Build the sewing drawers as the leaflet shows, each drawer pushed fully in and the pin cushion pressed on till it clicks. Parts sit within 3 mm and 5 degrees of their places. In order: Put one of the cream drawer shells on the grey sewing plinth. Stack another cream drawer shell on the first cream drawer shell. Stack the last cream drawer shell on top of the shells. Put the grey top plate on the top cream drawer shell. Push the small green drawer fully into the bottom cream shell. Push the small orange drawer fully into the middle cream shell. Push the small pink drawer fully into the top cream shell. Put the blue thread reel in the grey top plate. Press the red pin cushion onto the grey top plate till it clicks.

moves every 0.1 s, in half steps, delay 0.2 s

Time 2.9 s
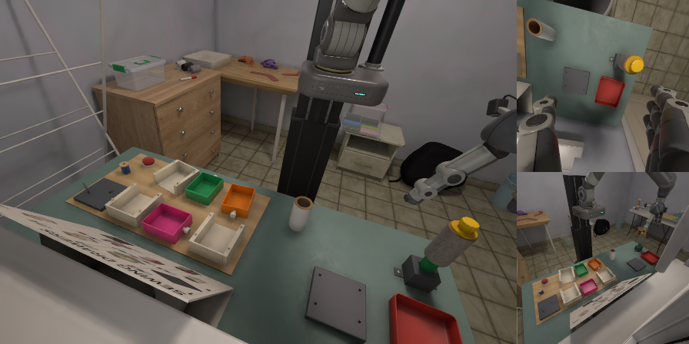C538 R595564319500600500598500481152t500408676i530590678m500590678r470590678e570451404

hold
B500500497
B500500490
B500500480
R496500500 B500500470
B500500461
B500500453
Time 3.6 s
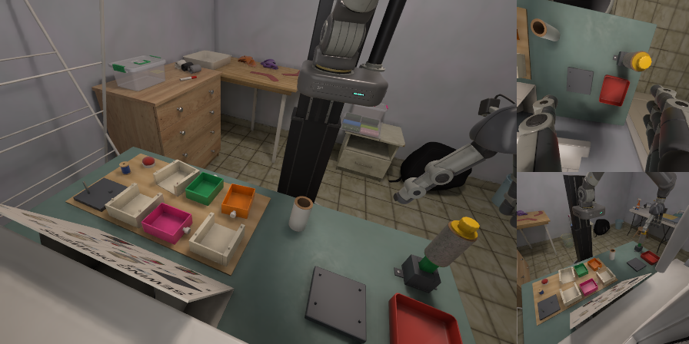C538 R586564318500600500597500475152t500408676i530590678m500590678r470590678e566451404

R498500500 B500500445
B500500438
B500500433
B500500429
R498498500 B500500425
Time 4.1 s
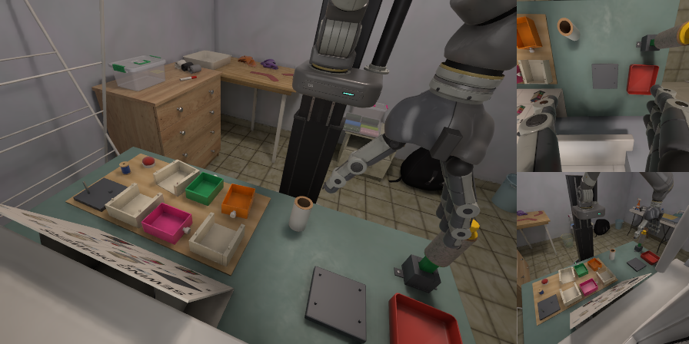C538 R553564319500600500590500457152t500408676i530590678m500590678r470590678e552451407

B500500422
B500500422
B500500422
R502500502 B500500424
B500500427
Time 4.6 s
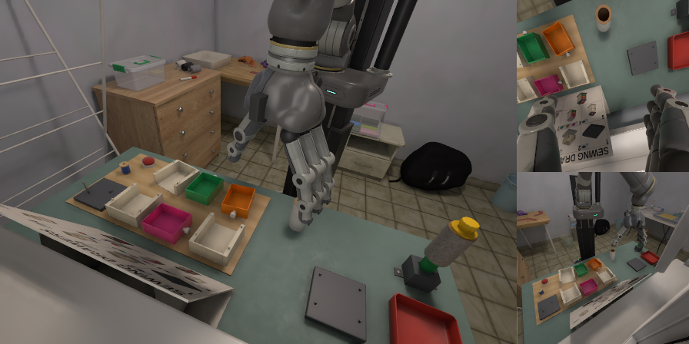C538 R501564334500600500572500430152t500408676i530590678m500590678r470590678e527451418

B500500431
B500500435
B500500442
R502500498 B500500450
B500500458
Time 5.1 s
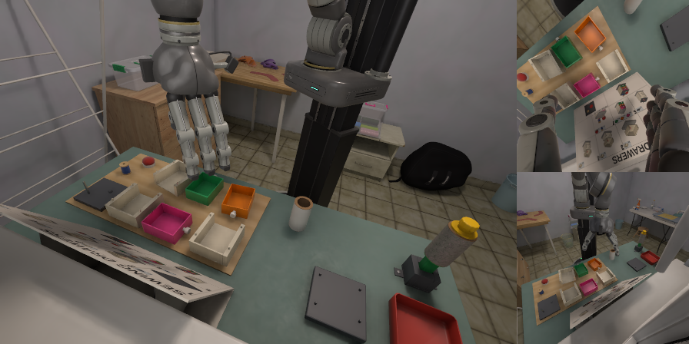C538 R467564356500600500553500415152t500408676i530590678m500590678r470590678e514451430

B500500466
B500500475
B500500486
R502498498 B501500495
B509500500
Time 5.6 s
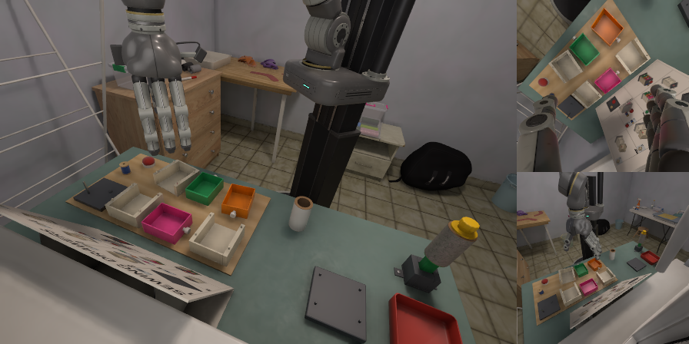C538 R451564371500600500541500409152t500408676i530590678m500590678r470590678e506451440

R502500498 B520500501
B524500500
R494504500 B516500500
hold
hold
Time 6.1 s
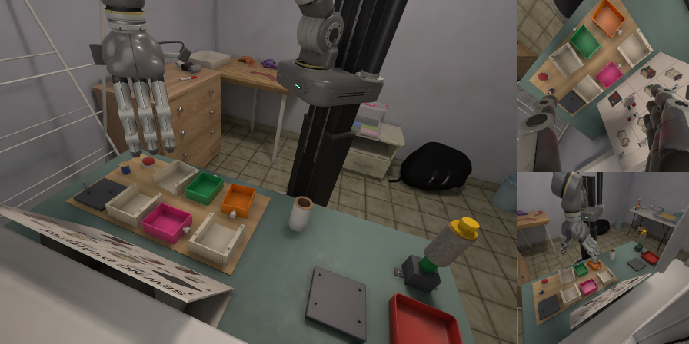C538 R443565367500600500541500409152t500408676i530590678m500590678r470590678e500451437

hold
hold
hold
hold
hold
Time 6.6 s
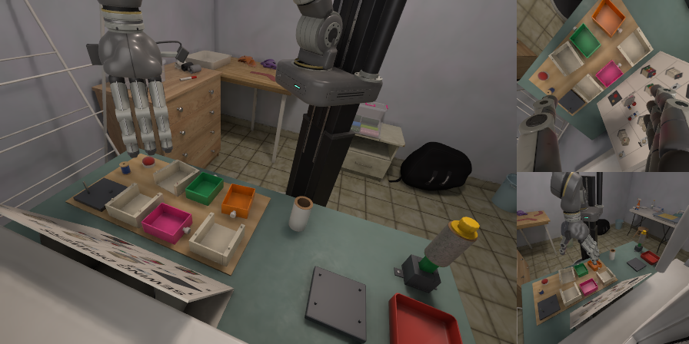C538 R443564367500600500541500409152t500408676i530590678m500590678r470590678e498451437

hold
hold
R506500498500498500500t500501500i500499500m500499500r500499500
R534500489500492500500t500509500i500491500m500491500r500491500
R565500476500484500500t500512500i500488500m500488500r500488500
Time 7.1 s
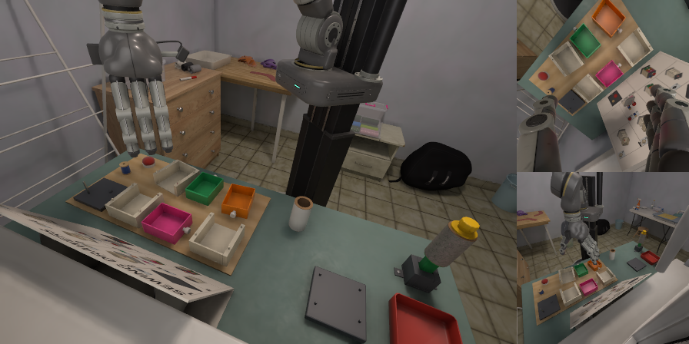C538 R444564367500600500541500409152t500408676i530590678m500590678r470590678e499451437

R585502469500476500500t500511499i500489499m500489499r500489499
R591510469500474500500t500508499i500491499m500491499r500491499
R585526471500474500500t500506500i500496500m500496500r500496500
R577542474500472500500t500498500
R563554478500472500500t500505502i500495501m500495501r500495501
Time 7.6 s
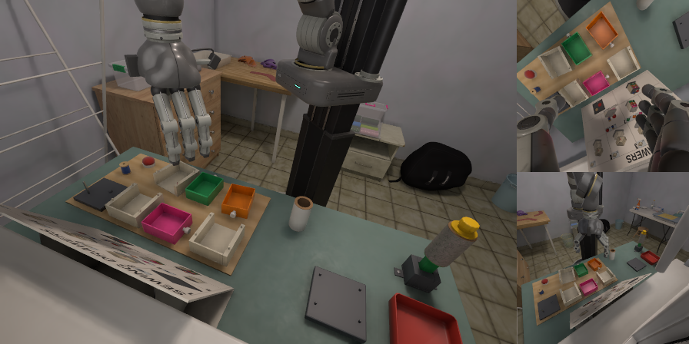C538 R463566360500600500557500418128t500422676i530574678m500574678r470574678e505447435

R547562484500476500500t500502500i500499500m500499500r500499500
R532568489500478498500t500505500i500498500m500498500r500498500
R524574493500478498500t500512501i500494501m500494501r500494501
R520576493498480500500t500500499i500499500m500499500r500499500
R518576493498482500500i500502500m500502500r500502500
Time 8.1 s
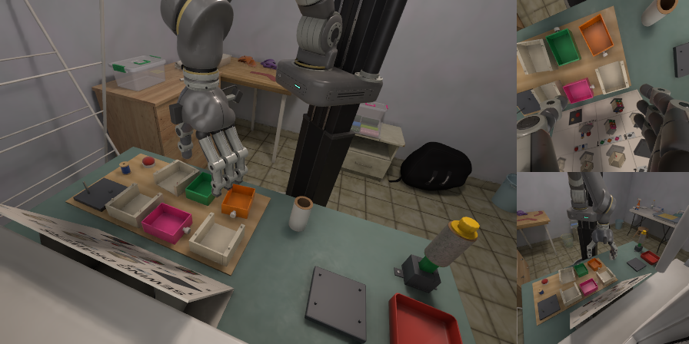C538 R478585355500600501577500436119t500428677i530570679m500570679r470570679e503453427

R518576495498480500500i500504499m500504499r500504499
R516576495498480502500
R516576495500480502500
R518576495500480500500
R516570495498482500500
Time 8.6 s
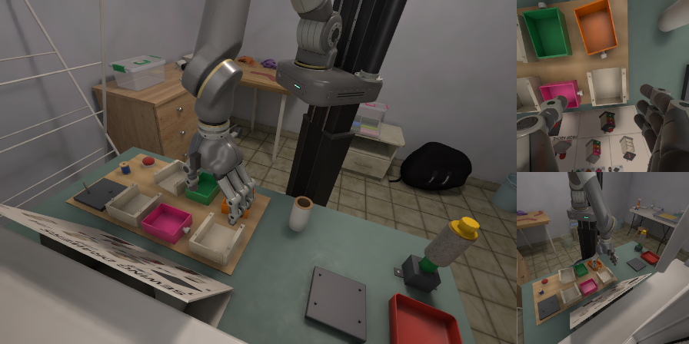C538 R483607353500600500588500452123t500426676i530572678m500572678r470572678e498465418

R512558496498486500500
R508532498498492500500
hold
hold
R500500500
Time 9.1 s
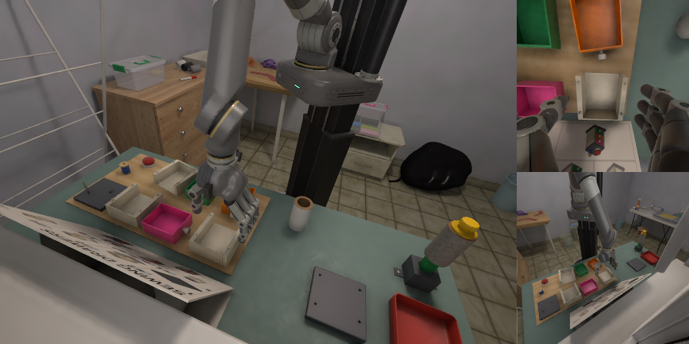C538 R486620352500600500593500462123t500426676i530572678m500572678r470572678e496472413

hold
hold
hold
R498524500
R496548496
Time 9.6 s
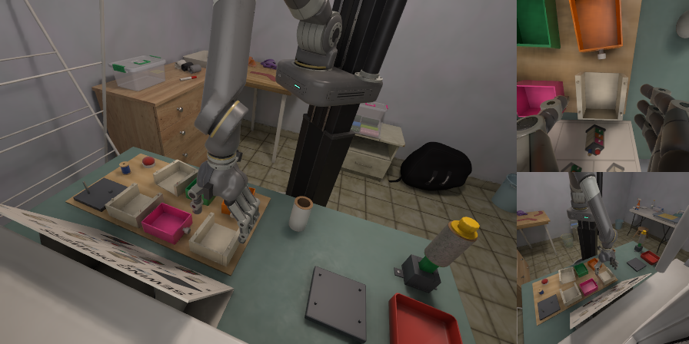C538 R486620352500600500593500462123t500426676i530572678m500572678r470572678e496472413

R496558496502498500500
R498550498t500506500i500496500m500496500r500496500
R502534502t500514500i500488500m500488500r500488500
R500514502t500512500i500488500m500488500r500488500
R500504500t500503500i500488500m500488500r500488500
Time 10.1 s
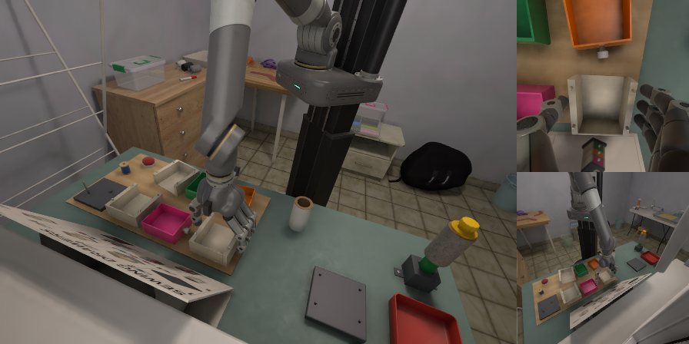C538 R485633352500600501593500463113t500431676i530568678m500568678r470568678e494482407

Rt500500501i500499501m500499501r500500501
Rt500511502i500497501m500497501r500497501
Rt500522501i500494501m500495501r500495501
Rt500521500i500492500m500493500r500491500
Rt500523499i500487500m500487500r500486500
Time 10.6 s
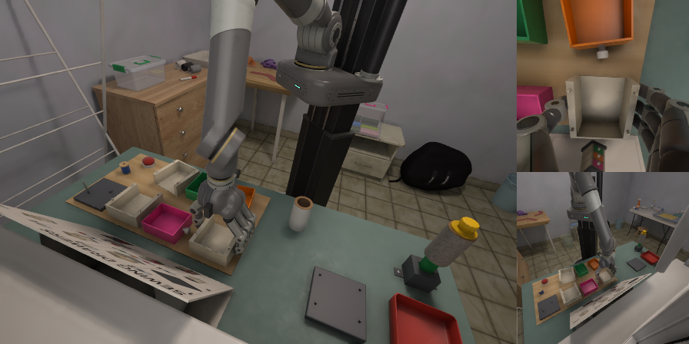C538 R485633352500600500593500463106t500433677i530563679m500563679r470563679e494482407

Ri500486500m500486500r500485500
hold
R500498502
R500488502i500487500m500487500
R498472500
R498454498
R500444500
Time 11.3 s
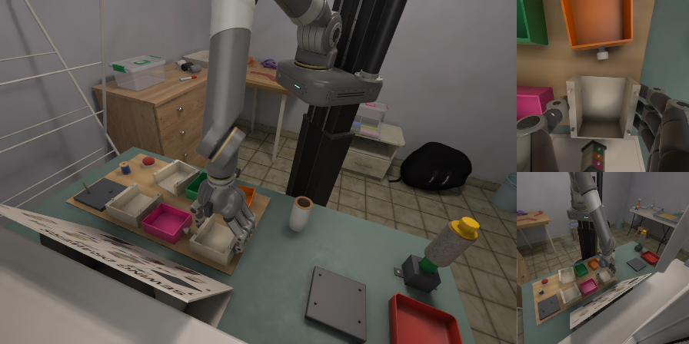C538 R485631352500600500593500463104t500435676i530562678m500562678r470562678e494480408

R502442500
R500446500
R500468500
R500490502
R500500500500500500500
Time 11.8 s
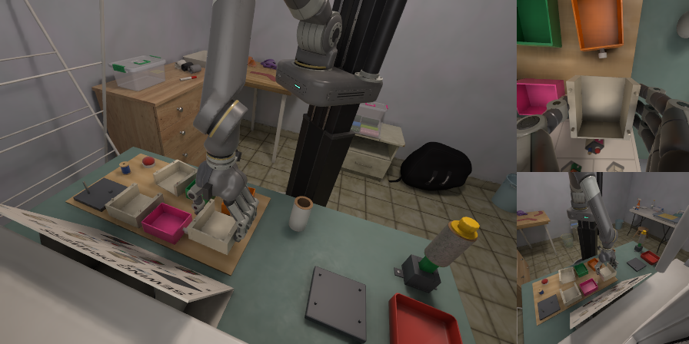C538 R485617352500600500593500463104t500435676i530562678m500562678r470562678e496471413

hold
R506500498
R531498483
R561498468
R579496459
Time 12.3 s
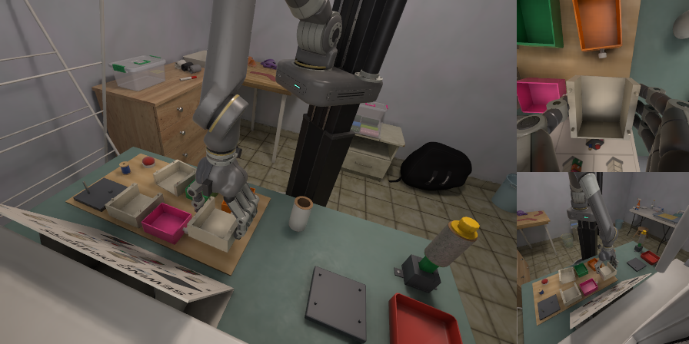C538 R486617352500600500593500463104t500435676i530562678m500562678r470562678e497471413

R586496455
R586496455500498500500
R586496455
R588496455
R588498455498498500500
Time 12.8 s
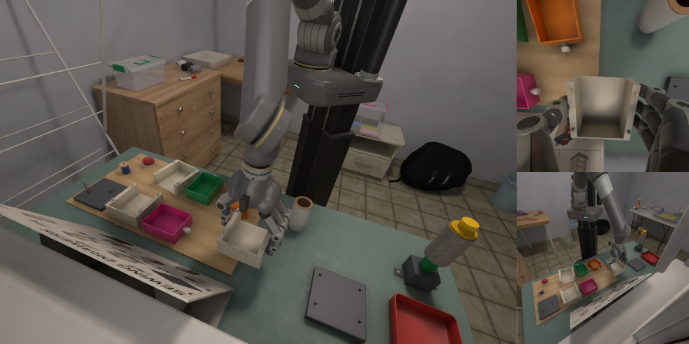C538 R507616341500600500593500463104t500435676i530562678m500562678r470562678e508471405

R588496455
R588496455
R586496455500498500500
R586496455
R588496455
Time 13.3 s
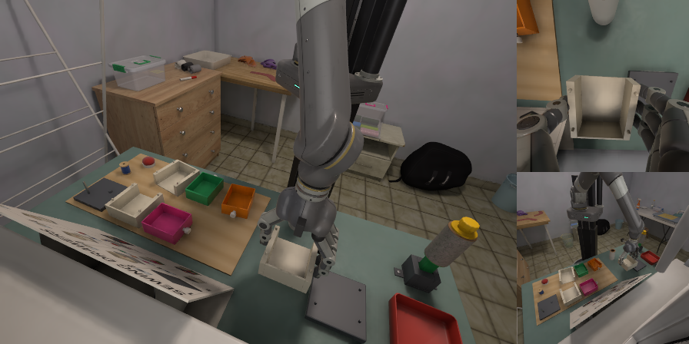C538 R534615326500600500593500464104t500435676i530562678m500562678r470562678e524476394

R585496457498498500500
R575498462
R559498468
R533498483
hold
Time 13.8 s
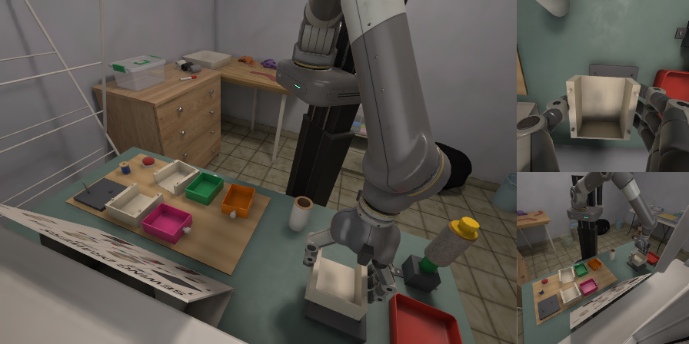C538 R556614315500600500594500466104t500435676i530562678m500562678r470562678e537482387

hold
hold
hold
hold
hold
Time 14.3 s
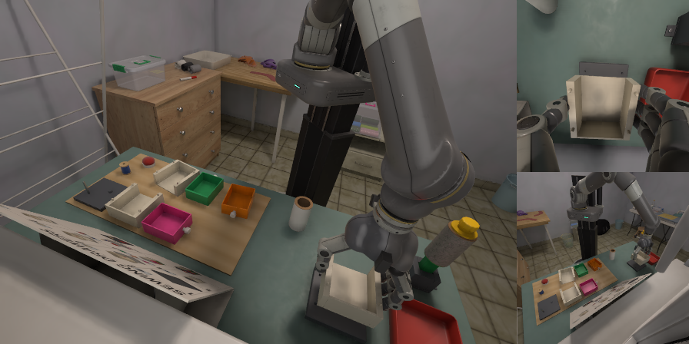C538 R559614313500600500594500466104t500435676i530562678m500562678r470562678e537482387

R502522506
R506546510
R506550512502500500500
R504538508
R502530506
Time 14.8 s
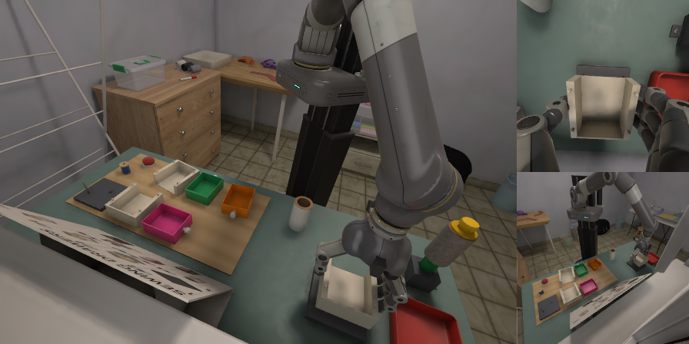C538 R560621315500600500594500466104t500435676i530562678m500562678r470562678e538485386

R500524502
R500518500
R500514500
R500510500
R500510500
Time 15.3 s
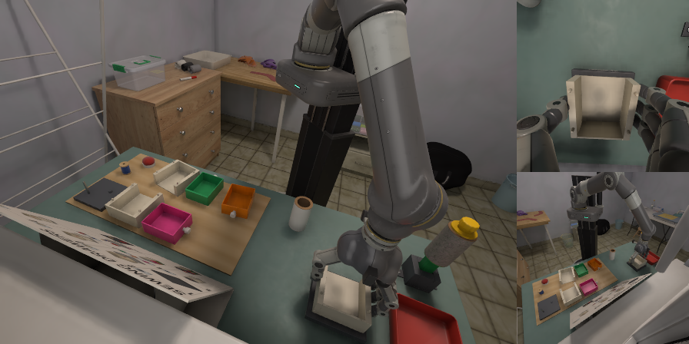C538 R560628316500600501594500466104t500434676i530562678m500562678r470562678e538491384

R500506500
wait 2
Rt500512500i500494500m500494500r500493500
R500502500t500500501i500500501m500500501r500500501
Rt500499500i500502500m500502500r500502500
Rt500498500i500503500m500503500r500503500
Rt500497500i500504500m500504500r500504500
Rt500493500i500507500m500507500r500507500
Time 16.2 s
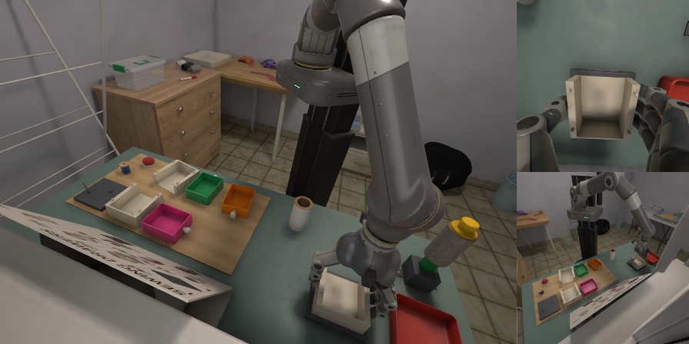C538 R560630316500600500594500466109t500432676i530564678m500564678r470564679e539492383

Rt500493500i500507500m500507500r500507500
Rt500495500
Rt500498500m500503500
hold
R500488502r500501500
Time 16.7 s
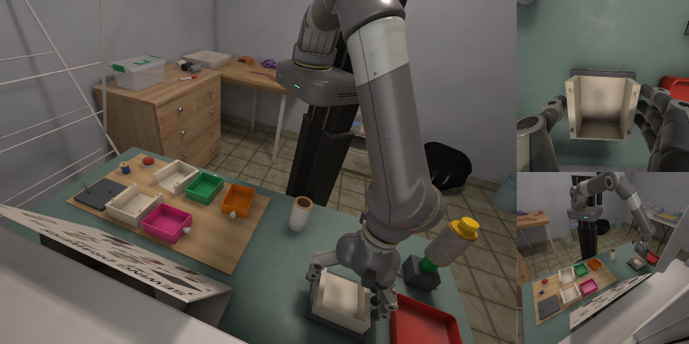C538 R560630315500600500594500466123t500425676i530571678m500571678r470571679e539492383

R498452502500502500500
R486424508500508500500t500507500i500495500m500495500r500496500
R457426519500524500500t500513500i500489500m500489500r500490500
R431446530500540500500i500489500m500489500r500490500
R411474535502552500500i500489500m500489500r500490500
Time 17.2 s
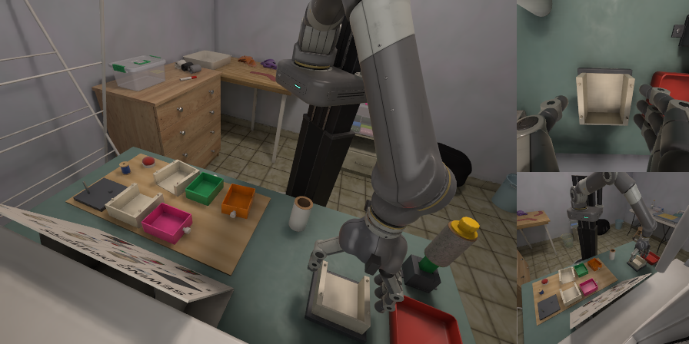C538 R556617318500600500590500457114t500431676i530567678m500567678r470568679e536481388

R405492539502558500500t500505500i500489500m500489500r500490500
R403500541502558500500t500504500i500489500m500489500r500489500
R403500541500556500500t500506500i500488500m500489500r500489500
R403500541500558500500t500508500i500488500m500488500r500489500
R403500543500558500500t500509500i500488500m500488500r500488500
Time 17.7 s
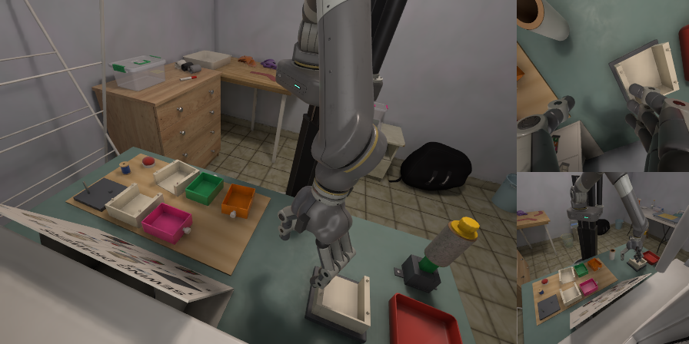C538 R532613327500600500560500420090t500439676i530551678m500552678r470553679e528473394

R403498541500556500500t500509500i500488500m500488500r500488500
R405500541500556500500t500510500i500488500m500488500r500487500
R405500541502558500500t500511500i500487500m500487500r500487500
R405500539500558500500t500512499i500489499m500488499r500487499
R403498539500556500500t500512499i500494499m500494499r500494499
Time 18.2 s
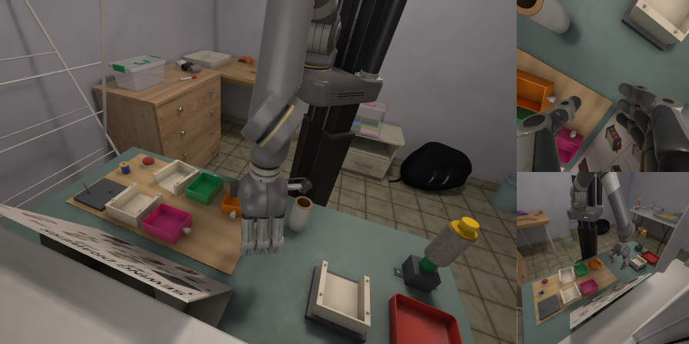C538 R505613339500600500508500400060t500451676i530533678m500534679r470535679e518469401

R403498541500556500500t500513500i500496500m500495500r500495500
R403500541500558500500t500512500r500497500
R405500541500558500500t500508500i500501500m500500501r500499500
R403500541500558500500t500505498i500496499m500496499r500495499
R403500541500556502500t500504500i500499500m500499500r500499500
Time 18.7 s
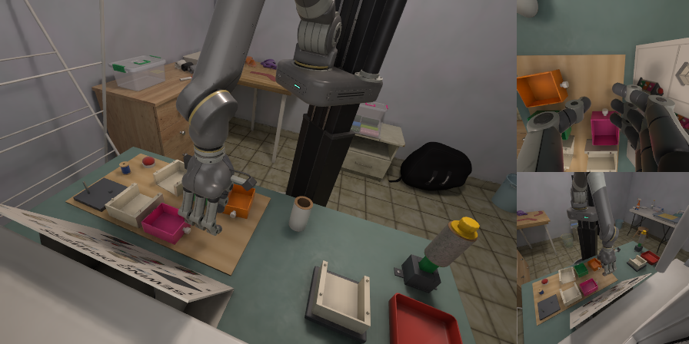C538 R478613350501600500452500412032t500468676i530524678m500524678r470524678e508469406

R405500541500556500500t500505499i500498500m500497499r500498500
R405500539500558500500t500499501i500501500m500501500r500501500
R403500541500558500500t500501500i500499500m500500499r500499500
R403500541500556502500i500501500m500502500r500501500
R405500541500556502500t500501500
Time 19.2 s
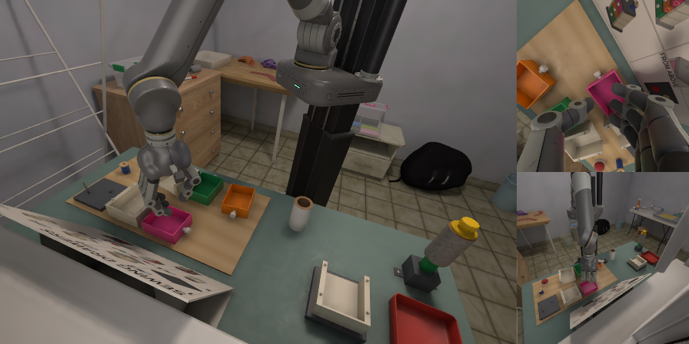C538 R448613362501600500410501457026t500473675i530523678m500523678r470523678e497474411

R405500541500558500500
R405500541500558500500
R403500541500556502500
R405502539500556502500
R419512533500550500500
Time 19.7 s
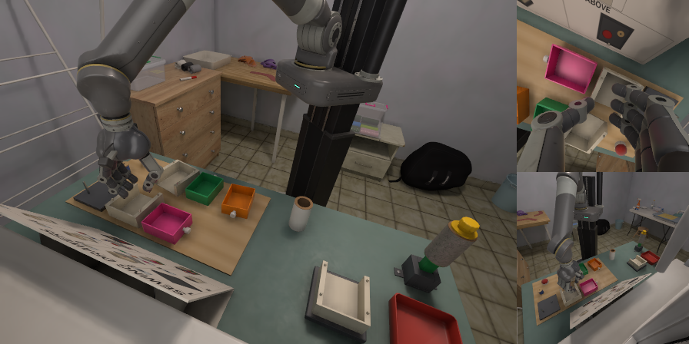C538 R423613372501600500400501506027t500474675i530523678m500524678r470523678e489481413

R447536522500530502500
R476546509500514502500
R492528504
hold
R502500500
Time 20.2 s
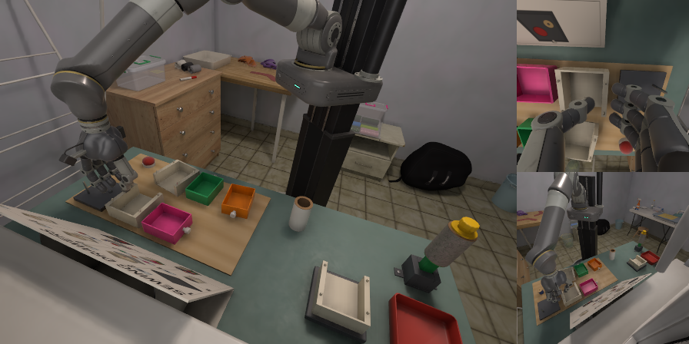C538 R408621379501600501407500538027t500474675i530524678m500524678r470523678e480495414

hold
hold
hold
R492522498
R486546494
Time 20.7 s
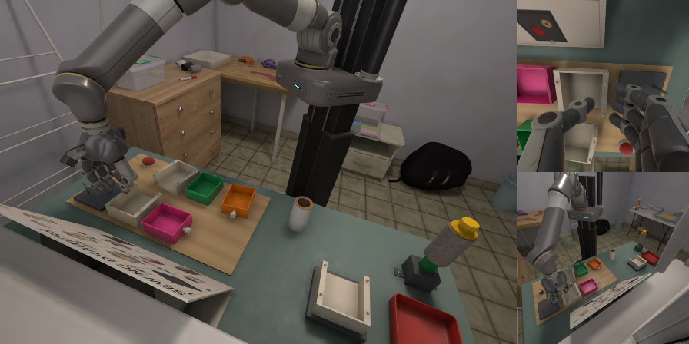C538 R408621379500600500407500537027t500474675i530524678m500524678r470523678e480495414

R490556494
R496550496t500503500i500496500m500497500r500496500
R500532500t500504500m500496500r500495500
R500516502i500496500m500496500
Rt500504500i500495500m500496500r500495500
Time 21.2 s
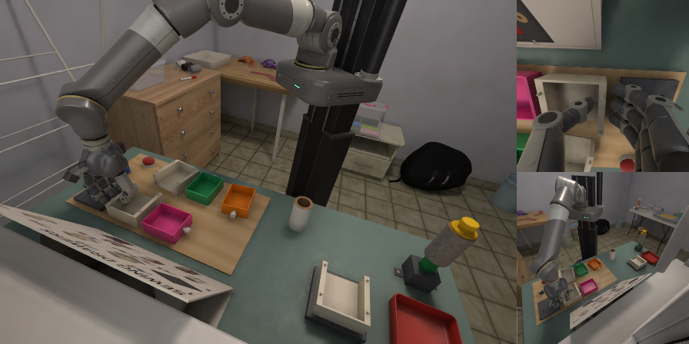C538 R406633378500600501407500537023t500476675i530521678m500522678r470521678e477506413

Rt500504500m500496500r500495500
Rt500504500i500495500m500496500r500495500
Rt500504500i500495500m500496500r500495500
Rt500504500i500495500m500496500r500495500
Rt500499500i500495500m500496500r500499500
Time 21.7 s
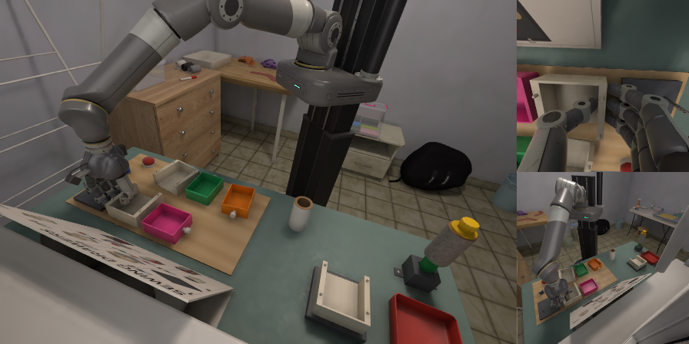C538 R406634378500600500407500537012t500481675i530515678m500516678r470514678e477507413

Ri500501500m500496500
Ri500501499m500495500r500501499
R502498500t500501500i500499500m500501500r500499500
R502488500t500509497i500494498m500497498r500495498
R500474500t500517494i500490497m500493497r500491497
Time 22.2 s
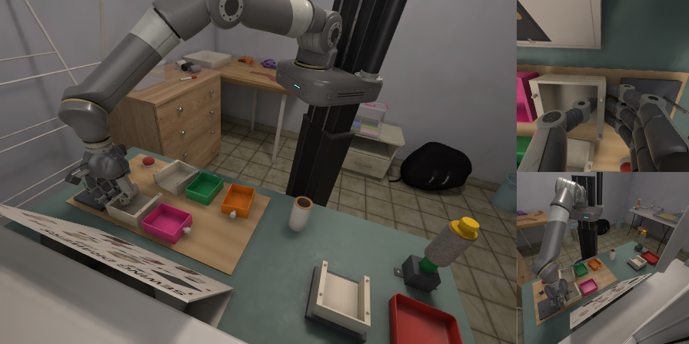C538 R406634378500600500407500537010t500479676i530514678m500512678r470514678e477506413

R498456500t500521491i500488496m500490496r500489496
R500444500i500489496m500490496r500489496
R500440500m500490496
R500446500
R500466500
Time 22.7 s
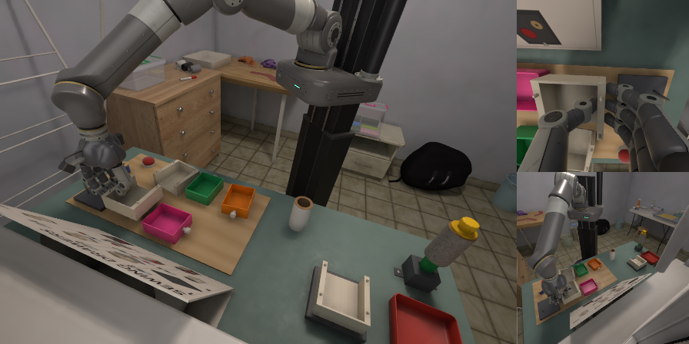C538 R406622378500600500407500537006t500482675i530511678m500512678r470512678e480497414

hold
hold
hold
R530480487
R563464474e543446479
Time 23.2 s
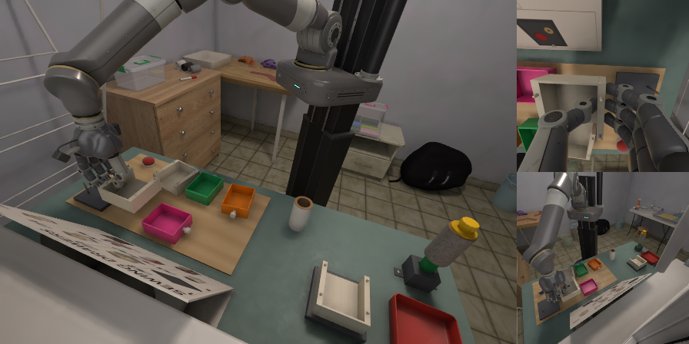C538 R406617378500600500407500537006t500482675i530511678m500512678r470512678e480494414

R583464463e555442474
R591480459e555452474
R591492457500500498500e555462474
R593496459
R595498457
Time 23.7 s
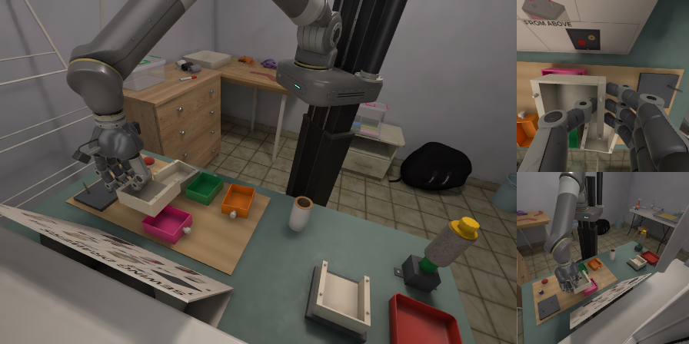C538 R428611368500600500407500537006t500482675i530511678m500512678r470512678e495480408

R595498457
R595500459500498498500
R595500459
R595500459500500498500
R593498457
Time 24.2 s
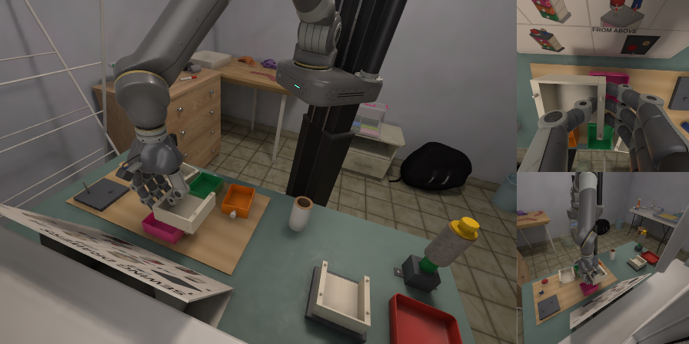C538 R452611357500600500407500536006t500482675i530511678m500512678r470512678e507474403

R593500457
R595500459
R595498457
R595498457
R593500459
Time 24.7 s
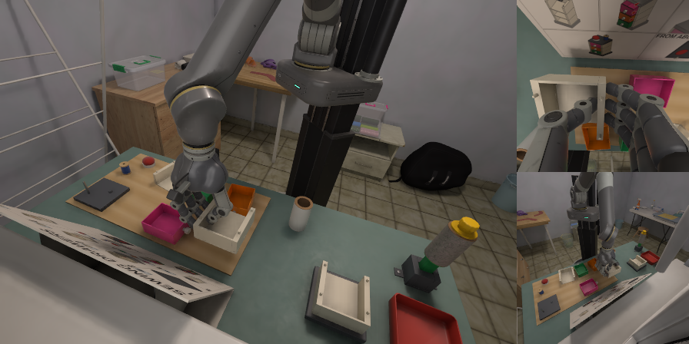C538 R482611344501600500407501537006t500482675i530511678m500512678r470512678e526470397

R593500459
R595500457498498498500
R595500457
R595498459500500498500
R595498459
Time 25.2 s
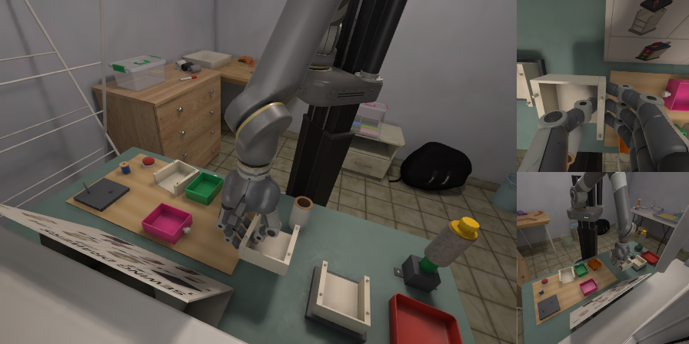C538 R508611332501600499407502536006t500482675i530511678m500512678r470512678e541471393

R593500457
R593500459
R595500459
R591500461
R569514468
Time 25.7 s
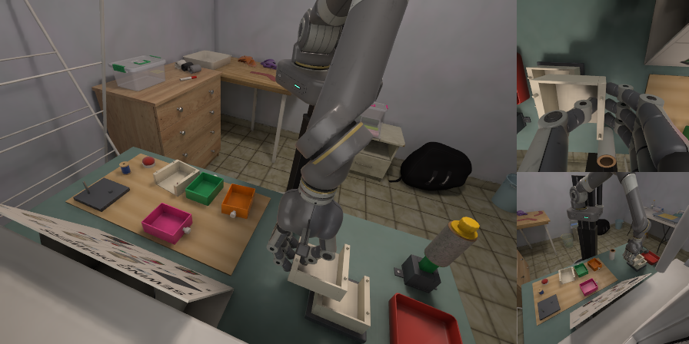C538 R532611322502600500407502536006t500482675i530511678m500512678r470512678e553474391

R545526479
R520518491498500498500
hold
Ri500488495
hold
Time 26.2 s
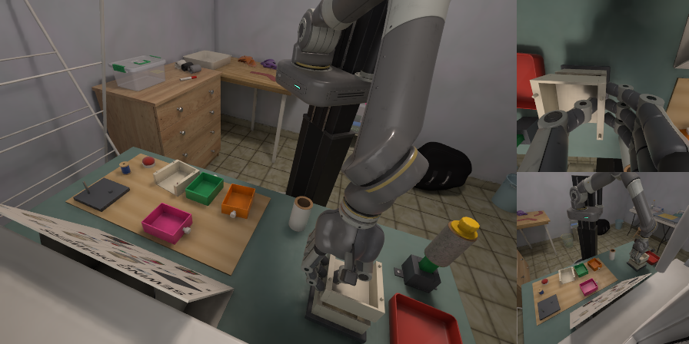C538 R546615315502600499407502536006t500482675i530511678m500512678r470512678e562480388

hold
hold
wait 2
R498504500
R498508500500500502500
R498510500
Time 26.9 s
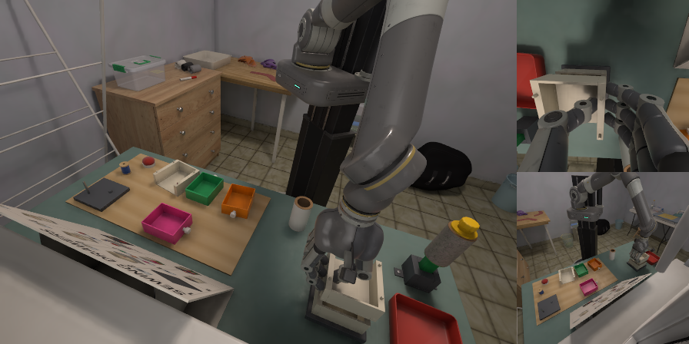C538 R546615315502600499407503536006t500482675i530511678m500512678r470512678e562480388

R498510500
R498510500
R498510500
R500510500
R500510500
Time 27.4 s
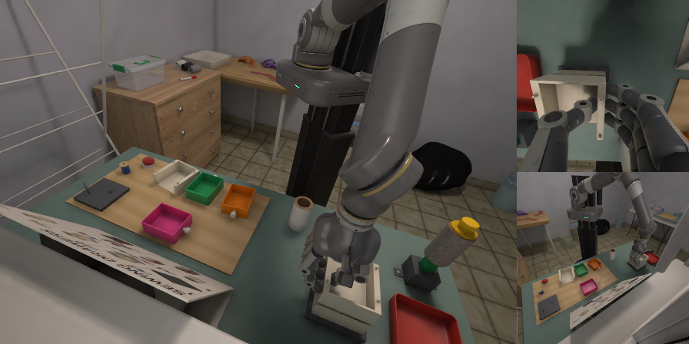C538 R545617315501600499407502536006t500482675i530511678m500512678r470512678e562482387

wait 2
Rt500510496i500494498m500495498r500494498
R500502502t500501500i500499500m500499500r500499500
Rt500499500i500501500m500502500r500501500
Rt500498500i500503500m500503500r500503500
Rt500497500i500504500m500504500r500504500
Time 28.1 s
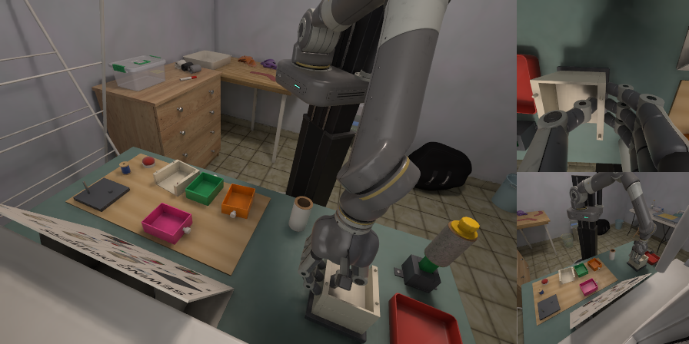C538 R545619315501600499407502536008t500480676i530512678m500512678r470512678e562483387

Rt500492500i500510500m500510500r500510500
Rt500487500i500515500m500513500r500514500
Rt500492500i500512500m500511500
hold
R498492500
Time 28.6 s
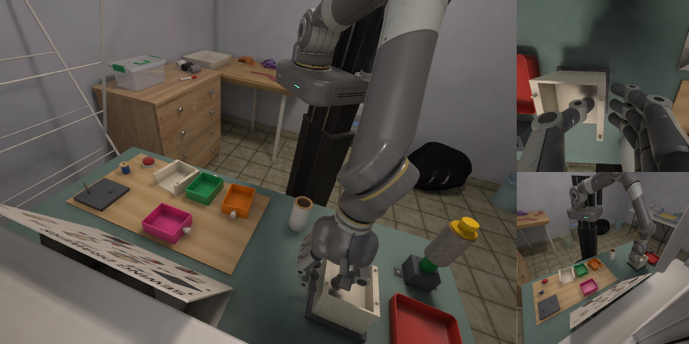C538 R546619315501600499407502536029t500471676i530524678m500524678r470524678e562483387

R496458504
R490426512t500505500i500495500m500496500r500496500
R465428531500502500500t500503499i500498499m500499500r500498500
R438452554502504500500t500510497i500495498m500496499r500495499
R422478565t500502500i500499500m500499500r500499500
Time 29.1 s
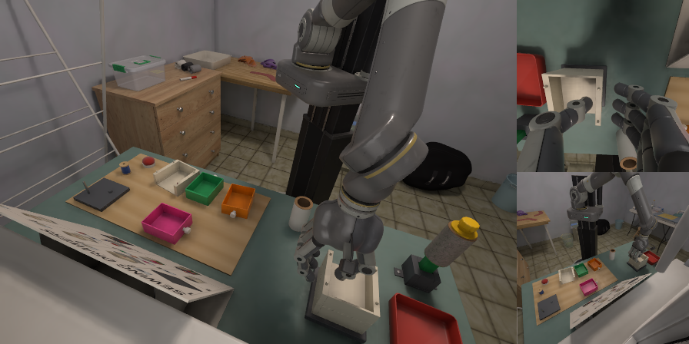C538 R542607319501600498407502537031t500472676i530526678m500526678r470526678e561473392

R416494569502504500500t500507498i500496499m500496499r500496499
R418498571t500499502i500500501m500499501r500499501
R418498571502504500500t500503500i500499500m500499500r500498500
R416500573t500497502i500501501m500500501r500500501
R416500573500504502500
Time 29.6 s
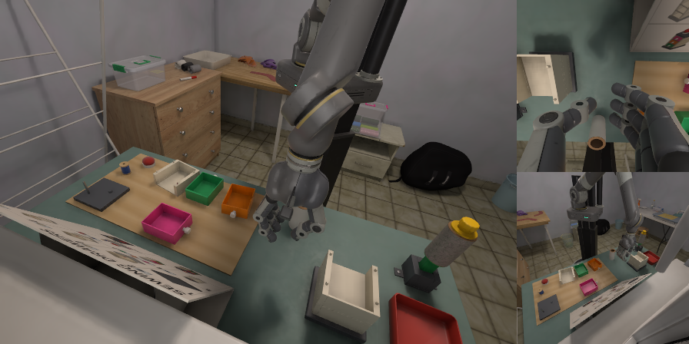C538 R519604338501600499408502540024t500476675i530523678m500523678r470523678e549462399

R418500571t500497500
R420500571502504500500t500499500
R418500571502504500500
R416500571502504500500
R418500573500504500500
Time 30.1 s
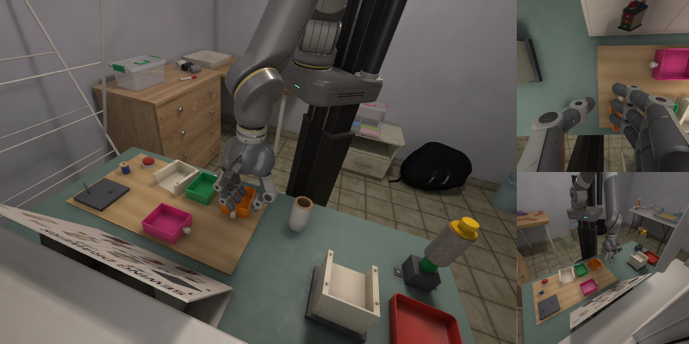C538 R498604356501600499410501543025t500474676i530524678m500523678r470523679e537458404

R420500573500504500500
R418500571
R418500571502504502500
R418500571
R418498571500504500500
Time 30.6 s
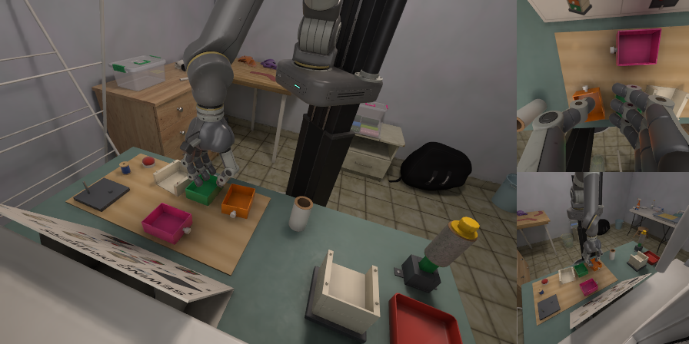C538 R475604376501600499411501546025t500474676i530524678m500523678r470523679e522455411

R416498571500504500500
R418500571500504500500
R420500571
R418500571502504502500
R418504573
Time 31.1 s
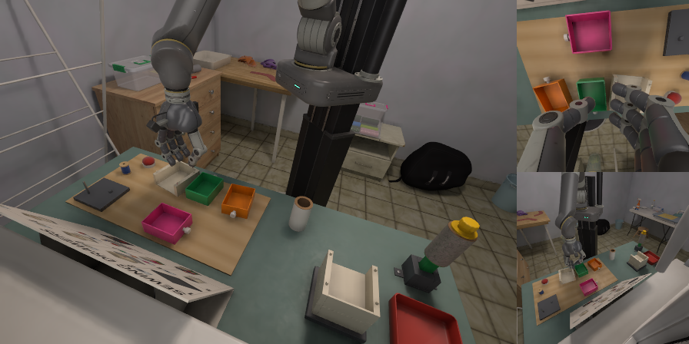C538 R452604396501600499413501549025t500474676i530524678m500523678r470523679e507456420

R420510567500504500500
R436534556
R455560541500502502500
R477572519
R494566506
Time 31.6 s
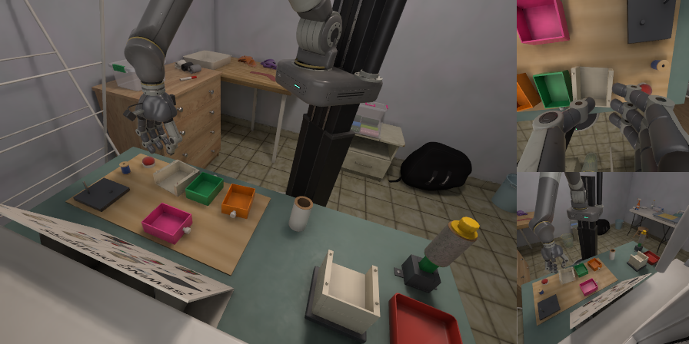C538 R430612415501600500414501552025t500474676i530524678m500523678r470523679e489465428

R500538500
R500512498
hold
hold
hold
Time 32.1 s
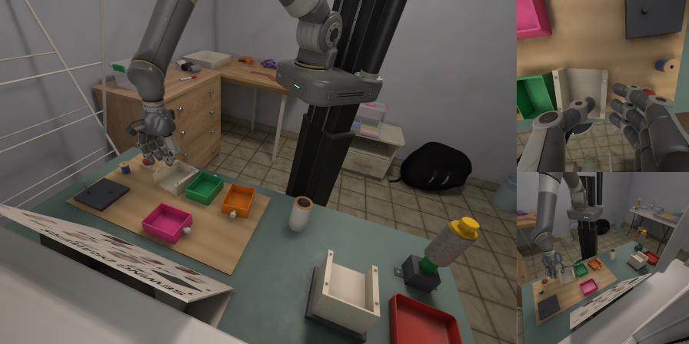C538 R429621416500600500414500552025t500474676i530524678m500523678r470523679e485471427

R494522498
R490546496500502500500
R492556498
R496550500t500504500i500496500m500495500r500495500
R500532500t500505500i500495500r500494500
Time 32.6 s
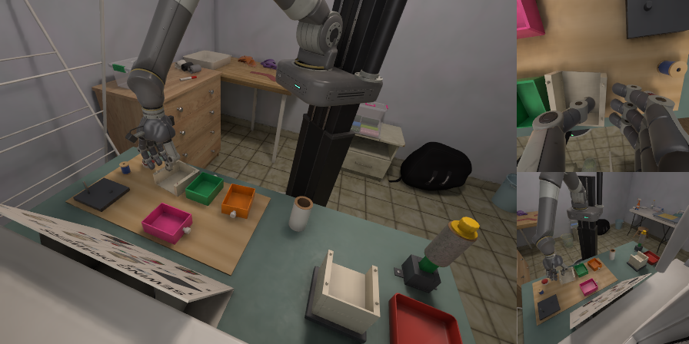C538 R428629415500600500415500553025t500474676i530524678m500523678r470523679e481477425

R502514500t500505500i500495500m500494500r500494500
Rt500505500i500495500m500494500r500494500
Rt500505500i500495500m500494500r500494500
R500500500t500505500i500495500m500494500r500494500
Rt500501500i500495500m500494500r500497499
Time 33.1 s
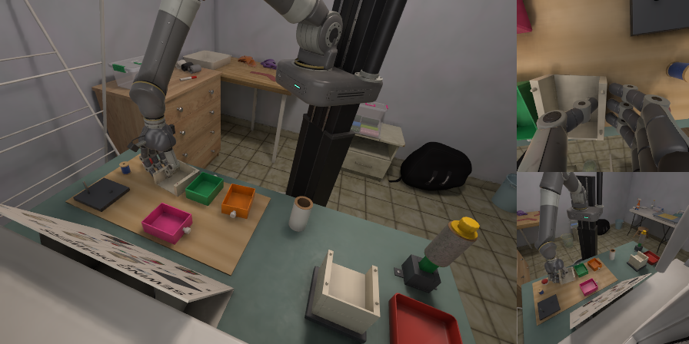C538 R428634415500600500415500553012t500480676i530518678m500516678r470516679e479481425

Ri500495500m500499499r500499499
Rt500505498i500498499m500497498r500496498
Rt500514495i500496498m500493497r500492498
Rt500521491i500492496m500489496r500489496
R500498500t500522490i500490496m500488496r500488496
R500488500m500488495r500488495
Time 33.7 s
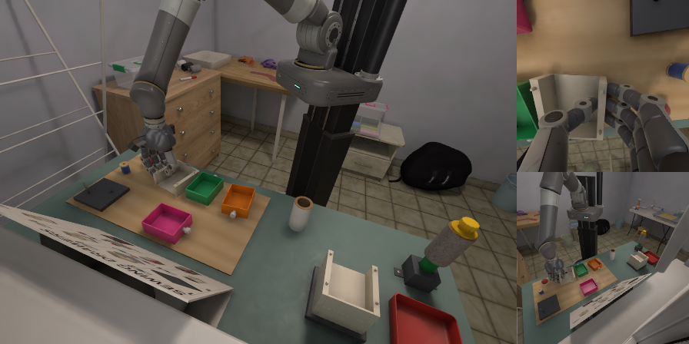C538 R428634415500600500415500553008t500482676i530513678m500513678r470513678e479481425

R500472500
R500454500
R500442500
R500442500
R500448500
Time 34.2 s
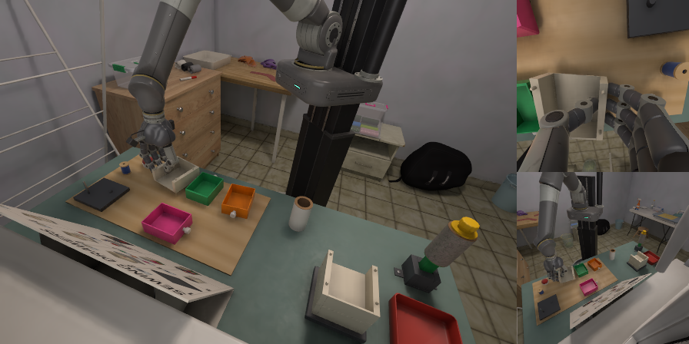C538 R428628415500600500415500552006t500483676i530513678m500512678r470512678e481476426

R500468500
R500490500
hold
hold
R523472485500480500500
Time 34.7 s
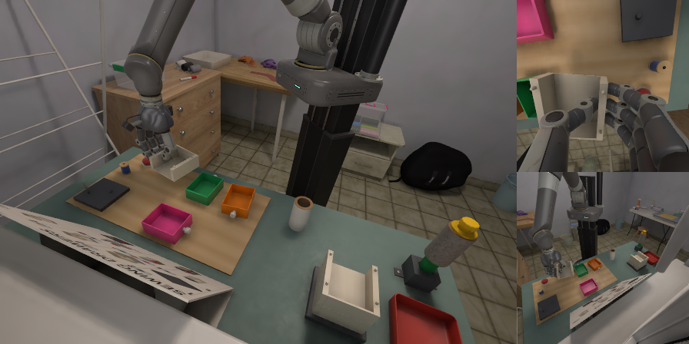C538 R428617415500600500415500553006t500483676i530513678m500512678r470512678e486469427

R545446467500460500500
R561436456500450500500
R568442452502446498500
R572454446502442498500
R578466443500442500500
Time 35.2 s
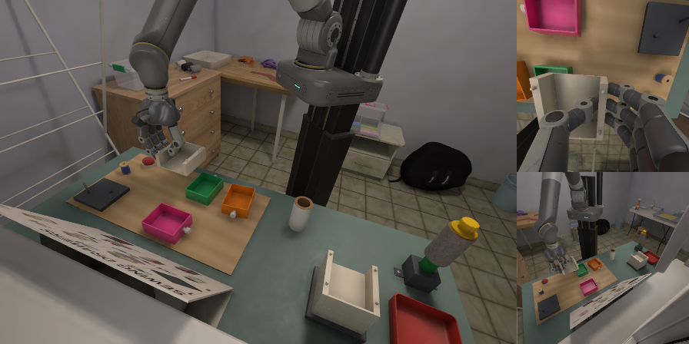C538 R436608409499600500404500530006t500483676i530513678m500512678r470512678e493460428

R584478439500444500500i500489495
R586488439500444498500
R586496437500444498500
R586498437500444498500
R588498437500446498500
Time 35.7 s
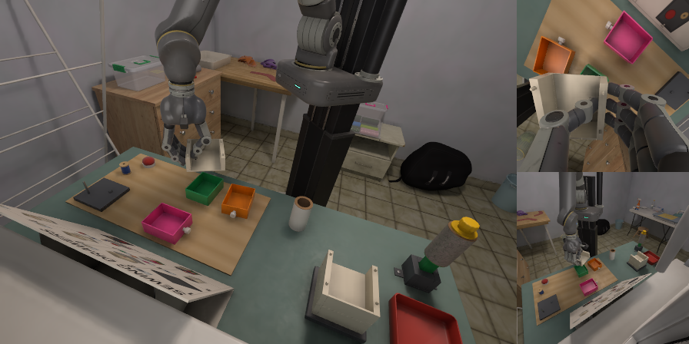C538 R461600391499600500405499469006t500483676i530513678m500512678r470512678e508450426

R588500437500446500500
R586500437500446500500
R586500437500446498500
R588500437500446498500
R588500437500446500500
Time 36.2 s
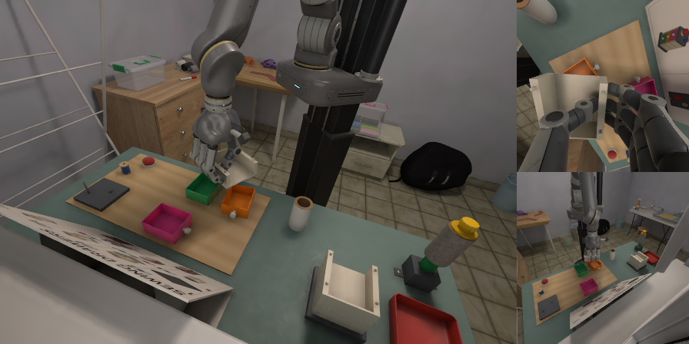C538 R483599375499600500430499428006t500483676i530513678m500512678r470512678e516449422

R588500437500444500500
R586498437498444500500
R586498437498446500500
R586500437500446500500
R588500437500444500500
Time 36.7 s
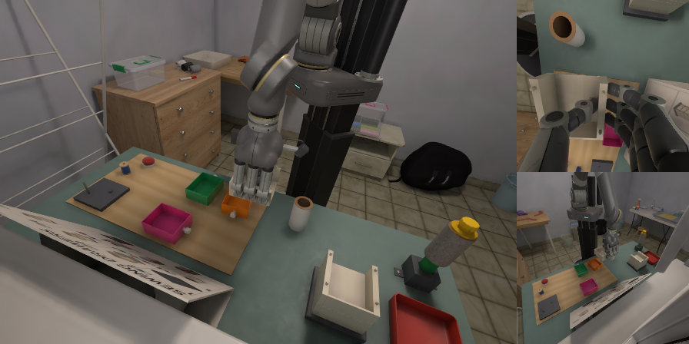C538 R508599357500600499478499402006t500483676i530513678m500512678r470512678e523451415

R588500437500444498500
R586500439500446498500
R586498437498446500500e531526465
R588498437498446500500
R590500437498444500500
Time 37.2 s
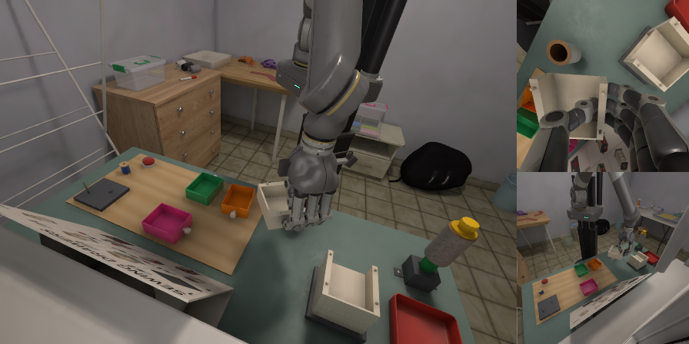C538 R532600339500600500531500405006t500483676i530513678m500512678r470512678e530457406

R584500437498444500500
R586500437498446500500
R588498437500446500500
R584502441500446500500
R559514456498454498500
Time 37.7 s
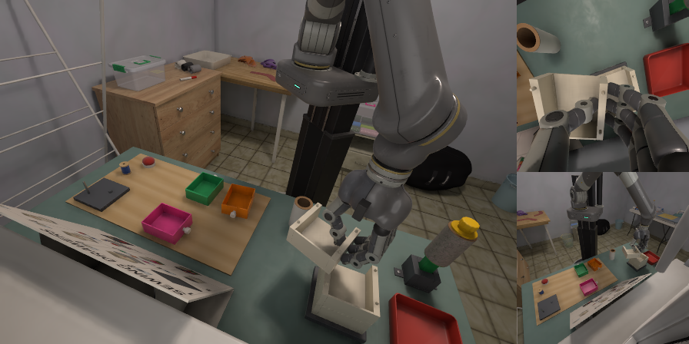C538 R557600321501600499576499435006t500483676i530513678m500512678r470512678e538467396

R533524477498466498500
R512518490498482500500
hold
hold
hold
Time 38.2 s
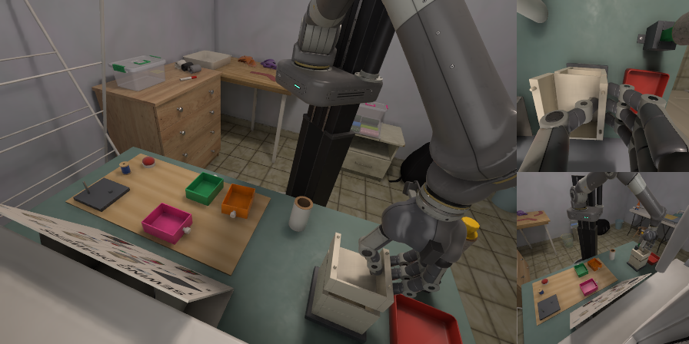C538 R571603311501600500595499468006t500483676i530513678m500512678r470512678e543478388

hold
hold
hold
R500506502
R502512502500502502500
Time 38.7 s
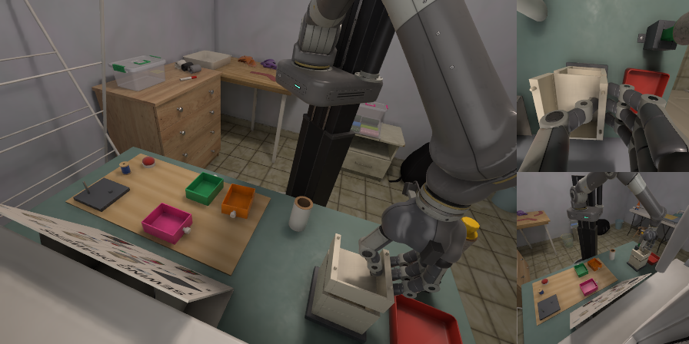C538 R571603311501600499595498467006t500483676i530513678m500512678r470512678e543478389

R502514500
R500512500
R498512502
R498510502
R500506500
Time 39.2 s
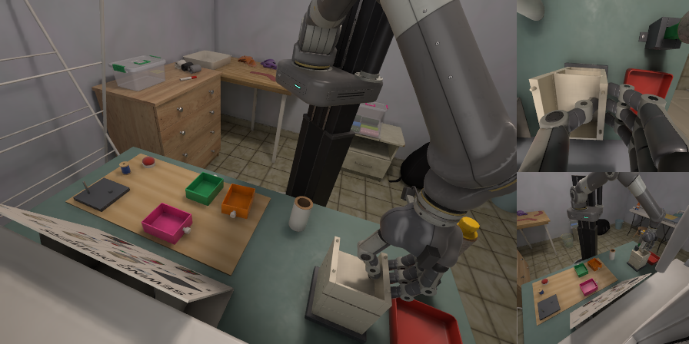C538 R571607311501600499594499467006t500483676i530513678m500512678r470512678e544480388

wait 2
Rt500511496i500495498m500494498r500494498
R500500500t500499500i500499500m500499500r500499500
Rt500498500i500501500m500501500r500501500
Rt500498500i500503500m500503500r500503500
Rt500497500i500504500m500504500r500504500
Rt500493500i500508500m500510500r500511500
Rt500488500i500512500m500513500r500514500
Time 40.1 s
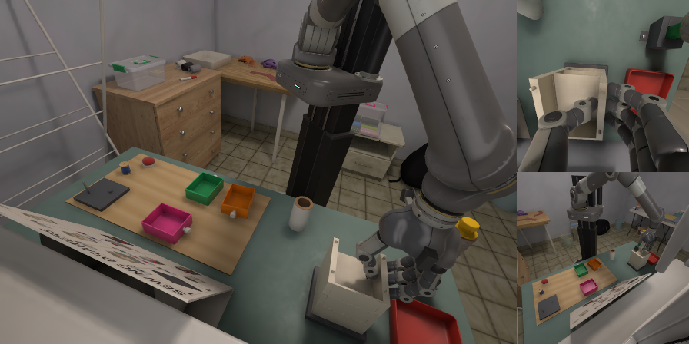C538 R571607311500600499594499467011t500480676i530515678m500515678r470514679e544480387

Rt500491500
Ri500507500
hold
R500492502
R496460502
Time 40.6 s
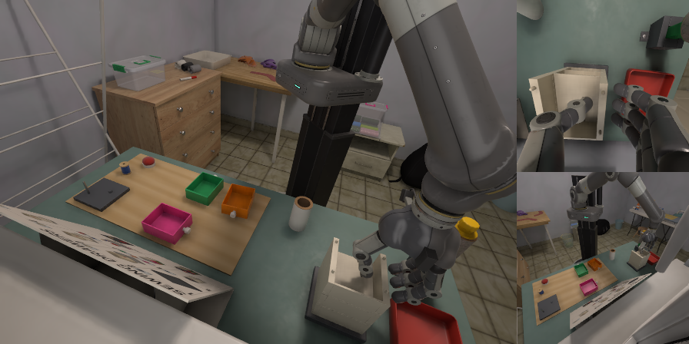C538 R571608311501600499594499467034t500470676i530527678m500527678r470528679e544480387

R486428506t500497499i500503500m500504499r500503499
R457430521t500489499i500511500m500512499r500512499
R429450534t500481500i500519500m500520500r500519500
R411476539t500475500i500524500m500524500r500524500
R403492543t500472500i500527500m500526500r500526500
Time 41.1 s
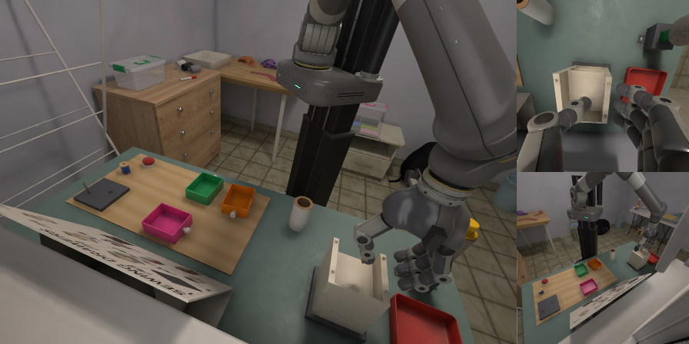C538 R567596313500600499594499467043t500466676i530532678m500532678r470532678e541472392

R400500545t500472500i500525500m500525500r500525500
R400500545500502500500t500480500i500518500m500518500r500518500
R400500545
R402500545
R402500545
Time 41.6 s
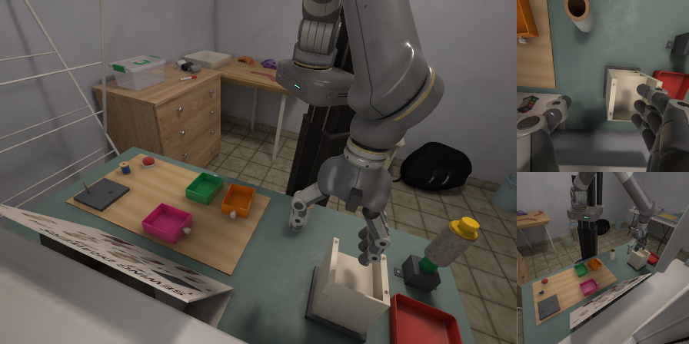C538 R540593325501600498594499466116t500429677i530569679m500569679r470569679e526462403

R403500543t500499499
R401500543
R400500545502502500500
R402500545
R402500545
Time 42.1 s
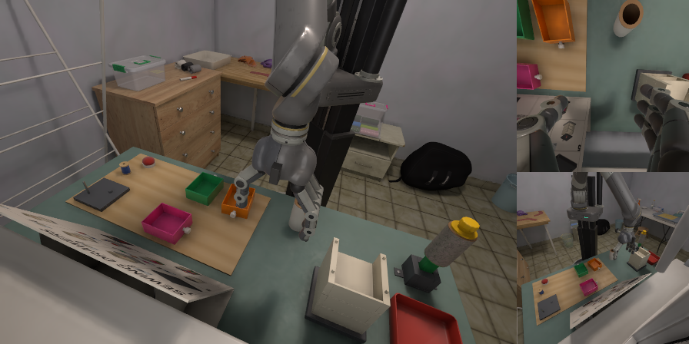C538 R513593337501600498594499466123t500425676i530572679m500572678r470572679e513458413

R403500543
R401500543
R400500545
R402500545
R402500545
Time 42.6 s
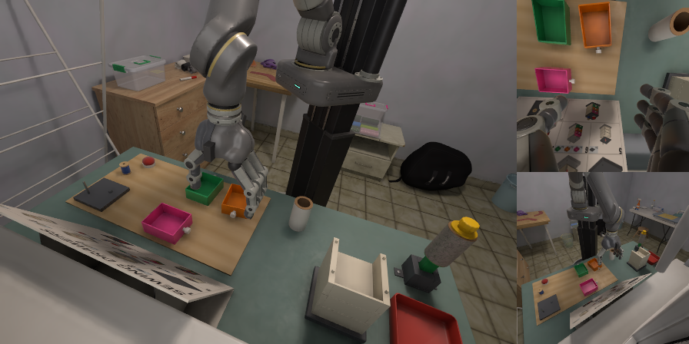C538 R485592349501600499594499465124t500425676i530572679m500572678r470572679e501458422

R401500543
R403500543500502500500
R402500545
R400500545
R403500543
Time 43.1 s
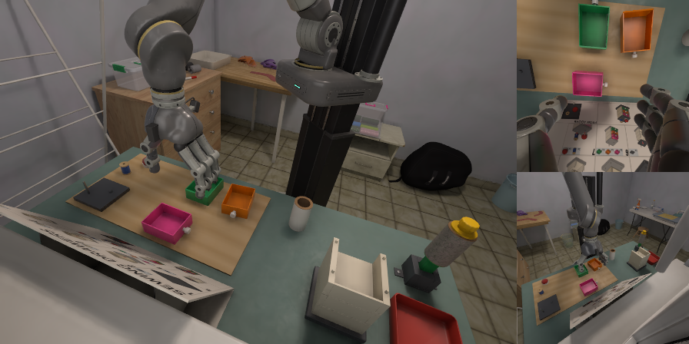C538 R457593362501600499594498465124t500425676i530572679m500572678r470572679e490461432

R403500543
R403500543
R403500543
R402500545
R402500545
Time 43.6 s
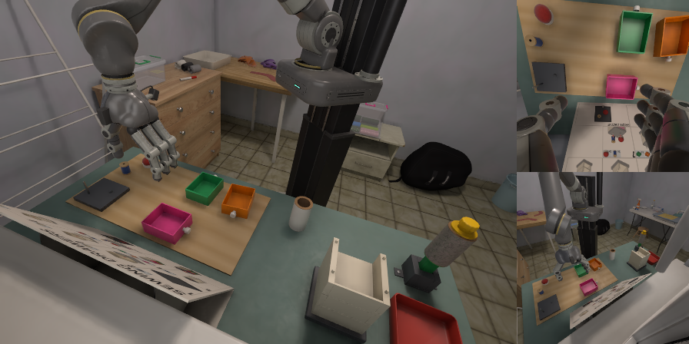C538 R429592374501600499594498465124t500425676i530572679m500572678r470572679e479468439

R403502543500502500500
R405512543
R409526541
R427546532
R449566520
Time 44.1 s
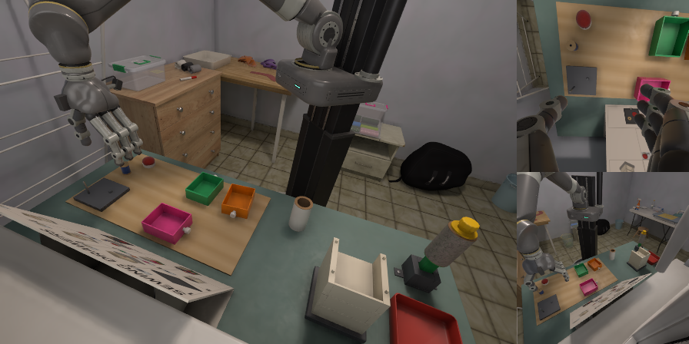C538 R402594386502600499593498464124t500425676i530572679m500572678r470572679e469481444

R474580511
R490584504
R496578500
R500568500
R502540498
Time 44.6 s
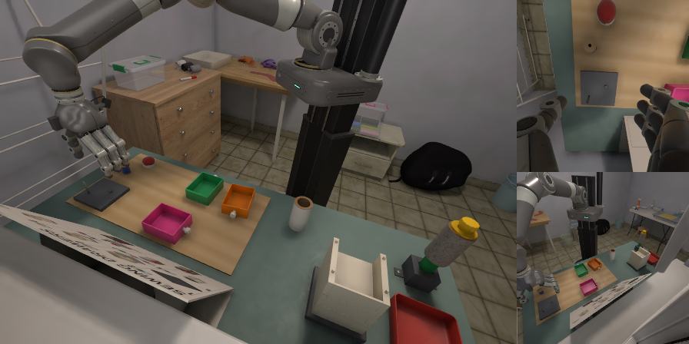C538 R390614392502600499593498464124t500425676i530572679m500572678r470572679e462504442

R502512498500500502500
hold
hold
hold
R496522498
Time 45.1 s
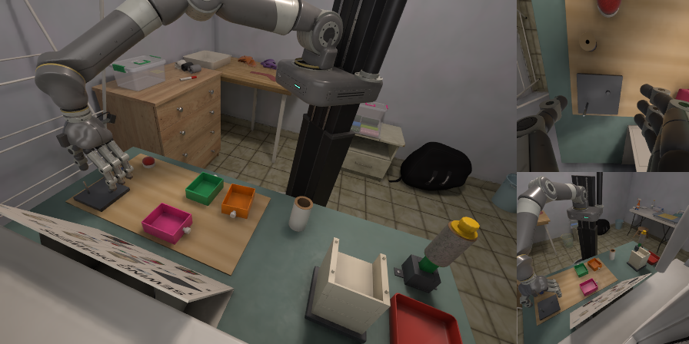C538 R390621392501600499593499464124t500425676i530572679m500572678r470572679e461507441

R492542496
R492550496500502500500
R490546496
R494546498
R496544498t500505500i500497499m500497499r500497499
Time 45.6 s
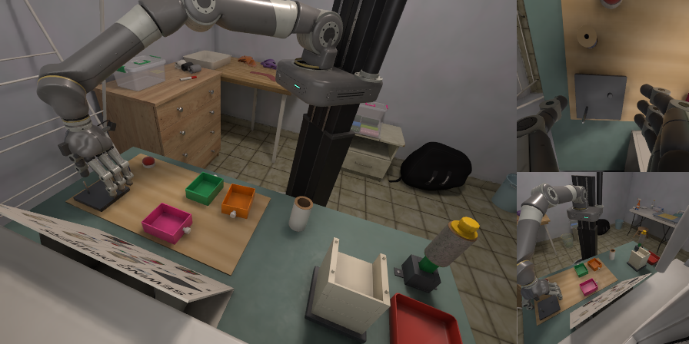C538 R388630391502600500593498463124t500425676i530572679m500572678r470572679e461518439

R498530498t500506500m500496499
R500514500i500496500m500495500r500496500
Ri500495500m500494500r500495500
Rt500502500i500495500m500494500r500494500
Rt500502500i500495500m500494500r500495500
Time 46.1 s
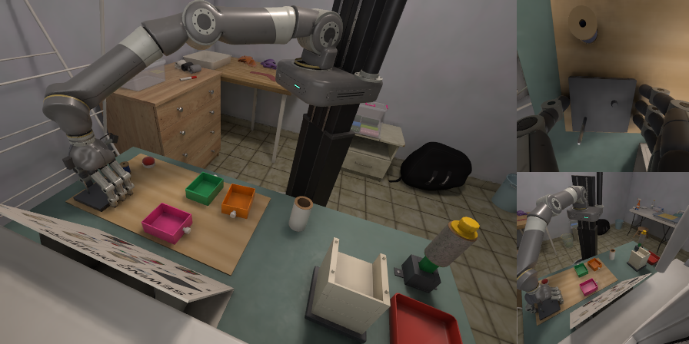C538 R387638390501600499593498463116t500430676i530569678m500569678r470569678e461525438

Rt500503500i500495500m500494500r500495500
Rt500499500i500494500m500494500r500494500
Ri500494500m500499500
Ri500494500r500499500
Ri500494500
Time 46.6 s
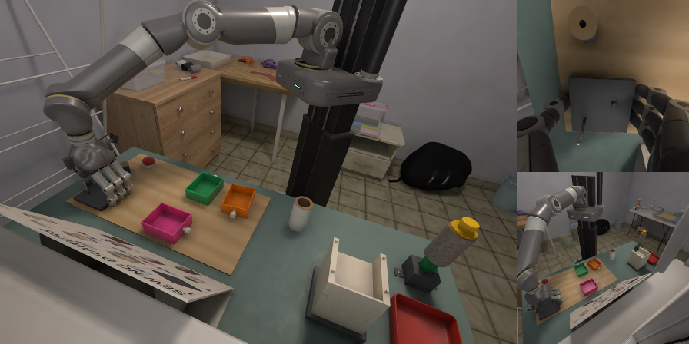C538 R388638390501600499593498463108t500430675i530562678m500561678r470561678e461524438

R500502500t500508501i500498501m500497501r500497501
Rt500518501i500494500m500492500r500492500
R500500500t500526500i500490500m500488500r500487500
R500490500t500526500i500487500m500487500r500486500
R500476500t500527500i500486500m500486500r500485500
R500458500
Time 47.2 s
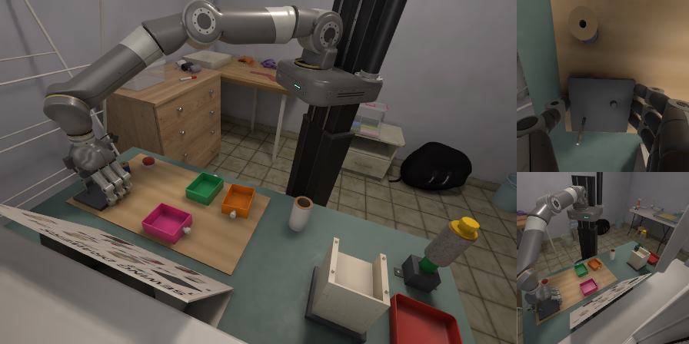C538 R388638390501600499593498463104t500432676i530559678m500560678r470560678e461524438

R500448500m500486500
R500444500
R500450500
R500470500
hold
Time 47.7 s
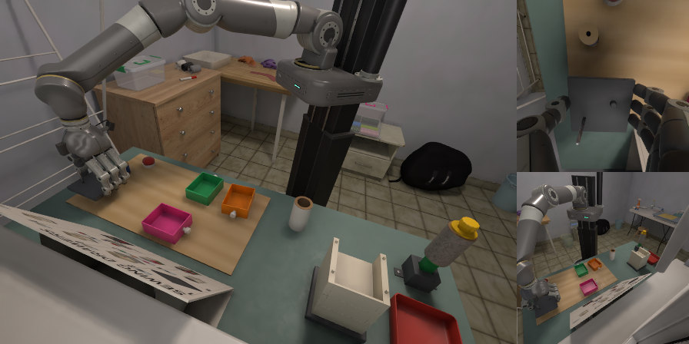C538 R387624390501600499593499463104t500431676i530559678m500559678r470559678e461512439

hold
hold
R526470489
R553440478
R567422472
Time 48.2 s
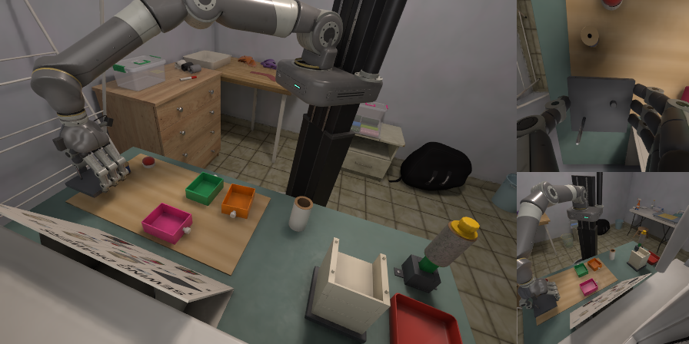C538 R388623390501600499593498463104t500431676i530559678m500559678r470559678e461512439

R573422470
R573426466
R577430464
R583438463
R589450461
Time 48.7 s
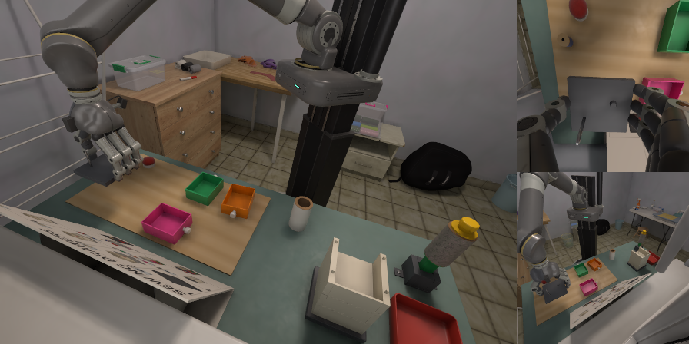C538 R409601381500600499593499463104t500431676i530559678m500559678r470559678e471481440

R595464459
R597476457
R600488455
R600496455
R600500455500498498500
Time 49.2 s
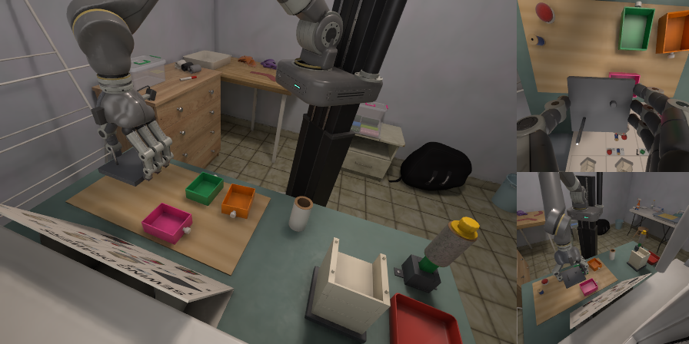C538 R433592371501600499593499463104t500431676i530559678m500559678r470559678e480468437

R599498457
R599498457
R599498457
R599500457
R600498455
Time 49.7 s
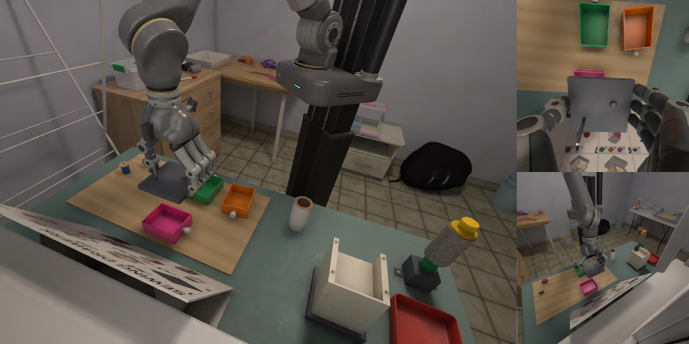C538 R461592358501600499593499464104t500431676i530559678m500559678r470559678e491461430

R600500455
R599498457
R599498457
R599498457
R599500457
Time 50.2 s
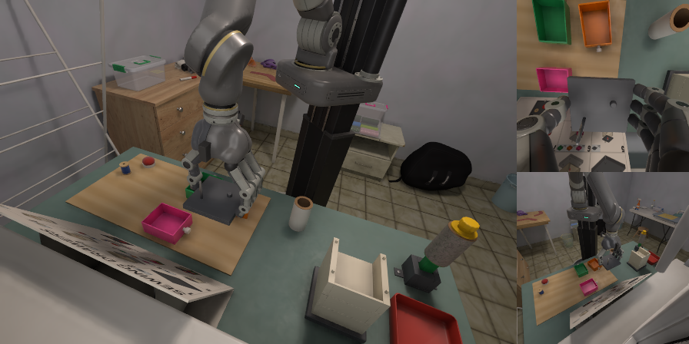C538 R492592345501600499593499464104t500431676i530559678m500559678r470559678e504458419

R597500457
R598498455498498500500
R599498457
R601500457
R599500457
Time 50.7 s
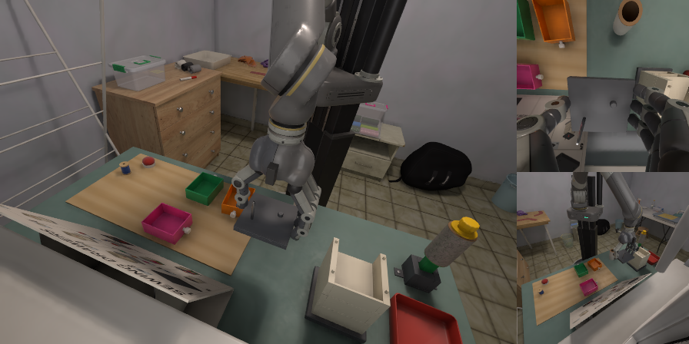C538 R520592332501600499593498464104t500431676i530559678m500559678r470559678e517460409

R599500457
R600498455
R599498457
R593502459
R573514468
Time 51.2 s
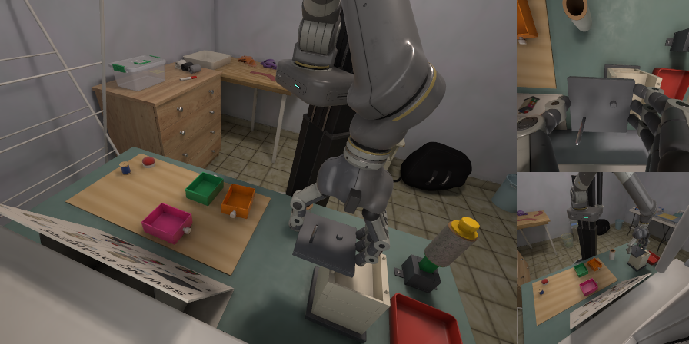C538 R548592320501600499593499464104t500431676i530559678m500559678r470559678e530465399

R549524480
R522518489
R506504496
hold
hold
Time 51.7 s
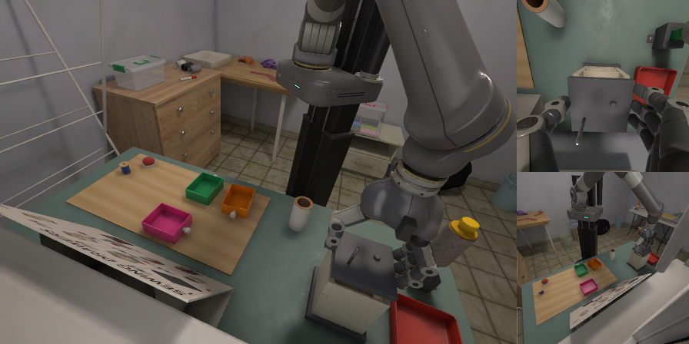C538 R560596315501600499593499464104t500431676i530559678m500559678r470559678e537470394

hold
hold
hold
R502506502502500500500
R502514502
R500516500
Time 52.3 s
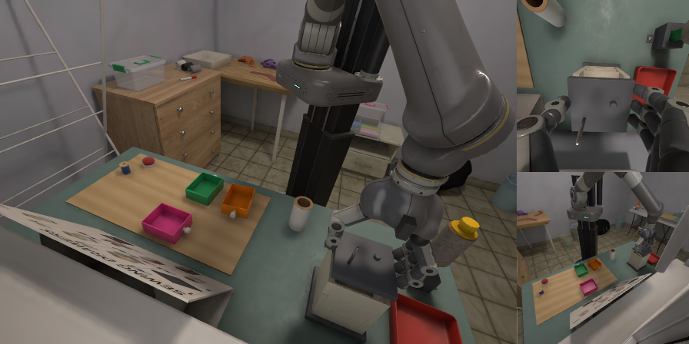C538 R560596315501600499593498464104t500431676i530559678m500559678r470559678e537470394

R500512500
R500512502
R500512502
hold
R500502500
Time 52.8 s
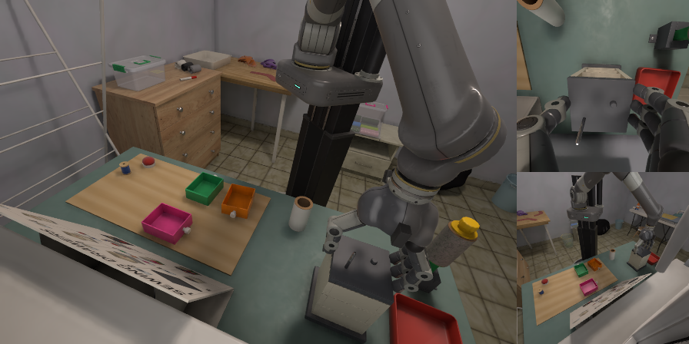C538 R560600315501600500593499464104t500431676i530559678m500559678r470559678e537473392

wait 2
Rt500514501i500493500m500493500r500493500
R500500500t500499500i500499500m500499500r500500501
Rt500498500i500502500m500502500r500502500
Rt500498500i500503500m500503500r500503500
Rt500497500i500504500m500504500r500504500
Rt500494500i500508500m500508500r500508500
Rt500494500i500511500m500511500r500510500
Rt500497500
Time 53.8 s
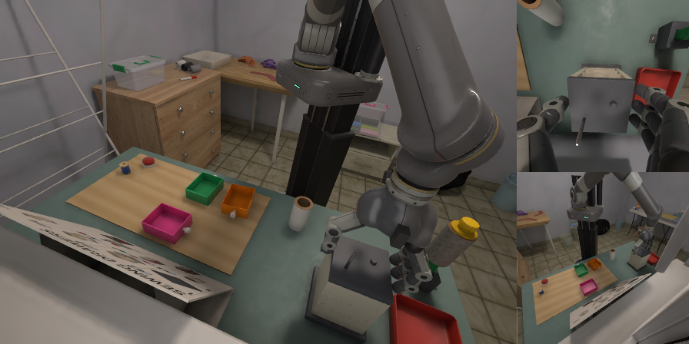C538 R560600315501600499593499464114t500427676i530564678m500564678r470565678e537473392

Rt500500501
Rt500501500m500501500
R500488502t500513500i500494500m500494500r500495500
R494456508t500515500i500488500m500488500r500489500
R481436521t500511500i500488500m500488500r500489500
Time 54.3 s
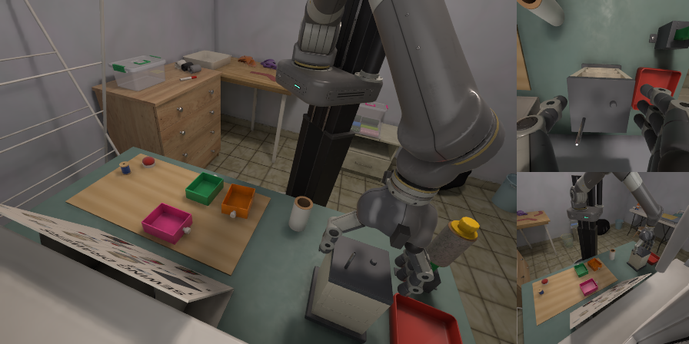C538 R560600315501600500593499464124t500425676i530572678m500572678r470572678e537473392

R456450547t500506500i500495500m500495500r500490500
R436476566502500500500t500503500i500495500m500495500r500496500
R428492572t500501500i500499500m500499500r500501500
R430498574i500495500m500495500r500497500
R429500576t500501500i500498500m500498500r500498500
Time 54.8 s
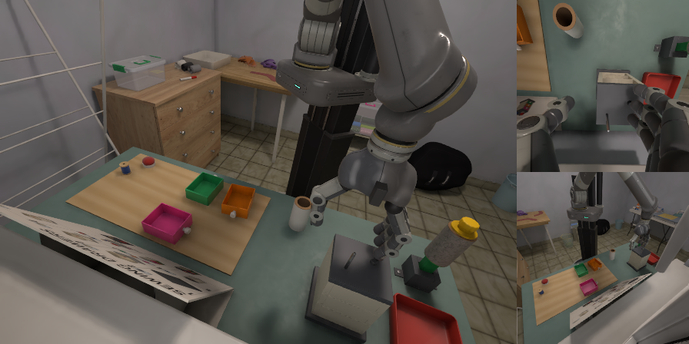C538 R549589326501600499593499464098t500438676i530560678m500560678r470559678e532461402

R427500576t500504500i500497500m500497500
R427500576t500501500i500499500m500499500
R427500576502502502500t500503500i500498500m500498500r500498500
R427500576t500499500i500501500m500501500r500499500
R430500574t500501500i500501500m500501500
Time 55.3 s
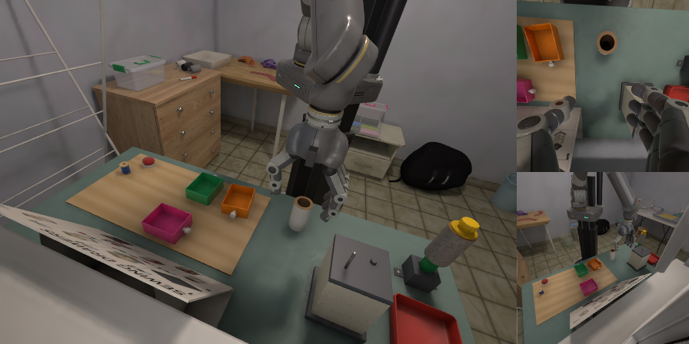C538 R529589347501600499593499464094t500440676i530557678m500557678r470557678e522451416

R428500574i500501500m500501500
R427500576
R427500576
R429500576
R429500576
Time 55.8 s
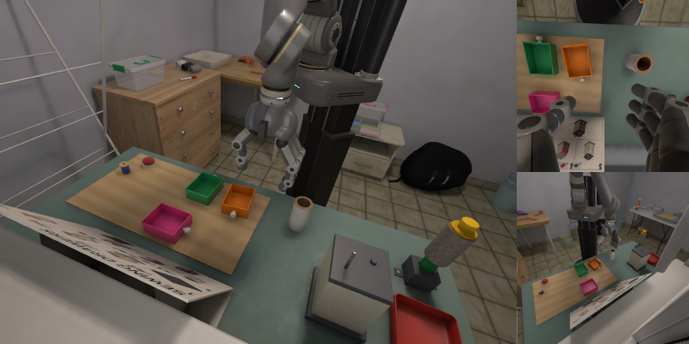C538 R509589368501600500593499464093t500440676i530557678m500557678r470556678e515444430

R428500574
R428498574
R429500576
R428502574500502502500
R430510572
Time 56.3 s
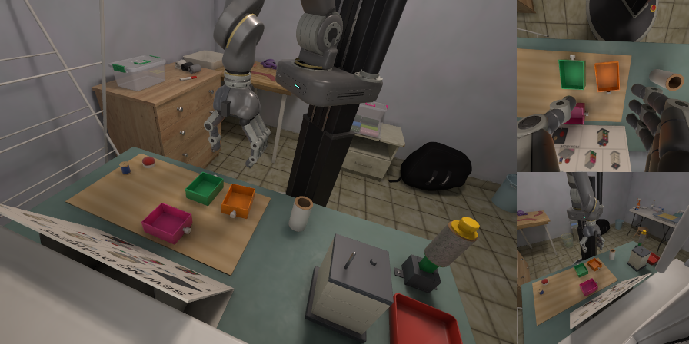C538 R487589392501600500593499464093t500440676i530557678m500557678r470556678e508440447

R436526568
R446546556
R463564539
R477574521
R492580508
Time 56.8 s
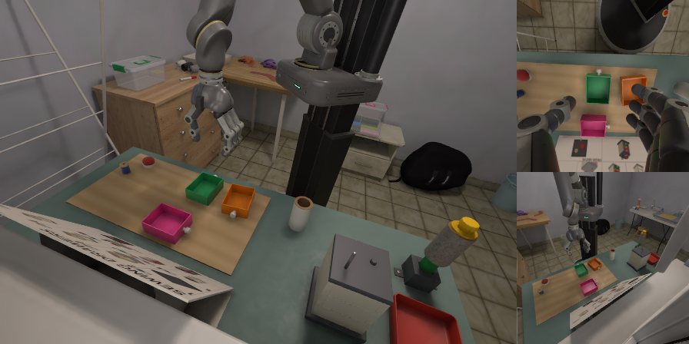C538 R471599408500600499593499463093t500440676i530557678m500557678r470556678e497445452

R498580502
R502574500
R502560500
R502532500
hold
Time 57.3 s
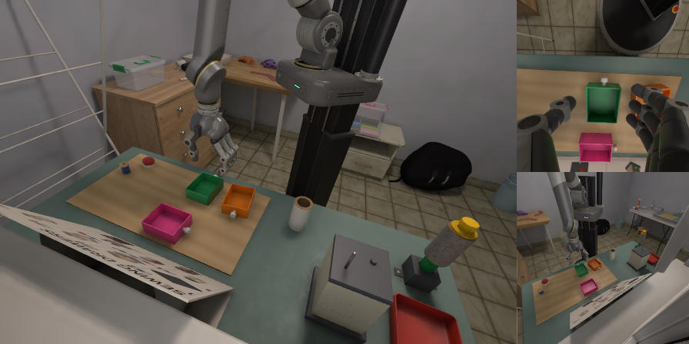C538 R470618409501600500593499463093t500440676i530557678m500557678r470556678e488456443

hold
R500498500
hold
hold
R500524498
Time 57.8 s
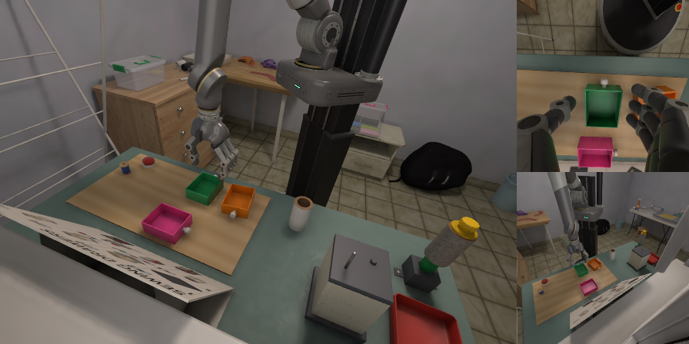C538 R470621409500600500593500463093t500440676i530557678m500557678r470556678e487459440

R500548498
R500556498
R500548498t500504500i500496500m500496500r500496500
R502530500t500512500i500488500m500488500r500488500
R500514500i500488500m500488500
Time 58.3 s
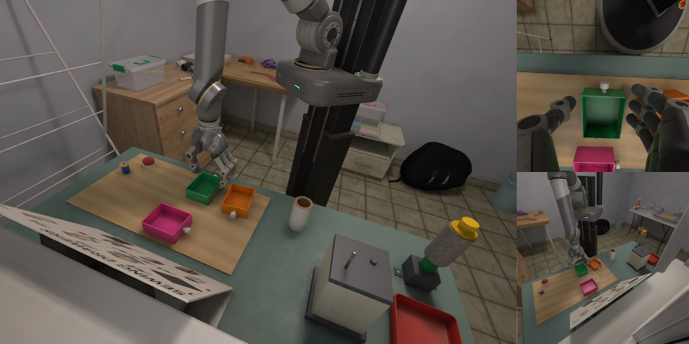C538 R469631409500600500593500463093t500440676i530557678m500557678r470556678e484465435

Rt500509500i500495500m500495500r500495500
R500502500t500500499m500499500r500499500
Rt500508500i500498500m500495500r500495500
Rt500517498i500493499m500490499r500490499
Rt500523497i500490499m500487499r500487499
hold
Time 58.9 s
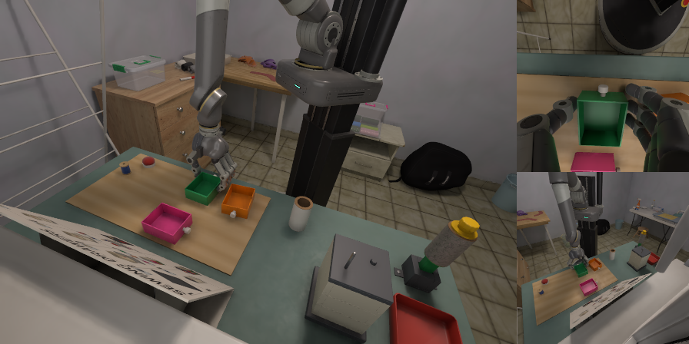C538 R470633409500600500593500463080t500447676i530546678m500550678r470550678e483469432

Rt500523496i500493499m500484498r500484498
hold
R500498500t500521497i500498500m500485499r500485498
R500488500t500520498
R500476500t500519498i500501501r500486499
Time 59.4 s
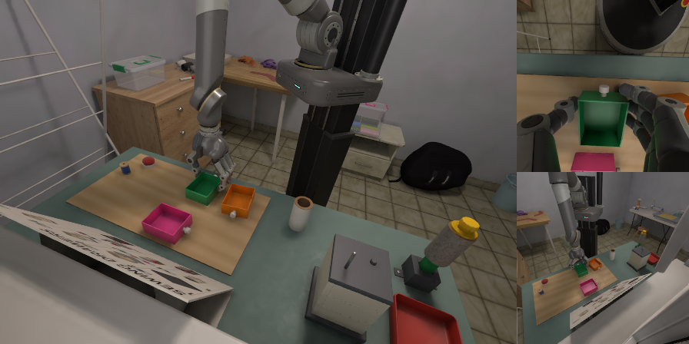C538 R470633409500600499593500463078t500449675i530535676m500551678r470550678e483469432

R500462500t500518498i500502500m500486499e516470515
R500452500t500517498e519462523
R502448500e519462531
R500454502e515466531
R500472502t500518498e507482520
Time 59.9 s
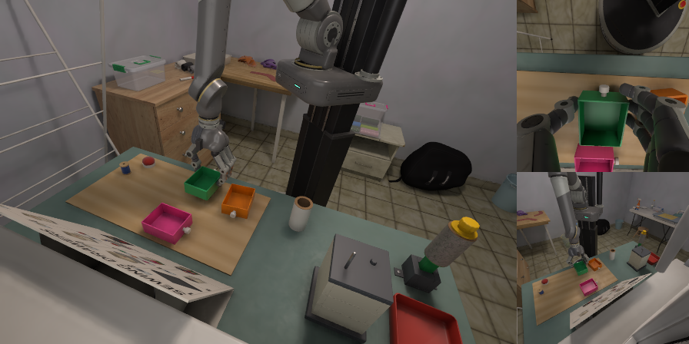C538 R470626409500600500593500463079t500449676i530536677m500551678r470551678e486462435

hold
hold
hold
R502460498
R506422496
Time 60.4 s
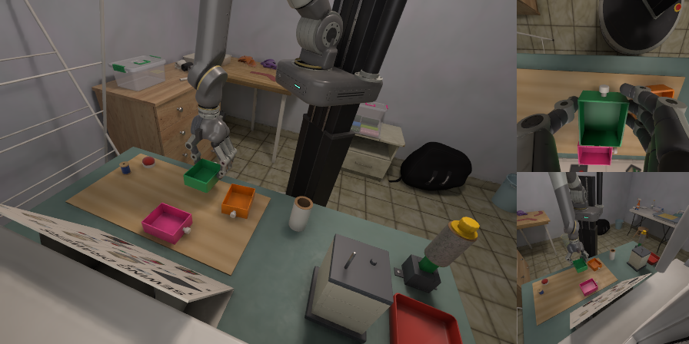C538 R470619409500600500593500463079t500449676i530537677m500551678r470551678e488458440

R524412489
R549424476
R571452460
R588478453
R592494453
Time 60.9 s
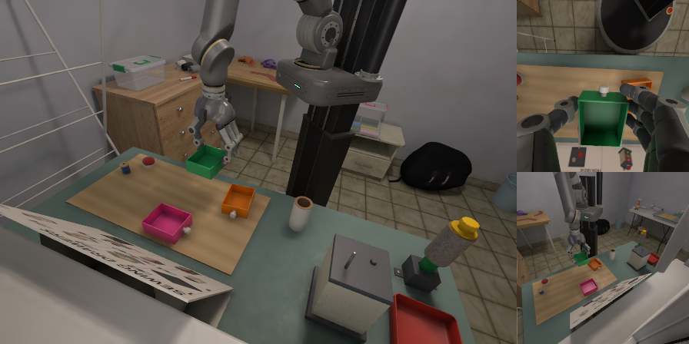C538 R475602406499600499593500463079t500449676i530537677m500551678r470551678e499446448

R592498453500498498500
R594500451
R594500451
R594500451
R594500451
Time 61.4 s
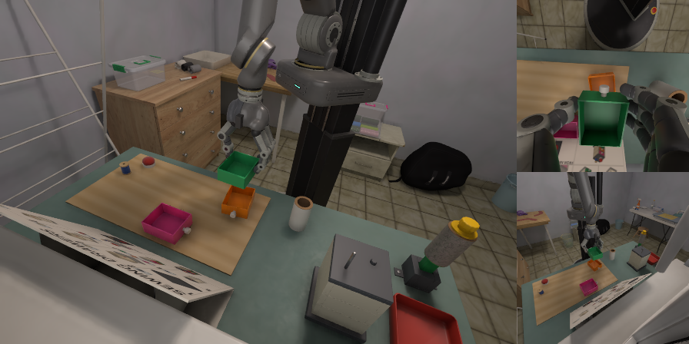C538 R503599391500600500593500464079t500449676i530537677m500551678r470551678e514442435

R594500453
R592498453498498500500
R592498451
R594500451500498498500
R594500451
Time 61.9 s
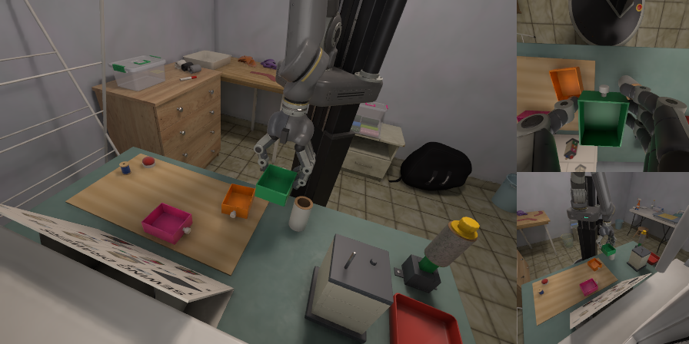C538 R527599379500600499593500464079t500449676i530537677m500551678r470551678e524443427

R592500453
R594500453
R592502453
R590510453498498498500e551522462
R585526457e551530458
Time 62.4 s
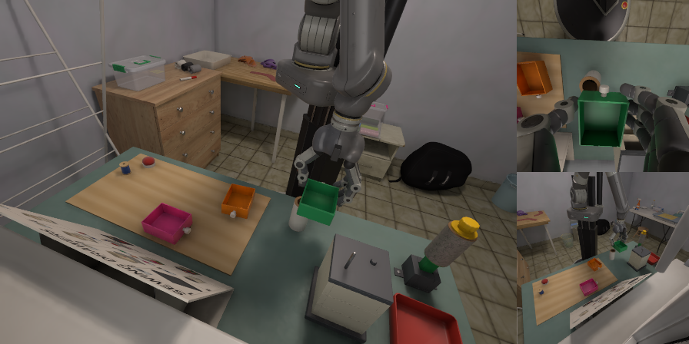C538 R556599364500600500594500465079t500449676i530537677m500551678r470551678e538448414

R567546466e542542451
R543564477e532548449
R520576489e524552451
R506580496e519554455
R498578498e517554459
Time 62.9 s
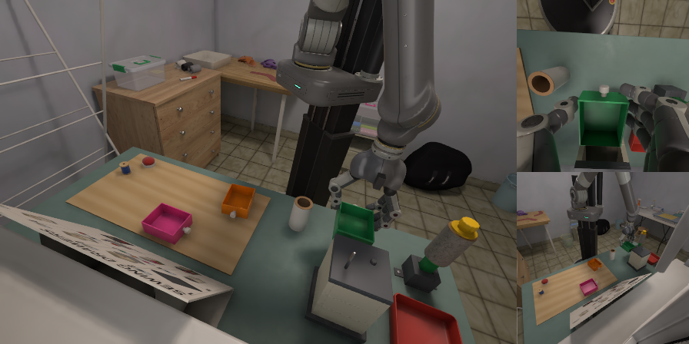C538 R574609355501600500594499465079t500449676i530537677m500551678r470551678e548457403

R494570494e513550464
R491544482e501536476
R487516472e488522486
R489502482e490508496
Re498502500
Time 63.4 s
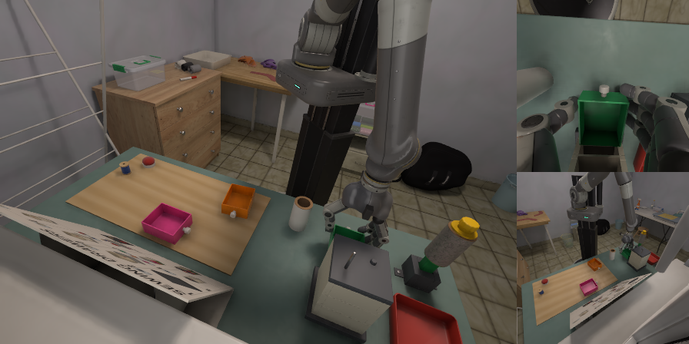C538 R574629352501600500594499466079t500449676i530537677m500551678r470551678e552471392

hold
hold
hold
hold
hold
R498498494498498502500
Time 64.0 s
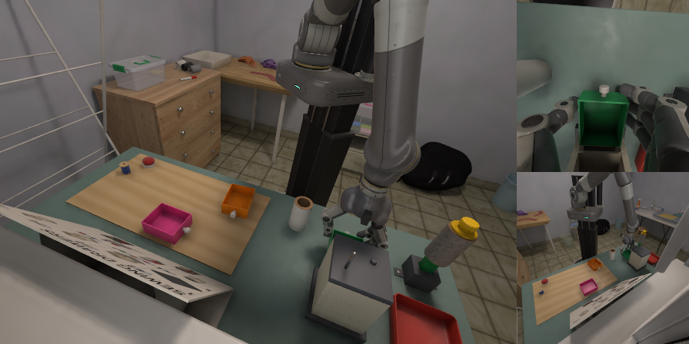C538 R572629350501600499594499466079t500449676i530537677m500551678r470551678e550472391

R494498488
R494500488
R494500488
R496500488
R494500486
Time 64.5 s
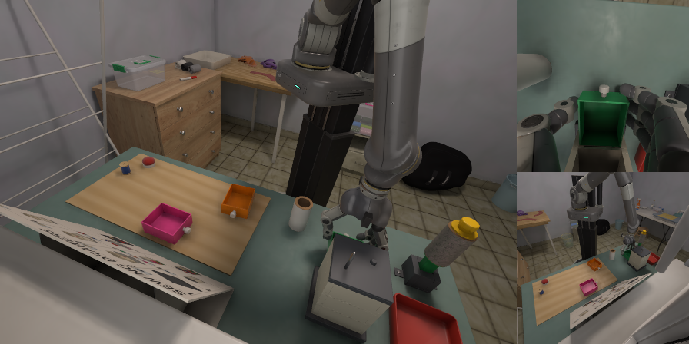C538 R571629347500600498594499466079t500449676i530537677m500551678r470551678e550473391

R491498478
R487498470
R487500470
R491500474
R495500484
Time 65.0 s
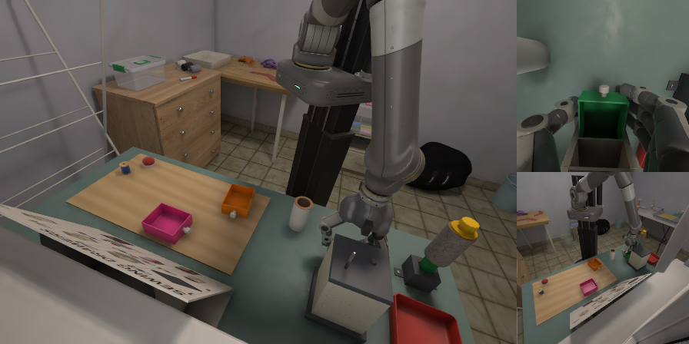C538 R569629341500600499594499467079t500449676i530537677m500551678r470551678e548475390

hold
hold
R500498502
hold
hold
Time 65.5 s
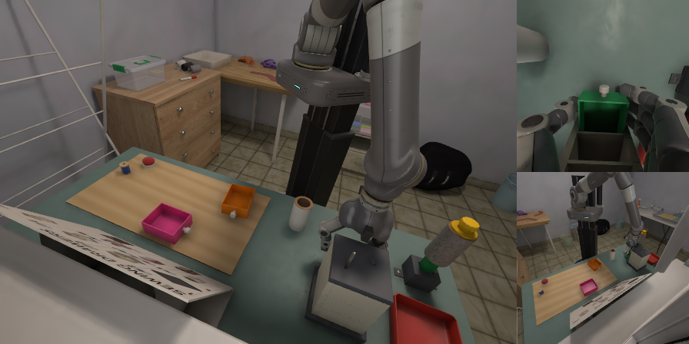C538 R568629338500600499594499466079t500449676i530537677m500551678r470551678e546477389

R500500500t500509499m500493499r500493499
R500502500t500501500m500499500r500499500
Rt500498500i500502500m500501500r500501500
Rt500497500i500503500m500502500r500502500
Rt500497500i500505500m500504500r500504500
Rt500493500i500513501m500508500r500508500
Rt500491500i500520501m500509500r500509500
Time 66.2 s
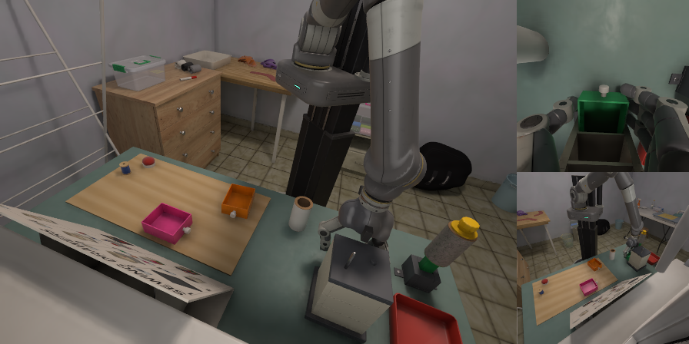C538 R568629338500600498594499466084t500446676i530539677m500553678r470553678e546477389

Rt500493500i500517501m500505500r500505500
Rm500501500
Ri500504500
R500494500
R502478502
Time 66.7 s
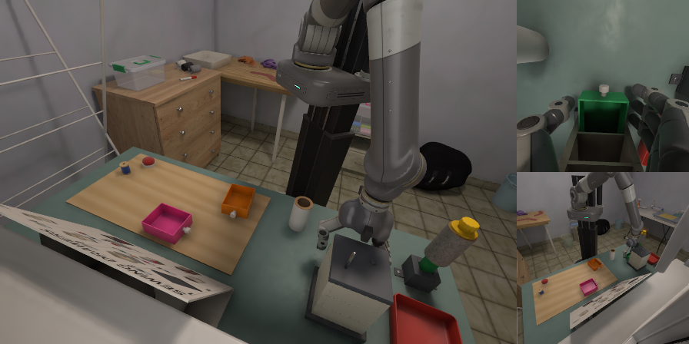C538 R568629338500600498594499466100t500438676i530559678m500561678r470561678e547477389

R506466514t500508500i500493500m500494500r500494500
R509464536502504500500t500513500i500488500m500488500r500489500
R512474558504506500500i500488500m500488500r500489500
R510490572i500488500m500488500r500488500
R506508572t500506500i500488500m500488500r500488500
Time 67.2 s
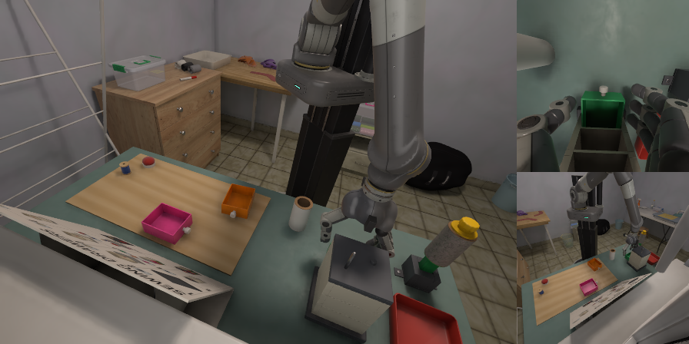C538 R569622344500600499594499465084t500446676i530552678m500553678r470553678e548469394

R504524560t500511500i500488500m500488500r500488500
R505536540t500511500i500488500m500488500r500488500
R503542520t500512500i500488500m500488500r500487500
R498538500t500512500i500488500m500488500r500487500
R491522482t500512500i500488500m500488500r500487500
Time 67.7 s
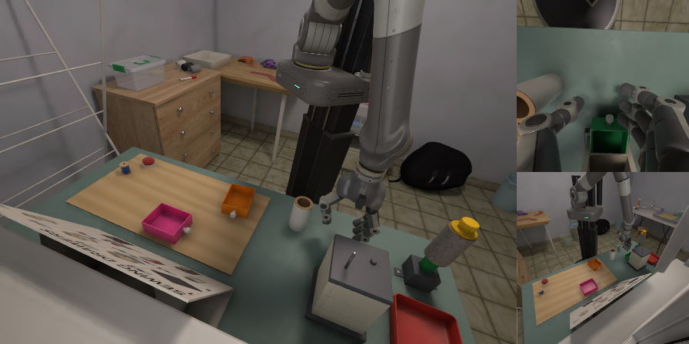C538 R571628359500600500593500464054t500458676i530534678m500535678r470536679e553469394

R489506470t500512500i500495500m500494500r500494500
R487498464t500510500i500496500m500494500r500495500
R485496463t500504499i500497499m500497499r500496499
R485498463t500509497i500492498m500492498r500492498
R485500463t500514494i500490497m500490497r500491497
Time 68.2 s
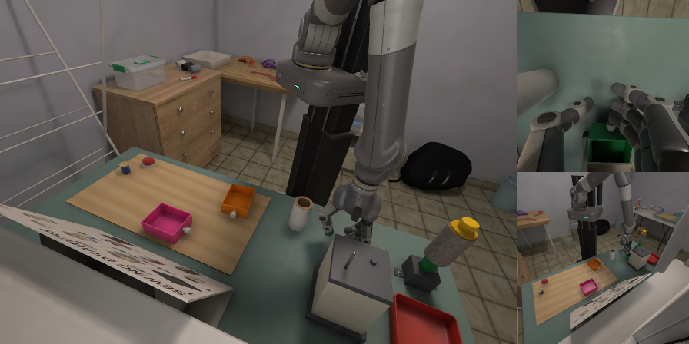C538 R569632353500600500593500464024t500474676i530522678m500522678r470522679e549474391

R485500463t500511496i500493498m500493498
R487500468t500497502i500505501m500504501r500504501
R491500478i500507502m500507502
R494498486t500493504r500506502
R498498492
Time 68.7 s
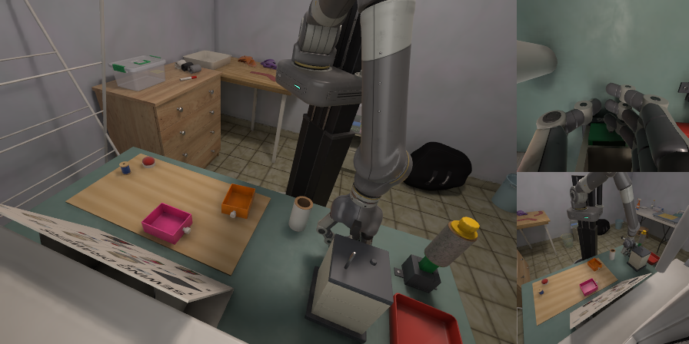C538 R565632344500600500593500464006t500485672i530514676m500514676r470514676e545477389

Rt500498501
R500500500
hold
Rr500501500
hold
Rr500502500
hold
R502498510
R511492532r500501501
R519472545
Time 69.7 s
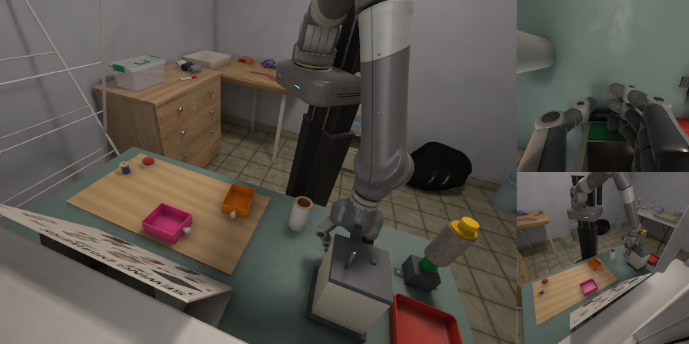C538 R564631342500600500593500464019t500477676i530520678m500520678r470521678e544477389

R515440535r500499500
R503416520500504500500t500493500i500507500m500507500r500506499
R487406518502518500500t500484500i500516500m500516500r500514499
R471414523502536500500t500477500i500523500m500523500r500522500
R457442535502556500500t500473500i500526500m500526500r500526500
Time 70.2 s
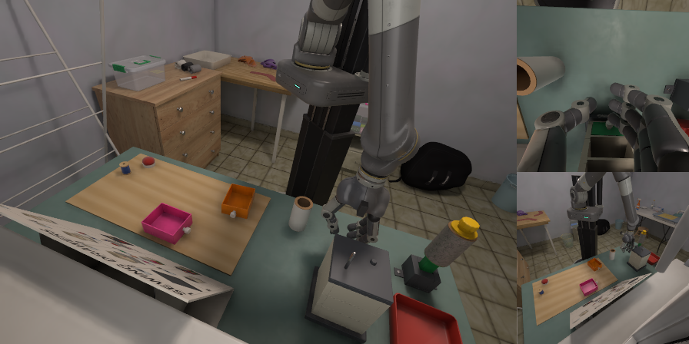C538 R567619350500600499593500463022t500476676i530522678m500522678r470522678e546465396

R447470542502570500500t500473500i500525500m500525500r500525500
R440490546502576500500i500517500m500517500r500517500
R440498546500576500500
R442500546500576500500
R443500544502576500500
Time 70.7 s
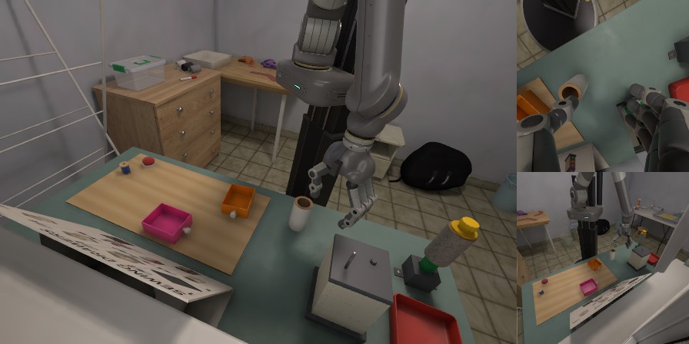C538 R553606361500600500553500415094t500441676i530557678m500558678r470558678e543450410

R441500540502576500500i500501500r500501500
R437500536500574500500
R435500532500574500500
R435500528500574500500
R433498520500574500500
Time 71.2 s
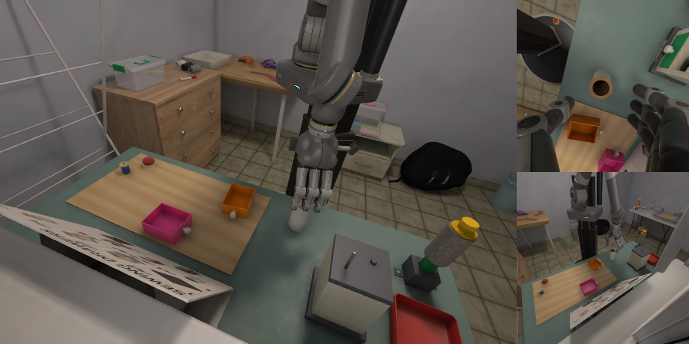C538 R538606371500600500489500401098t500438676i530559678m500559678r470559678e541447414

R431498516502576500500
R430500512502576500500
R428502510500574502500
R426500508500574502500
R426500506500574500500
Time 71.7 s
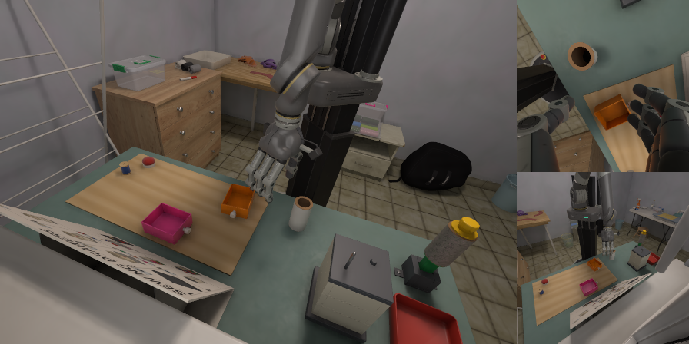C538 R517606377500600500419501441098t500438676i530559678m500559678r470559678e535448415

R428502506500574500500
R432512504500568502500
R444534504500556502500
R460554503500540500500
R480566501500520500500
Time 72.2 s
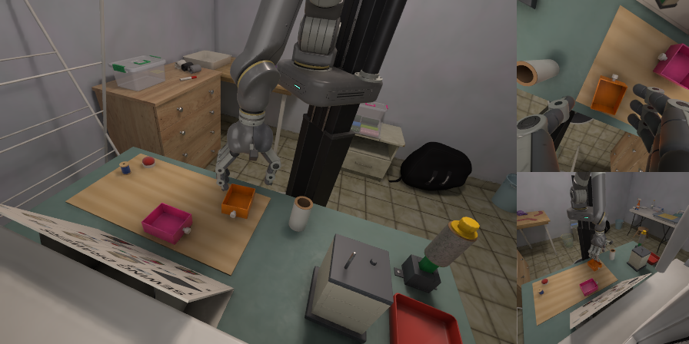C538 R497608378500600500400500507098t500438676i530559678m500559678r470559678e529453411

R494558502498506502500
R500528502
R502506502
hold
hold
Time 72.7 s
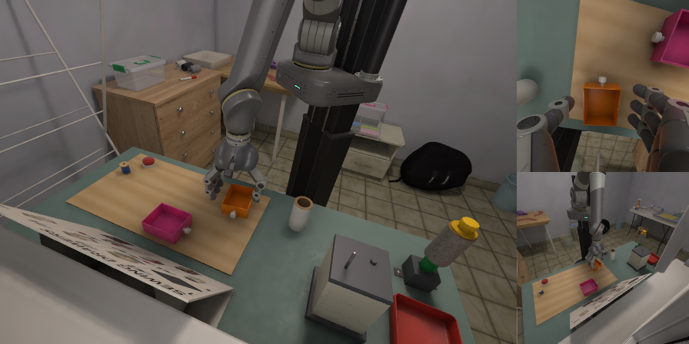C538 R493621379500600500402500521098t500438676i530559678m500559678r470559678e523461405

hold
R500522496
R500546494500502500500
R498556494
R498548498t500505500i500496500m500496500r500496500
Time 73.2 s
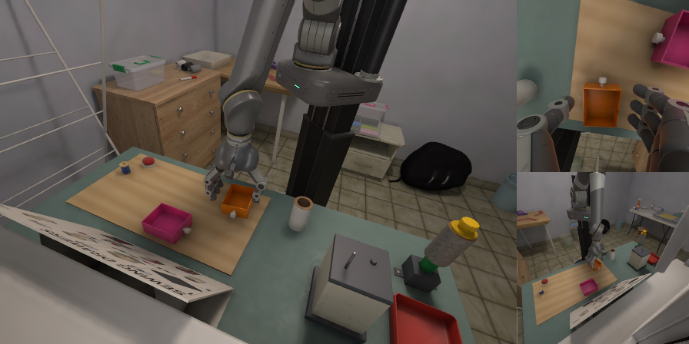C538 R493624378500600500402500521098t500438676i530559678m500559678r470559678e521465402

R502530502t500512500i500488500m500488500r500488500
R500514500i500488500m500488500r500488500
Rt500509500i500489500m500490500r500489500
R500502500t500494500i500495500m500501500r500501500
Rt500499500i500499500m500498500r500498500
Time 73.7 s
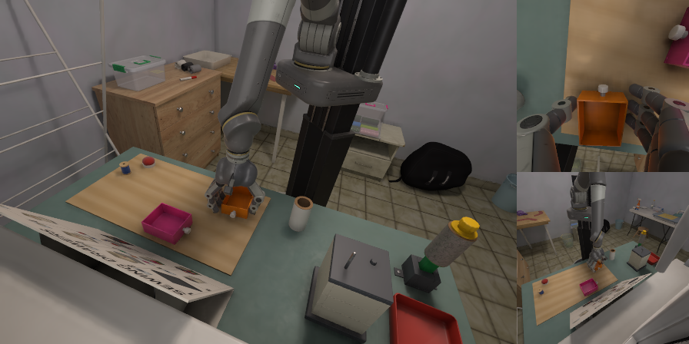C538 R493633378500600500402500522082t500446676i530550678m500551678r470551678e518471400

Rt500509499i500497499m500494499r500494499
Rt500519498i500492499m500489499r500489499
Rt500520498i500492499m500489499r500489499
Rt500522497i500490499m500484498r500484498
Rt500522497i500492499m500482498r500483498
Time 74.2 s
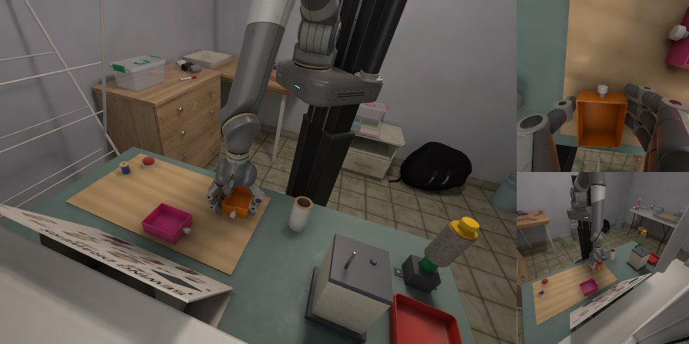C538 R493634378500600500402500521080t500446676i530543677m500549678r470549678e518471399

R500496500
R500488500t500521497i500498500m500483498
R500476500t500519497r500484498
R500462500t500518498i500501501m500484499r500485499
R500452502t500517498
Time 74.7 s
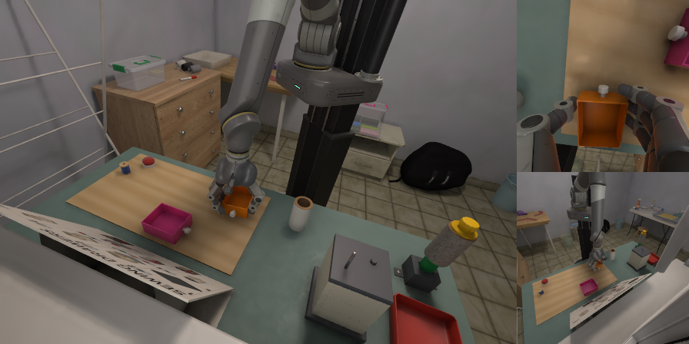C538 R493632378500600500402500522079t500447676i530532676m500549678r470549678e519469401

R500448502i500501500
R500452500i500501500m500485499
R500472500t500516499r500486499
Rr500486498
hold
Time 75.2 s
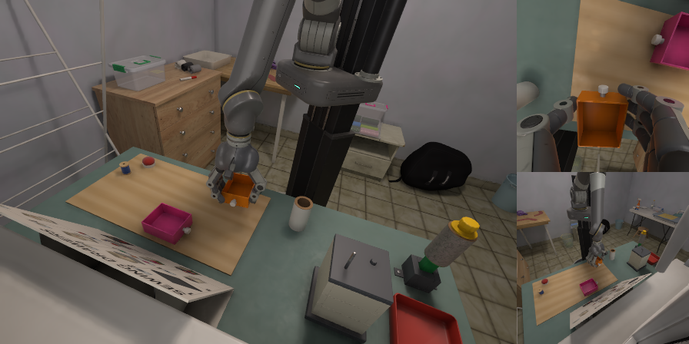C538 R493620378500600499402500522079t500447676i530534677m500549678r470549678e524461405

hold
R502460500502498500500t500518498m500485498
R508424500500492500500
R530422501500472500500
R550442502502450500500
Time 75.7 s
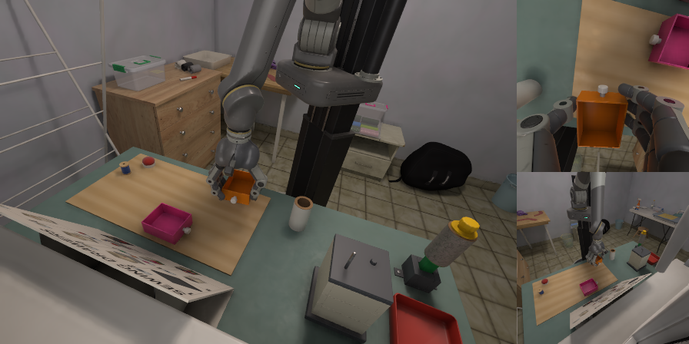C538 R493616378500600500402500521079t500446676i530534677m500549678r470548678e526458407

R566470498502436500500
R574490500502428500500
R574498502500426500500
R574500500500428500500
R574500498502428500500
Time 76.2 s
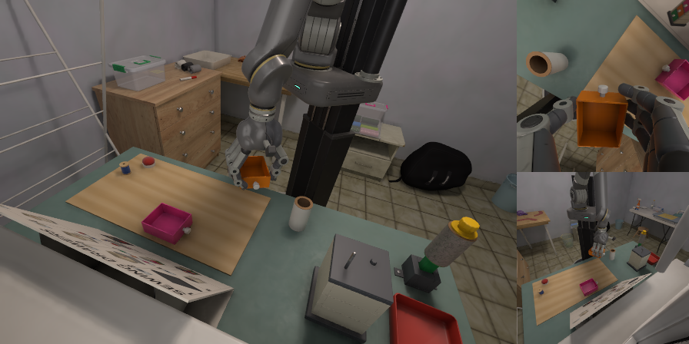C538 R510603378499600500406499465079t500446676i530534677m500549678r470548678e536446417

R574500498502426498500
R572500494500428498500
R570500490500428498500
R571500484500428500500
R569500480500428500500
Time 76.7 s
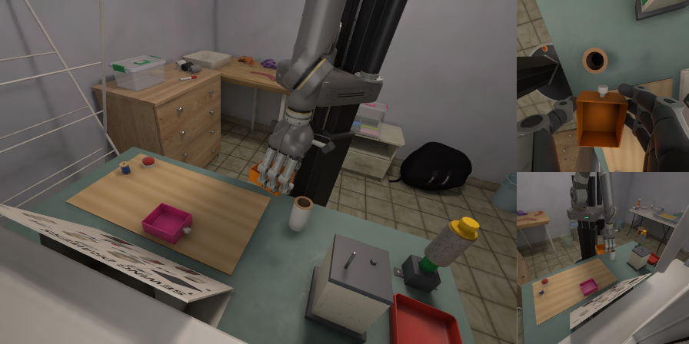C538 R528603377499600500446499416079t500446676i530534677m500549678r470548678e540444418

R567498476500428498500
R565498472500428498500
R563500468500428500500
R563500464498428500500
R563500460498428498500e513514480
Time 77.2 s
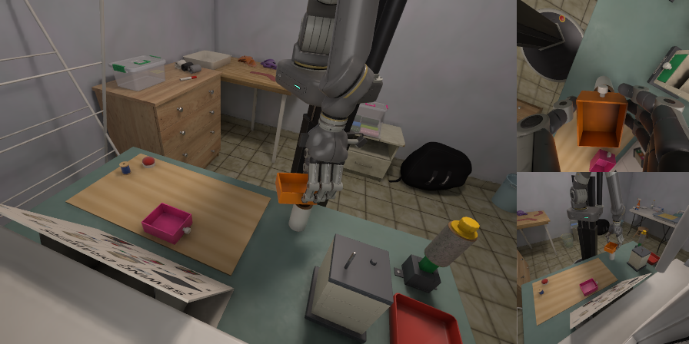C538 R547603371500600499515499401079t500446676i530534677m500549678r470548678e544445416

R561500460500428498500e511516478
R563500462500426500500e505520476
R559504462498430500500e501522474
R551522468498440500500
R541542473498454500500
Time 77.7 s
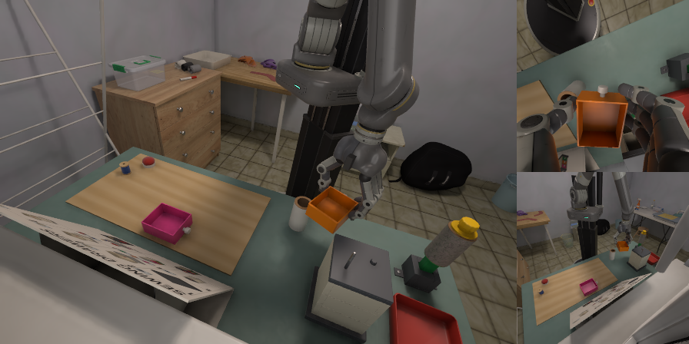C538 R565603360501600499577499436079t500446676i530534677m500549678r470548678e547450411

R523560483500474500500
R504564490
R491544482498500498500
R487518472
R491502480
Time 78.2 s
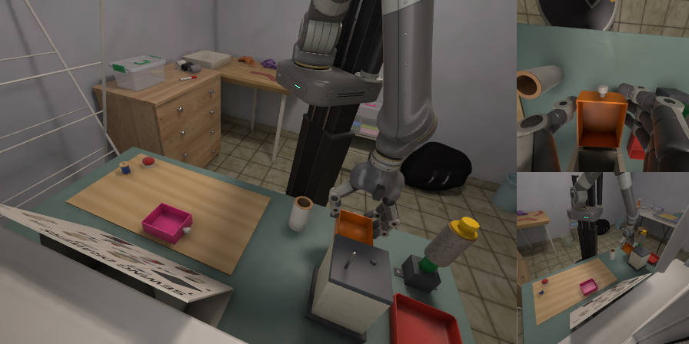C538 R574617354501600500595499467079t500446676i530534677m500549678r470548678e548463398

hold
hold
R500500502
hold
hold
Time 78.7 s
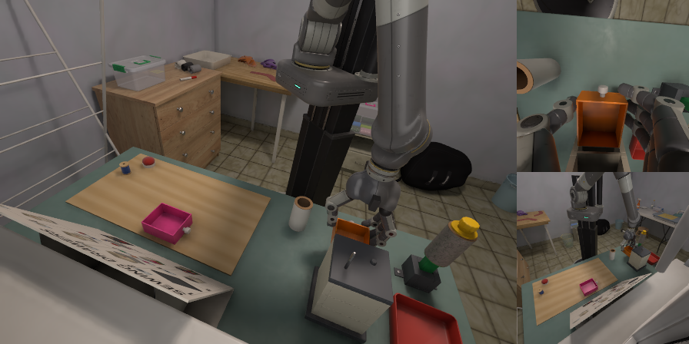C538 R572618350502600499594498467079t500446676i530534677m500549678r470548678e547465397

hold
R500498498500498502500
R500498494502498502500
R500498492
R498498492
R496498492
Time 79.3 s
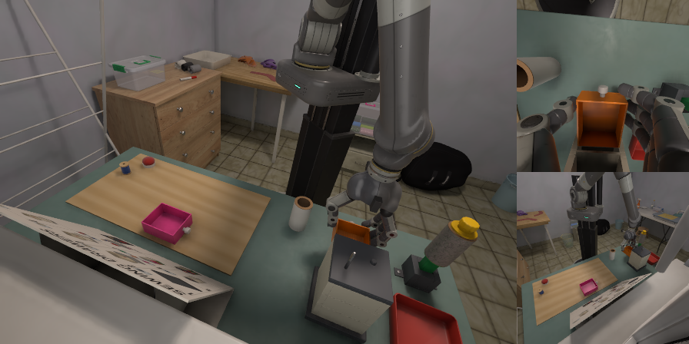C538 R573618349501600500595499468079t500446676i530534677m500549678r470548678e547465396

R494500490
R494500488
R495500484
R491498476
R487498470
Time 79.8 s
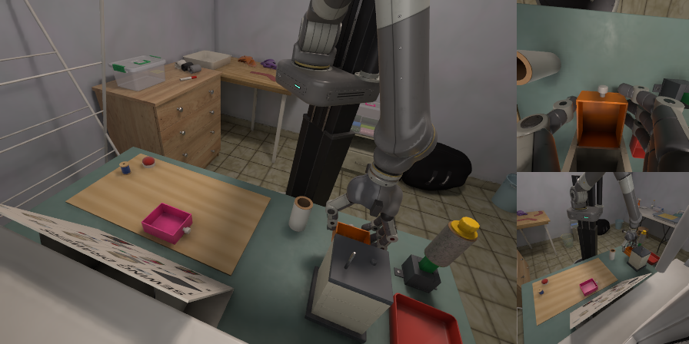C538 R571618345501600500595499468079t500446676i530534677m500549678r470548678e546467395

R487500468
R491500474
R494498486
R498500496
hold
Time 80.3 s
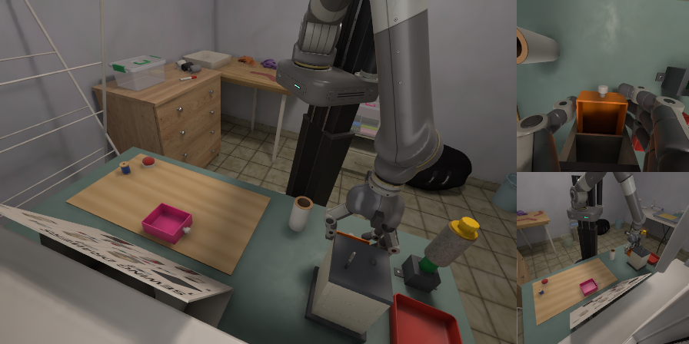C538 R569618338501600500595499468079t500446676i530534677m500549678r470548678e544470393

hold
Rt500514499m500489499r500490499
R500502502t500505500m500496500r500497500
Rt500499500i500501500m500501500r500501500
R500500500t500498500i500502500m500502500r500502500
Rt500497500i500504500m500503500r500503500
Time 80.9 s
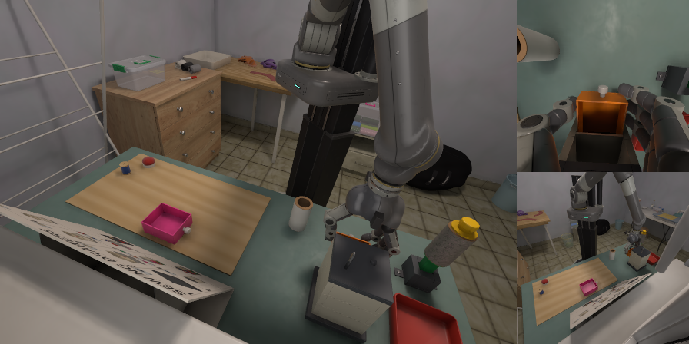C538 R568618338501600500595499468080t500446676i530534677m500549678r470549678e544470393

Rt500496500i500505500m500504500r500504500
Rt500489500i500520501m500510500r500510500
Rt500492500i500522501m500508500
Rt500497500i500518501
Ri500509500
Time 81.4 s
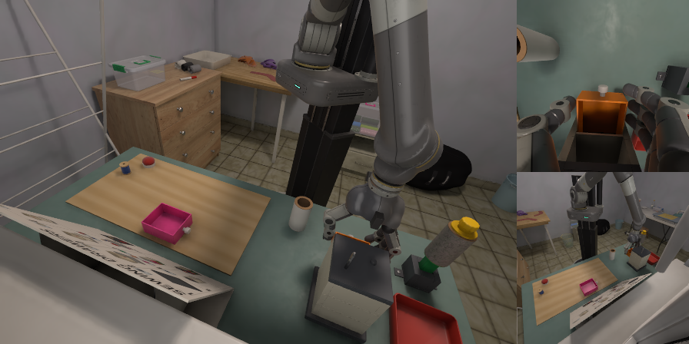C538 R568618338501600500595499468096t500438676i530547678m500557679r470557678e544470393

R500492502
R500476504
R501464516500502500500t500510500i500493500m500493500r500493500
R507462540500506500500t500514500i500488500m500489500r500488500
R510474562500506502500i500488500m500489500r500488500
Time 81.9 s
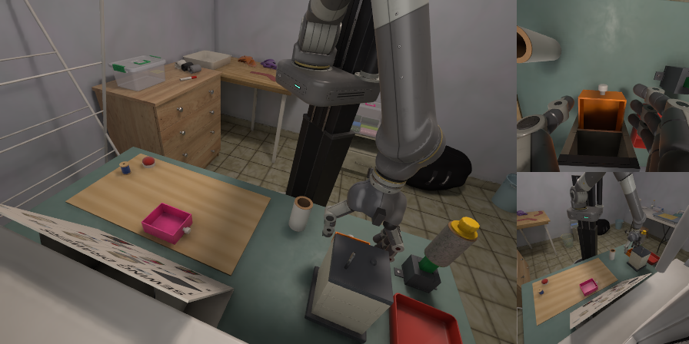C538 R569615339501600500595499468099t500437676i530560678m500560678r470560678e544468394

R510492572i500488500m500489500r500488500
R508510570t500506500i500488500m500488500r500488500
R504526560502500500500t500511500i500488500m500488500r500488500
R503538540t500511500i500488500m500488500r500488500
R503544518t500512500i500488500m500487500r500488500
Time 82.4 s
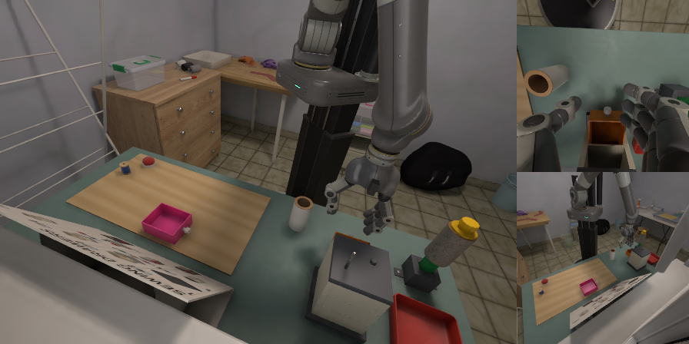C538 R571612356500600499594500465067t500452676i530541678m500542679r470541678e547458402

R498536498t500512500i500487500m500487500r500487500
R493520480t500513500i500488500m500488500r500488500
R487504468t500513500i500494500m500494500r500494500
R485498465t500502499m500498499
R485496463t500508497i500494498m500494498r500494498
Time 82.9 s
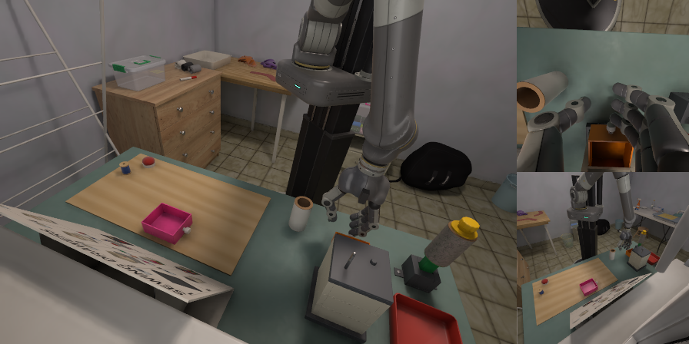C538 R570621357500600500594500465031t500469676i530523678m500524679r470523678e549463398

R485498461t500513495i500491497m500491497r500491497
R485500461t500517494i500490497m500489497r500490497
R485500461t500512496m500493498
R489498468t500494504i500506502m500506502r500506502
R493498480m500508503
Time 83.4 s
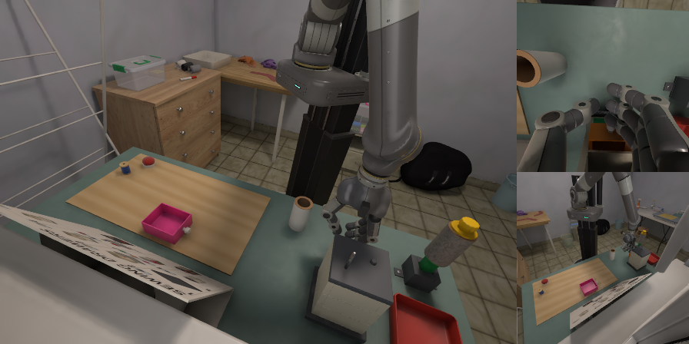C538 R566620346500600500594500465005t500485671i530514676m500513675r470514676e544467395

R494500488
R496500494
R498500496
hold
hold
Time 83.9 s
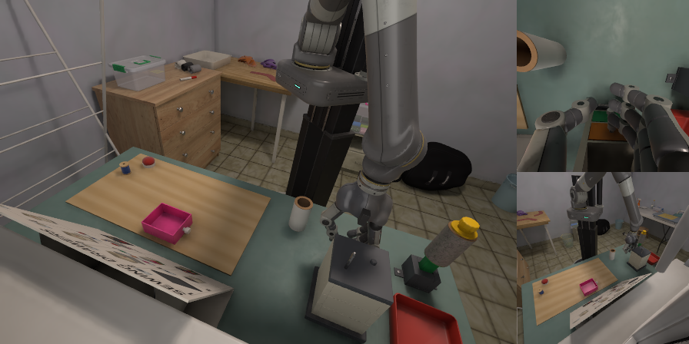C538 R564620342500600500594500465019t500478676i530520678m500520678r470520678e542470394

hold
R507494526
R508486550
R486466550
R457450539500504500500t500496500i500504500m500505500r500504500
R427452532500516500500t500487500i500513500m500513500r500513500
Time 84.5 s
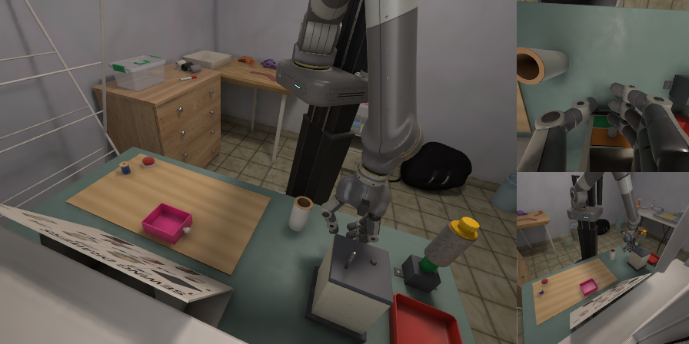C538 R565618348500600500594500465019t500477676i530520678m500520678r470521678e543466396

R409466529502530500500t500480500i500519500m500518500r500519500
R403480529502540498500t500475499i500525500m500520500r500521500
R399490529502546498500t500472500i500524501m500524501r500524501
R399496529502550500500t500478500i500521500m500522500r500521500
R399498527500552500500
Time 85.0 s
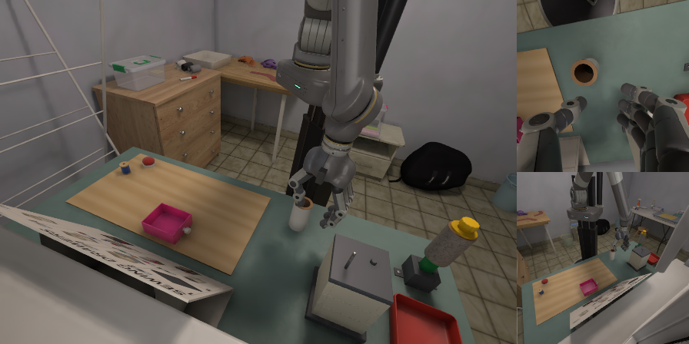C538 R540608358500600500579500439069t500452676i530547678m500545679r470545678e530454409

R399500521500552500500r500507499
R397500517502552500500
R396500511502552502500
R396500505500552502500
R396500499500552500500
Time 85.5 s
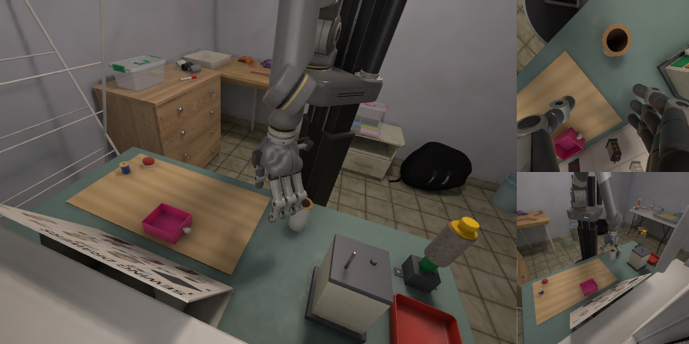C538 R514608363500600500543500410097t500438676i530559678m500559678r470559678e521454413

R396500495500550500500
R396502489500550500500
R398502485500550502500
R398508485500546502500
R403516483498542502500
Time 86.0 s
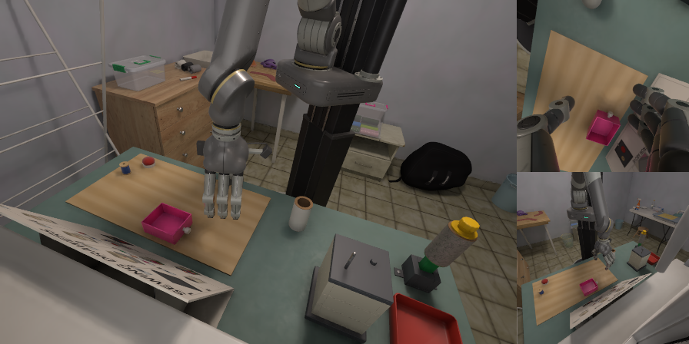C538 R482608361500600501489501401098t500438676i530560678m500559678r470560678e508460414

R412530485498532500500e467548481
R424538488500522500500e469552479
R440546492500512502500
R454546495
R476528497
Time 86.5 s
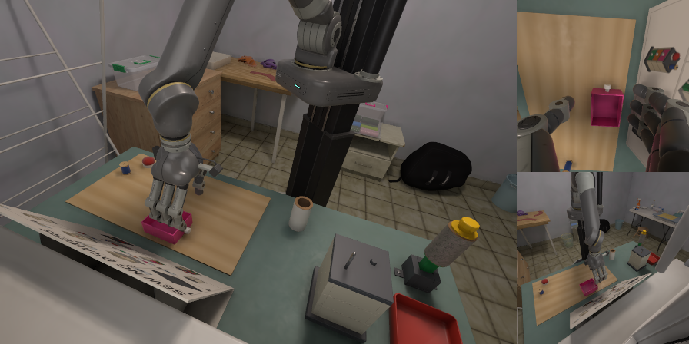C538 R460615357501600501463501407098t500438676i530560678m500559678r470560678e500471410

R494508498
hold
hold
hold
R502524500
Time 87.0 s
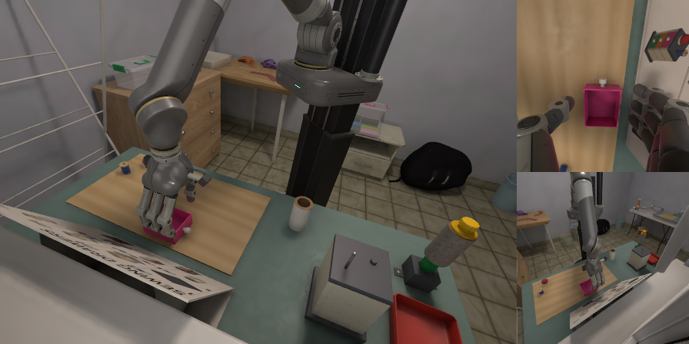C538 R456621356500600500463500407098t500438676i530560678m500559678r470560678e496478408

R504548500
R502556500
R500548500t500506500i500496500m500496500r500495500
R500530500t500513500i500488500m500489500r500487500
R500514500i500488500m500489500
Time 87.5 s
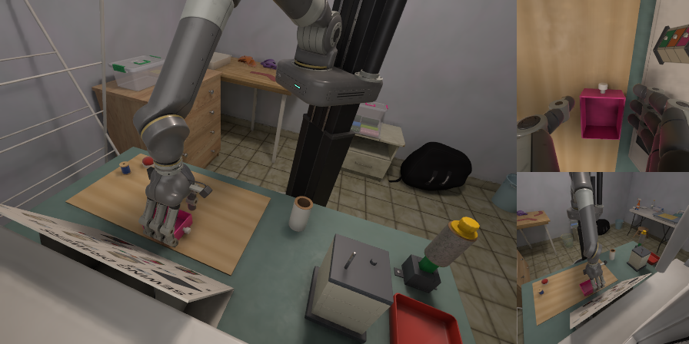C538 R456630356500600501463501407097t500438676i530560678m500559678r470560678e495483406

Ri500489500m500489500r500495500
Rt500493500i500495500m500501500r500501500
Rt500502500i500499500m500499500r500498500
Rt500512499i500497500m500495500r500493500
Rt500522497i500492499m500489499r500489499
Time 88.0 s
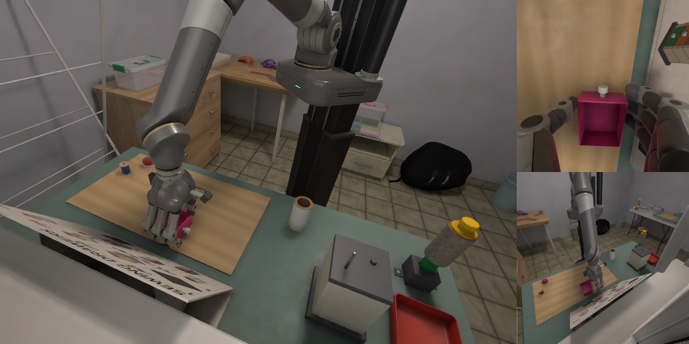C538 R456633356500600500463500407083t500444676i530546678m500551678r470551678e494487405

Rt500522497i500491499m500487499r500488499
R500500500t500523496i500491498m500484498r500484498
Ri500494499m500483498r500483498
R500498500t500521497i500497500
R500488500t500520497m500484498r500484498
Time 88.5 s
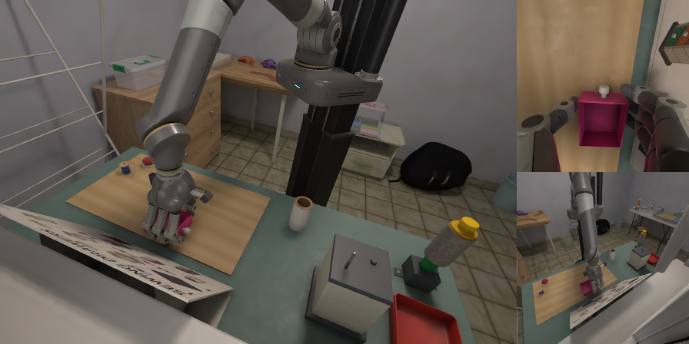C538 R456634356500600500463500407078t500449676i530535676m500551678r470551678e494487405

R500476500t500519498i500501501r500485499
R500462500t500518498m500485498
R500450500t500517498i500501500
R500448502i500501500r500486499
R500452502m500486499
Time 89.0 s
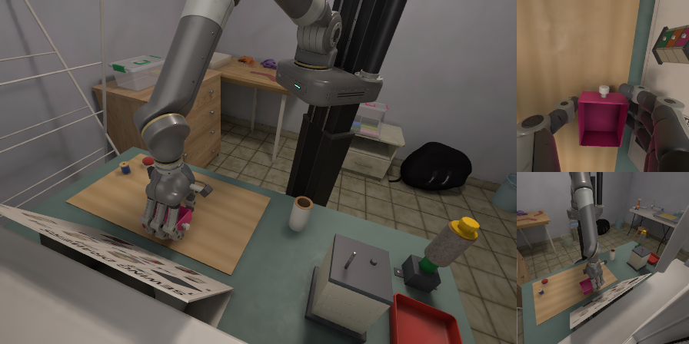C538 R456627356500600500463500407079t500449676i530535677m500551678r470551678e495483406

R500470500t500516498
hold
hold
hold
R526474503500486500500
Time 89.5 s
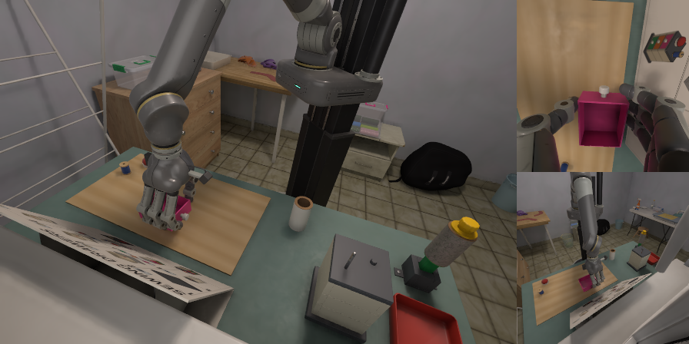C538 R456619357500600500463500407079t500449676i530536677m500551678r470551678e497476409

R554448506500472500500
R570440508500468500500
R578448511500466500500
R582460511502464500500
R588468511502466500500
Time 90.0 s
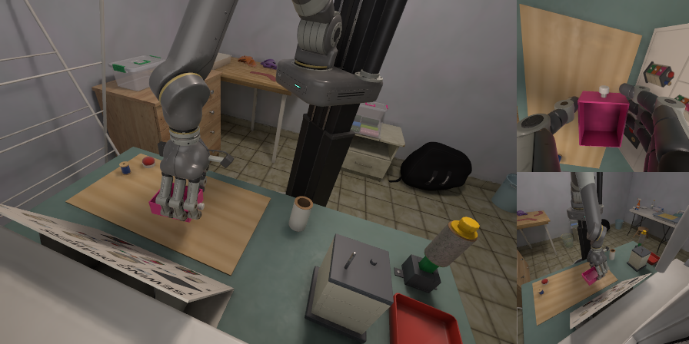C538 R471608358499600499486499401079t500449676i530536677m500551678r470551678e504463414

R592478513502466500500
R594488513500466500500
R596496513500466498500
R600498511502464498500
R600500513502464500500
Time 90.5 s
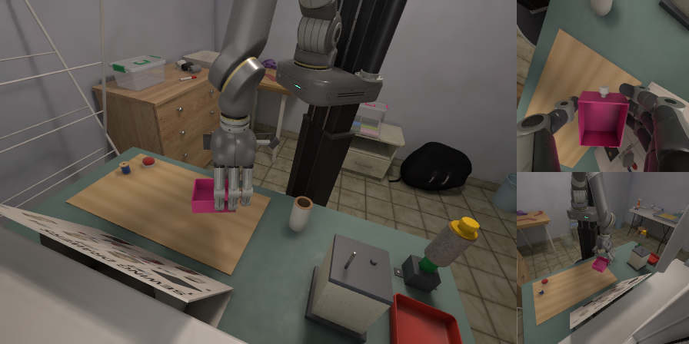C538 R494602361499600499516499401079t500449676i530536677m500551678r470551678e513454417

R600500513500466500500
R600500513500466500500
R600498511500466500500
R600500509500466498500
R598500503500466498500
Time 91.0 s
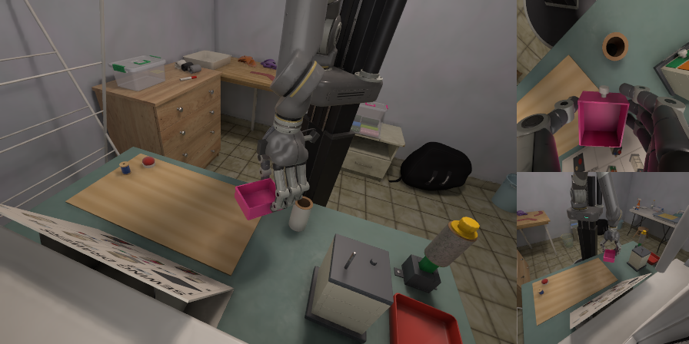C538 R522602365499600499549500413079t500449676i530536677m500551678r470551678e525449417

R596500499500466500500
R594498493500466500500
R597498483500464500500
R593500475500466500500
R593500469500466498500
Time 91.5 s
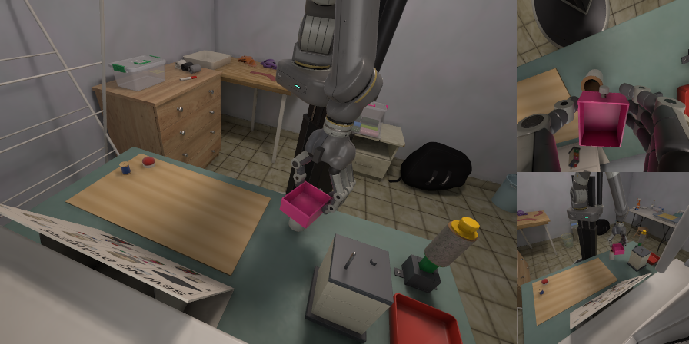C538 R549602364500600499575500434079t500449676i530536677m500551678r470551678e536448415

R589502465500466498500
R571512466500468500500
R547522470498472500500
R517518469498484498500
R495508468
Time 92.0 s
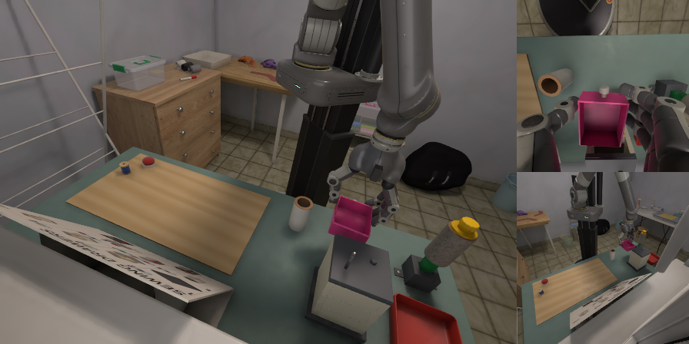C538 R572604356500600499592500462079t500449676i530536677m500551678r470551678e546453407

R491500480
R496498494498498500500
hold
hold
hold
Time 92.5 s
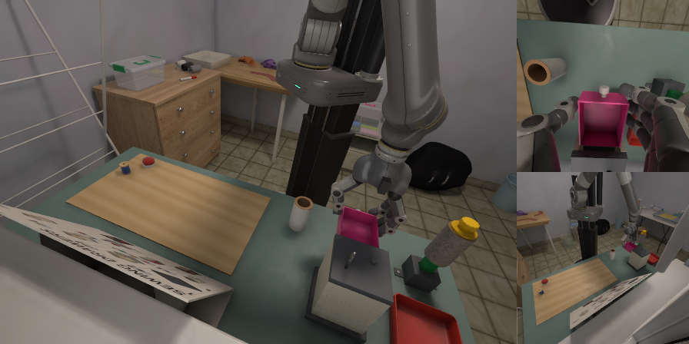C538 R572606350500600499594499467079t500449676i530536677m500551678r470551678e545457403

R500500500
hold
hold
R498500494500502502500
R498500488
R498500488
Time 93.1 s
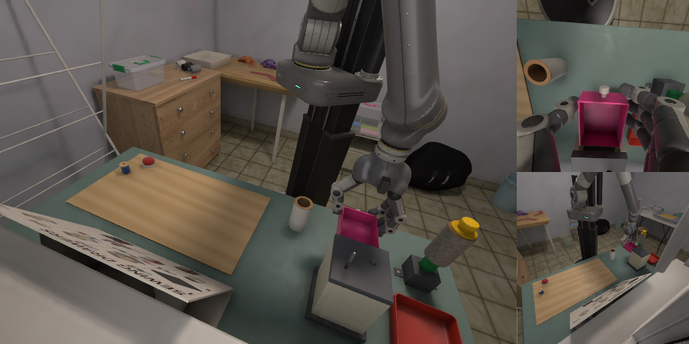C538 R572606350500600498594499466079t500449676i530536677m500551678r470550678e545457403

R494500488
R494498488
R495498484
R491500476
R487500470
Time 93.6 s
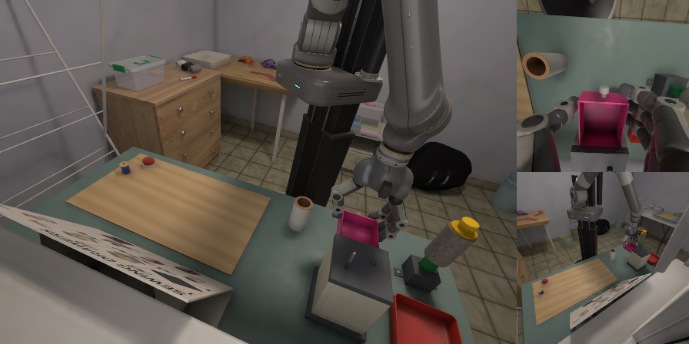C538 R571606346500600498594500466079t500449676i530536677m500551678r470551678e545458402

R487500470e500512490
R491500474
R494500486
R496500496
hold
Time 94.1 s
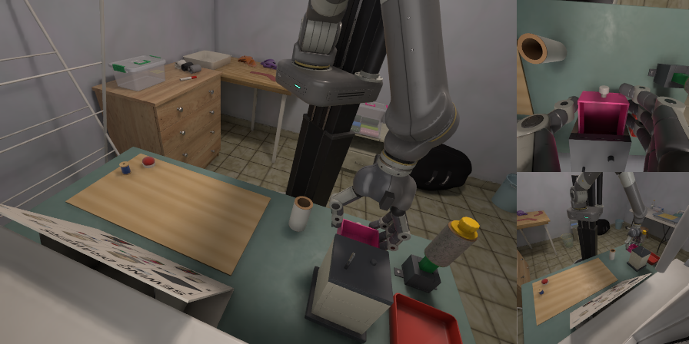C538 R568606339500600499594500466079t500449676i530536677m500551678r470551678e544462399

hold
Rt500513499m500489499r500489499
R500502500t500504500m500496500r500496500
Rt500499500i500501500m500501500r500501500
Rt500498500i500503500m500502500r500502500
Rt500497500i500504500m500503500r500503500
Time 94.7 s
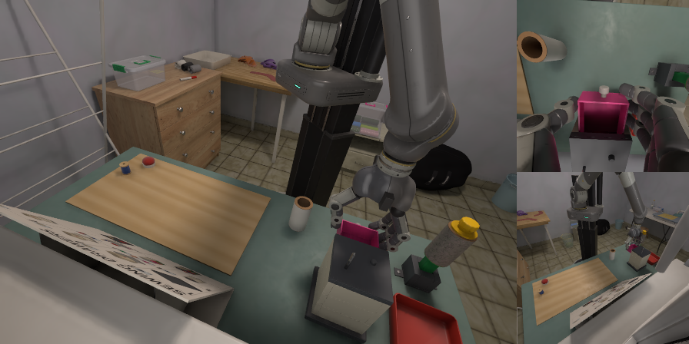C538 R568606339500600498594500466080t500448676i530536677m500551678r470551678e544462399

Rt500496500i500505500m500504500r500504500
Rt500489500i500520501m500511500r500511500
Rt500492500i500521501m500508500r500508500
Rm500503500r500504500
hold
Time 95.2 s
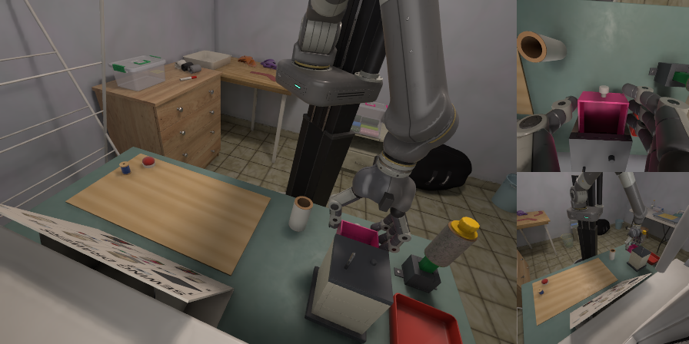C538 R568606339500600498594500466096t500440676i530550678m500560678r470559678e544462399

R500492502
R502476502
R506464512t500508500i500493500m500494500r500493500
R509464536502502500500t500513500i500488500m500489500r500488500
R512474558504504500500i500488500m500489500r500488500
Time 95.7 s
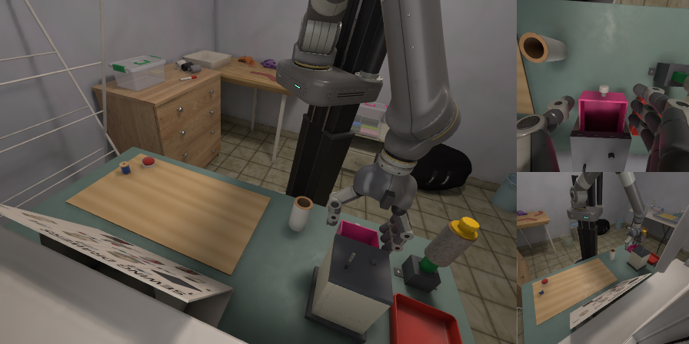C538 R568604339500600498594500466100t500437676i530560678m500561678r470561678e544460400

R510490570i500488500m500488500r500488500
R506508572t500504500i500488500m500488500r500488500
R504526560t500511500i500488500m500488500r500488500
R505536542t500511500i500488500m500488500r500488500
R503542520t500512500i500488500m500487500r500488500
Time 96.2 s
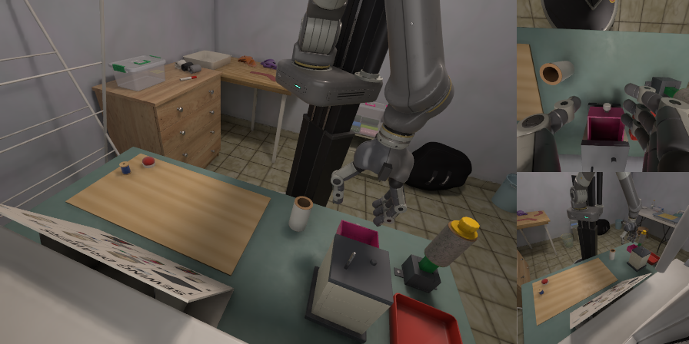C538 R571600356499600499593500464069t500450676i530541678m500543678r470542678e546451409

R498538500t500512500i500487500m500487500r500488500
R493522482t500512500i500488500m500487500r500488500
R489506470t500513500i500494500m500494500r500495500
R485498465t500511500i500496500m500495500r500494500
R485496461t500504499i500496499m500496499r500497499
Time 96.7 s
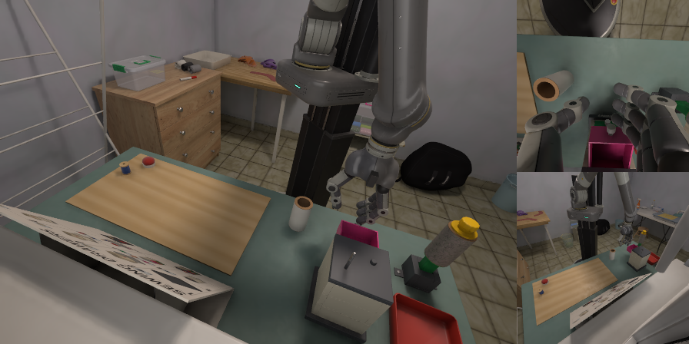C538 R570609357499600500593501464033t500468676i530523678m500524679r470525678e546456404

R485498461t500509496i500493498m500492498r500492498
R485500463t500514494i500492497m500491497r500491497
R485500463t500510496i500495498m500494498r500493498
R487500468t500504499m500498499r500498499
R491500476t500493504i500506502m500506502r500506502
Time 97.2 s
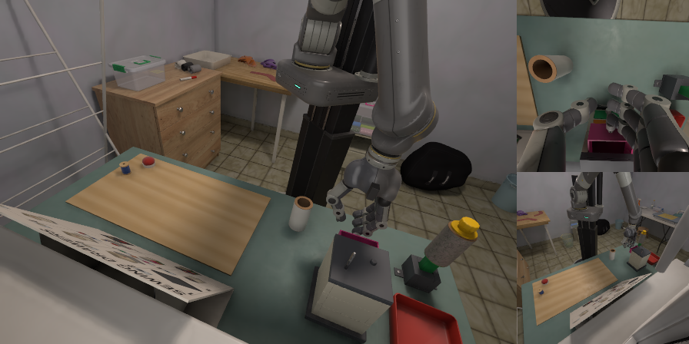C538 R567609347500600500593500464012t500480673i530516677m500516677r470517677e543460401

R494498486m500507502
R496498494r500505502
R498500498
hold
R500500500
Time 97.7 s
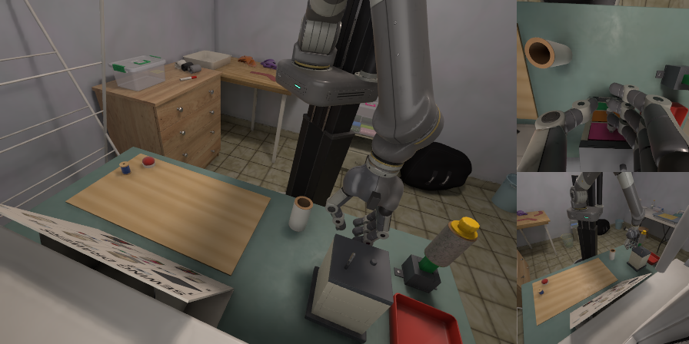C538 R564608342500600500593500464017t500479675i530519678m500520678r470520678e541462399

hold
hold
R507496526
R506494552
R476494557
R438496550500500498500t500495500i500505500m500505500r500505500
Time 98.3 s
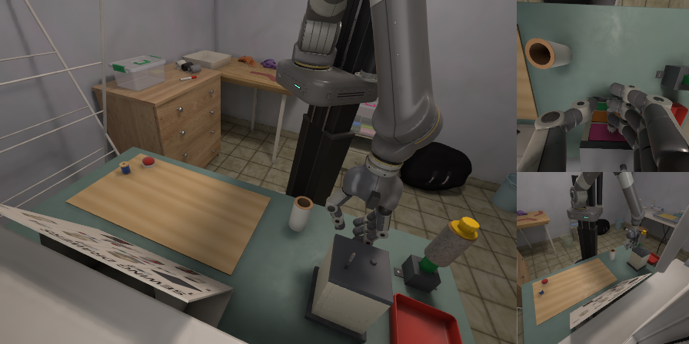C538 R565608344500600500593500464019t500478675i530520678m500520678r470520678e542461400

R413500541t500488500i500512500m500511500r500511500
R405500541
R405500541r500507500
R403500539
R399500539
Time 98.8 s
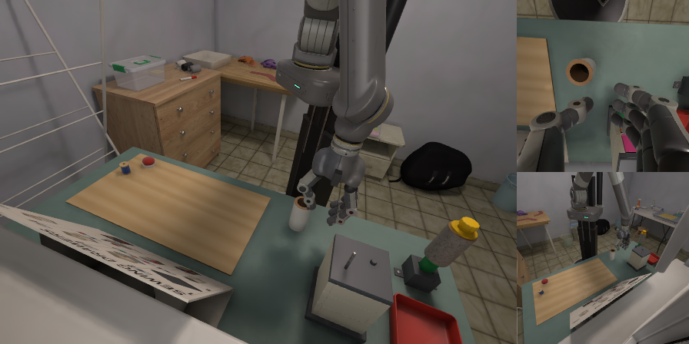C538 R545608358500600500593499464038t500468676i530530678m500530678r470530678e529454410

R401500539500500500500
R403500539
R403500539500500500500
R401500539
R401498539
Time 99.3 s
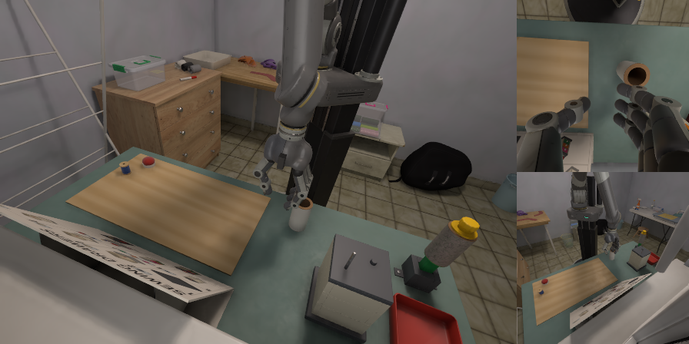C538 R518608369501600499593499464042t500466676i530532678m500531678r470532678e513452419

R403498539500500498500
R403500539
R401502539
R403500539
R403500539
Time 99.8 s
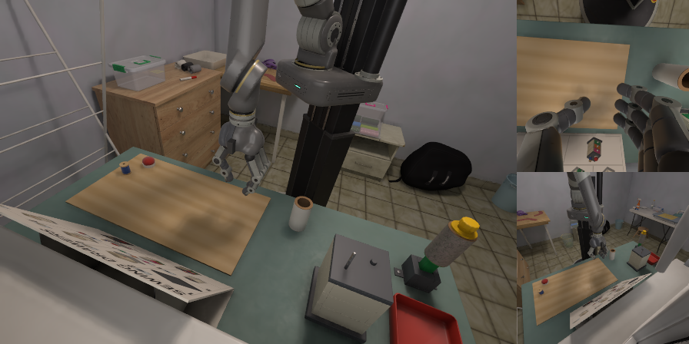C538 R490607380502600499594498465042t500466676i530532678m500531678r470532678e497454432

R403500539
R403500539
R401500539
R401500539500500500500
R403500539
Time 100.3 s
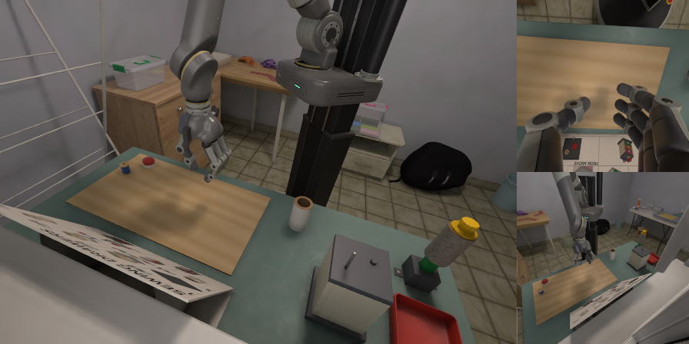C538 R462607391502600499593498465042t500466676i530532678m500531678r470532678e485459444

R403500539
R403500539500502500500
R403500539
R403500539498500500500
R403500539
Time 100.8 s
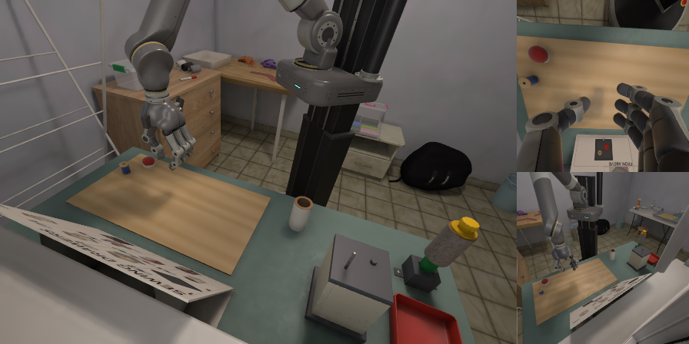C538 R437607401503600499593497464042t500466676i530532678m500531678r470532678e476465453

R403504539
R405512537
R409522535
R419532531500500500500
R429542528
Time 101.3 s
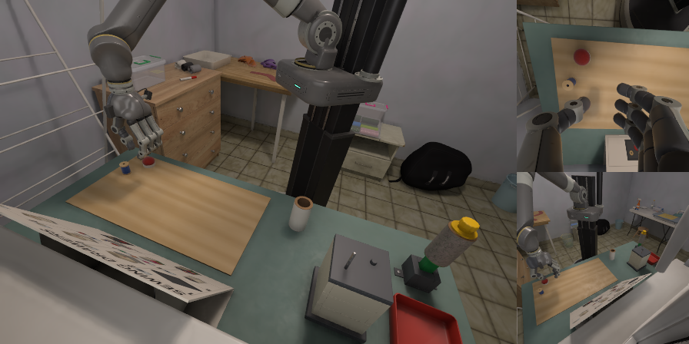C538 R410609411504600498593496464042t500466676i530532678m500531678r470532678e467477460

R443550522
R459548517
R480528507
R494508502
hold
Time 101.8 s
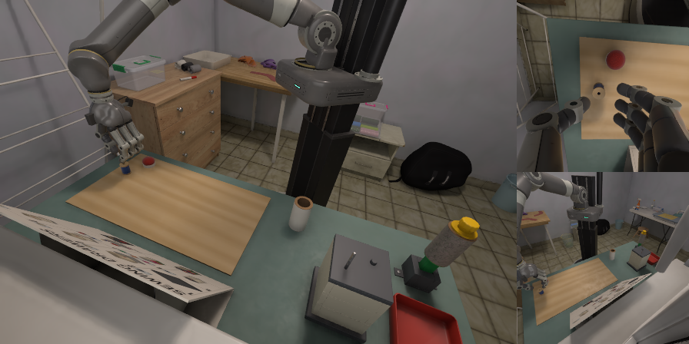C538 R392620419505600498593495464042t500466676i530532678m500531678r470532678e459495461

hold
hold
R502524498
R504548496
R502556498
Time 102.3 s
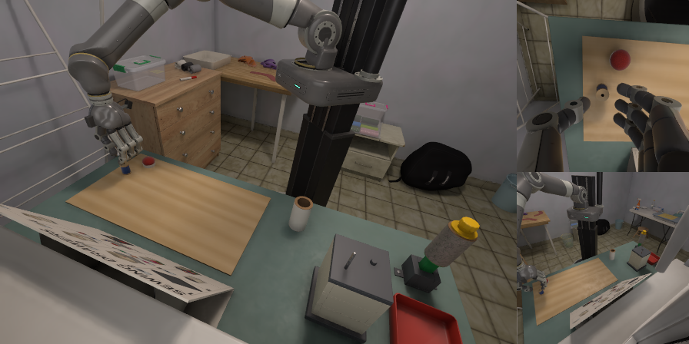C538 R391622419504600498593496464042t500466676i530532678m500531678r470532678e458498461

R500548500t500503500i500496500m500496500r500496500
R502532500t500511500i500489500m500489500r500488500
R500514500t500511500i500489500m500489500r500488500
R498504500t500511500i500490500m500490500r500494500
Rt500505498i500498499m500498499r500498499
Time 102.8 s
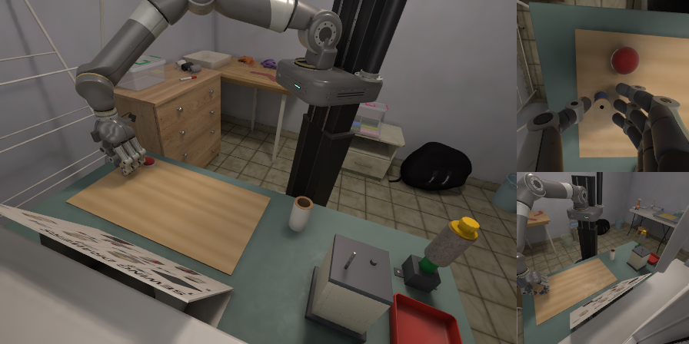C538 R392634418504600498593495464035t500469676i530528678m500527678r470527678e457505460

Rt500510496i500496498m500494498r500495498
Rt500517493i500494497m500489496r500492497
Rt500517493i500493498m500487496r500492497
Rt500516494i500494498m500485495r500493498
Ri500496499m500482494
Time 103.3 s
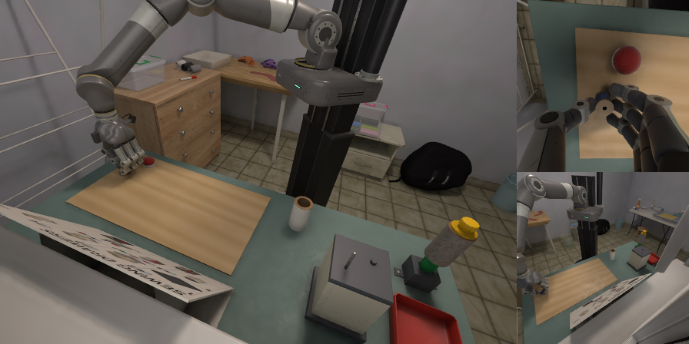C538 R392634418504600498593496464022t500479674i530518676m500524678r470517676e457506460

Ri500497500m500480494
R502498500t500512496
R502488500r500499500
R500476500
R498460500t500511496m500479493
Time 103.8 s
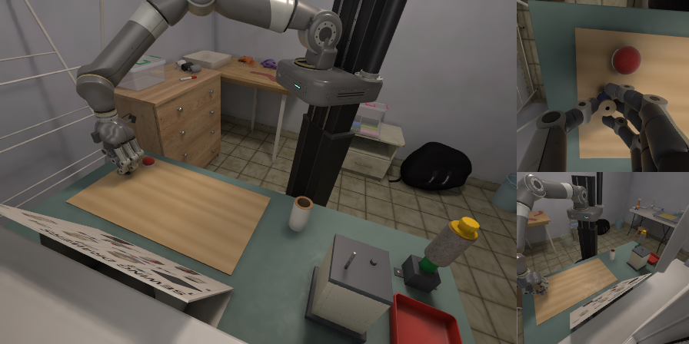C538 R392634418504600498593496464021t500482673i530511675m500526679r470510674e457505460

R500450500t500510497m500480494r500500501
R500446500t500509497i500501500m500481494r500501501
R500452500t500508498i500501501m500482495
R500470500t500507498i500502501m500485496r500502501
Ri500502501
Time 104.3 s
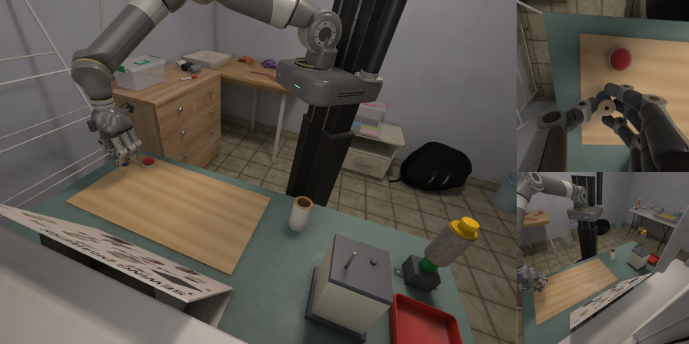C538 R392623418504600498593496464021t500481675i530511675m500525679r470510675e459497461

Rt500506498i500502501m500486496r500502501
Ri500502501m500487496r500502501
R504496498t500504498
R523472485i500502500m500488496r500502500
R543446469m500486495r500502500
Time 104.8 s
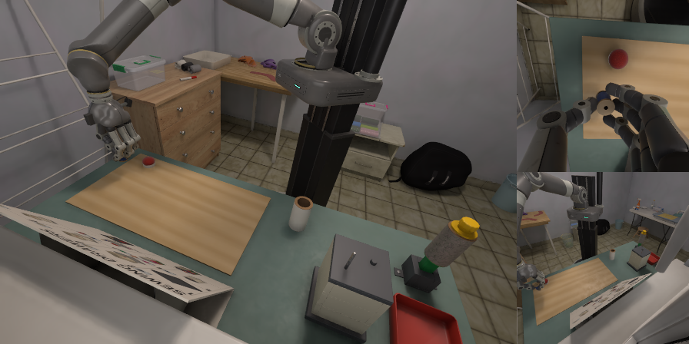C538 R392619418504600498593496464022t500480675i530513676m500525679r470512676e459494461

R555430462500500498500m500487496r500501500
R559428460t500509498i500499500m500486496r500499500
R559428460t500511496i500498499m500486495r500498499
R561426458500500498500t500512496m500485495
R563426456t500511496
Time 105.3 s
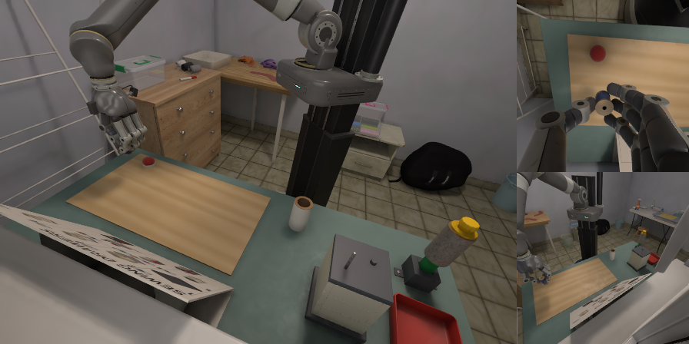C538 R403605410504600498593495464022t500478675i530515676m500523679r470514676e466479460

R563430456500500496500t500510497i500499500r500499500
R568438454
R572446450
R578458447
R582470443t500509497i500501500m500487496r500501500
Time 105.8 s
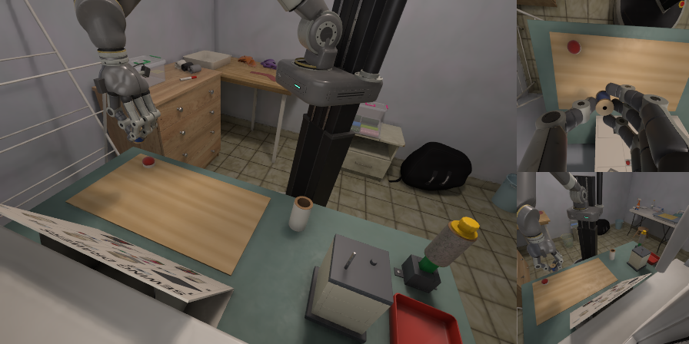C538 R421586398505600498593494464021t500479676i530513676m500523679r470512676e477462457

R582482443498500496500t500508497
R584492443i500501501r500501501
R584498443t500507498m500486496
R586498439
R586500441500500498500
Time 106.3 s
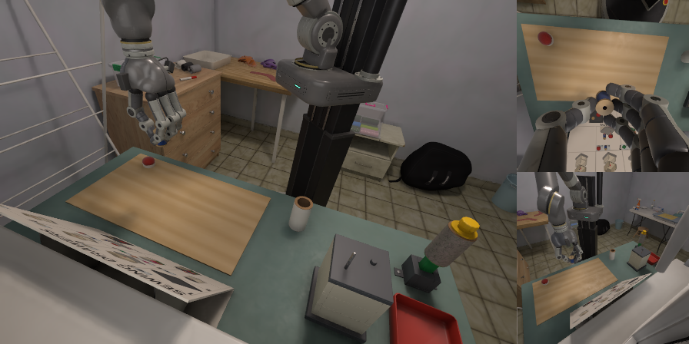C538 R444579383507600497593493464021t500479676i530514676m500524679r470512676e487454451

R584500443t500507498i500501500m500488496
R584500443498500498500t500506498r500501500
R586500441m500489496
R586500441500500498500t500505498i500501500
R584498441m500488496
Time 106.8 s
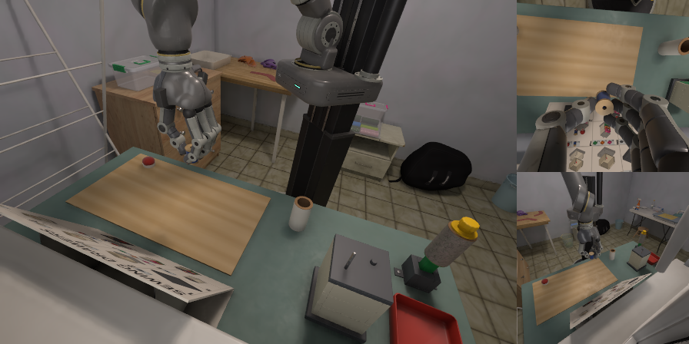C538 R468578366508600497593492464022t500478676i530514677m500523679r470513677e494451442

R584498441t500506498
R586500443498500498500t500508498i500499500m500488496
R586500443t500509497m500487496r500499500
R584500441
R584500441
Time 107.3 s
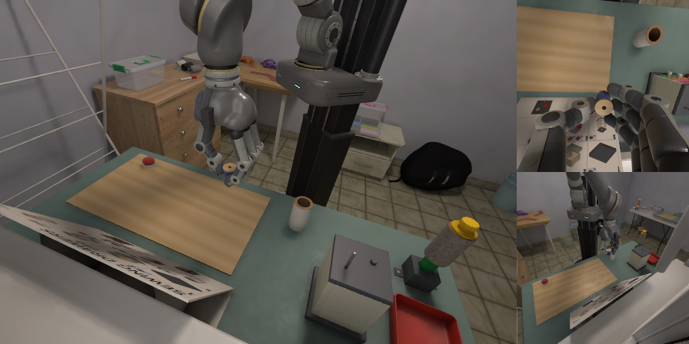C538 R492578349509600497593491464022t500477676i530515677m500523679r470514677e501452431

R586500443498498498500
R586498443
R586500443t500507498
R584500441500500498500
R584500441
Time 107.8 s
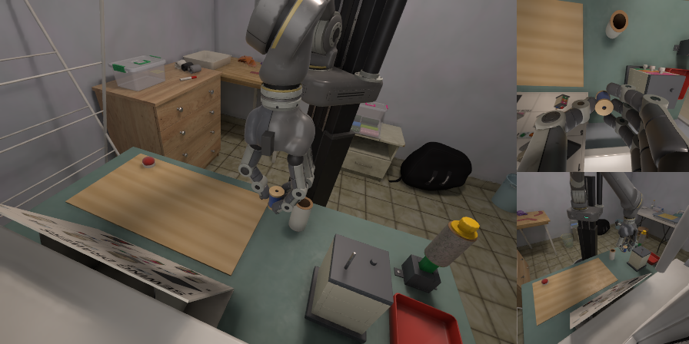C538 R519578331510599496593490465022t500478676i530514677m500523679r470513677e511457416

R584500443498500498500r500501500
R584498445t500507498m500488496
R576498448i500501500
R559500460
R533500479
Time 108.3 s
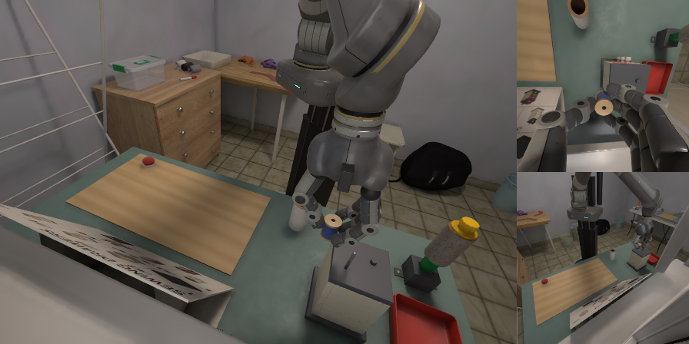C538 R542578315511599497593488465022t500478676i530514677m500523679r470513677e522464403

R508498494
R498498500
hold
hold
hold
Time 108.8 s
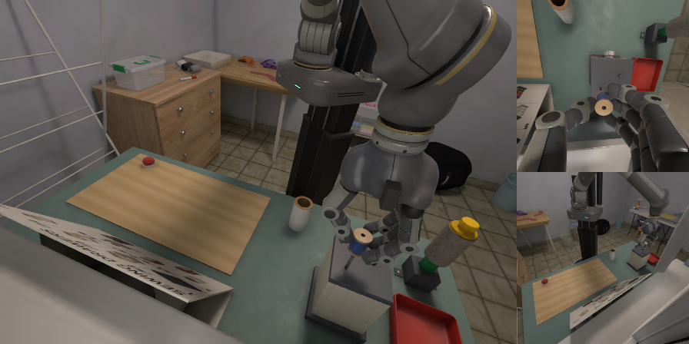C538 R549578311511599496593488465022t500477676i530515677m500523679r470514677e524466401

hold
hold
R502504500502500504500
R504510498504500510500
R506512496504500510500
R504512498502500508500
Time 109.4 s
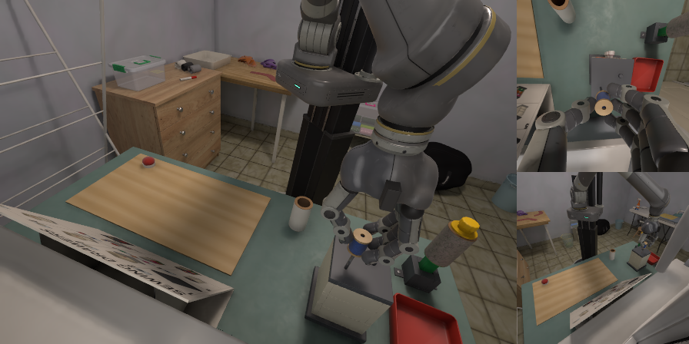C538 R549579311509600497593491464022t500477676i530515677m500523679r470514677e526467399

R500512500
R500512502500500502500
R500508500
hold
hold
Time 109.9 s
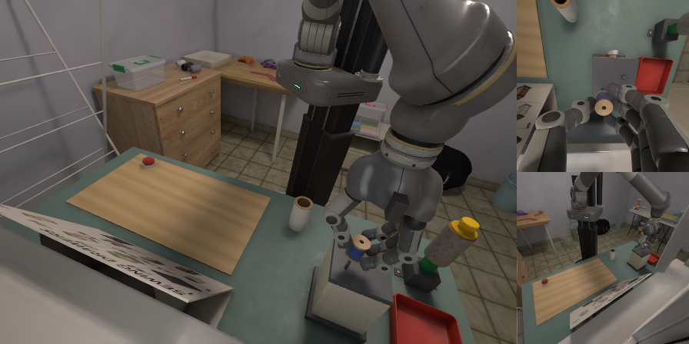C538 R549582310504600498593496464022t500477676i530515677m500523679r470514677e528468398

hold
hold
R500518500
R500536502
R500542500
R500538500
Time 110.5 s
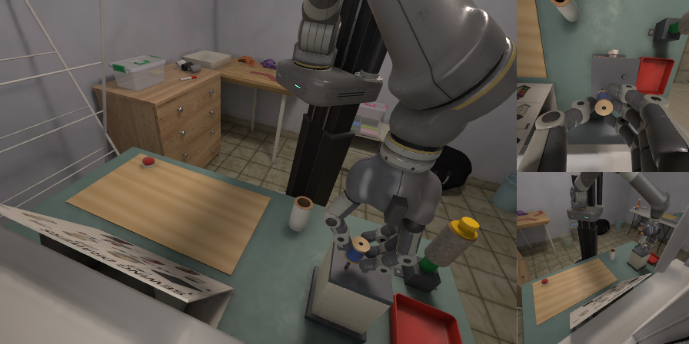C538 R549584310504600498593496464022t500477676i530515677m500523679r470514677e528469397

R500528502
R500518502
R500508500
hold
hold
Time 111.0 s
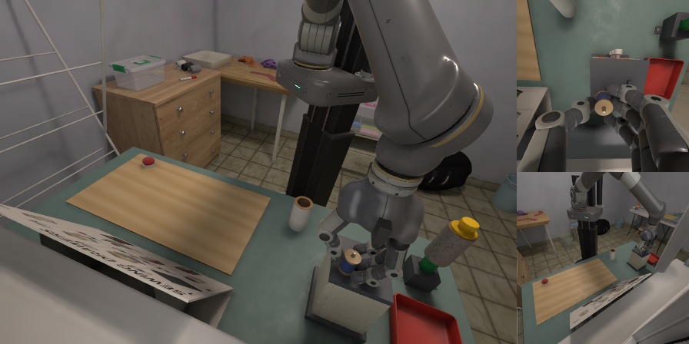C538 R549593310504600498593496464022t500477676i530515677m500523679r470514677e528473394

Rt500504499m500494498
Rt500499500m500499500
Rt500498500i500502500m500501500r500502500
Rt500497500i500503500m500503500r500503500
Rt500496500i500505500m500504500r500505500
R500498502t500493500i500510501m500507500r500511501
Rt500486499i500518501m500514499r500519501
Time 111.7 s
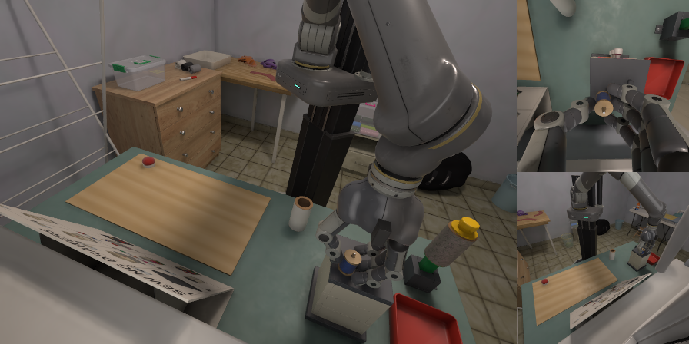C538 R549594310504600498593496464026t500475676i530517677m500525679r470515677e528473394

Rt500487499i500517501m500511499r500518501
Rr500513501
Rt500495500i500506500r500506500
R498494500
R496464502r500501500
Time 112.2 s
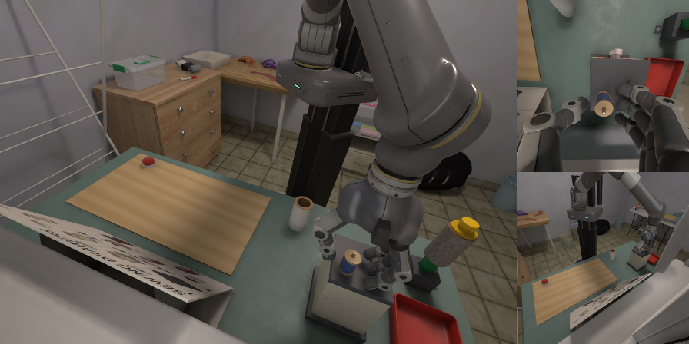C538 R549594310504600498593496464054t500461676i530536678m500538678r470537678e528473394

R492430508500502500500t500498500i500502500m500501500r500502500
R471428527i500501500
R444448548502502500500t500499500
R426474562502504500500
R422492567502504500500
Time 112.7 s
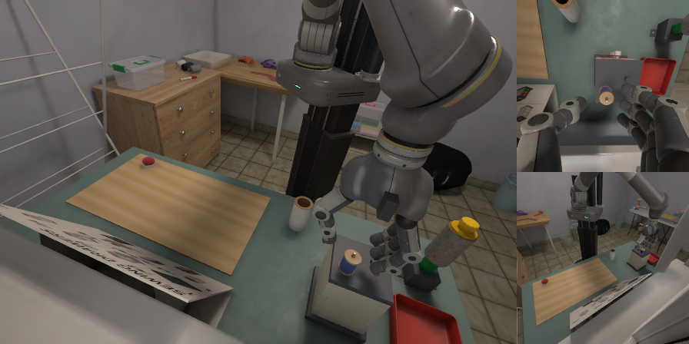C538 R546582313503600498593496464057t500459676i530539678m500539678r470539678e527466400

R420500569502504500500
R420500569500504500500
R420500569500504500500
R420500569502506500500
R420500569
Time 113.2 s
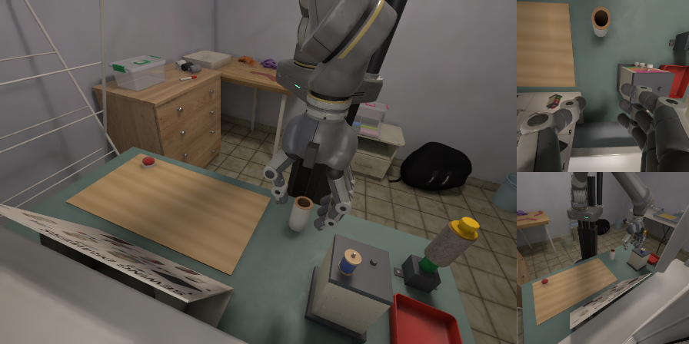C538 R525578331503600498592496460057t500458676i530539678m500539678r470539678e517454415

R420500569502504500500
R420500569502504500500
R420498569500504500500
R420500567500504500500
R422500567502504500500
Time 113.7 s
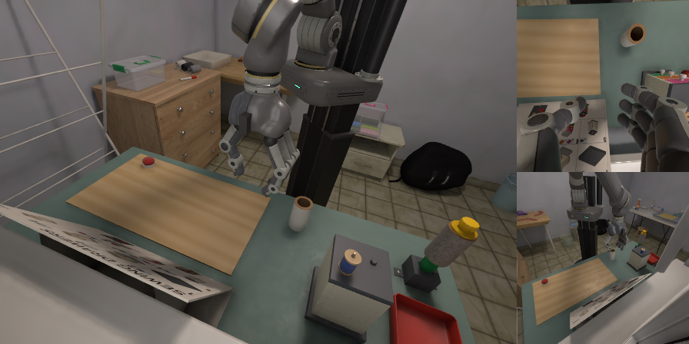C538 R502578351503600498590496456057t500458676i530539678m500539678r470539678e509448429

R422500569502504500500
R420500569502506502500
R420500569
R420500567500504500500
R420500567500506500500
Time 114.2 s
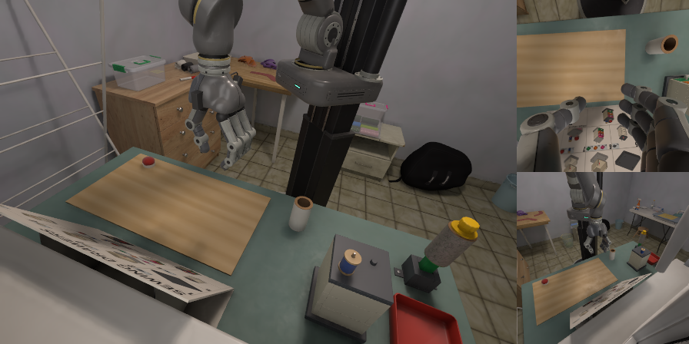C538 R480578370503600498588497453057t500458676i530539678m500539678r470539678e504445442

R420500569
R420500569500504500500
R420500569500504500500
R420500569502504502500
R420500567502506502500
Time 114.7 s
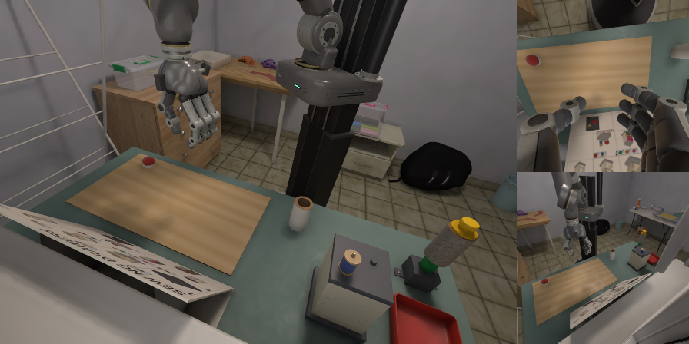C538 R457578389503600498586496449057t500458676i530539678m500539678r470539678e498445453

R422500567
R420500567500504500500
R420500569500506500500
R420500569
R422502567500504502500
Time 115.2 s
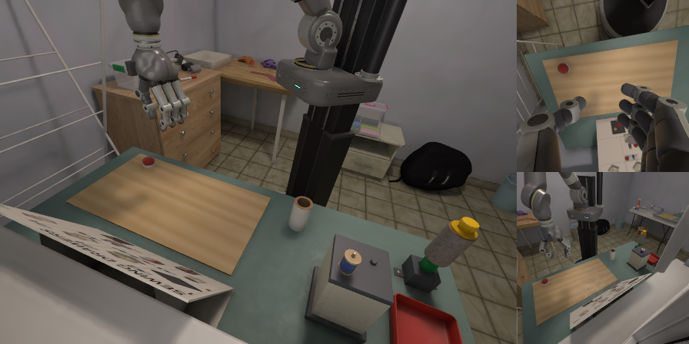C538 R434578408503600498584497446057t500458676i530539678m500539678r470539678e490448462

R422506567500504502500
R428526562502504500500
R438546552502504500500
R457566535500502502500
R475576521
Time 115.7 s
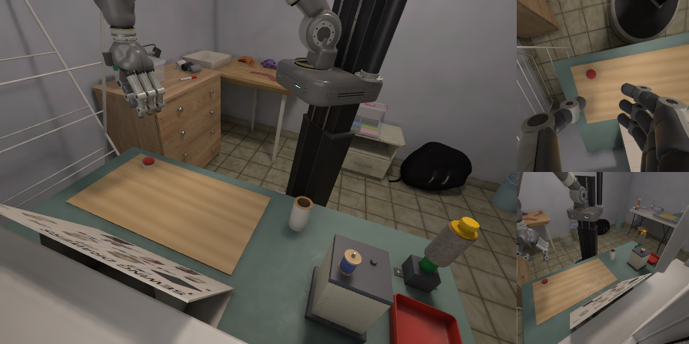C538 R411582429503600498581497442057t500458676i530539678m500539678r470539678e479459470

R492582510
R498584500
R502584498
R502584500
R502578500
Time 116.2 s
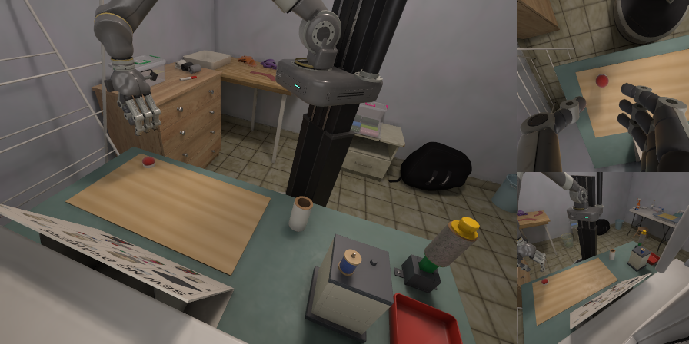C538 R406605433503600498581497442057t500458676i530539678m500539678r470539678e469472470

R500568498
R500540498
R502512500
hold
hold
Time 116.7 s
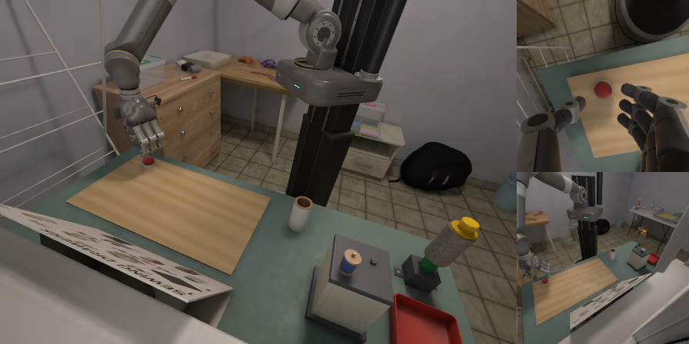C538 R406621433502600498581497442057t500458676i530539678m500539678r470539678e464481468

hold
R502520500
R506538500
R506544500
R504542498
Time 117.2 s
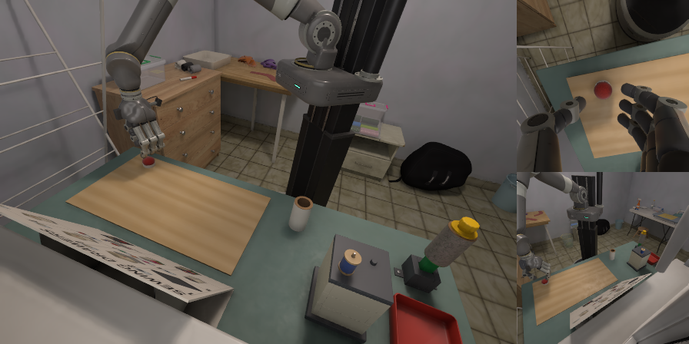C538 R406623433502600498581497442057t500458676i530539678m500539678r470539678e463482468

R502540500
R500536502t500504500i500496500m500496500r500496500
R498524502t500512500i500488500m500488500r500488500
R502514500t500512500r500488500
Rt500503500i500499500m500499500r500499500
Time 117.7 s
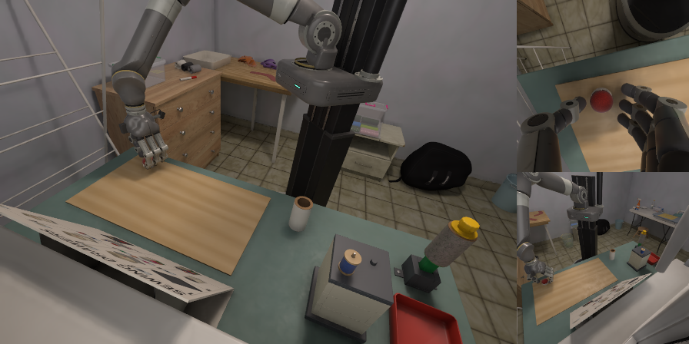C538 R407635433502600498581497442056t500459676i530538678m500539678r470539678e460490466

Rt500508498i500498499m500497499r500498499
Rt500515495i500495498m500492498r500495498
Rt500519493i500491497m500489497r500491497
Rt500516494i500493498m500488497r500493498
Rt500516495i500494499m500482496r500493499
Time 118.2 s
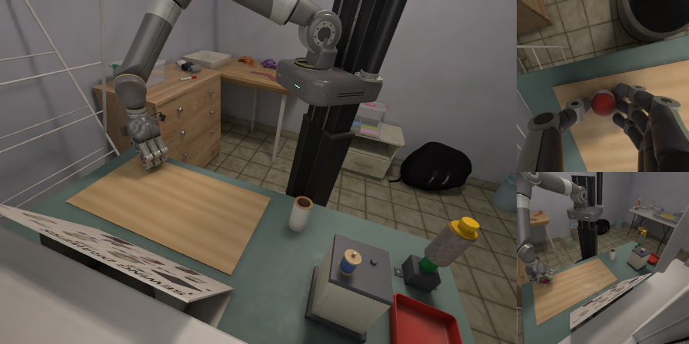C538 R407636433502600498581497442040t500469675i530529677m500533678r470529677e460491466

Rt500513497m500480496r500496500
Ri500497500m500479495
R500500500t500510497m500479495
R500490500t500509498i500500501m500484497r500500501
R500476500t500507499i500502501m500485497r500502501
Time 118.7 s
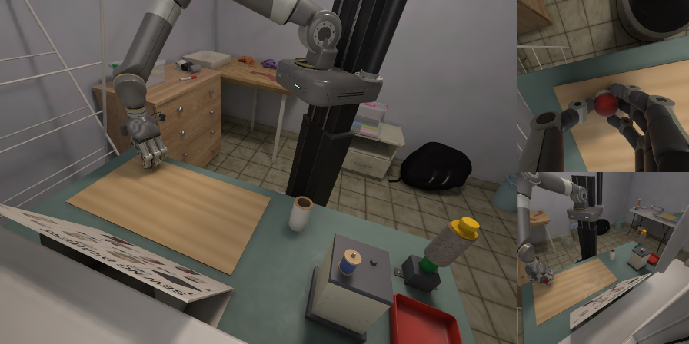C538 R407636433502600498581497442038t500474674i530520675m500536679r470520675e460491466

R500460500t500505499i500503501
R500450500t500504499i500503501m500486497r500503500e516462497
R500446500t500503499i500503501m500488497e518460497
R500452500i500503501m500489498r500503501e516466505
R500472500t500503500m500486497
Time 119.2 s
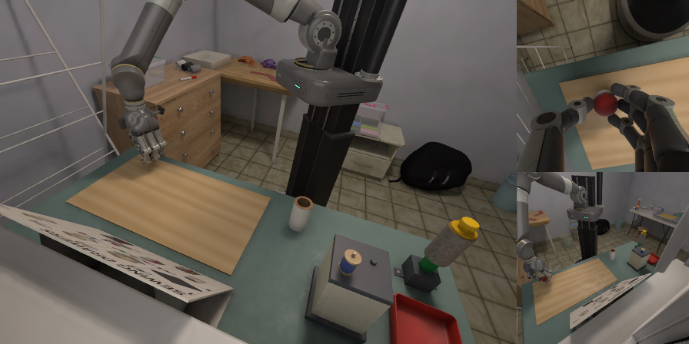C538 R407627433502600498581498442039t500472675i530522676m500535679r470522676e464482466

R500492500t500505499i500501500
R500500500
Rt500508498i500499500r500499500
R500492500t500507498
R500460500
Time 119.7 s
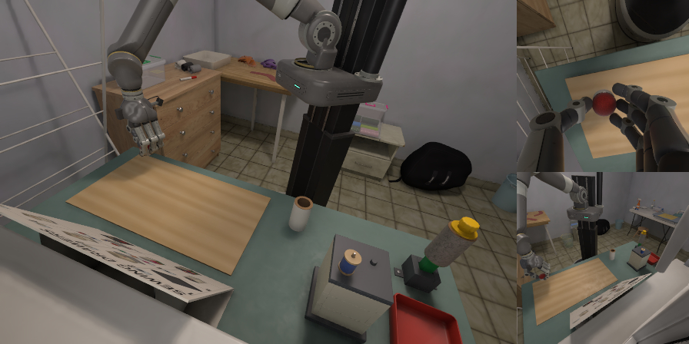C538 R407621433502600498581497442039t500470676i530524677m500533679r470524677e465480467

R500424500t500506498m500489497
R500402500t500506499i500501500m500490498r500501500
R504396498t500505499
R514398490m500489498
R529404481m500489497
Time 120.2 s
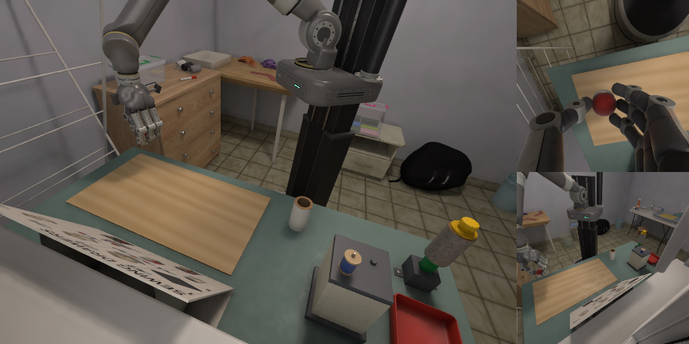C538 R407607433501600498581498442039t500470676i530523677m500533679r470523677e470470469

R553426466
R574452454
R586478445500500498500
R590492443
R590498445
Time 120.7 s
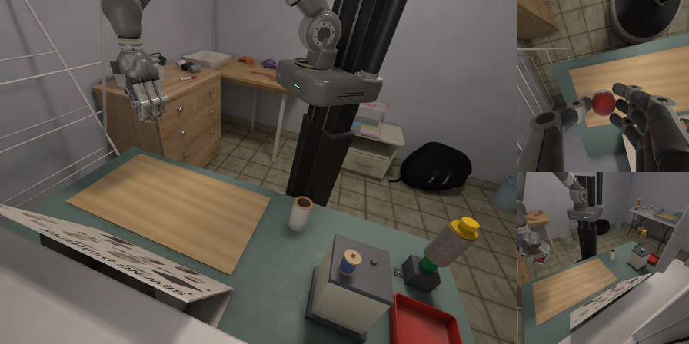C538 R418584426501600498581498442039t500469676i530524677m500532679r470524677e483454468

R590500443
R592500441
R590500443
R590500445498500498500
R590500443
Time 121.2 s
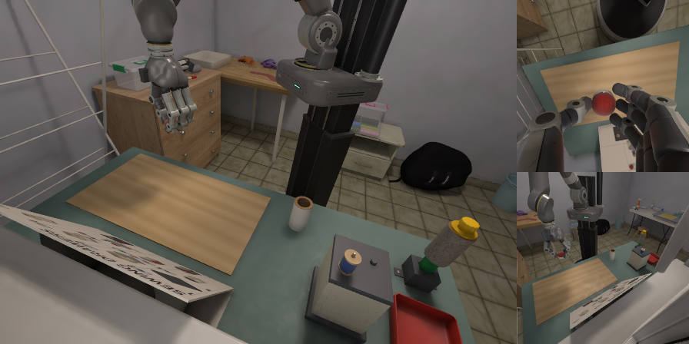C538 R444583410502600498581497441039t500469676i530524677m500532679r470524677e494446460

R590498443
R590500443500500498500
R590500443
R590500445
R590498443
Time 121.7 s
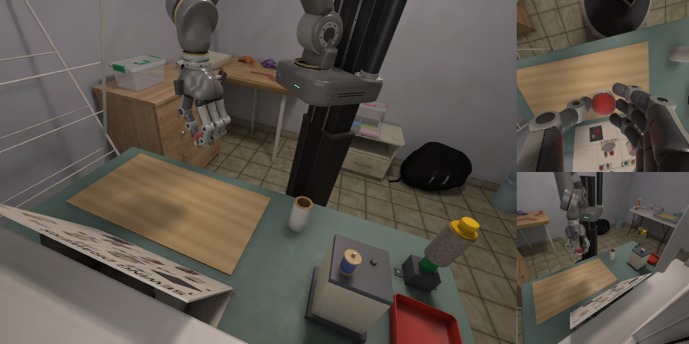C538 R469583394502600497581497441039t500469676i530524677m500532679r470524677e503441452

R592500443498500498500
R590500443
R590500445
R590500443
R590500443
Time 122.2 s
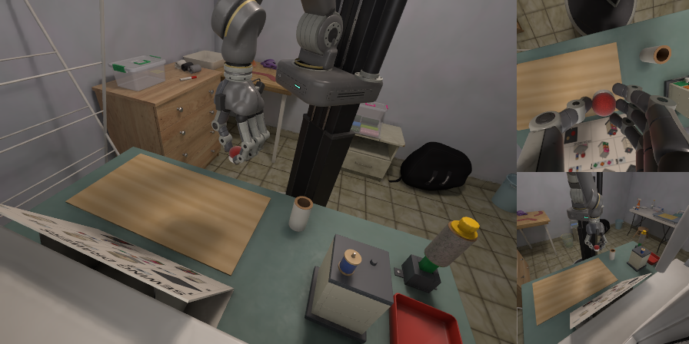C538 R497583376503600497581496441039t500469676i530524677m500532679r470524677e513440441

R590498441
R588498441498500498500
R584500437
R582500435
R580500431
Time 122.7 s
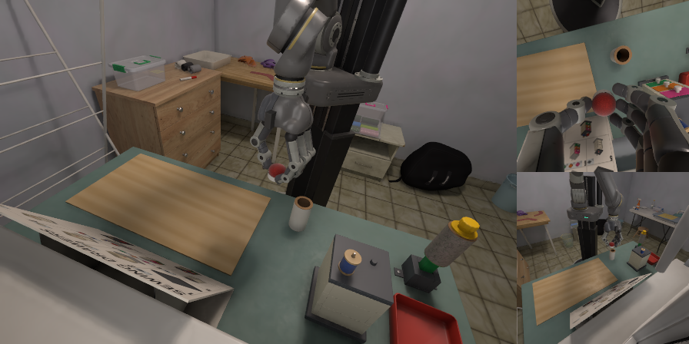C538 R520583361504600497581495441039t500469676i530524677m500532679r470524677e519442431

R578500427
R573500422
R569500420498500498500
R569500420
R567498418
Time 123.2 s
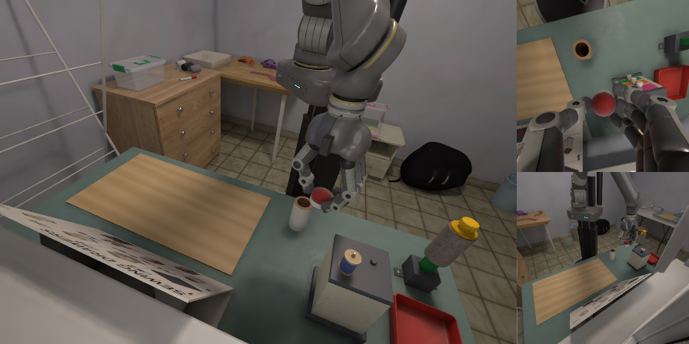C538 R542583341504600497581495441039t500469676i530524677m500532679r470524677e526449417

R567500418
R563508422
R544530447
R521548475496500500500
R504534492
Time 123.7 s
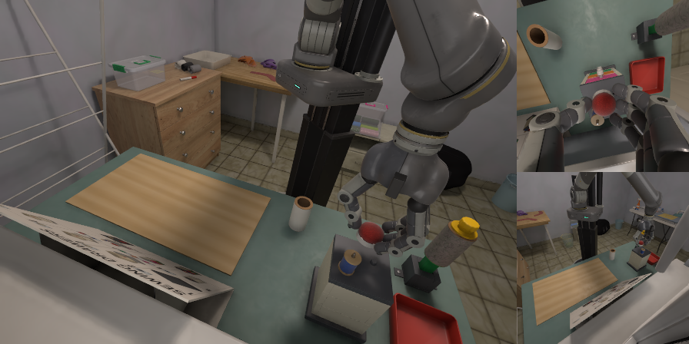C538 R561584319505600497581494441039t500469676i530524677m500532679r470524677e535462401

hold
hold
hold
R500500500
hold
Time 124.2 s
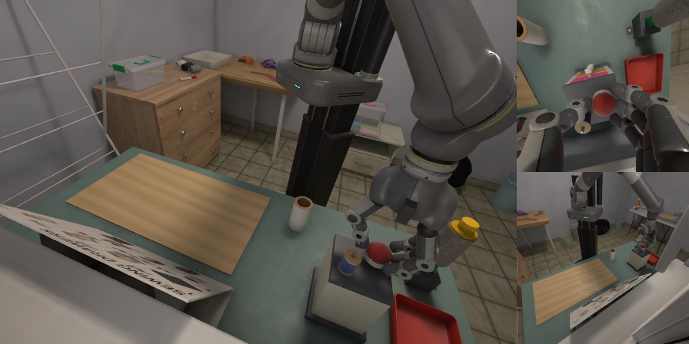C538 R564591315505600495581494441039t500469676i530524677m500532679r470524677e536467397

hold
R502506498500498502500
R502512496500498504500
R502514498
R500514500500500502500
R500514502
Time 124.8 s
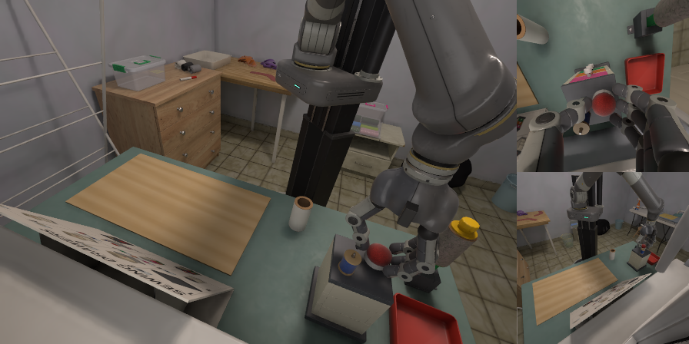C538 R564592315503600495581495442039t500469676i530524677m500532678r470524677e537468396

R500514500
hold
hold
Rt500508498i500499500m500489498r500499500
hold
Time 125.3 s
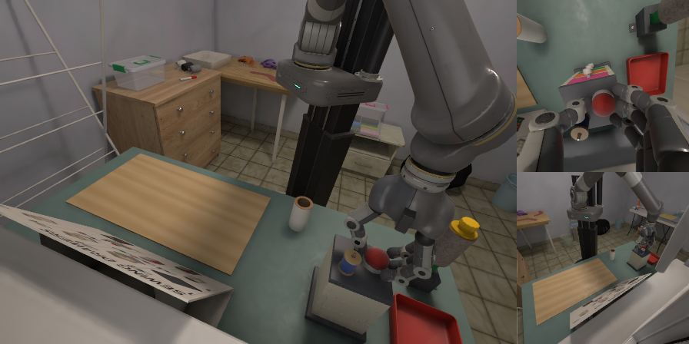C538 R564595314502600495581495442039t500469676i530524677m500532678r470524677e538469395

hold
R500498500
R500492500t500507498m500490498
R500492500
hold
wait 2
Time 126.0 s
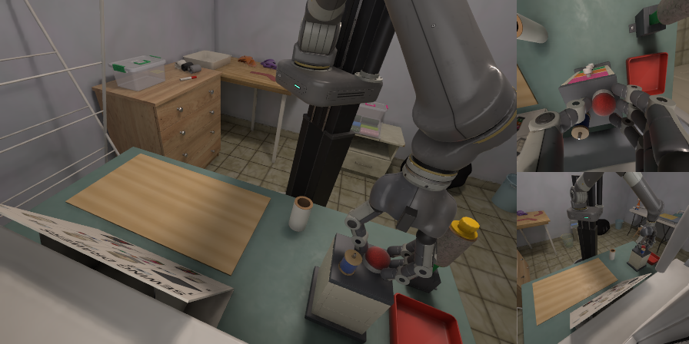C538 R564594314503600495581495442039t500469676i530523677m500532679r470523677e538468395

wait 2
Rt500506498i500501500m500489497r500501500
Rt500506499
hold
Rt500507498
Ri500499500r500499500
R500500502
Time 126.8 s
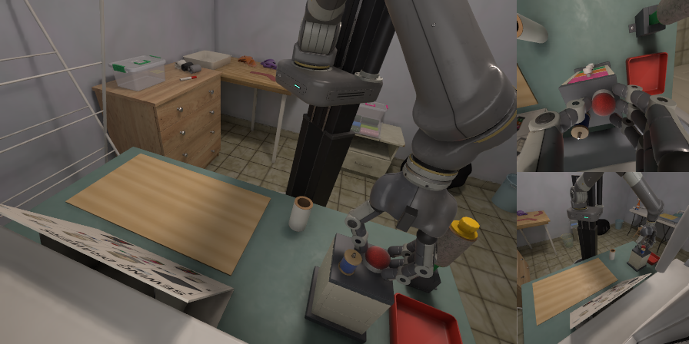C538 R564594314503600495581495442039t500469676i530524677m500532678r470524677e538468395

R500504502
R500508500
hold
hold
hold
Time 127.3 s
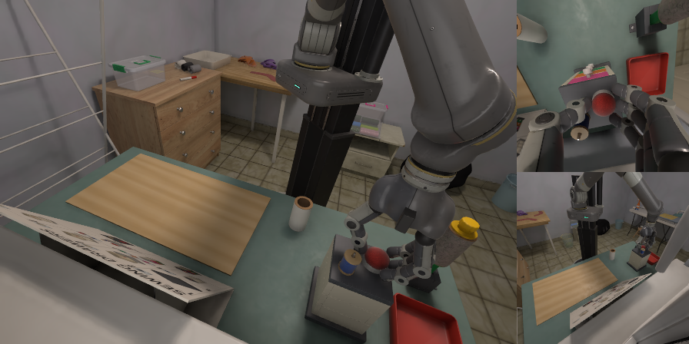C538 R565595314503600495581495442041t500469676i530523677m500533679r470523677e538469395

Rt500505499m500493499
R500500500t500501500m500498500
Rt500499500i500501500m500501500r500501500
Rt500497500i500503500m500502500r500503500
Rt500496500i500504500m500503500r500504500
Rt500495499i500508500m500505499r500508500
Rt500487500i500516501m500513500r500516501
Rt500489500i500515501m500509500r500515501
Rm500504500
Ri500505500r500505500
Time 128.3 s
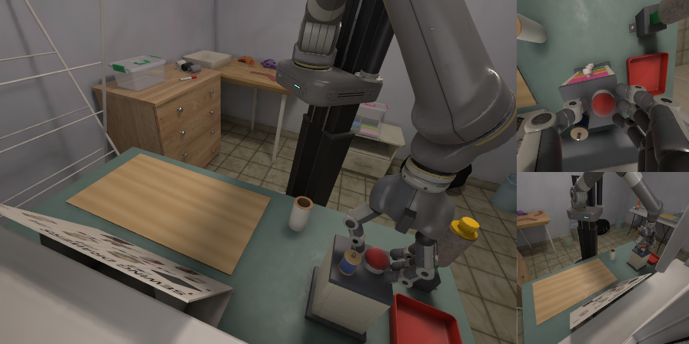C538 R565595314503600495581495442059t500460676i530536678m500542678r470536678e538469395

R500482502
R500452506
R499434520t500492500i500508500m500507500r500508500
R501436544t500484500i500516500m500516500r500517500
R500446564t500477500i500523500m500523500r500523500
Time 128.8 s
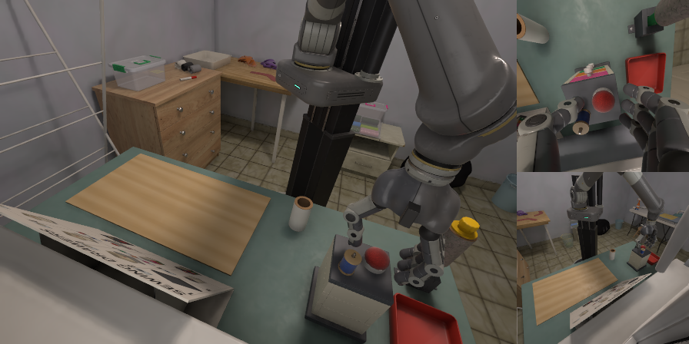C538 R565588315503600495581495442066t500454676i530543678m500544678r470543678e538463399

R500456576t500480500i500520500m500520500r500520500
R500466574t500485500i500513500
R502472562
R501482542
Rt500499500
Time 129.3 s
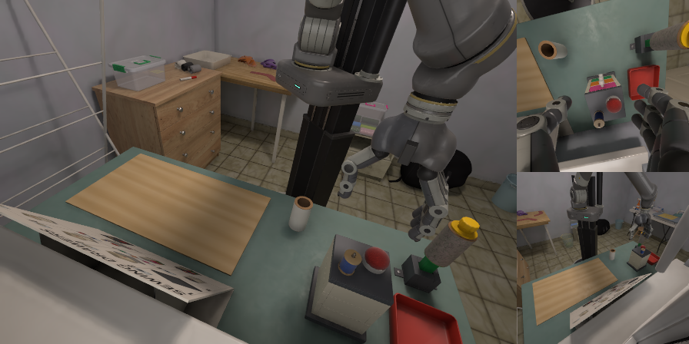C538 R565576332503600494581495442114t500431677i530569678m500568679r470568678e537450412

R500500502
hold
hold
hold
hold
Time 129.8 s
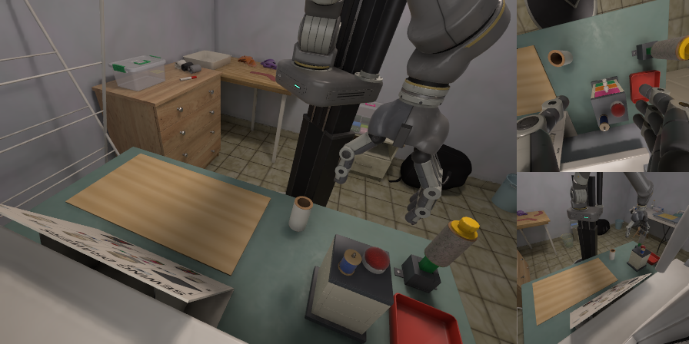C538 R565574337502600495581495442119t500428677i530570678m500570679r470570678e537446416

hold
hold
hold
hold
hold
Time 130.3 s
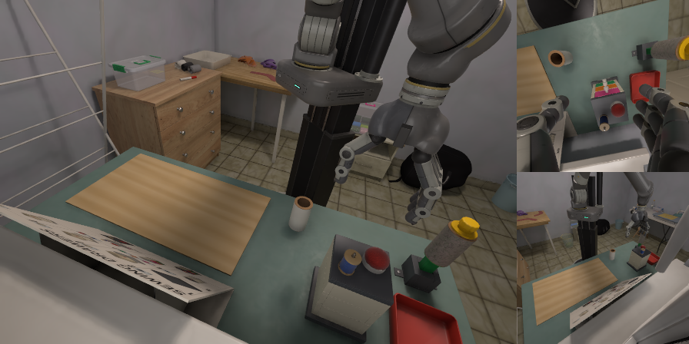C538 R565574337502600495581495442119t500428677i530570678m500570679r470570678e537446416

hold
hold
hold
hold
hold
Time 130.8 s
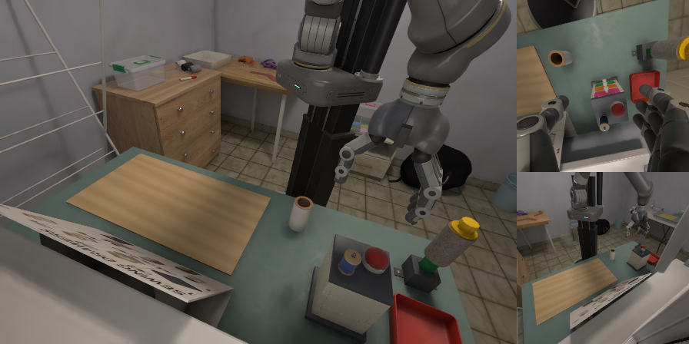C538 R565574337502600495581495442119t500428677i530570678m500570679r470570678e537446416

done
